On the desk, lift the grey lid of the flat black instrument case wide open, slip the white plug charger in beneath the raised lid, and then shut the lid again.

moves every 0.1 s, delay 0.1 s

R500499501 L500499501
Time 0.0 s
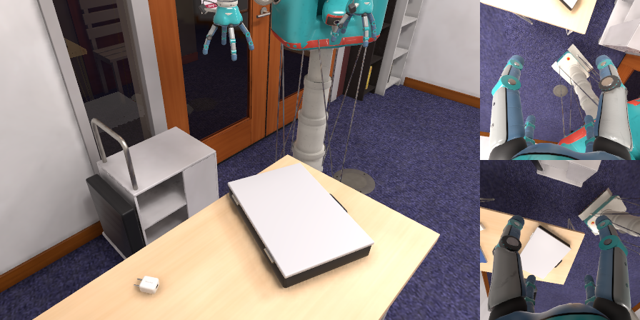C536 R491589517500600500597500524126t500427623i572500623m500572623r428500623e462522582 L594589542500600500403500476126t500573623i573500623m500427623r427500623e664541561

R500499501 L500499501
R500501501e501501500 L500502501e500503500
R500505501e502503500 L500505501e500506500
R500508501e503507501 L500508501e500510500
R500511501e503510501 L500511500e500513500
R500514501e502513500 L500514500e500516500
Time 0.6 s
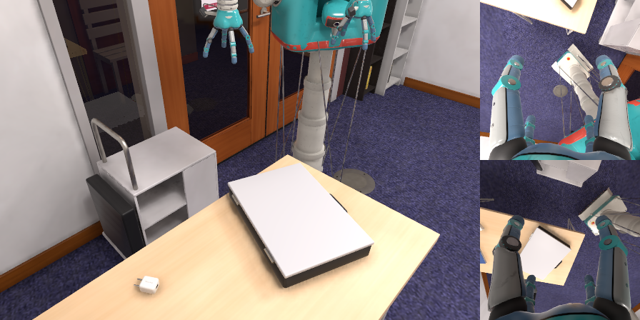C536 R491594517500600500597500524126t500427623i572500623m500572623r428500623e463525582 L594594542500600500403500476126t500573623i573500623m500427623r427500623e664545561

R500517500e502515500 L500516501e500517500
R500520500e502518500 L499520501e500520500
R500522501e502520500 L500523501e500523499
R500525501e501520499 L500525501e501525499
R500522501e501519499 L500521501e500522499
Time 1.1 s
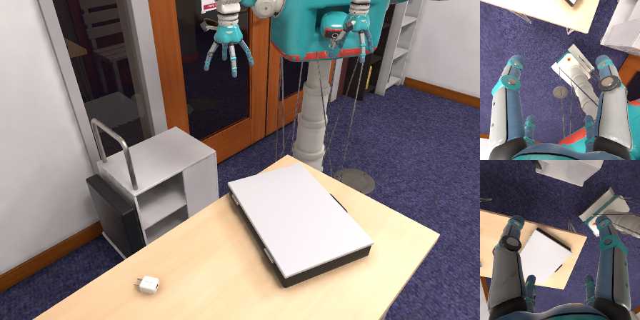C536 R491605517500600500597500524126t500427623i572500623m500572623r428500623e464535582 L594605542500600500403500476126t500573623i573500623m500427623r427500623e664557560

R499519500e501519500 L499519501e500520499
R499518501e500520500 L499519501e500520499
R500518501e500519500 L500519500e500520499
R500517500e500519500 L500517500e500519499
R500518501e501519500 L500517501e501520499
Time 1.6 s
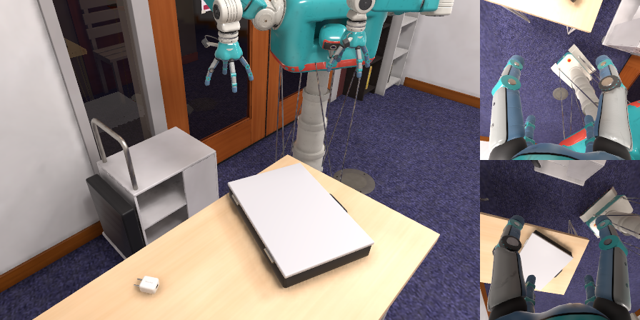C536 R491618517500600500597500524126t500427623i572500623m500572623r428500623e464545581 L594618542500600500403500476126t500573623i573500623m500427623r427500623e664568560

R500519501e500520500 L500519501e501521499
R500518501e500520499 L500518501e500520499
R500517501e500520500 L500517501e500519499
R500519501e500521499 L500519501e500521499
R500519501e500521499 L500519501e500521498
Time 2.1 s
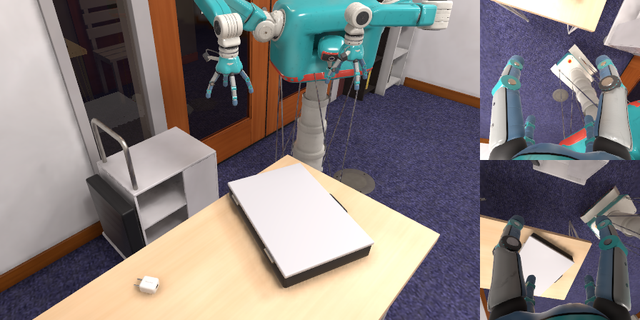C536 R491629517500600500597500524126t500427623i572500623m500572623r428500623e464557581 L594629542500600500403500476126t500573623i573500623m500427623r427500623e664580559

R500518500e500521499 L500518500e500520498
R500519500e499521499 L500519500e500521498
R499518501e499520499 L500517501e500520498
R500517501e500519500 L500517501e500519498
R500519501e500520499 L500519501e501520498
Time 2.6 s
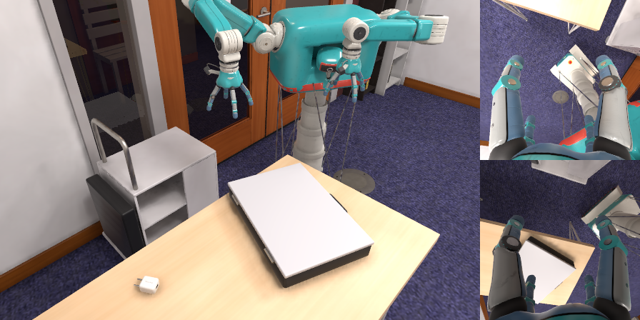C536 R491640517500600500597500524126t500427623i572500623m500572623r428500623e464568581 L594640542500600500403500476126t500573623i573500623m500427623r427500623e665591558

R500517501e500520499 L500518501e500520498
R500516500e500520499 L500516500e500519498
R500519501e500520499 L500518500e500521497
R500519501e500520499 L500519501e500521497
R500518500e501519499 L500518501e500520497
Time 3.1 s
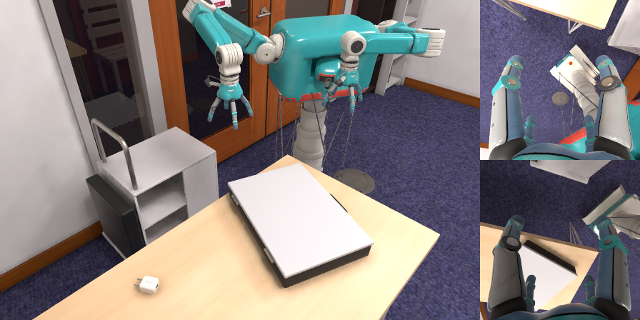C536 R491651517500600500597500524126t500427623i572500623m500572623r428500623e464579581 L594650542500600500403500476126t500573623i573500623m500427623r427500623e665602557

R500519501e501519499 L500519501e501521497
R500518501e502518499 L500518501e500521497
R500518501e502517499 L500518500e500521497
R500517501e503516499 L500517500501500500500e501520497
R500517500e503516499 L500518501e501520497
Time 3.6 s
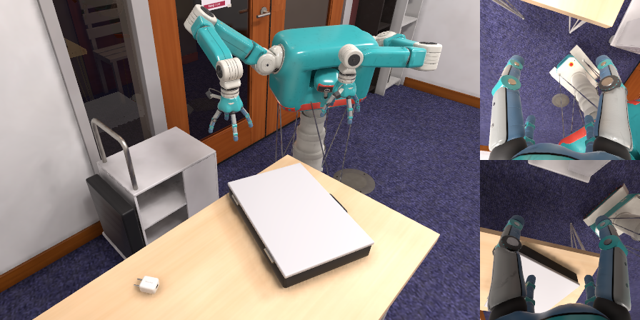C536 R491663517500600500597500524126t500427623i572500623m500572623r428500623e465589581 L594662542500600501403500476126t500573623i573500623m500427623r427500623e665614555

R500518500e503516499 L500518501e501521496
R499518501501500500500e504515499 L500518501e501521496
R499517501e505515500 L500517501e501520496
R500519501e505515500 L500519501e501522496
R500519501e505515500 L499519500e500522495
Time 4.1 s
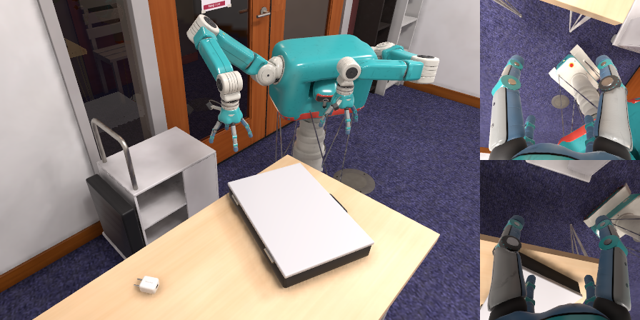C536 R491672517500600501597500524126t500427623i572500623m500572623r428500623e467597581 L594672542500600501403500476126t500573623i573500623m500427623r427500623e666626553

R500518500e505515500 L499518500e500521495
R500519501e505515500 L500519501e501522495
R500519501e506514501 L500519501e501522495
R500516501499500500500e507513501 L500517501e501521495
R500514501e507512502 L500514501499500500500e500519495
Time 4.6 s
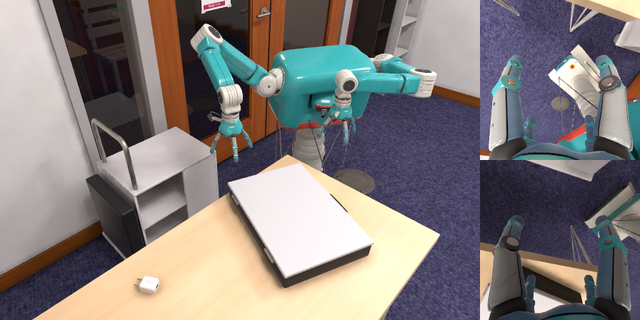C536 R491684517500600501597500524126t500427623i572500623m500572623r428500623e470605581 L594683542500600501403500476126t500573623i573500623m500427623r427500623e666638550

R500511501e507511502 L500511501e500517496
R500508501e506508501 L500508501e500513497
R500505501e504504500 L500504501e500507498
Re502501500 L500501501
hold
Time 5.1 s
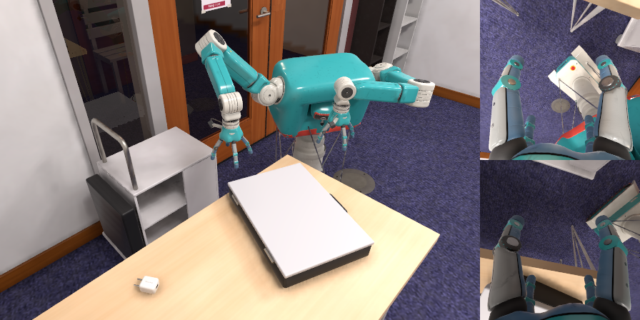C536 R491689517500600500597500524126t500427623i572500623m500572623r428500623e473608582 L594689542500600500403500476126t500573623i573500623m500427623r427500623e666643549

hold
hold
Re491509501
Re483518501
Re481521501
Re482520500
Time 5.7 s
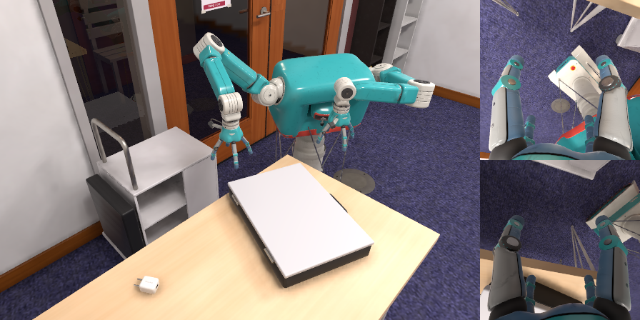C536 R491689517500600500597500524126t500427623i572500623m500572623r428500623e467615582 L594689542500600500403500476126t500573623i573500623m500427623r427500623e666643549

Re484519499
Re486519499 L499499501
Re488518499
Re490516499
Re492513499
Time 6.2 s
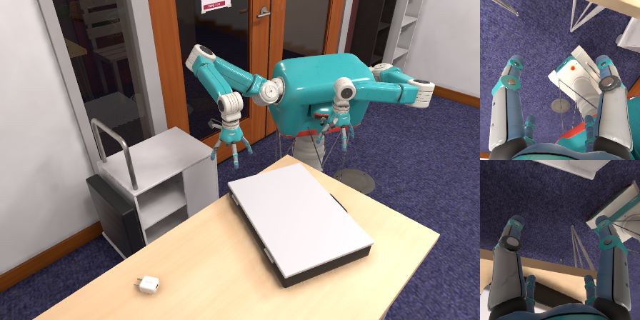C536 R491689517500600500597500524126t500427623i572500623m500572623r428500623e460624581 L594689542500600500403500476126t500573623i573500623m500427623r427500623e666643549

Re493512499
Re493512499
Re494511499
Re495510499
hold
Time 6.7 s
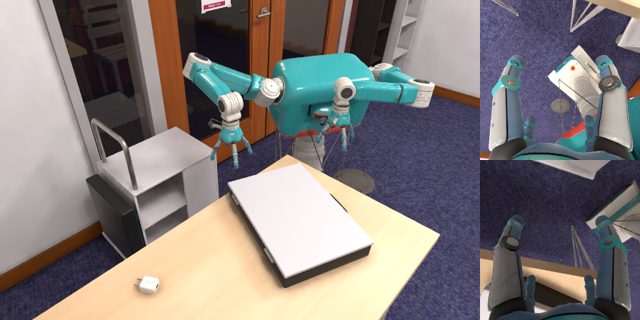C536 R491689517500600500597500524126t500427623i572500623m500572623r428500623e457631580 L594689542500600500403500476126t500573623i573500623m500427623r427500623e666643549

Re497508498
R499498501e496510499
Re496509499
hold
Re498507498
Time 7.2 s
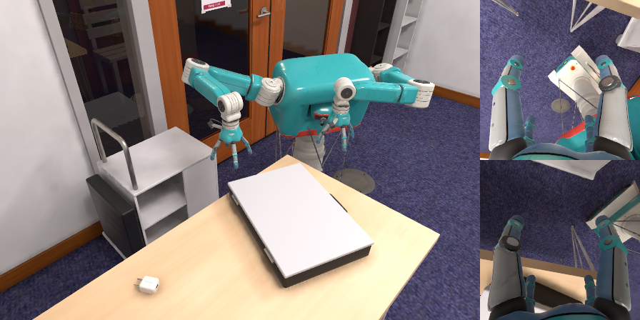C536 R491689517500600500597500524126t500427623i572500623m500572623r428500623e455634580 L594689542500600500403500476126t500573623i573500623m500427623r427500623e666643549

hold
Re498508498
hold
Re498508499
hold
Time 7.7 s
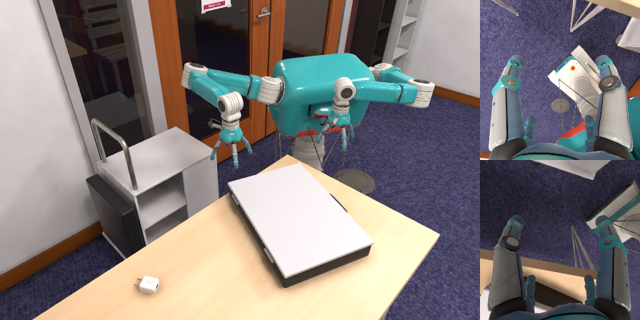C536 R491689517500600500597500524126t500427623i572500623m500572623r428500623e454639579 L594689542500600500403500476126t500573623i573500623m500427623r427500623e666643548

R500497500499499500500e498508499
R501491500499496503500
R503483499499493505500
R507478496498489507500
R510476493497486509500
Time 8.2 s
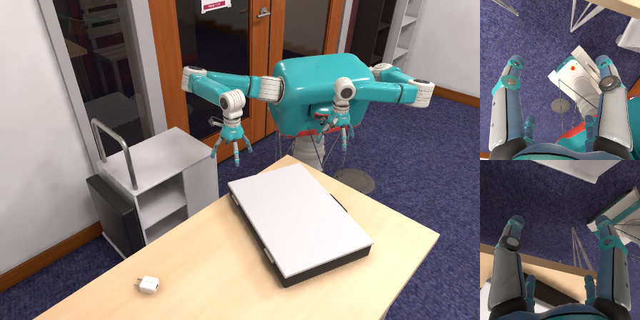C536 R492685516495600499595505531126t500427623i572500623m500572623r428500623e455639576 L594689542500600500403500476126t500573623i573500623m500427623r427500623e666643549

R514477490497485510500
R516479488498485510500
R518481487498485510500
R520483487497486509500
R521485486497486509500
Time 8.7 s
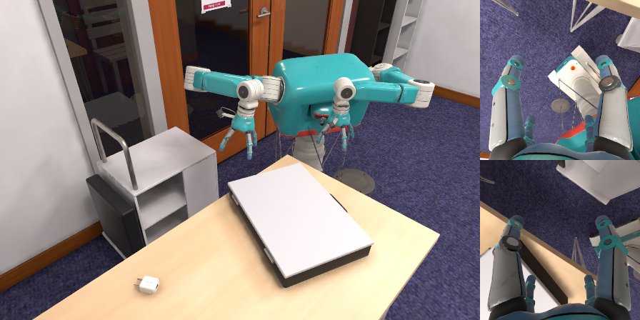C536 R501673509476597489577526558126t500427623i572500623m500572623r428500623e461633563 L594689542500600500403500476126t500573623i573500623m500427623r427500623e666643549

R521488485497485510500
R521489483497485510500
R521490483497485509500
R521492484497485509500e519489481
R521493484497485510500e519488483
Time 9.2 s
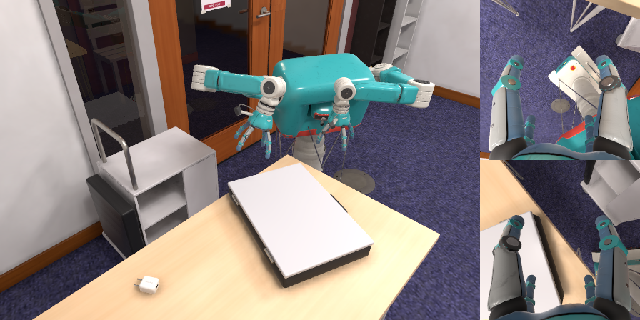C536 R513668499464590476552541575126t500427623i572500623m500572623r428500623e471627550 L594689542500600500403500476126t500573623i573500623m500427623r427500623e666643549

R521494484497486510500
R522496484497486509500
R522497484497485509500
R522497484497485510500
R523498484497485510500
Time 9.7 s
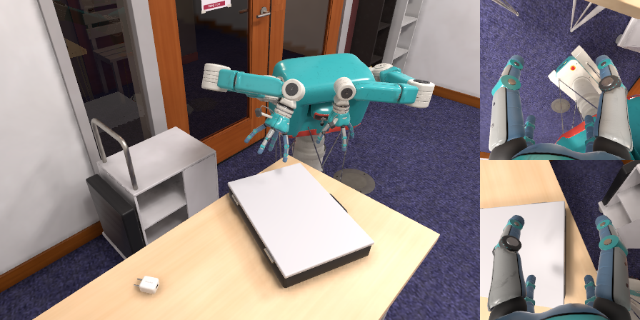C536 R525666489457581460520552583126t500427623i572500623m500572623r428500623e482623541 L594689542500600500403500476126t500573623i573500623m500427623r427500623e666643549

R523499484497485509500
R522500484497485509500
R522501484497485509500
R521503483497485510500
R520506484497485510500
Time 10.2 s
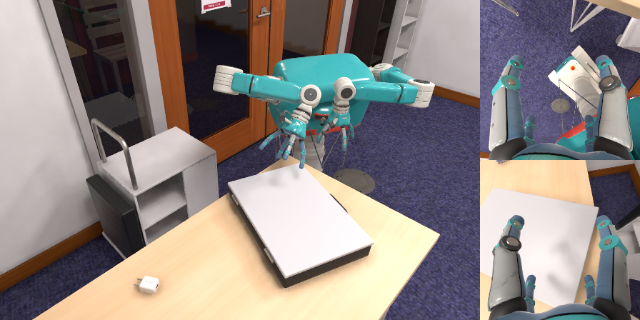C536 R536667480457572445490556582126t500427623i572500623m500572623r428500623e492623533 L594689542500600500403500476126t500573623i573500623m500427623r427500623e666643549

R519510486497486509500e515501491
R516512489497487508500e512501493
R510512493498489507500
R504511497499492505500
R501506499499496502500
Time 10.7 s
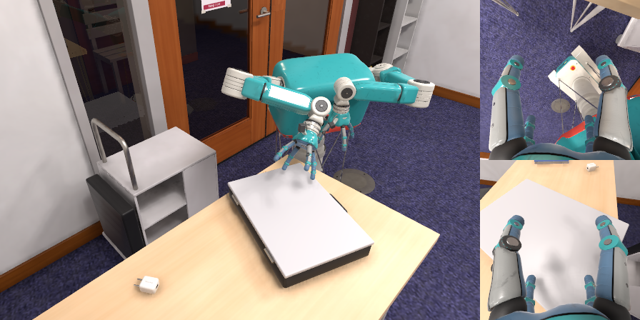C536 R544674473461562432461556573126t500427623i572500623m500572623r428500623e498624529 L594689542500600500403500476126t500573623i573500623m500427623r427500623e666643549

hold
hold
hold
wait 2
R500497502
hold
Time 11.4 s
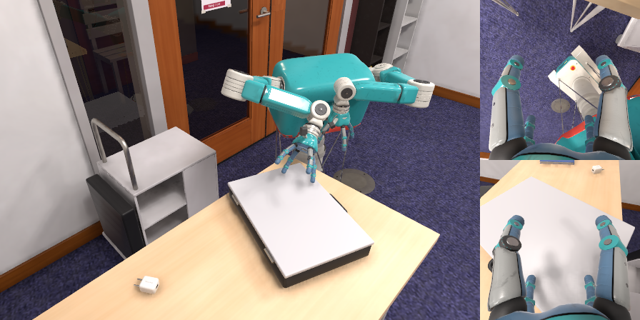C536 R544674473461562431460556573126t500427623i572500623m500572623r428500623e497624529 L594689542500600500403500476126t500573623i573500623m500427623r427500623e666643549

hold
R499498501
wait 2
R500501500
R500504500
R500505501
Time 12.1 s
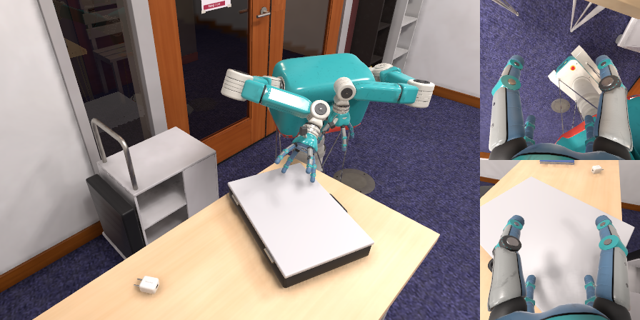C536 R544675473461562431460556573126t500427623i572500623m500572623r428500623e497625529 L594689542500600500403500476126t500573623i573500623m500427623r427500623e666643549

R500504501
R500504501
R500503501
R500504501
hold
L500499500
Rm500502499r498500499
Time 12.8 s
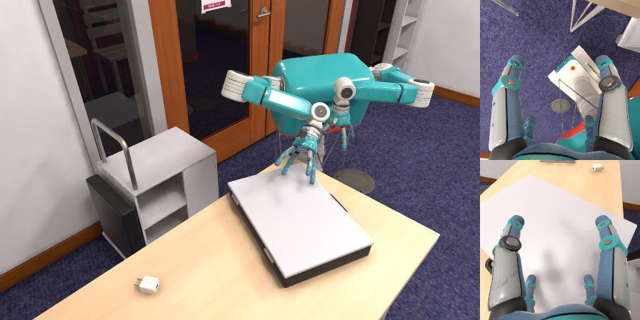C536 R544676473461562431460556573126t500427623i572500623m500571624r429500624e497626529 L594689542500600500403500476126t500573623i573500623m500427623r427500623e666643549

R499503499
R496504492499500500500
R494505484498500501500
R491505478498499501500m500501500
R490506475497499501500r498500500
R488506474496499501500
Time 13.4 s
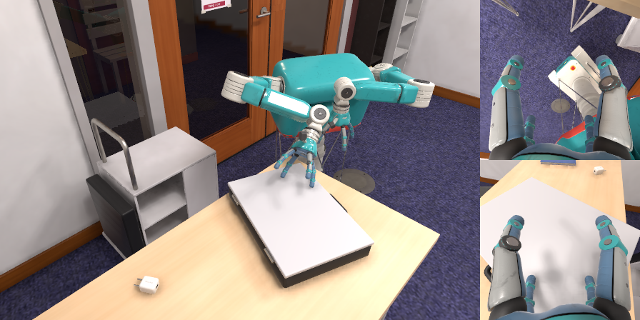C536 R542676465461560430459556572126t500427623i572500623m500574622r427500623e497627528 L594689542500600500403500476126t500573623i573500623m500427623r427500623e666643549

R488506474496499502500
R487506474496499502500m500499501
R487507475496498502500m500499501
R486507475496498502500m500499501
R486507476497498502500r500500499
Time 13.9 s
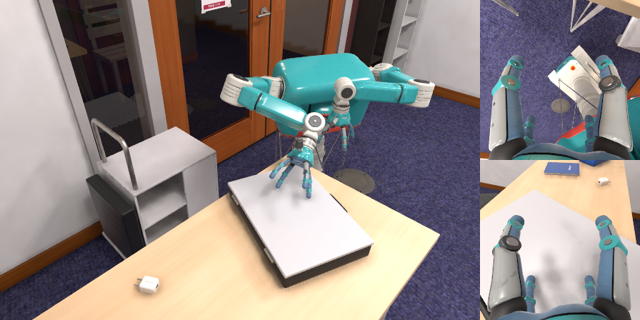C536 R538676454462556427456559568126t500427623i572500623m500573623r426500623e496630527 L594689542500600500403500476126t500573623i573500623m500427623r427500623e666643549

R487507479497498502500r501500499
R489507483497498502500
R492506490m500501499
Rr499500500
R496506498m500502498
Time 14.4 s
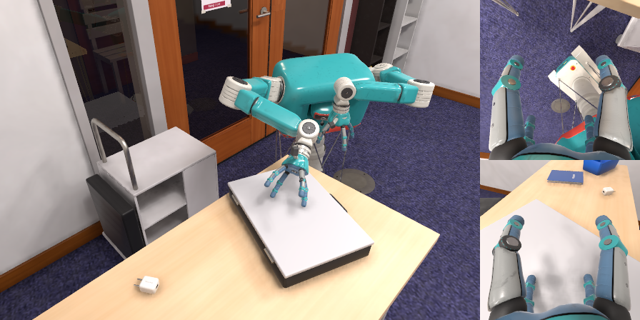C536 R534676446463554424453559565126t500427623i572500623m500571624r428500623e495631527 L594689542500600500403500476126t500573623i573500623m500427623r427500623e666643549

hold
R500498500500500500500t500505500i495500500m500497499r505500500
R504494501501501502500m500496500
R510488503501501504500t500505500m500496500r505500500
R524483508504502507500t500502501i497500501m500495501r504500501
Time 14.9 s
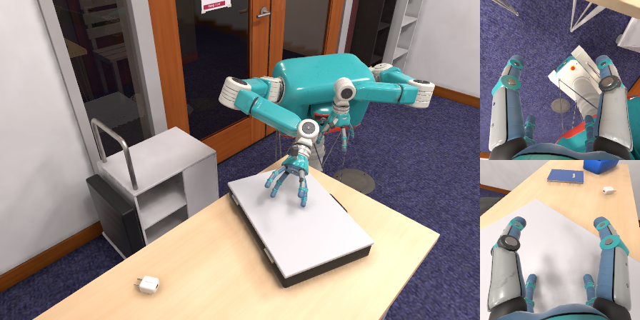C536 R536674446462554425452557566122t500432623i567500624m500567623r433500623e497630527 L594689542500600500403500476126t500573623i573500623m500427623r427500623e666643549

R536484513507503509500t500510502i485500503m500484503r515500503
R543490516508503510500t500502501i496500501m500496501r505500501
R544495518508503511500t500508501i487500502m500488502r513500502
R544500518509504511500t500496498i507500498m500508498r492500498
R544505517509504511500
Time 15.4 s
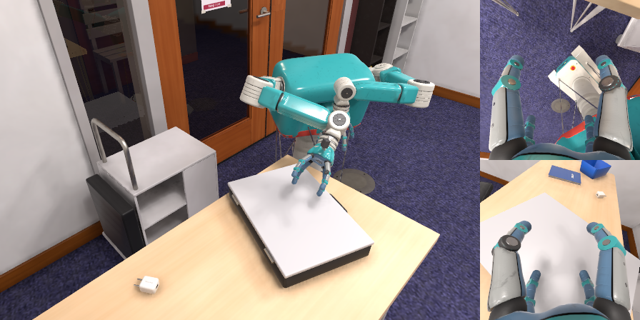C536 R555670454449556435447539575104t500439625i558500626m500557626r444500625e522628521 L594689542500600500403500476126t500573623i573500623m500427623r427500623e666643549

R540512515509503510500e553508497
R532518512507503509500
R516519507504502505500t500499500
R503518502502500502500
R498509500
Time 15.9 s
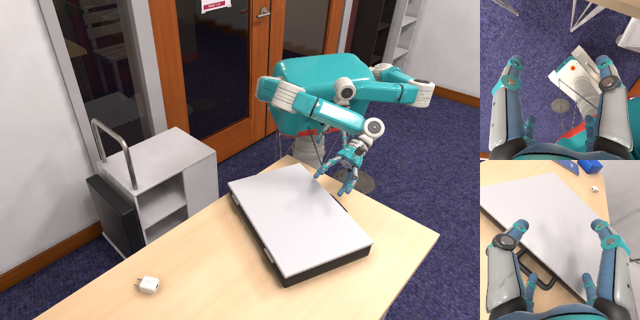C536 R571679459437555446447520582118t500434623i566500624m500566623r434500623e541633519 L594689542500600500403500476126t500573623i573500623m500427623r427500623e666643549

hold
hold
hold
R493501499
R486503498
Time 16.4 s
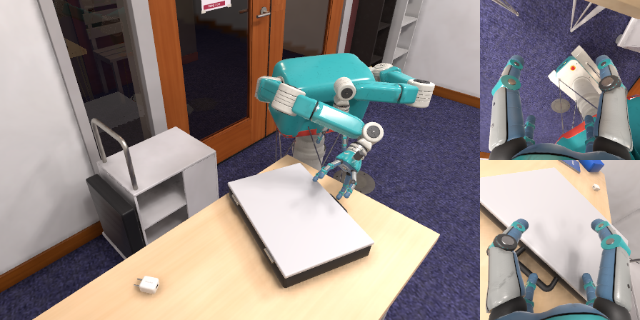C536 R570680459437555445446521582119t500434623i566500624m500566623r434500623e540634519 L594689542500600500403500476126t500573623i573500623m500427623r427500623e666643549

R483504497
R485502497
R488500497
R490499497
R492500497r503500501
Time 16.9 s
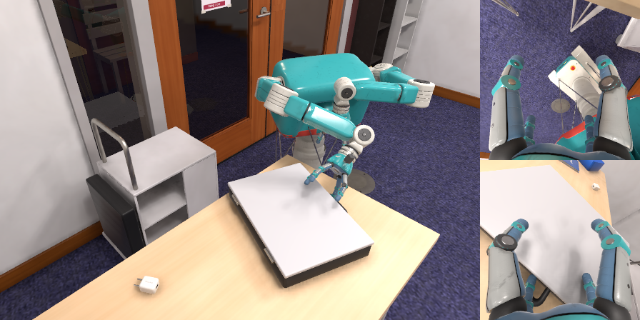C536 R563681457438556445446521582119t500434623i566500624m500566623r428500621e534633518 L594689542500600500403500476126t500573623i573500623m500427623r427500623e666643549

hold
Rr508500503
Rr509500503
R496500499r510500504
R496496499r512500504
R496491499r513500504
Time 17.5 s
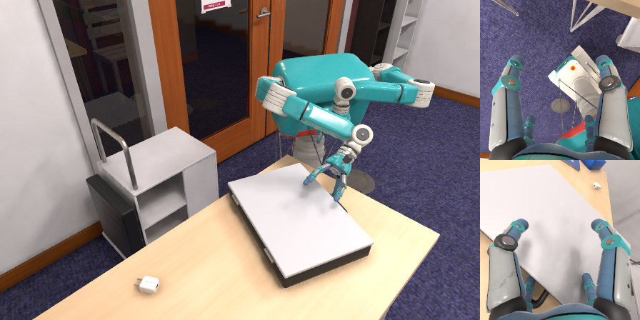C536 R563681457439557445446521582119t500434623i566500624m500566623r428500621e533633519 L594689542500600500403500476126t500573623i573500623m500427623r427500623e666643549

R496485499r514500504
R497478499r516500504
R496472499r517500504
R495465499r518500504
R492456498499501501500r518500504
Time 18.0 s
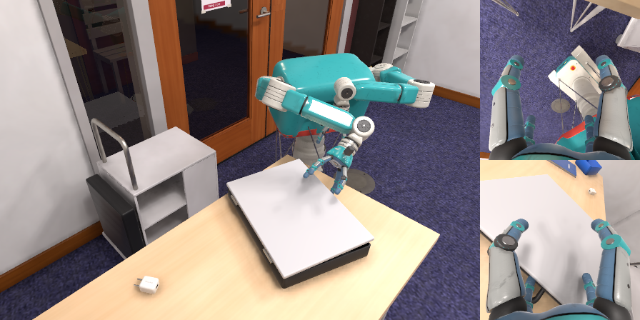C536 R562670456438556445446520582119t500434623i566500624m500566623r430500622e532628520 L594689542500600500403500476126t500573623i573500623m500427623r427500623e666643549

R489448497498501502500
R487445496497501503500r517500504
R484446494496502504500
R480448492495503506500r511500502
R477450492493503508500r508500502
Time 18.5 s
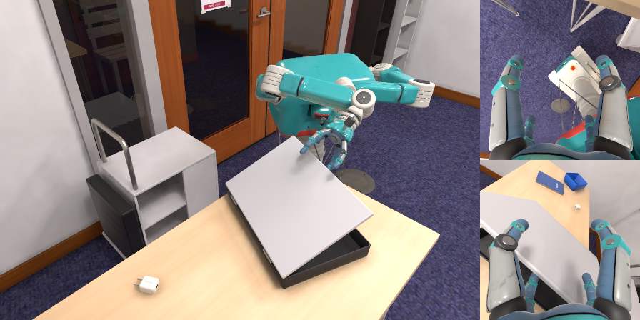C536 R553640453432548444447521582118t500434623i566500624m500566623r440500625e531618525 L594689542500600500403500476126t500573623i573500623m500427623r427500623e666643549

R474452492492503510500r506500501
R471454491491503510500r504500501
R469458490491504511500r503500500
R467462490490504512500r502500500
R462472488490503512500r501500500
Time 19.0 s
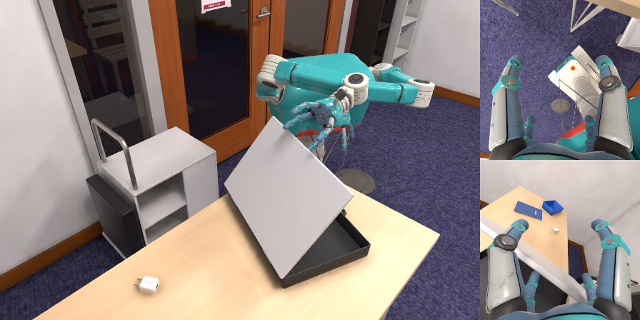C536 R536618447421523443448524582119t500434623i566500624m500566623r438500624e528612529 L594689542500600500403500476126t500573623i573500623m500427623r427500623e666643549

R457482486490504512500r501500500
R457491486491504511500
R460498486492503510500r499500500
R464502488494502508500r498500499
R468505488497501504500r497500499e488505499
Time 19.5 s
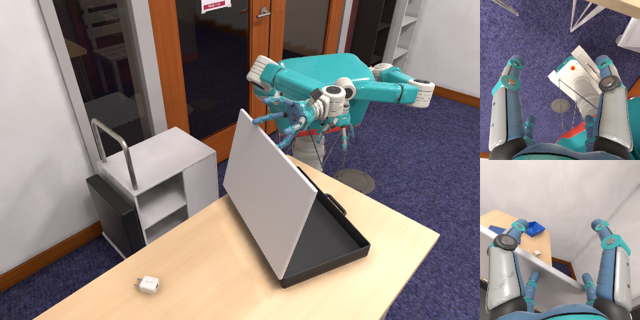C536 R515615440416501446448526582118t500434623i566500624m500566623r438500624e518615528 L594689542500600500403500476126t500573623i573500623m500427623r427500623e666643549

R472502489500500498500r497500499
R475499491502500493500r497500500
R475501491503501491500r498500500
R477501491504500491500
R482502492503500492500m500503499
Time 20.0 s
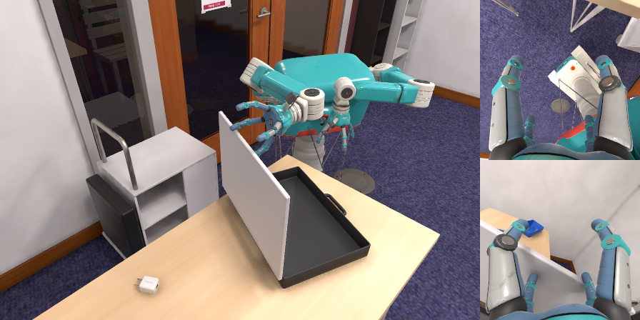C536 R500615434417513447451528583117t500434623i566500624m500564624r434500623e514616528 L594689542500600500403500476126t500573623i573500623m500427623r427500623e666643549

R485502493502500493500
R487502494502500494500
R487503494502500494500m500504499
R487503494502500493500m500504498
R488503495502501494500m500505498
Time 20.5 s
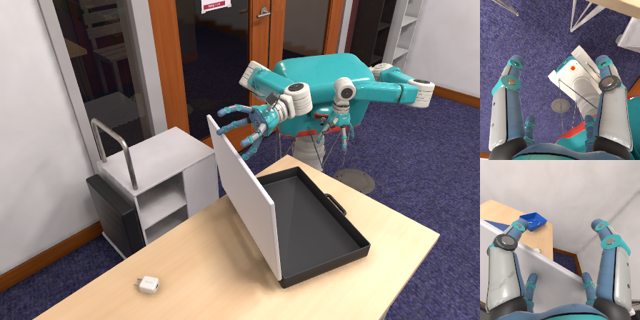C536 R493616431418523447454529584117t500434623i566500624m500564624r433500623e514619527 L594689542500600500403500476126t500573623i573500623m500427623r427500623e666643549

R494503497501501496500
R499502499r501500500
R500502500499500499500m500506498
R500502500
Rm500506498r502500500
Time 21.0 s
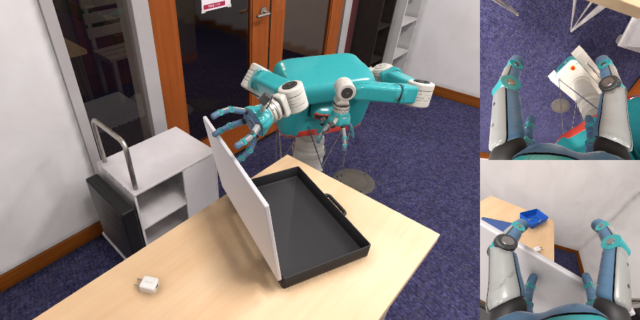C536 R491616431419526448455529584117t500434623i566500624m500564623r433500623e515619526 L594689542500600500403500476126t500573623i573500623m500427623r427500623e666643549

R501501500t500496500i504500500m500511498r498500501
R505493501t500494500i507500500m500515497r494500501
R511486504t500494500m500516497r493500501
R524488515499498497500m500510497r496500500
R534496526500497494500m500497501r501500500
R536504534500496492500m500493503r502500500
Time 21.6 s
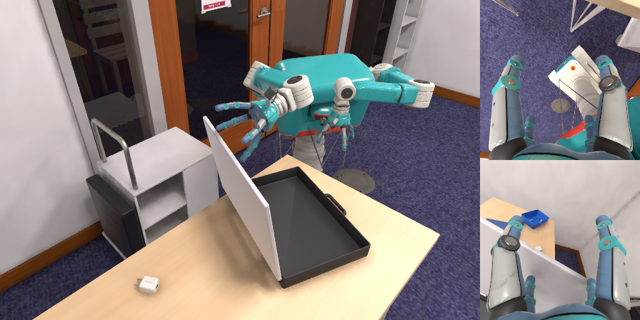C536 R501613436421529446454531583126t500427623i573500623m500579621r427500623e514614529 L594689542500600500403500476126t500573623i573500623m500427623r427500623e666643549

R535510537500494491500m500493503
R532513538501494490500
R531514537501494490500
R531516536501494490500m500499500
R529519536501494490500
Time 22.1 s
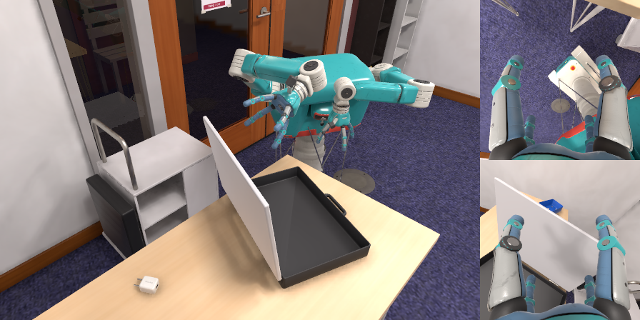C536 R518620454433541438451539578126t500427623i573500624m500573623r428500623e501610537 L594689542500600500403500476126t500573623i573500623m500427623r427500623e666643549

R527521536501494490500e487498509
R527521536501494490500
R526522536502494490500
R526523535502494490500
R525524534501494490500
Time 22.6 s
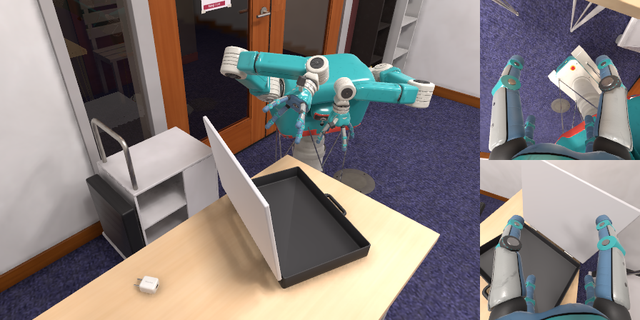C536 R533633473449553432450547573126t500427623i573500624m500572623r428500623e495610541 L594689542500600500403500476126t500573623i573500623m500427623r427500623e666643549

R523526533501494491500
R521528530501495491500
R519529526501495491500e497503499
R513526518501495493500e496503499
R506520511501497495500e496504499
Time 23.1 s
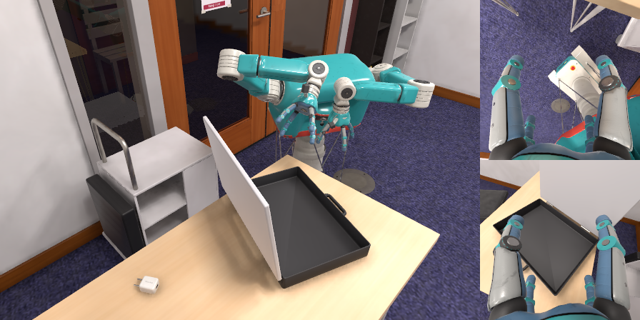C536 R546648489467560427451554568126t500427623i573500624m500572623r428500623e492612541 L594689542500600500403500476126t500573623i573500623m500427623r427500623e666643549

R502511505
R501503502
hold
hold
hold
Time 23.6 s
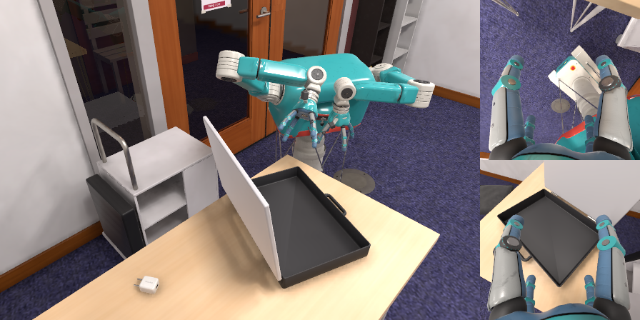C536 R547653490470562427451556568126t500427623i573500624m500572623r428500623e492613541 L594689542500600500403500476126t500573623i573500623m500427623r427500623e666643549

R500502501e498511495 L500503500e500505499
R500509501500499500500e497526488 L500510500e501512497
R500517499e497536484 L500517500e501519495
R500521499500500500500e498539483 L500521500501500500500e501523494
R500524500e499539484 L500523501e501525494
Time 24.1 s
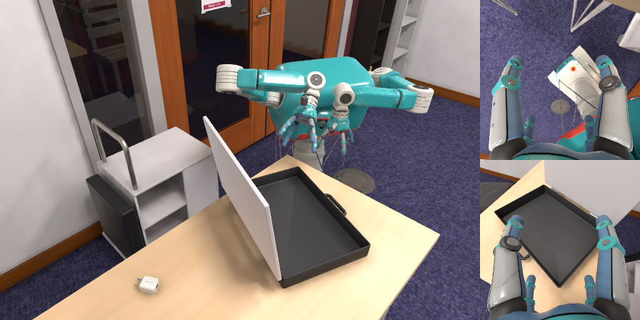C536 R547662490470562428451555567126t500427623i573500624m500572623r428500623e491627534 L594698542500600502403500476126t500573623i573500623m500427623r427500623e666651547

R500524500e500536486 L500523501e501525493
R500520501500500500500e500534488 L500520501e500524493
R500519501e501534488 L500520500e500525493
R499521501e501533488 L500521500e500525493
R500519501e501527491 L499518501e500522494
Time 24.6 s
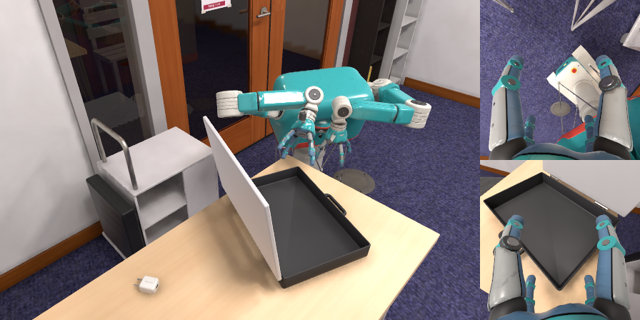C536 R547675490470562428451555568126t500427623i573500624m500572623r428500623e491646527 L595711541500600501403500476126t500573623i573500623m500427623r427500623e666665543

R500518501e501521494 L499517502e500522494
R500515501e500517496 L500516501e500521494
R500515501e500515497 L500516500e500519494
R500515502e500515498 L500516501e500520494
R499515502e500516498 L500516501e499522493
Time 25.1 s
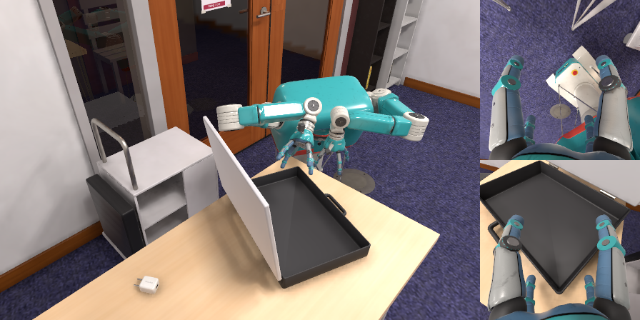C536 R547684490470562428451555567126t500427623i573500624m500572623r428500623e491656525 L594720542500600501403500476126t500573623i573500623m500427623r427500623e666676539

R499511502e500516498 L500512501499500500500e499520493
R500504502499500500500 L499505502e499510496
R500499502 L500499502499500500500e499502499
R499497502
hold
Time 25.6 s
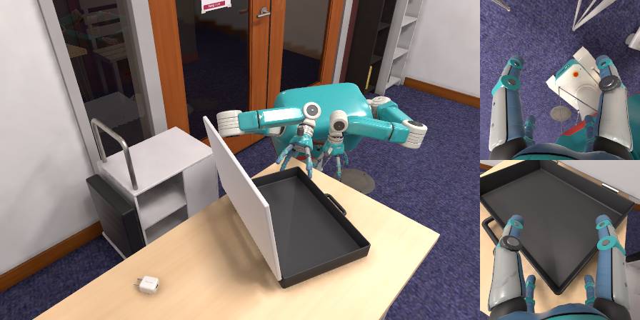C536 R547686491470561427451556567126t500427623i573500624m500572623r428500623e491660525 L594722542500600500403500476126t500573623i573500623m500427623r427500623e666681538

hold
hold
R498499495e498498503
R496499488e495496506
R494498486e493495508
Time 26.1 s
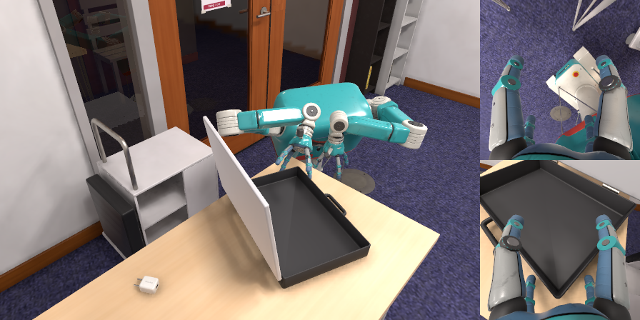C536 R546687488470562427451555567126t500427623i573500624m500572623r428500623e490659526 L594723542500600500403500476126t500573623i573500623m500427623r427500623e666681538

R493498486499500499500e492497508
R489497483498499500500e488502508
R484498480498498501500r505500502e485506508 L499499500
R481498478498497501500m500496502r508500504
R480498478497497501500m500495502r510500504
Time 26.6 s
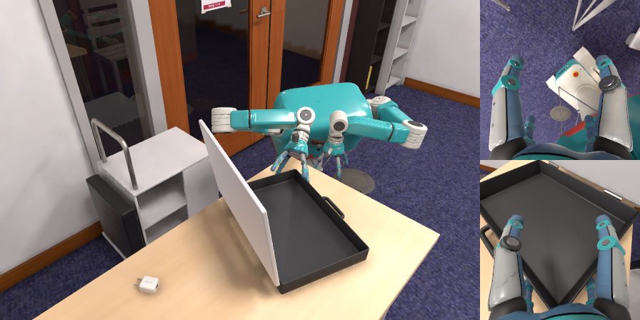C536 R539686477473560425448556564126t500427623i573500624m500577621r421500620e483660531 L594723542500600500403500476126t500573623i573500623m500427623r427500623e665681538

R480498477497497501500m500494503r511500505
R480498476497497500500m500493503r512500505
R479498476497496500500m500493503r513500505
R479498477497496501500m500492503r514500505
R478498477497496501500m500491504r514500506
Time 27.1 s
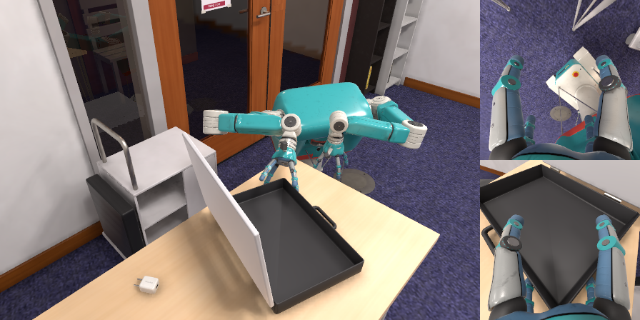C536 R528686465478557421443558558126t500427623i573500624m500576622r423500621e475665536 L594723542500600500403500476126t500573623i573500623m500427623r427500623e666681538

R478498477497496500500r515500506
R478498477497496500500m500490504r515500506
R479499476497495501500r516500506
R480499476497495501500m500489504r516500505
R480498476497495500500r517500505
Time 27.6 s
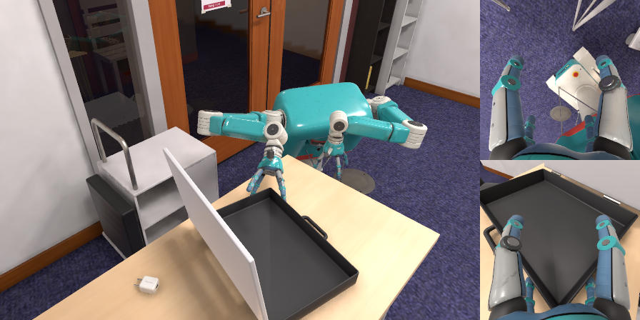C536 R518686454484554418438559551126t500427623i573500624m500575622r425500622e470669541 L594723542500600500403500476126t500573623i573500623m500427623r427500623e666681538

R480499477497495500500m500488504
R480499478497495500500r516500505
R483498481497496500500m500487504r516500505
R486498484497496500500
R491498491m500487504
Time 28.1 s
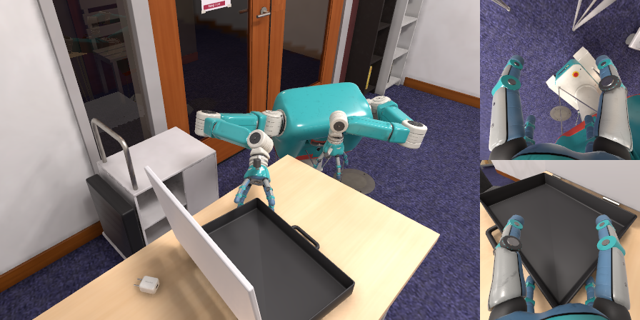C536 R509686442491551414434561543126t500427623i573500624m500574622r428500623e468670543 L594723542500600500403500476126t500573623i573500623m500427623r427500623e666681538

hold
R500498499m500488504
hold
R499498498
R494498491498498500500r512500503
R488498483497496500500
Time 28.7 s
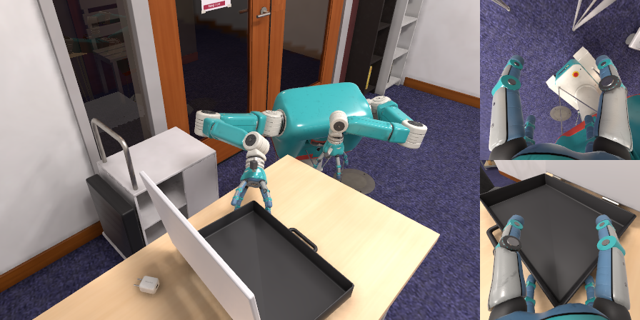C536 R507686440493550414433562541126t500427623i573500624m500573623r429500624e468671543 L594723542500600500403500476126t500573623i573500623m500427623r427500623e666681538

R485498478497495500500r511500503
R486498476497494500500m500488504
R486498474497494500500r510500503
R485498474497494500500
R484497475497493500500r509500503
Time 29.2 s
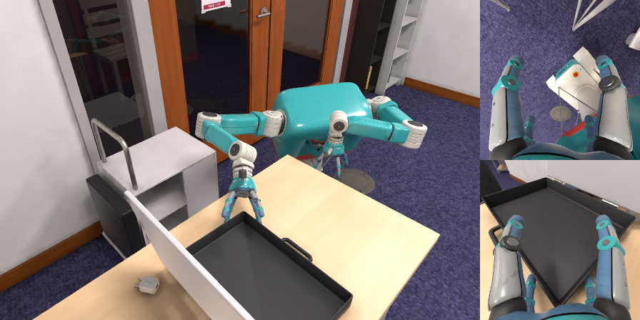C536 R499686428501547412429563533126t500427623i573500624m500572623r430500624e469672540 L594723542500600500403500476126t500573623i573500623m500427623r427500623e666681538

R484496475497493500500r508500503
R486496477497494500500
R490496482497495500500r507500503
R495496490r507500502
Rr506500502
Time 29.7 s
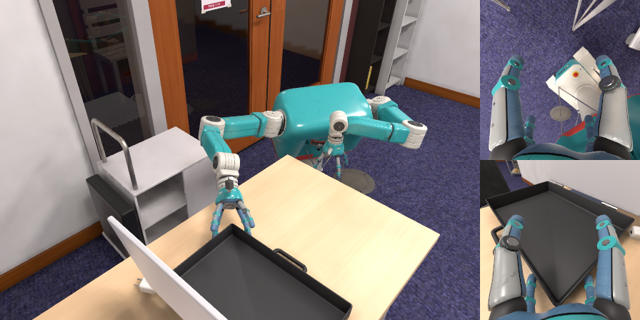C536 R493685417509545411427564524126t500427623i573500624m500571624r430500625e473673535 L594723542500600500403500476126t500573623i573500623m500427623r427500623e665681538

Rm500491503r505500501
hold
R500497499499499500500r504500501
R497498494498497499500
R494498489498495499500m500492503r504500501
R492499485498493500500
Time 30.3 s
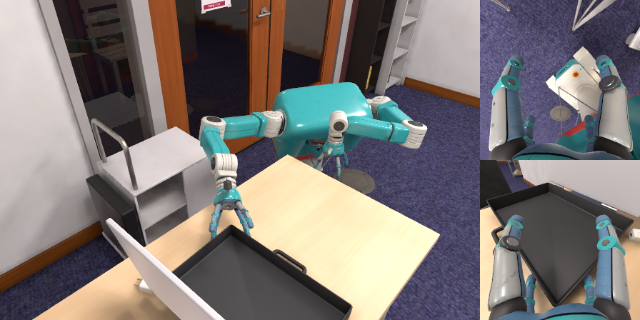C536 R492685416512543411426564521126t500427623i573500624m500571624r429500624e474674533 L594723542500600500403500476126t500573623i573500623m500427623r427500623e665681538

R491498483498493500500e513503485
R492499484498493500500m500493503r503500501
R495499487498494500500m500494502r502500501
R497499493r501500501
R500499497
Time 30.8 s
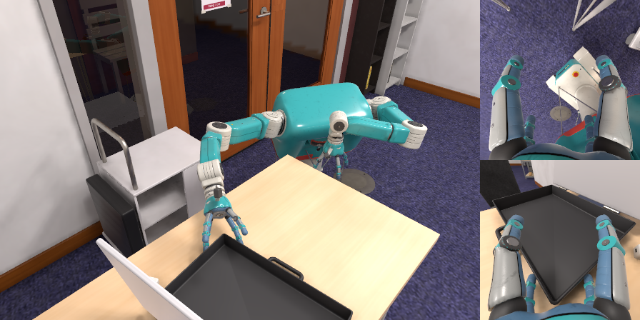C536 R487685408522541412425565512126t500427623i573500624m500571624r429500624e480676526 L594723542500600500403500476126t500573623i573500623m500427623r427500623e665681538

R501499499499499500500m500495502r501500501
hold
Rm500495502
R502499501m500495501
R501492503
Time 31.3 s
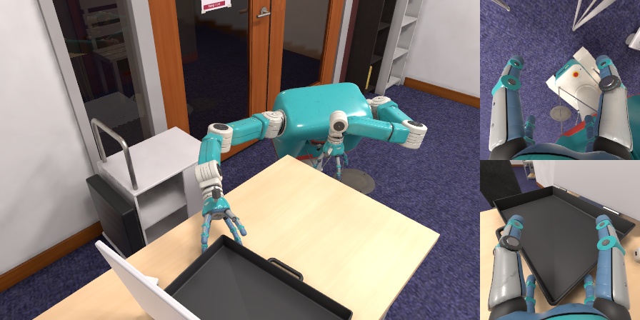C536 R487684408522541411425565511126t500427623i573500624m500571624r428500624e480676526 L594723542500600500403500476126t500573623i573500623m500427623r427500623e665681538

R501484505m500496501r501500500
R501477504499501499500
R501476500499504499500m500498501r499500499
R501482493498508500500m500502499r498500499
R502489487497512500500m500504499
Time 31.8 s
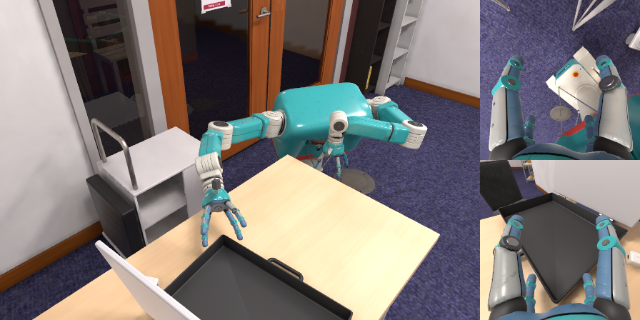C536 R487675408517539410426565515126t500427623i573500624m500568625r429500624e482672526 L594723542500600500403500476126t500573623i573500623m500427623r427500623e665681538

R503495483497515500500
R504499480496516500500m500503499
R503500480495516500500
R502501480496516500500
R502504484496514500500
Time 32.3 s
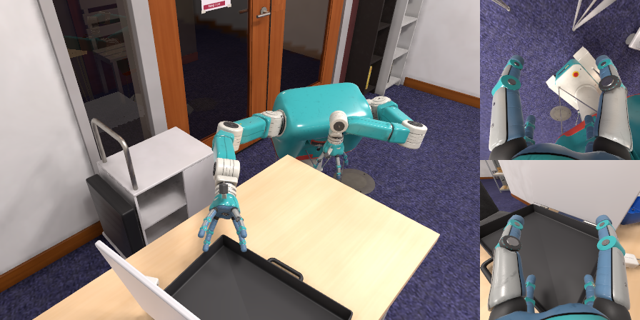C536 R488675397489533406432567531126t500427623i573500624m500572623r428500623e493671518 L594723542500600500403500476126t500573623i573500623m500427623r427500623e665681538

R502509488497511500500
R500512494498507500500
R500514498
R499513500
R499511501
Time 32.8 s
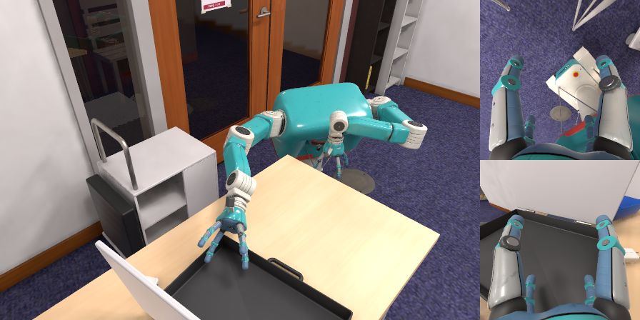C536 R488681393479530407436568536126t500427623i573500624m500573623r428500623e497673515 L594723542500600500403500476126t500573623i573500623m500427623r427500623e665681538

R496506504501499500500
R491501507
R489498508502499499500
R488498507
R484498508502500500500
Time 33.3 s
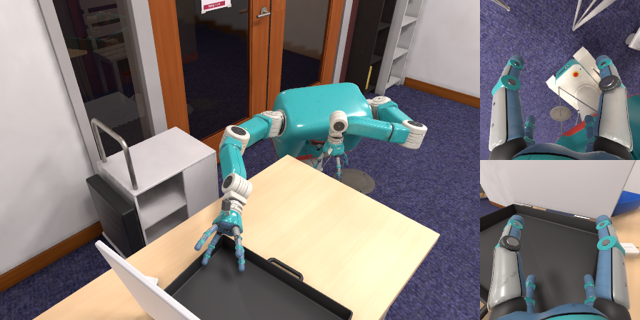C536 R486684395481532407436568536126t500427623i573500624m500569625r428500623e493673517 L594723542500600500403500476126t500573623i573500623m500427623r427500623e665681538

R484498509502500500500m500505498
R488498511502499500500m500506498
R491498513502499500500m500507497
R493498514502500500500
R495499515502500500500m500508496
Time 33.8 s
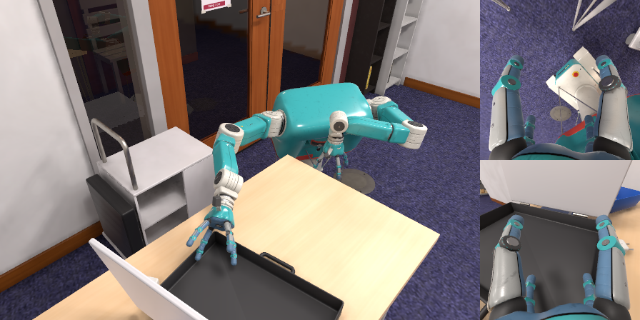C536 R481683400483534408436567537126t500427623i573500624m500569625r428500623e487672522 L594723542500600500403500476126t500573623i573500623m500427623r427500623e665681538

R495500516503500500500
R495500515m500509496
R497499510501500500500m500509496
Rm500508496
Rm500508496
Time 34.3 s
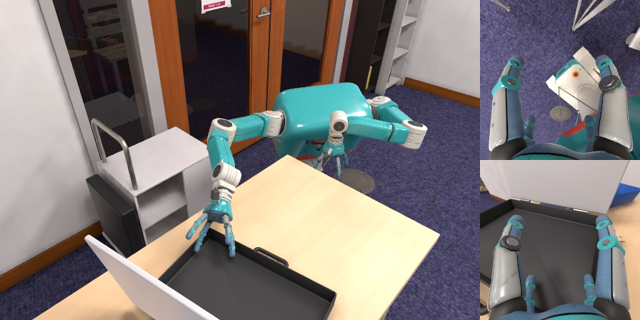C536 R480684405483537408436566538126t500427623i573500624m500572624r428500623e482671526 L594723542500600500403500476126t500573623i573500623m500427623r427500623e665681538

Rm500508496
R497499503501500500500
R496499507502498500500m500508496
R495499512502497501500
R494500514502497501500
R495500514503496500500m500507496
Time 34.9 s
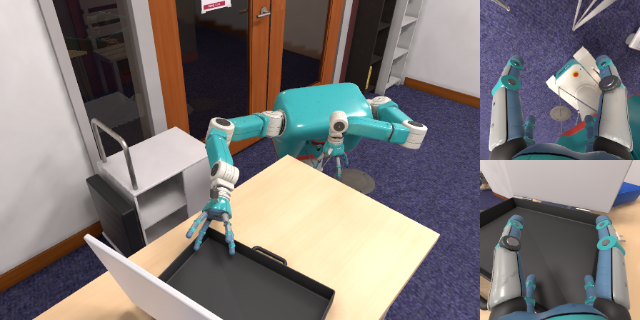C536 R479684408486538409434566537126t500427623i573500624m500573623r429500624e479671529 L594723542500600500403500476126t500573623i573500623m500427623r427500623e665681538

R496500514503496500500r497500499
R496500515502496500500
R497500515502495500500r495500498
R497501514503495500500m500504498
R496501514503496500500m500503499r493500497
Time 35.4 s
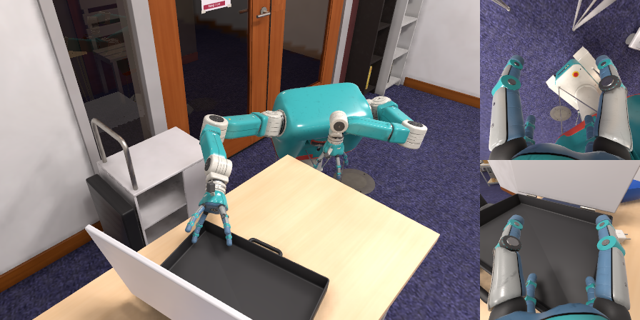C536 R478684415494541409432565534126t500427623i573500624m500576621r431500625e473671535 L594723542500600500403500476126t500573623i573500623m500427623r427500623e665681538

R496501515503495500500m500501499r492500496
R496500515502495501500m500500501r491500496
R497500514502495501500m500499501
R498501510m500498501r491500496
Rr491500496
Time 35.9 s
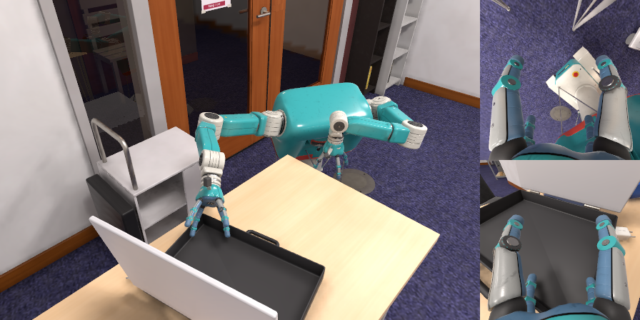C536 R477684421500545410430564532126t500427623i573500624m500577622r429500624e469672540 L594723542500600500403500476126t500573623i573500623m500427623r427500623e665681538

Rm500497501r491500495
R500501502r491500495
R500499501r491500495
R500492499
R501483497501498501500r490500495e507493495
R501475501500495500500r494500497
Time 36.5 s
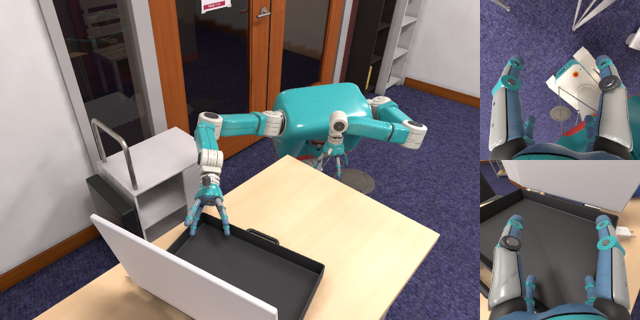C536 R476683420501545411430563532126t500427623i573500624m500574623r423500621e471670539 L594723542500600500403500476126t500573623i573500623m500427623r427500623e665681537

R498474507500493500500r503500502
R492483517501491500500r506500504
R489493524501489500500r507500504
R489505524500488500500
R491513520500489500500
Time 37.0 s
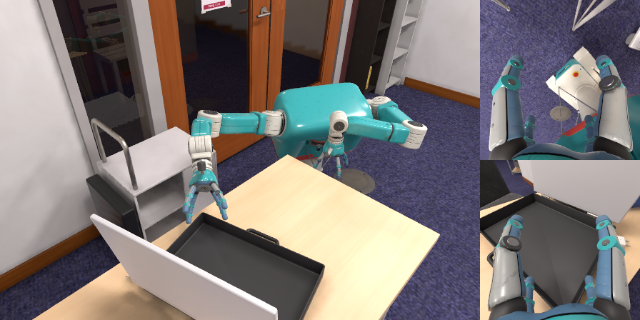C536 R474675428515546413425563521126t500427623i573500624m500573623r426500623e467671545 L594723542500600500403500476126t500573623i573500623m500427623r427500623e665681538

R494516512501493500500r501500500
R498515506
R500514502500499500500
R500513500
R501507496
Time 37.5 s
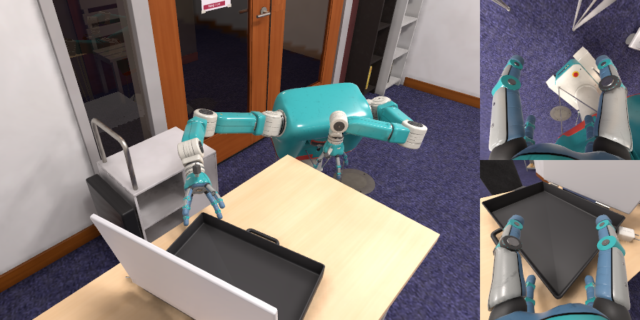C536 R472684432523547415424563514126t500427623i573500624m500573623r427500623e464673549 L594723542500600500403500476126t500573623i573500623m500427623r427500623e665681538

R503500492500501500500
R506498488499503500500
R507498485499504500500
R508498484498506500500
R510499483498506500500m500496502r507500504
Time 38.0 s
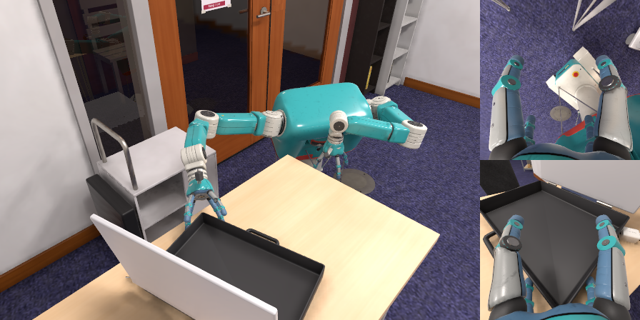C536 R474685427519547414424563518126t500427623i573500624m500577621r421500620e467672543 L594723542500600500403500476126t500573623i573500623m500427623r427500623e665681538

R511499483498506499500m500495502r509500504
R510499483497507499500m500494503r510500505
R509499483497507500500m500494503r512500505
R508499483498507500500m500494503r513500505
R508499484498507500500m500494502r514500505e512496487
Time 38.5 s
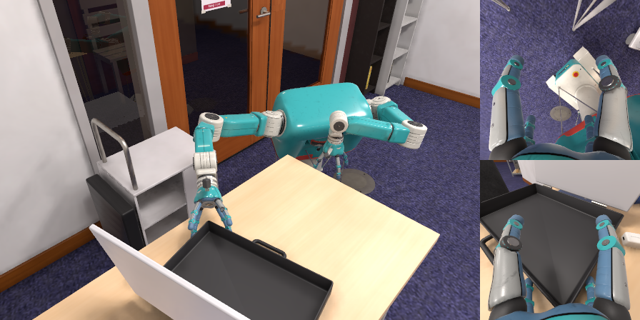C536 R479685418509544411427564524126t500427623i573500624m500574623r422500621e472672536 L594723542500600500403500476126t500573623i573500623m500427623r427500623e665681538

R507498486497506500500e511495489
R504497491m500495502r512500504
Rr512500504
hold
hold
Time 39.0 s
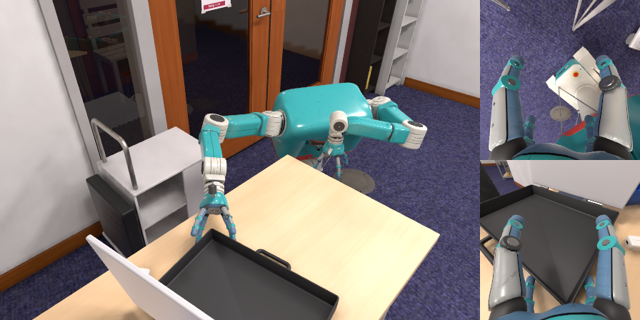C536 R481685413504543410428564528126t500427623i573500624m500573623r426500623e475670533 L594723542500600500403500476126t500573623i573500623m500427623r427500623e665681537

R499490502m500496501r512500504
R499482504499501500500
R498477503497504500500
R497476499496507499500
R495478493494511499500m500499500
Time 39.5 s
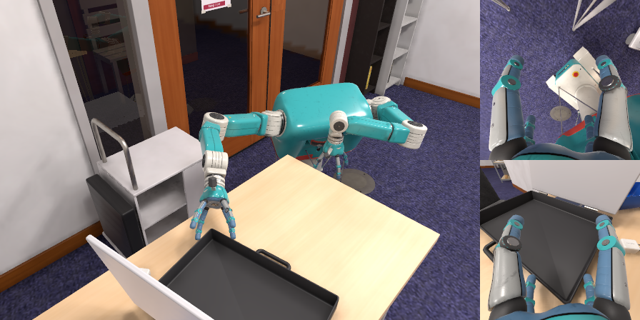C536 R480678414499540408430565529126t500427623i573500624m500569624r434500625e475669534 L594723542500600500403500476126t500573623i573500623m500427623r427500623e665681537

R495484488493513499500m500502499r498500500
R495490484492514499500m500504499r492500498
R494496480491516500500r491500497
R494499479491516500500
R494500479491515499500
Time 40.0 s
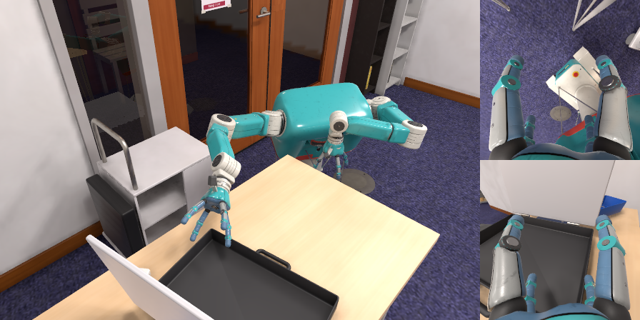C536 R476673403471525408441572538126t500427623i573500624m500573623r428500624e484668525 L594723542500600500403500476126t500573623i573500623m500427623r427500623e665681537

R492499480491515499500
R493501481492515499500
R494503484492514499500
R495506488493512499500
R495509492495509500500
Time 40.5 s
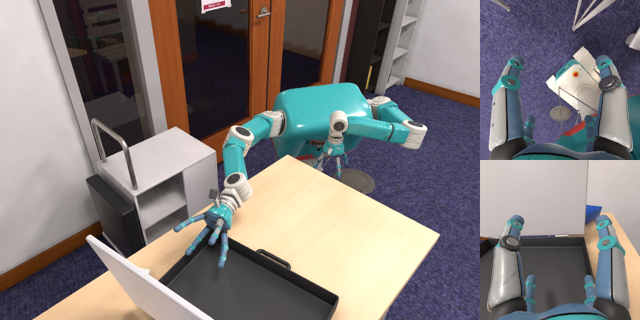C536 R472676394449513415452578541126t500427623i573500624m500573623r428500623e501675513 L594723542500600500403500476126t500573623i573500623m500427623r427500623e665681537

R497511495497505500500
R498512497499502500500
R498510499
R496505503
R493501507501501499500
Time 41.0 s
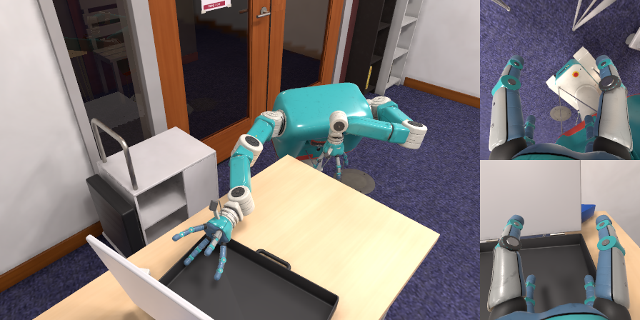C536 R471682393447512416453578541126t500427623i573500624m500573623r428500623e504679510 L594723542500600500403500476126t500573623i573500623m500427623r427500623e665681537

R491498509501502499500
R490498510501502500500
R487497511501502500500m500504498
R486496512502502500500m500506497
R490497511502502500500m500507497
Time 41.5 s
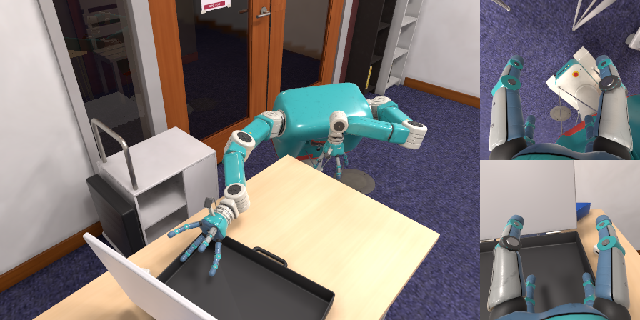C536 R467682397445515418456579543126t500427623i573500624m500568625r428500623e497677514 L594723542500600500403500476126t500573623i573500623m500427623r427500623e665681537

R492498511501502500500m500508497e491491507
R493498513501503500500m500509496e489492508
R492498514502503500500m500511496e488494508
R492499514m500511495
R494498513502502500500m500512495
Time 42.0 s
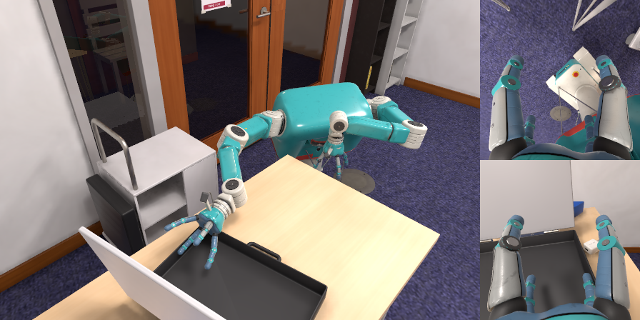C536 R464682403443516419458579545126t500427623i573500624m500570624r428500623e491673518 L594723542500600500403500476126t500573623i573500623m500427623r427500623e665681538

R495498509m500511495
R497498505
R497499503501501501500
hold
R497497503
R500490503502500501500m500510495
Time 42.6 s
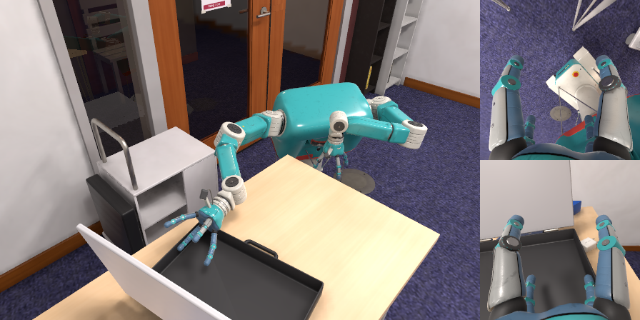C536 R464682405442517420459579546126t500427623i573500624m500572623r428500623e490672520 L594723542500600500403500476126t500573623i573500623m500427623r427500623e665681538

R503483504503499500500
R504482505506495500500
R504485504510492499500m500505498
R505488506512489499500m500503499
R509491508512487499500m500496502
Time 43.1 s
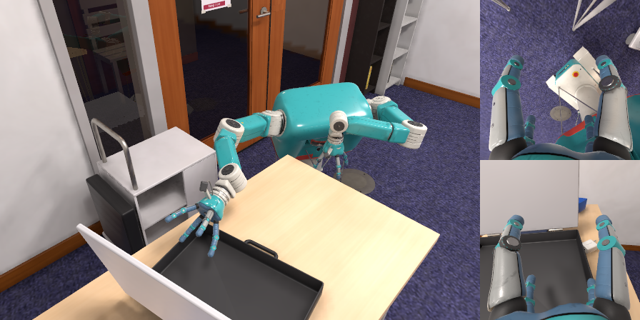C536 R468675407454531417454572552126t500427623i573500624m500581619r428500623e488668522 L594723542500600500403500476126t500573623i573500623m500427623r427500623e665681538

R509494510513487498500m500493504
R510496510513488498500m500493503
R509498510513488498500m500495502
R509499510513487498500
R510500511512487498500
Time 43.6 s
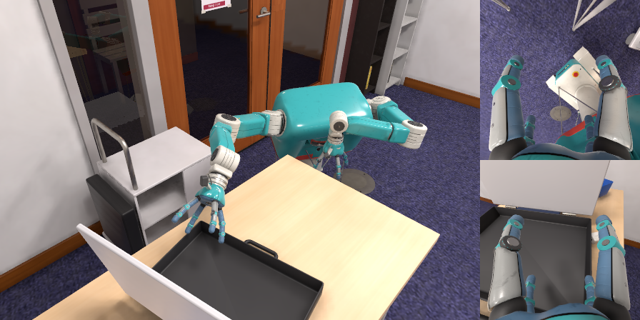C536 R474675412476553419443560556126t500427623i573500624m500573623r428500623e486665525 L594723542500600500403500476126t500573623i573500623m500427623r427500623e666681538

R511501511512487498500
R510505509513488498500
R509511506512488498500
R506517504508491498500
R503521502505495499500
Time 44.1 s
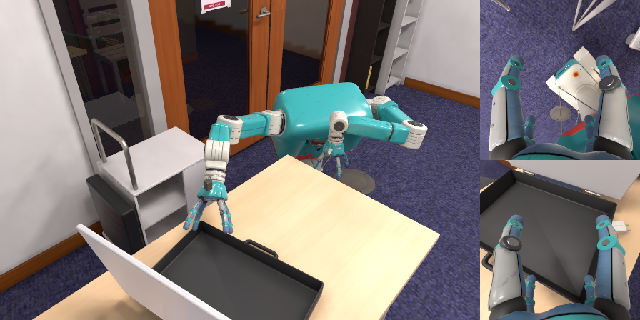C536 R478681415493568427435552555126t500427623i573500624m500573623r428500623e488666523 L594723542500600500403500476126t500573623i573500623m500427623r427500623e666681538

R502521501
R500520500
R499510500500500500500
hold
hold
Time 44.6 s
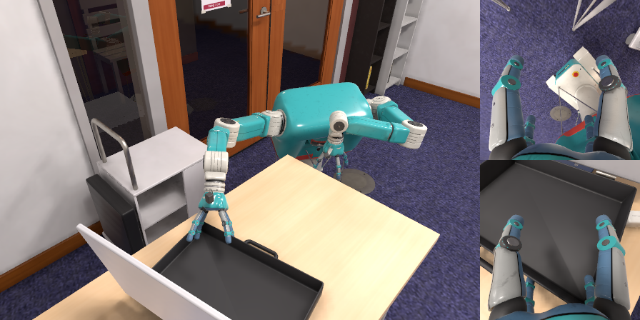C536 R479688415495570428434551555126t500427623i573500624m500573623r426500623e486669524 L594723542500600500403500476126t500573623i573500623m500427623r427500623e665681538

hold
R499498503500505500500
R498498504500510500500r502500501
R498498504499512500500
R499498503500511501500
R502498498500509500500
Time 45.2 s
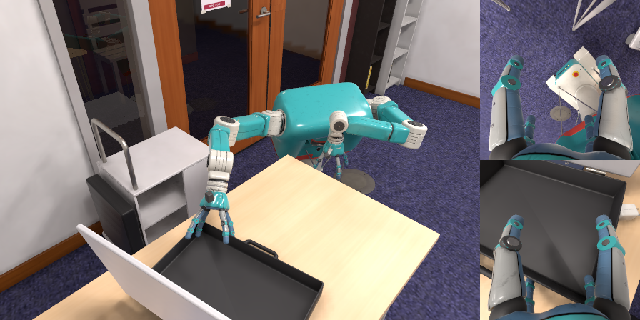C536 R478688417485570430442551563126t500427623i573500624m500573623r425500622e486667525 L594723542500600500403500476126t500573623i573500623m500427623r427500623e665681538

R505498494499507500500r504500502
R504499496499505500500
R501498500500504500500r508500504
R501499502500503500500r510500504
R502499504499503500500m500502499r511500504
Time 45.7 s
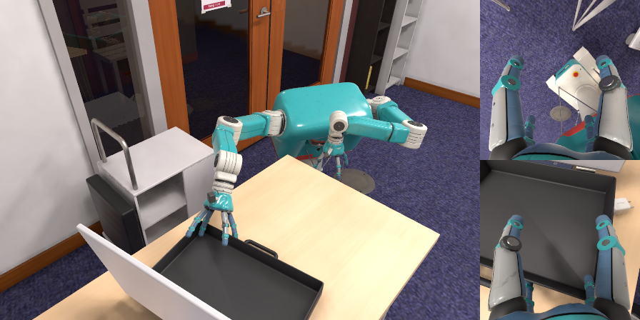C536 R479688416478570432448551569126t500427623i573500624m500570624r422500621e488667523 L594723542500600500403500476126t500573623i573500623m500427623r427500623e665681538

R502499506499504500500r512500505
R502499507m500505498r512500505
R501499507500504500500m500506498r513500505
R501499508500505499500m500508497r514500505e497496505
R500499508m500509496r514500505e496496505
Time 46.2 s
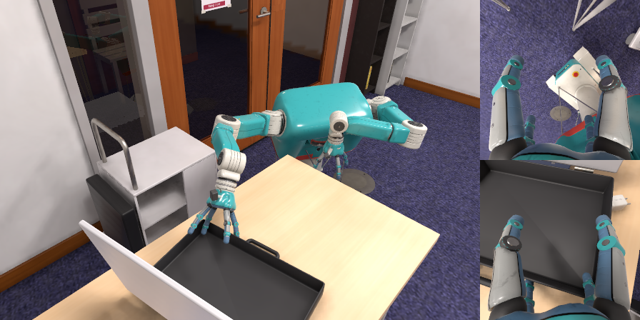C536 R481688419475570433451551571126t500427623i573500624m500568625r423500622e486665525 L594723542500600500403500476126t500573623i573500623m500427623r427500623e665681538

R499499507499504500500m500510496r515500505e496497505
R498499505m500510495r516500505
Rm500510495r517500505
R498500502m500510495
Rm500512494r518500506
Rm500513493r519500506
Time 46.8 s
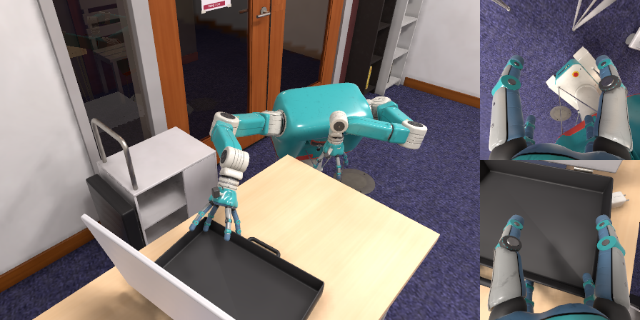C536 R482688420474569433451551571126t500427623i573500624m500568625r424500621e485665527 L594723542500600500403500476126t500573623i573500623m500427623r427500623e665681537

R499500499500504499500m500514493
R501500495m500515493r520500507
R503500493499505499500m500515493r522500507
R503499492498506500500m500513493r523500507
R502500493498506500500r523500507
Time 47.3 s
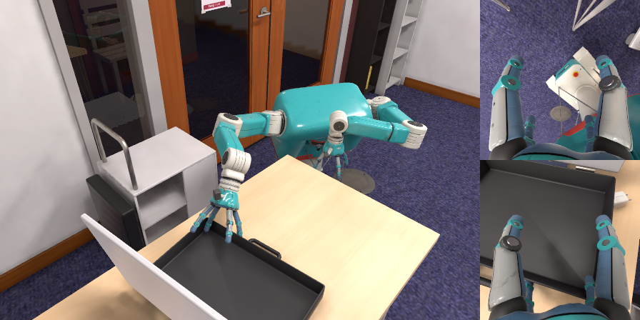C536 R483688418473570434453550573126t500427623i573500624m500574623r424500621e489665523 L594723542500600500403500476126t500573623i573500623m500427623r427500623e665681537

R502500494498506499500r524500507
R502500494499506499500r524500507
R502500495498506500500m500510495r525500507
R501500497m500509495r525500507
Rr526500507
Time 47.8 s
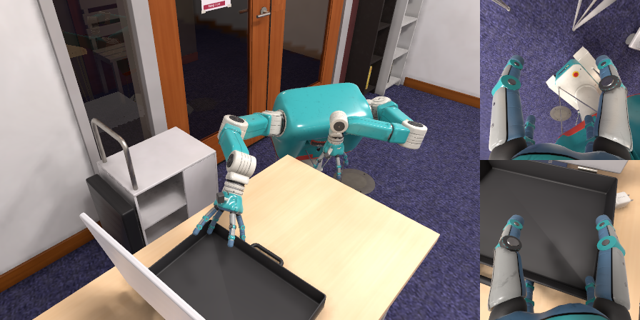C536 R485688416471570435455550574126t500427623i573500624m500575622r424500622e493665521 L594723542500600500403500476126t500573623i573500623m500427623r427500623e665681537

hold
Rm500508496r527500507
R498500499m500508496
R497500501498507499500r528500507
R494500504498509499500m500506496
R493500506498509499500m500507496r529500508
R492501508499508500500m500510495r531500508
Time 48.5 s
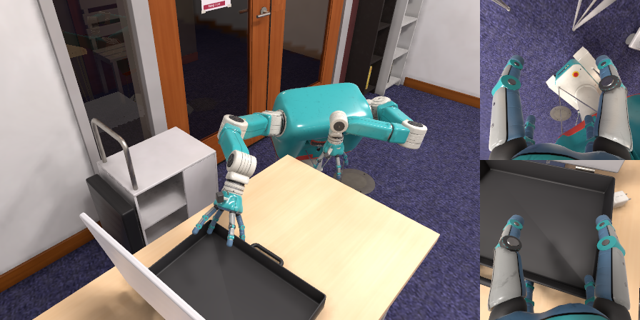C536 R484688416469570436458550575126t500427623i573500624m500570624r423500621e492664521 L594723542500600500403500476126t500573623i573500623m500427623r427500623e665681537

R492501509499507500500r532500508
R493501508499507500500m500514494r533500508
R494501507m500513494r534500508
R495501508498506500500m500513494r535500508
R495500509m500513493r535500508
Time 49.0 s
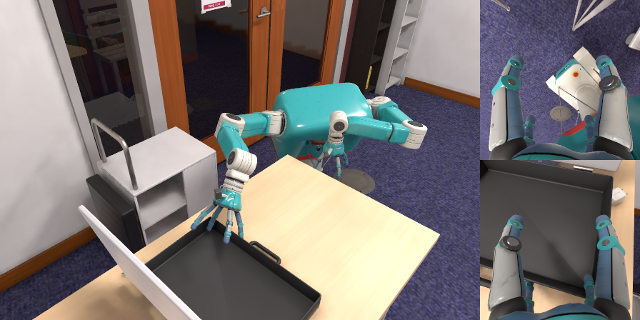C536 R483688420466570437461551577126t500427623i573500624m500571624r423500622e489664524 L594723542500600500403500476126t500573623i573500623m500427623r427500623e665681537

R496501509499506500500r536500508
R496500507499506500500r537500508
R496500507499506500500r537500507
Rm500514493r538500507
hold
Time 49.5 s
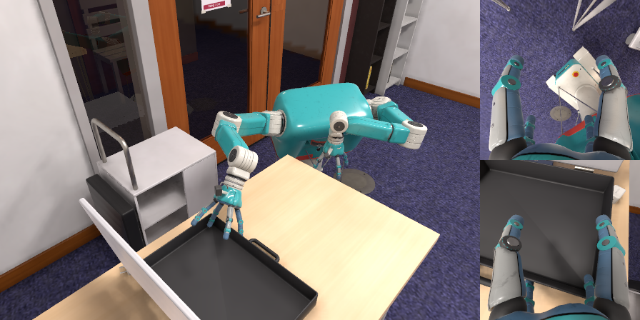C536 R483688423465570438463550578126t500427623i573500624m500571624r424500622e487663526 L594723542500600500403500476126t500573623i573500623m500427623r427500623e665681537

Rm500514493r539500507
Rm500512493
Rr540500507
R496500504499506500500
R496500506r541500506
R497500507499507500500m500514492
R497501507r542500506
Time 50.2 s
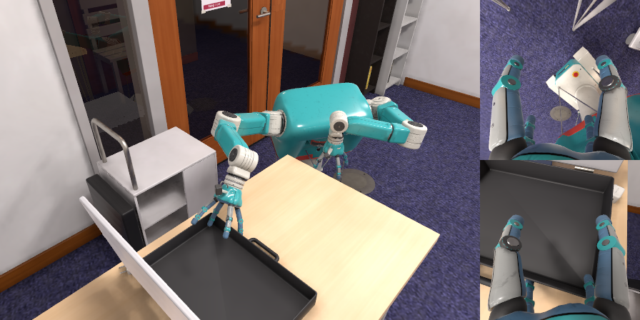C536 R483688424464570439464550579126t500427623i573500624m500572624r425500622e486663527 L594723542500600500403500476126t500573623i573500623m500427623r427500623e665681537

R497501506498507500500
R496501506
R497501506r541500506
R497501506498507499500m500514492r541500506
R497501506498508499500
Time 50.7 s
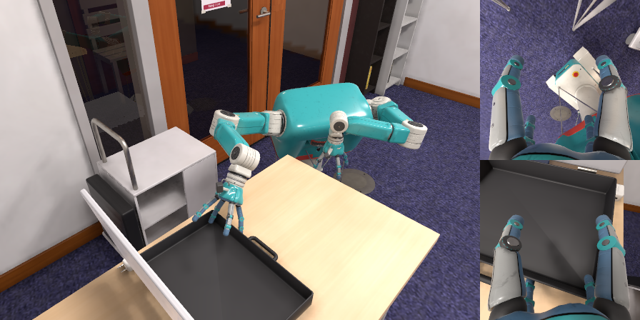C536 R483688426463570439465550579126t500427623i573500624m500572623r427500623e484663528 L594723542500600500403500476126t500573623i573500623m500427623r427500623e665681537

R497501505
R497501505498507500500m500515492r541500505
R496501506
Rm500516492r542500506
hold
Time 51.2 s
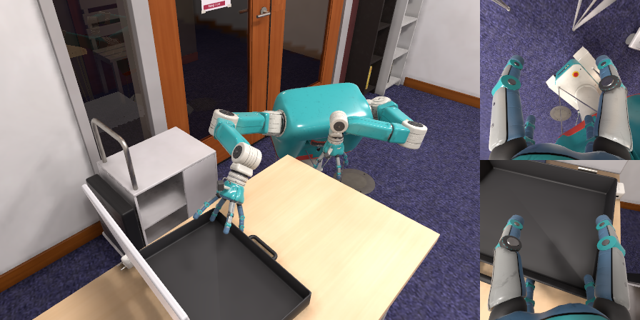C536 R484688428461570440467550580126t500427623i573500624m500572623r427500623e484663529 L594723542500600500403500476126t500573623i573500623m500427623r427500623e665681537

hold
R498500500498499499500
R500499498498493499500
R499497498498490500500m500510495r538500504
R499493499497489500500m500506497r534500503
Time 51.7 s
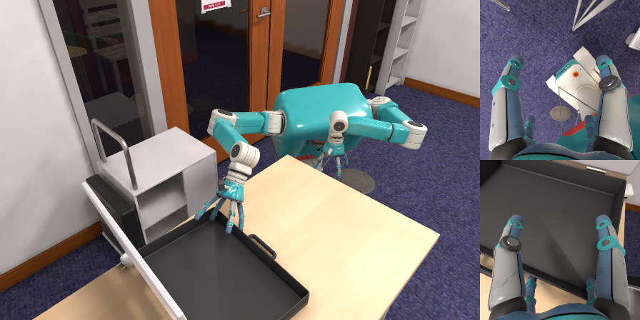C536 R485688428470571436457549575126t500427623i573500624m500582619r437500627e481664530 L594723542500600500403500476126t500573623i573500623m500427623r427500623e665682537

R498480500497493500500m500501499r528500502
R498469499497499500500m500497501r521500501
R500471491495503502500m500492504r512500501
R503479482493504503500m500491505r484500499
R506489474493503503500m500491505r471500496e523495484
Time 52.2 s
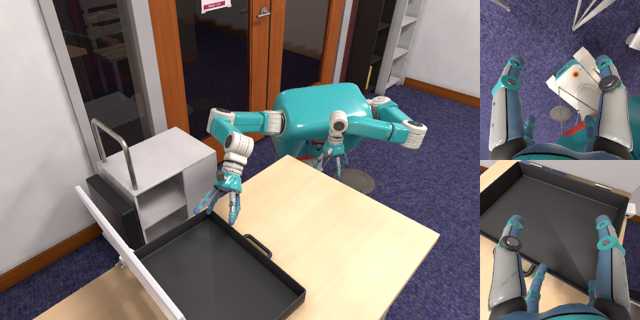C536 R485676423471565430453554570126t500427623i573500624m500579620r457500629e485661529 L594723542500600500403500476126t500573623i573500623m500427623r427500623e665681537

R506497469493503503500m500494503r471500494
R507500467492503503500r481500494
R506504468492503503500
R507510475493503503500
R509518483495502503500
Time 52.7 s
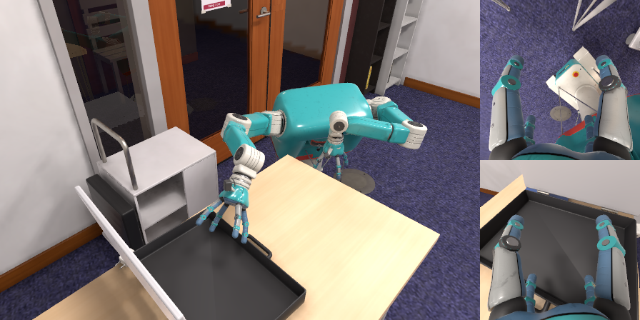C536 R489678406464554424453560565126t500427623i573500624m500573623r428500623e499664517 L594723542500600500403500476126t500573623i573500623m500427623r427500623e665681537

R508519491497501502500r499500500
R507516497
R510508503
R513502507
R519499509
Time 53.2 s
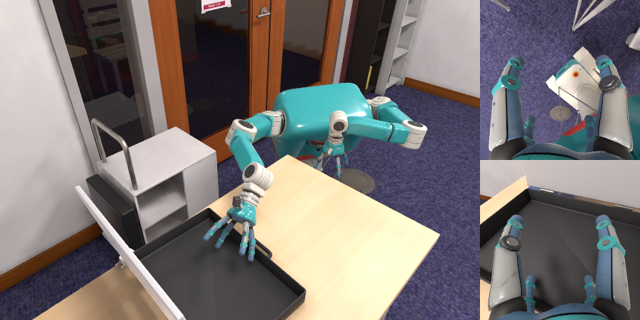C536 R493686405461551423453561564126t500427623i573500624m500573623r433500626e500666516 L594723542500600500403500476126t500573623i573500623m500427623r427500623e665681537

R524499510r493500497
R529499510r491500496
R532499510r490500496
R534499509r488500495
R535500508r487500495
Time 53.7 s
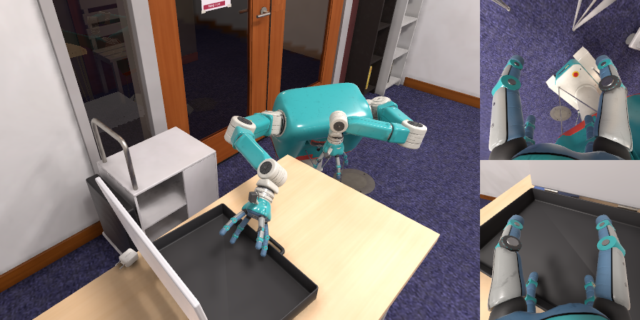C536 R506685409462551423453561564126t500427623i573500624m500573623r433500625e501663517 L594723542500600500403500476126t500573623i573500623m500427623r427500623e665682537

R534500507r488500494e513493498
R534499507r488500494
R534500508
R536500508
R535500507r491500495
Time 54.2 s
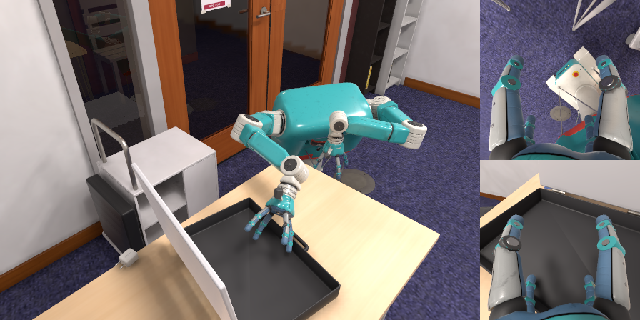C536 R523685412462551423453561564126t500427623i573500624m500573623r427500623e508661516 L594723542500600500403500476126t500573623i573500623m500427623r427500623e665681537

R535500507
R532500507
R528500506
R523500505
R520500505
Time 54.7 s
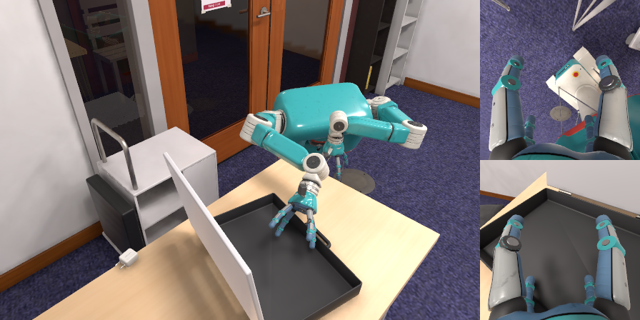C536 R538685415462551423453561564126t500427623i573500624m500573623r425500622e515660514 L594723542500600500403500476126t500573623i573500623m500427623r427500623e665681537

R518500505r494500497
R516500504
R510500503
Rr495500498
hold
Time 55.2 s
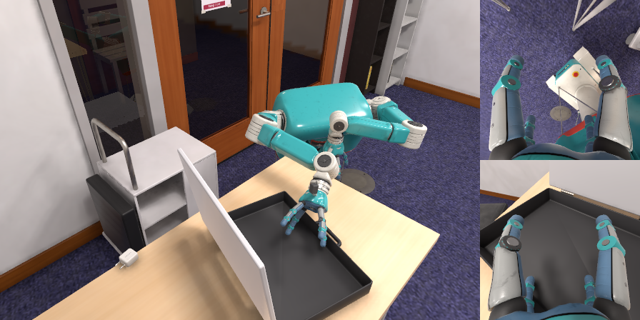C536 R544685416462552423454561564126t500427623i573500624m500573623r425500622e518660513 L594723542500600500403500476126t500573623i573500623m500427623r427500623e665681537

Rr496500498
R503497501t500505500i495500500m500496500r504500500
R500487500t500512500i488500500m500488500r514500501
R496475500t500512500r513500501
R485469505498500499500t500510500i491500499m500490499r512500500
R475471511497501499500t500506500i492500499m500492499r510500500
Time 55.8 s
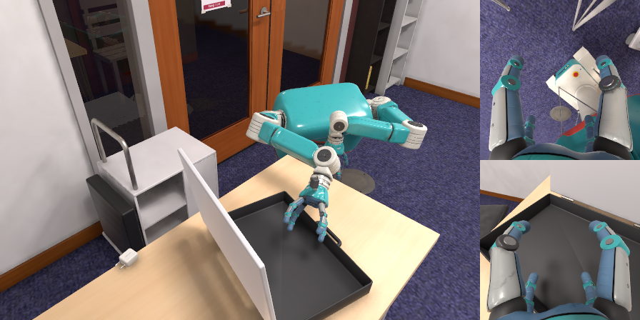C536 R541677416462551423453562563107t500440623i561500624m500561624r439500623e517657515 L594723542500600500403500476126t500573623i573500623m500427623r427500623e665681538

R465480520496502499500t500505500i497500500m500496500r504500500e463488517
R459490528494503499500t500504500i496500500m500496500r504500500e452491523
R456495532493504498500t500501501i490500501m500489501r511500501
R457497532494504498500t500497500i498500500m500498500r502500500
R456497532494503498500t500502500i493500500m500493500r507500500
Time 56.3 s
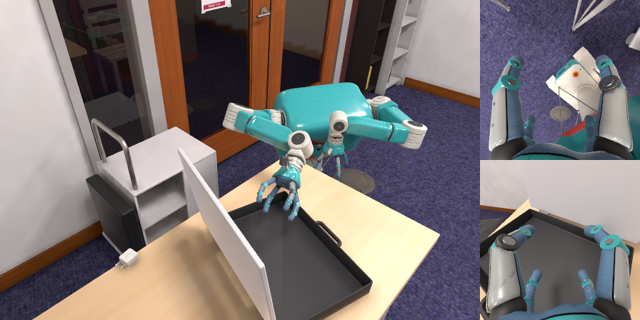C536 R520672431459543420458569559093t500444624i552500624m500551624r449500624e492654527 L594723542500600500403500476126t500573623i573500623m500427623r427500623e666681538

R455497532494503498500t500501499i503500499m500504499r496500499
R456498532493504498500t500502499
R457499532493504499500
R455499531494503499500r498500500
R454499529494503498500m500501500
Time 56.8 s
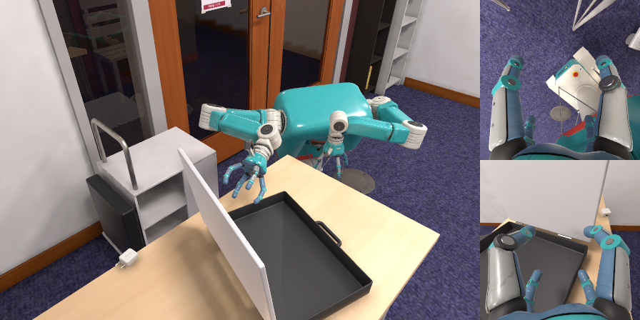C536 R495671448456534417464578551095t500445623i554500623m500554623r446500623e469665544 L594723542500600500403500476126t500573623i573500623m500427623r427500623e666681538

R453501525493504498500
R452502521493504499500
R450503514493503499500
R450505507493503498500
R450508498493504498500
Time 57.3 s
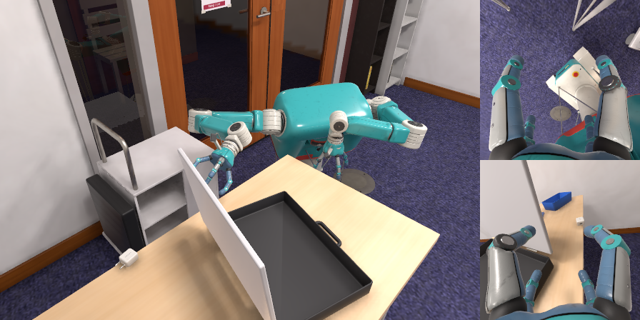C536 R468673458451525416470585543096t500445623i554500623m500555623r445500623e457679562 L594723542500600500403500476126t500573623i573500623m500427623r427500623e666681538

R451510489493504498500
R453512480493504498500
R456512475493503498500
R460510471495502499500
R462509468496502499500
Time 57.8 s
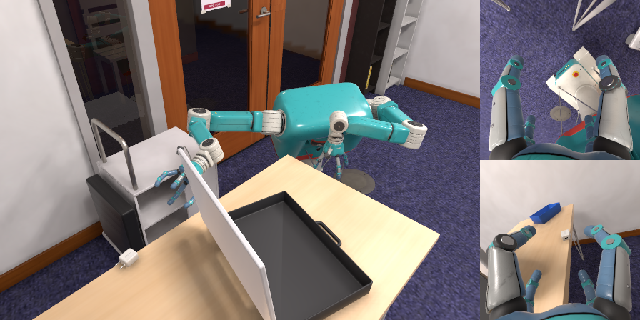C536 R443680446447516417475591534096t500445623i554500623m500555623r445500623e458678562 L594723542500600500403500476126t500573623i573500623m500427623r427500623e666681538

R465507464
R469506461
R475504464
R479502469
R484501476
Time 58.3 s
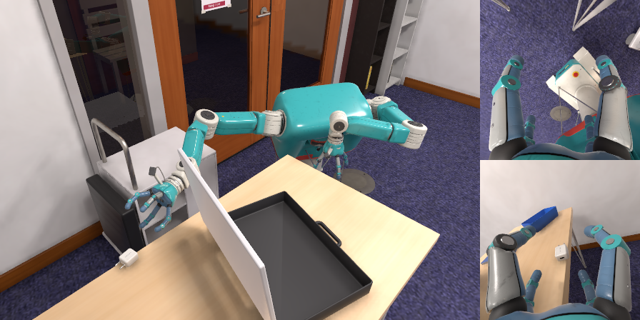C536 R426683427446515417476591532096t500445623i554500623m500555623r445500623e467673543 L594723542500600500403500476126t500573623i573500623m500427623r427500623e666681538

R489501481
R494499490
hold
hold
hold
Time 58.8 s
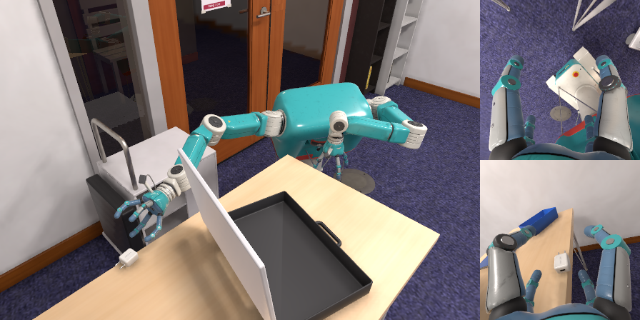C536 R423684422446515417476591532096t500445623i554500623m500555623r445500623e472673536 L594723542500600500403500476126t500573623i573500623m500427623r427500623e665681538

hold
R500498500
R499503499e500506498 L500502500
R496519500503500502500e495524499 L500509500501500500500e500513496
R494531501504501502500e491538500 L500517500e500522493
R498524500e491540501 L500519500e499525492
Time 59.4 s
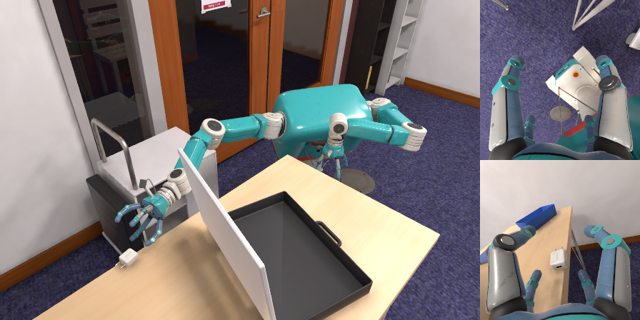C536 R421695421445518418474589536096t500445623i554500623m500555623r445500623e470683535 L594729541500600502403500476126t500573623i573500623m500427623r427500623e665687536

R503504500497499499500e492533502 L500515501e498521493
R503495502495499498500e493526502 L500509502499500500500e498513496
R500493503e495516502 L500501502499500500500
hold
R500497500
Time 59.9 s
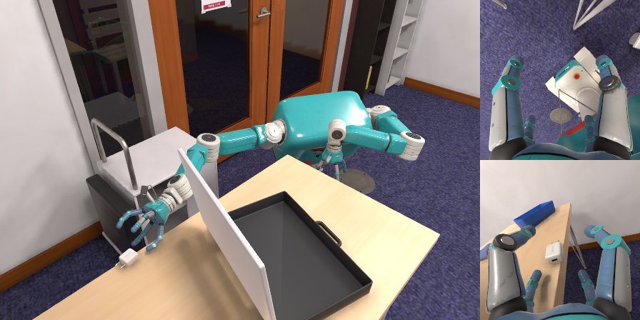C536 R422693422446515417475591532096t500445623i554500623m500555623r445500623e467694537 L594732542500600500403500476126t500573623i573500623m500427623r427500623e665692534

hold
hold
Rm500485500
Rm500488501
Rm500490502
Rm500492502
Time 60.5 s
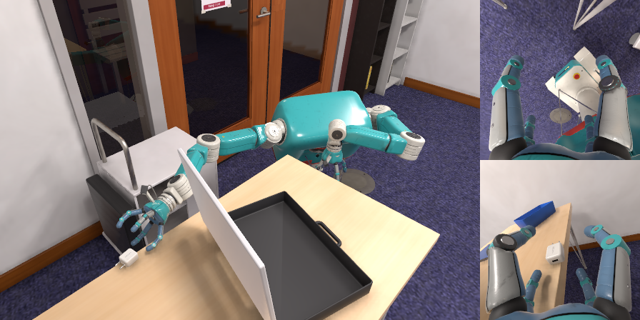C536 R422694422446515417475591532085t500445623i554500623m500544623r445500623e467694536 L594732542500600500403500476126t500573623i573500623m500427623r427500623e665692534

Rm500491501
Rm500489500
Rm500489500
Rm500489500
Rm500490499
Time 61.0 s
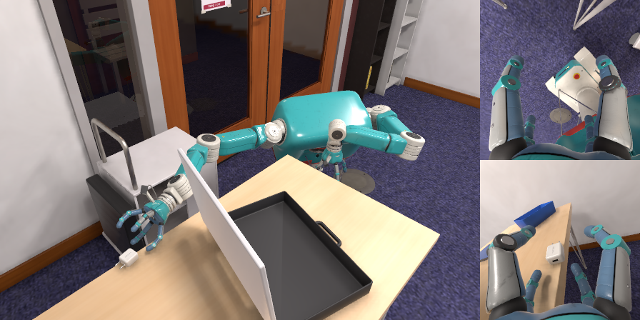C536 R422694422446515417475591532073t500445623i554500623m500532625r445500623e467694536 L594732542500600500403500476126t500573623i573500623m500427623r427500623e665692534

Rm500489499
Rm500491498
hold
hold
R498499496500500502500
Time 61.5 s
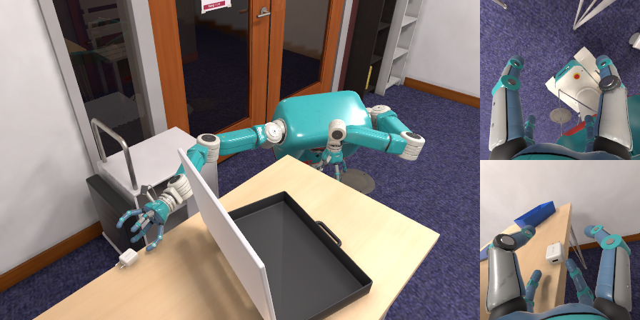C536 R422694422446515417475591532061t500445623i554500623m500519623r445500623e467694536 L594732542500600500403500476126t500573623i573500623m500427623r427500623e665692534

R497501490501499503500m500499500
R495503488501499503500
R493502489501500503500
R492501489
R494501490500500501500
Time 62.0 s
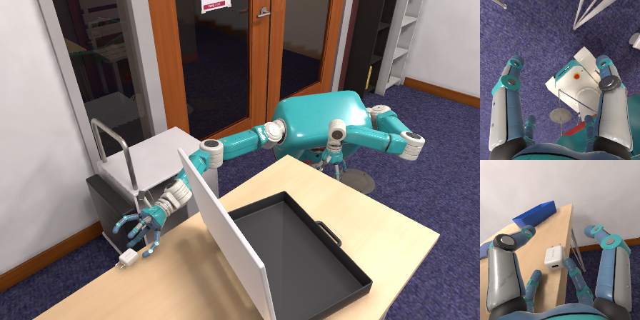C536 R419695416446514417471589534060t500445623i554500623m500518623r445500623e474698527 L594732542500600500403500476126t500573623i573500623m500427623r427500623e665692534

R495500493
R496498495
R498498496
R499499497
hold
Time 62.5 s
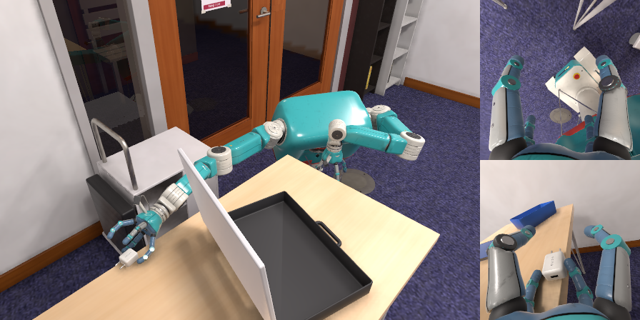C536 R417696412446513417470589534060t500445623i554500623m500518623r445500623e482698519 L594732542500600500403500476126t500573623i573500623m500427623r427500623e665692534

hold
hold
Rr516500500
hold
Rr515500500
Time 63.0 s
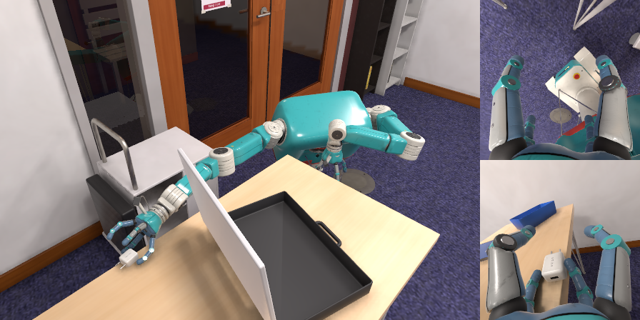C536 R417696412446513417470589534060t500445623i554500623m500518623r452500623e482698519 L594732542500600500403500476126t500573623i573500623m500427623r427500623e665692534

Rr512500500
Rr513500499
Rm500498500r513500498
hold
Rm500495499
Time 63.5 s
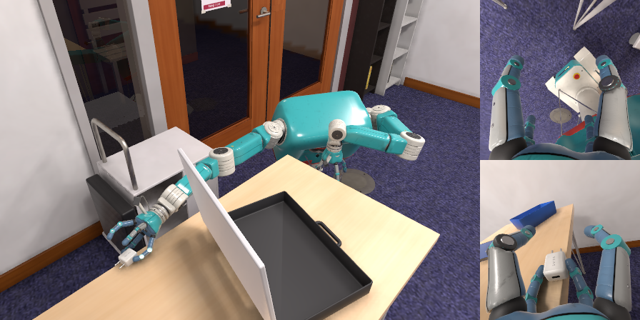C536 R417696412446513417470589534062t500445623i554500623m500520624r460500624e482698519 L594732542500600500403500476126t500573623i573500623m500427623r427500623e665692534

Rm500494498
Rm500492497
hold
hold
R506492502
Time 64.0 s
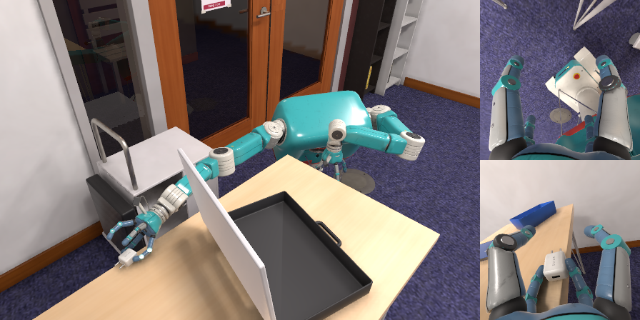C536 R417696412446513417470589534060t500445623i554500623m500519624r459500624e482698519 L594733542500600500403500476126t500573623i573500623m500427623r427500623e665692534

R513487504501499499500
R516484507502499499500
R518485509502500499500
R521487512502499499500
R523489516503498498500
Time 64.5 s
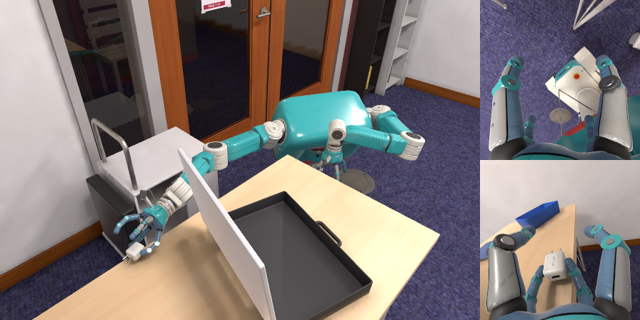C536 R425690415447516417471589536060t500445623i554500623m500519624r459500624e472695529 L594733542500600500403500476126t500573623i573500623m500427623r427500623e665692534

R524491521503498498500
R525493524503498498500
R527494526503498498500
R529493528503498498500
R530492530504498498500
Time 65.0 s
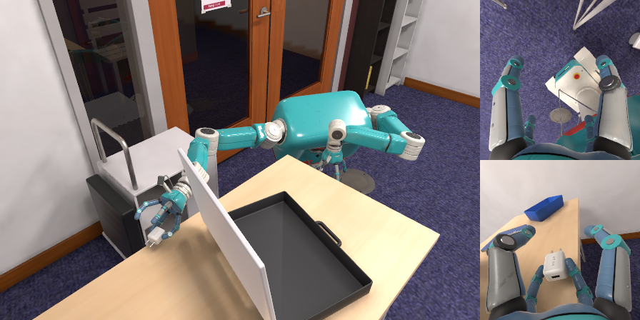C536 R441686429450523416473587540060t500445623i554500623m500518624r459500624e464686545 L594733542500600501403500476126t500573623i573500623m500427623r427500623e665692534

R531491531504497497500
R532490532504496497500
R532489534504496498500e496486527
R530488534505495498500
R529488533505495497500
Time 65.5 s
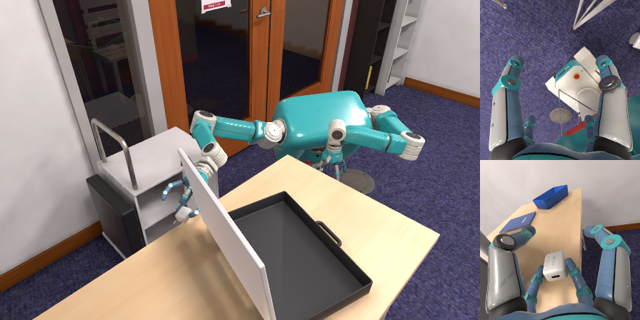C536 R457683445456531415474586545060t500445623i554500623m500518624r459500624e462677561 L594733542500600501403500476126t500573623i573500623m500427623r427500623e665693534

R530487532505495498500
R531488527504495498500
R534488517504495498500
R538489506504494498500
R538492492503494498500
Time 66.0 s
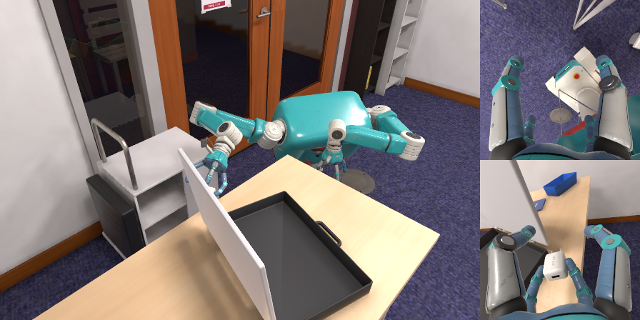C536 R476677458466539415473583549060t500445623i554500623m500518624r459500624e462675565 L594732542500600500403500476126t500573623i573500623m500427623r427500623e665693534

R535494481502494499500
R533497475502494500500
R532497472501495500500
R532497471501495499500e519521451
R532498472501494499500e522514458
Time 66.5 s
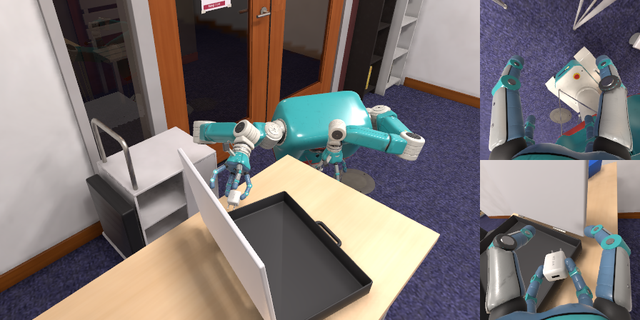C536 R495675446476544413468581550060t500445623i554500623m500518624r459500624e468686539 L594732542500600500403500476126t500573623i573500623m500427623r427500623e665692534

R531498473501494500500
R530502473501495500500
R527508475501496500500
R522513478500497500500
R517518481
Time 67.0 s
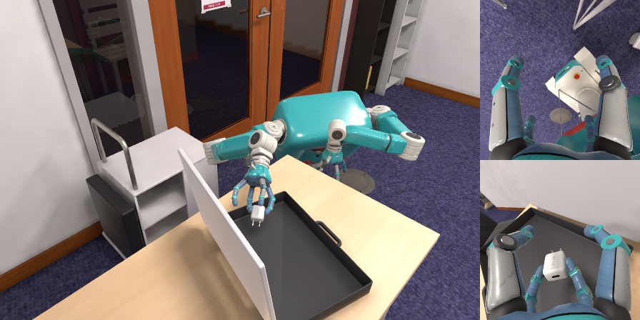C536 R511678431484546413464580549060t500445623i554500623m500518624r459500624e479692522 L594733542500600500403500476126t500573623i573500623m500427623r427500623e665692534

R513520483
R509518487
R506516490
R503508495
R500501499
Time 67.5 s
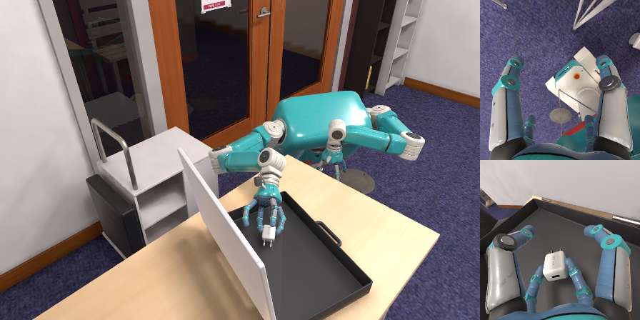C536 R517689422485546412464580548060t500445623i554500623m500518624r459500624e483697518 L594733542500600500403500476126t500573623i573500623m500427623r427500623e665692534

hold
hold
R500503501
R499508502
R499509501
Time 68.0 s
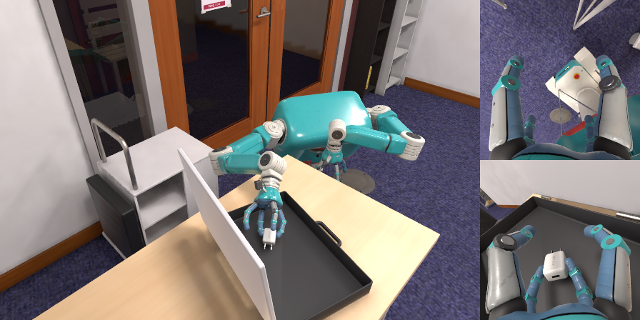C536 R517692422485546412464580548060t500445623i554500623m500518624r459500624e482697519 L594733542500600500403500476126t500573623i573500623m500427623r427500623e665692534

R499506501
R499505501
R499503501
hold
hold
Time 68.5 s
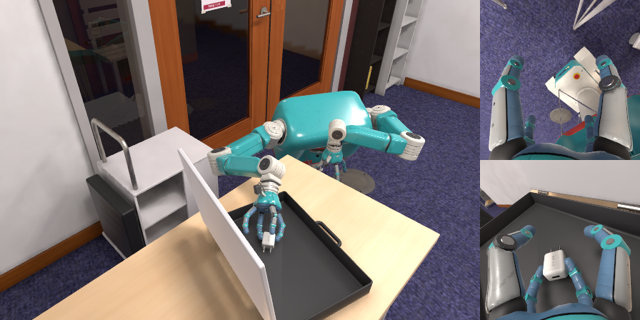C536 R516694422485546412464580548059t500445623i554500623m500517623r459500624e481698520 L594732542500600500403500476126t500573623i573500623m500427623r427500623e665692534

hold
Rm500502500r484500500
hold
Rm500503500r484500499
Rm500501500r489500498
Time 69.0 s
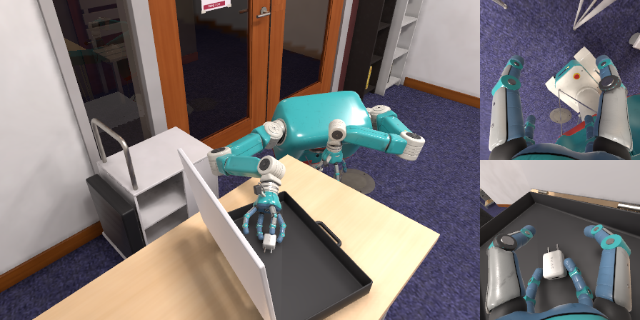C536 R516694422485546412464580548060t500445623i554500623m500519623r446500624e481698520 L594733542500600500403500476126t500573623i573500623m500427623r427500623e665692534

Rr498500499
Rm500499500r502500500
hold
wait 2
R501490504t500499500i501500500m500535500
R502482508501500499500t500491500i510500500m500545500r492500500
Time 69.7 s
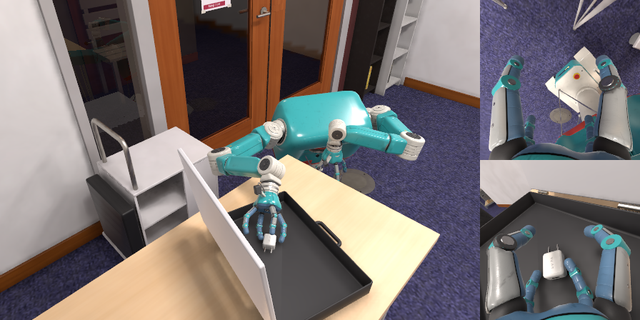C536 R516694423485546412464580548060t500445623i554500623m500519623r445500623e481698520 L594733542500600500403500476126t500573623i573500623m500427623r427500623e665692534

R505475511502500498500t500488500i513500500m500545499r488500500
R510474511503501497500m500527498
R520481511504502495500t500494500i506500500
R528489511506502493500
R532493513508502492500
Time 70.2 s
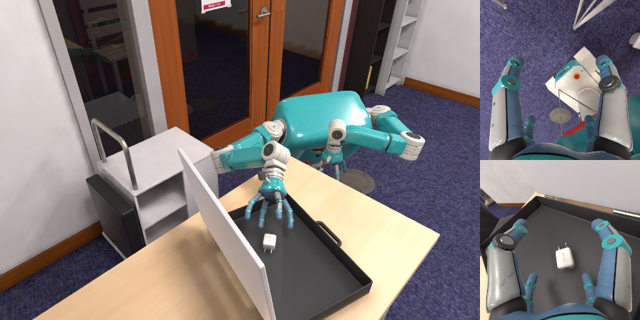C536 R523683428487552415470579553121t500433623i567500623m500567624r433500623e488694515 L594732542500600500403500476126t500573623i573500623m500427623r427500623e665692534

R531495517508503491500
R522498524507503492500
R512502530505502494500
R505504530504501496500
R503504527503501497500e489499507
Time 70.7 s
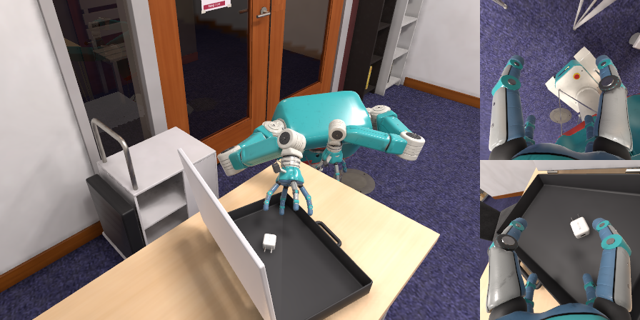C536 R536684440492563423483575564122t500432623i568500623m500568623r433500623e491693513 L594732542500600500403500476126t500573623i573500623m500427623r427500623e665692534

R503501523502501498500
R502499520
R502498520
R502498522e492493507
R504499526e490491509
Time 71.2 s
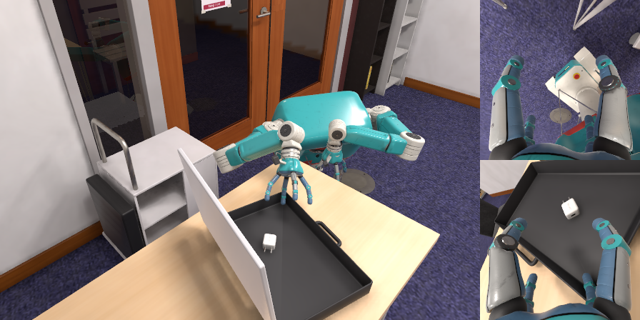C536 R537685452492565424486574565116t500432623i568500623m500562625r433500623e487691517 L594733542500600501403500476126t500573623i573500623m500427623r427500623e665693534

R506498530m500508497e490489511
R508499532m500509496e493485510
R511499532m500510496e496485508
R514499532m500512495e499487505
R515500529m500512496e503486503
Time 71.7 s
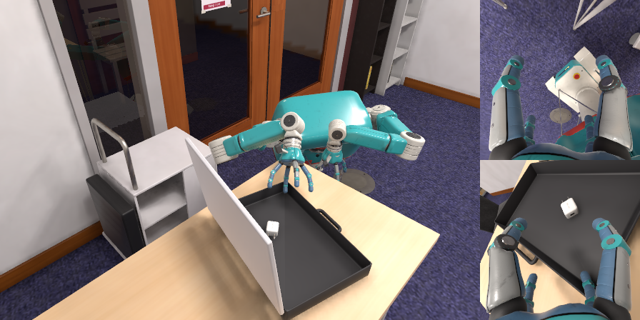C536 R542684469492565424486574565118t500432623i568500623m500563624r433500623e483683521 L594733542500600501403500476126t500573623i573500623m500427623r427500623e665693534

R516500527m500512496e505486501
R516500525m500512496e506487500
R516501522e507488499
R515501519m500509496e509489498
R514501516e509488499
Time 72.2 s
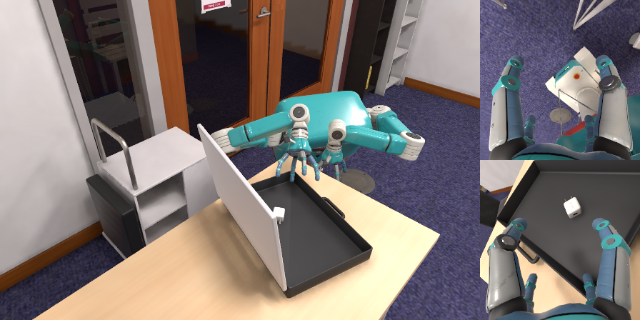C536 R550684481492565425486574566122t500432623i568500623m500568623r433500623e487676522 L594732542500600500403500476126t500573623i573500623m500427623r427500623e665693534

R513500513500500499500e509488500
R507497507e504491502
R500495500e498495504
hold
R499497500m500502499
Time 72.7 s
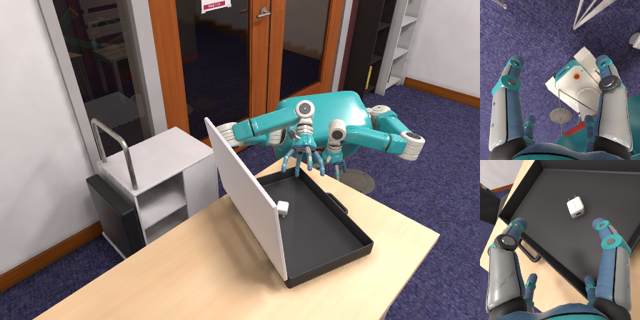C536 R553684483493566425486574566126t500432623i568500623m500574621r433500623e488672523 L594733542500600500403500476126t500573623i573500623m500427623r427500623e665693534

hold
Rm500499500
Rm500498501
R500494502m500496501e502499498 L499495501e499496501
R500488502m500495502e503497497 L499489501499500500500e499489503
R500482502499500500500e503492498 L500483501e500482506
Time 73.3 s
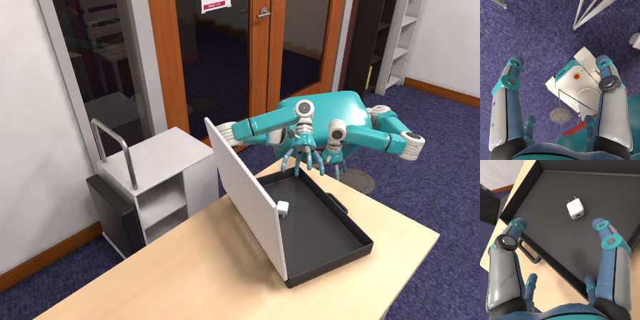C536 R553682484493565425486574566126t500432623i568500623m500572621r433500623e489671522 L594731542500600500403500476126t500573623i573500623m500427623r427500623e665690535

R500478502e502486500 L500478501e501477507
R500473502m500498501e503483501 L500474501499500500500e500474508
R499472501e504483501 L500472501e500474508
R500475501e502483502 L500475501e500475508
R500478501e501482503 L500478501e501477507
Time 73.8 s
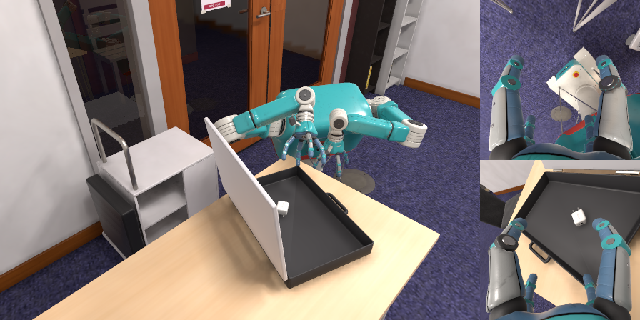C536 R553668484493565424486575565122t500432623i568500623m500568623r433500623e491662523 L594718542500600499403500476126t500573623i573500623m500427623r427500623e665676539

R500479501499500500500e500482504 L500479500e500477507
R500478501e501483503 L500479500e500478507
R500478501e501482503 L500478501e500477507
R500479500e500481504 L500478501e500477507
R500479500e500481504 L500479500e500478507
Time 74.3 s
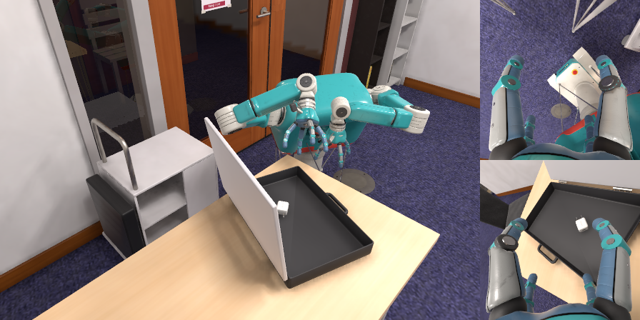C536 R553657484493564424486575565122t500432623i568500623m500568623r433500623e491652525 L594706542500600499403500476126t500573623i573500623m500427623r427500623e666663543

R500478500e501481504 L500479500e500477507
R500479501e501482503 L500479501e500478506
R500479501501500500500e501483503 L500478501e499478507
R500480500e501483503 L500480500501500500500e499478506
R500483500e501486502 L500483500e500482505
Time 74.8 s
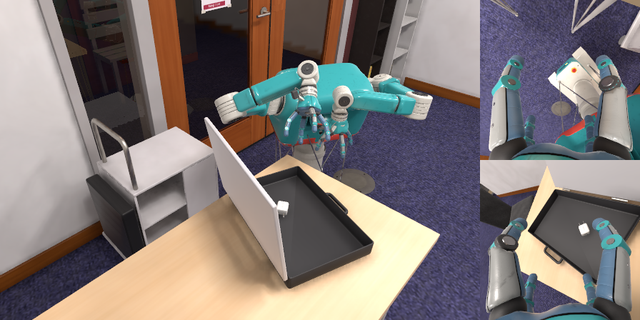C536 R553646484493565424486574565122t500432623i568500623m500568623r433500623e492642527 L594695542500600499403500476126t500573623i573500623m500427623r427500623e666650547

R500484500e501487501 L500483500e500483505
R500485500e500486502 L500484501e500482505
R500490500500500500500e500490501 L500490501e500487504
Re500499499
hold
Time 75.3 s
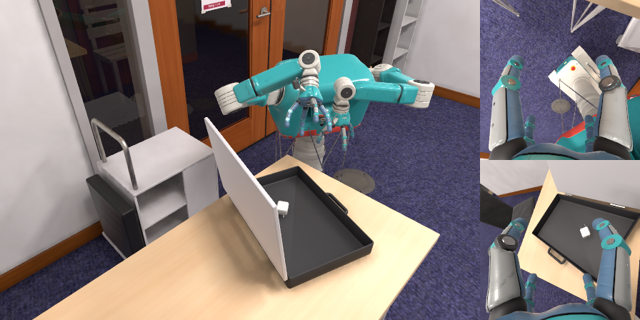C536 R553640484493565425486574566122t500432623i568500623m500568623r433500623e492636527 L594689542500600500403500476126t500573623i573500623m500427623r427500623e666643549

hold
R500496501500500500500 L499496501500500500500
hold
R499497500t500497500i503500500m500503500r496500500
R497490499498503500500e500492503 L500498501
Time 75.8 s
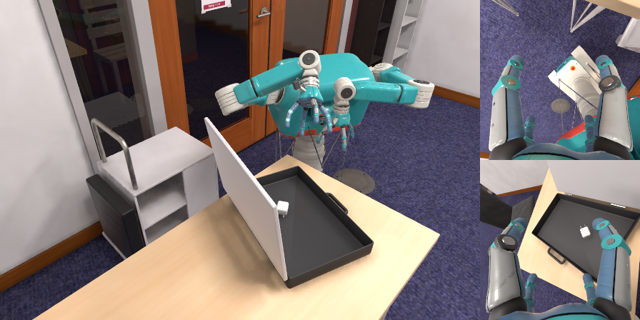C536 R553640483493566425486574566122t500432623i568500623m500568623r433500623e492637527 L594689542500600500403500476126t500573623i573500623m500427623r427500623e666644548

R495482497495507499500e500484506
R490478491493510498500m500501500e500481508
R484476484492512498500e498480510
R479476478491514498500e496481511
R478477476491514497500e499484509
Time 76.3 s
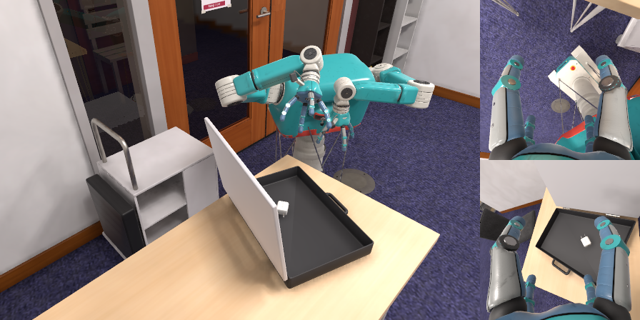C536 R547630477481558420498581559126t500429623i571500623m500571623r429500623e491627531 L594689542500600500403500476126t500573623i573500623m500427623r427500623e666644548

R478478476491514497500e501491504
R477480476490515498500e504496500
R477482477490515498500
R477483476491514498500
R476483476491514498500
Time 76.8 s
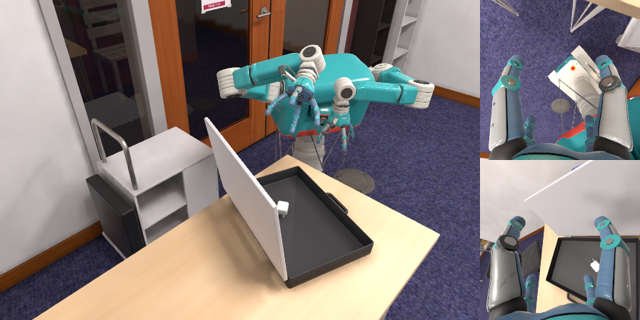C536 R534620463461545420517589542126t500429623i571500623m500571623r429500623e494624532 L594689542500600500403500476126t500573623i573500623m500427623r427500623e666644548

R476485476490514498500
R475487474490514498500
R475488473490514498500e511496496
R474488474490515498500e513494497
R473487475490515497500e516496495
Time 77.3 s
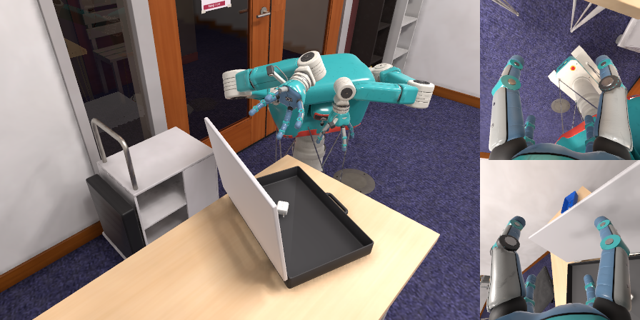C536 R518612447439532428530594516126t500429623i571500623m500571623r429500623e500623529 L594689542500600500403500476126t500573623i573500623m500427623r427500623e666644548

R473491473491514497500e520498493
R472493472491514498500e523498494
R472496474491513499500
R472501476493510499500
R475508482496506499500e512505495
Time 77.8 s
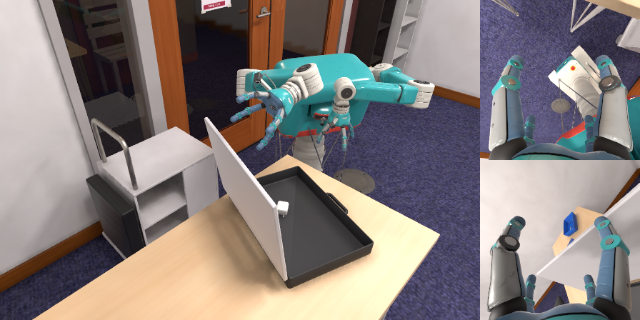C536 R503609434424525440535594495126t500429623i571500623m500571623r429500623e512623524 L594689542500600500403500476126t500573623i573500623m500427623r427500623e666644548

R479511488e500505498
R484512493e493506499
R490514496
R496509499
hold
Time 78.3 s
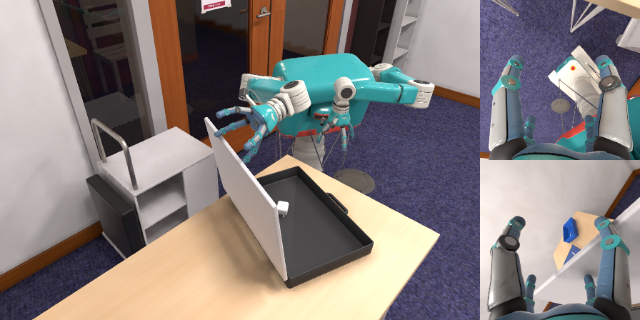C536 R495616429422524442535593491126t500429623i570500623m500571623r429500623e511626524 L594689542500600500403500476126t500573623i573500623m500427623r427500623e666644548

hold
Ri502500499
R501500500499500500500
R509499504497500503500
R519498509496500506500i503500499
R525498513495500508500
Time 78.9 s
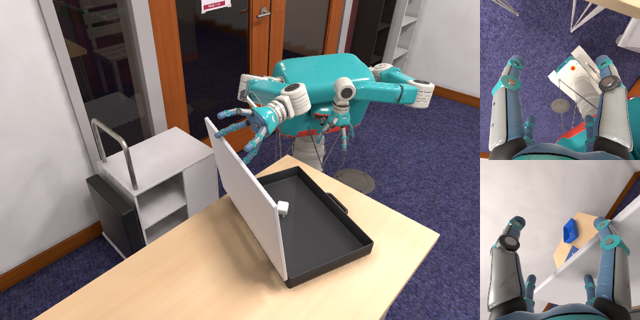C536 R497616430421519441531595490126t500429623i570500623m500571623r429500623e509626524 L594689542500600500403500476126t500573623i573500623m500427623r427500623e666644548

R527499514495500509500e498494504
R528501514494500510500e503489505
R530502515494500509500i503500499e508487504
R533500516497500506500e515485504
R536496516501499502500i504500499e520483505
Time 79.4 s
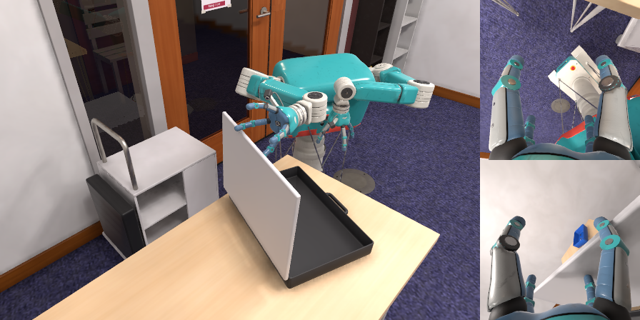C536 R514615437420499440512598482126t500429623i570500623m500571623r429500623e512620526 L594689542500600500403500476126t500573623i573500623m500427623r427500623e666644548

R540493516508498498500e524484505
R543492516513498496500i501500500
R546498514516497495500i498500500
R545507513517496495500m500498501
R543517513516496497500
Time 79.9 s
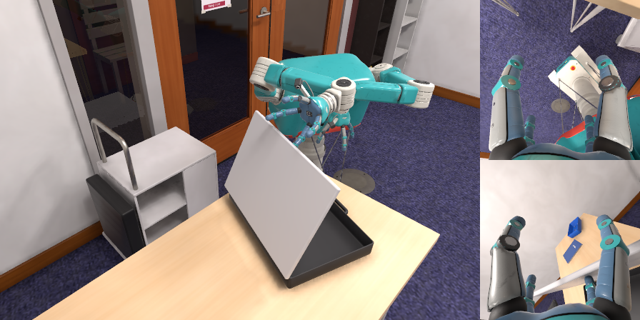C536 R536615444423516438518598503126t500429623i572500623m500573622r429500623e527614528 L594689542500600500403500476126t500573623i573500623m500427623r427500623e666644548

R540525512514497498500i499500500m500496502
R536533508513497499500m500495502
R533537507512497500500m500493503
R529539507511498500500m500492503
R526542507510498500500m500491503
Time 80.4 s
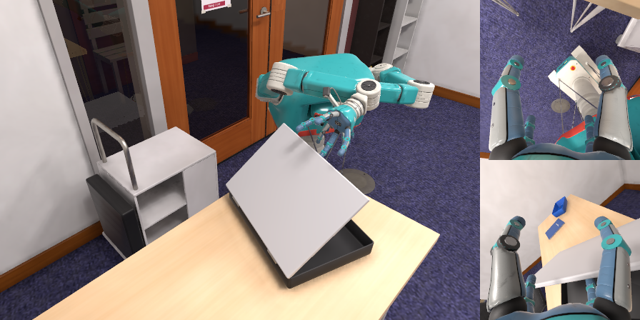C536 R557633449428534440520593530126t500429623i571500623m500575622r429500623e539621525 L594689542500600500403500476126t500573623i573500623m500427623r427500623e666644548

R523544508507498500500m500491503e516513495
R520545508505499501500m500491503e514512498
R515543506504499500500m500491503e513515495
R510539503504500498500
R502526500506500492500m500491503
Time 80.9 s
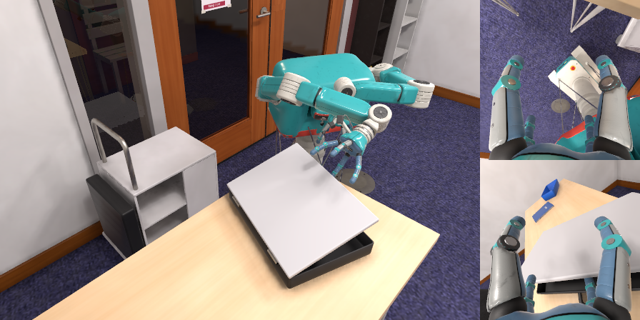C536 R568661452429542444519589542126t500429623i571500623m500572623r429500623e546629522 L594689542500600500403500476126t500573623i573500623m500427623r427500623e666644548

R497515497509500487500
R494511496509500485500
R494512496509500486500
R493513496509500486500
R493513496509500486500
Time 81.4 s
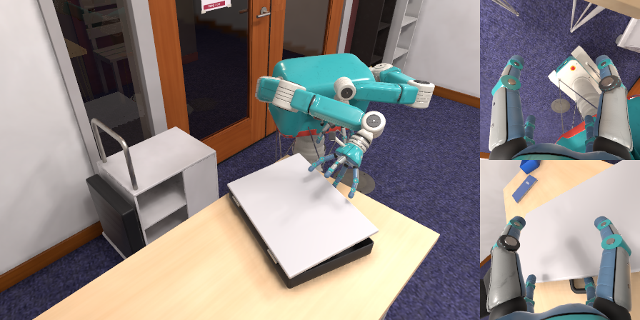C536 R566670450444568453540572556126t500429623i571500623m500571623r429500623e539632520 L594689542500600500403500476126t500573623i573500623m500427623r427500623e666644548

R493513497509500487500
R494514497508500488500m500491503
R495514497508500488500
R495513497508500488500
R496509498505500492500
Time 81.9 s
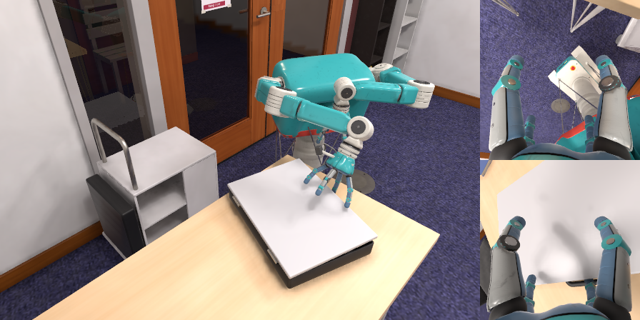C536 R564680449462586465556551566126t500429623i571500623m500571623r429500623e532636517 L594689542500600500403500476126t500573623i573500623m500427623r427500623e666644548

R497504500
R499501501m500490503
R499500501
hold
R498499500
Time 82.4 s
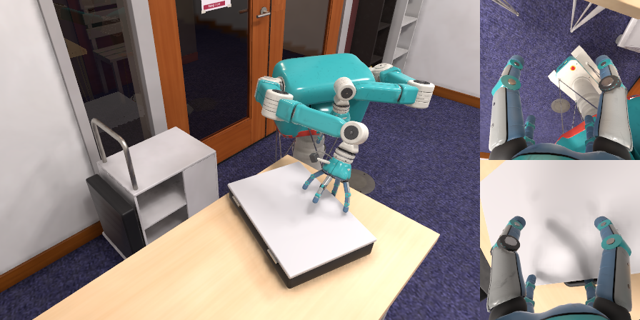C536 R564682449465587467557549566126t500429623i571500623m500571623r429500623e531637517 L594689542500600500403500476126t500573623i573500623m500427623r427500623e666644548

R498499500
R499499500
hold
R499498500
R498499500
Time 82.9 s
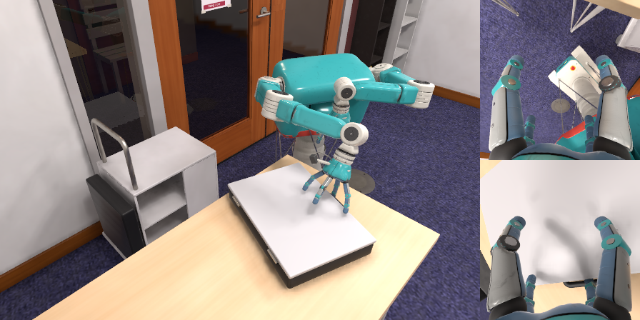C536 R564683449465587467557548566126t500429623i571500623m500571623r429500623e531638517 L594689542500600500403500476126t500573623i573500623m500427623r427500623e666644548

Rm500490502
hold
hold
R506492504t500498500i502500500m500493503r499500500
R515484509
R521473512m500496503r499500500
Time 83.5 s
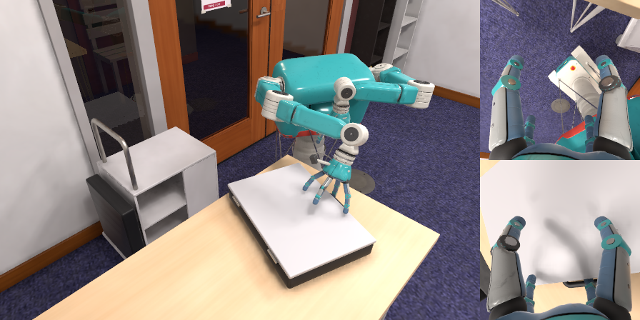C536 R566681449464587467557549566125t500428623i572500623m500567624r428500623e533637517 L594689542500600500403500476126t500573623i573500623m500427623r427500623e666644548

R521466513m500505499
R519462513m500507498
R515461512m500507497
R512460509m500504498
R510461507
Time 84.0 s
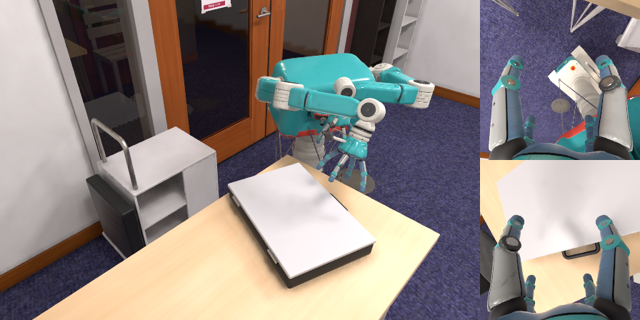C536 R577661456464587467557549566126t500427623i573500623m500572623r427500623e544628522 L594689542500600500403500476126t500573623i573500623m500427623r427500623e666644548

R507466506
R503474504
R501485502
hold
hold
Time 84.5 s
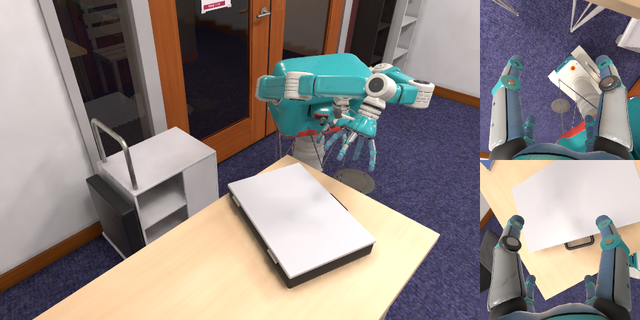C536 R579650457464587467557549567126t500427623i573500623m500572623r427500623e550624525 L594689542500600500403500476126t500573623i573500623m500427623r427500623e666644548

hold
hold
hold
hold
hold
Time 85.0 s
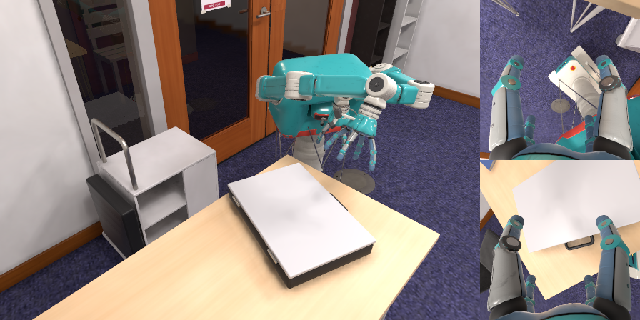C536 R579650457464587467557549566126t500427623i573500623m500572623r427500623e550624525 L594689542500600500403500476126t500573623i573500623m500427623r427500623e666644548

hold
hold
hold
hold
hold
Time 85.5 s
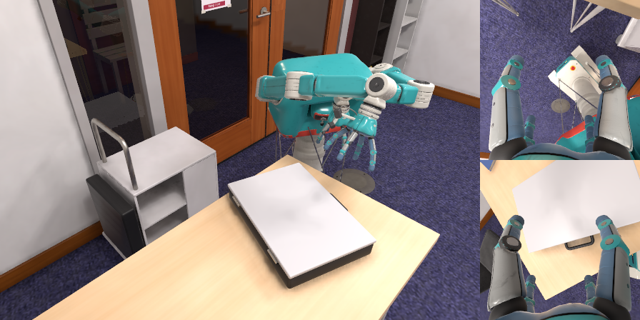C536 R579650457464587467557549566126t500427623i573500623m500572623r427500623e550624525 L594689542500600500403500476126t500573623i573500623m500427623r427500623e666644548

done
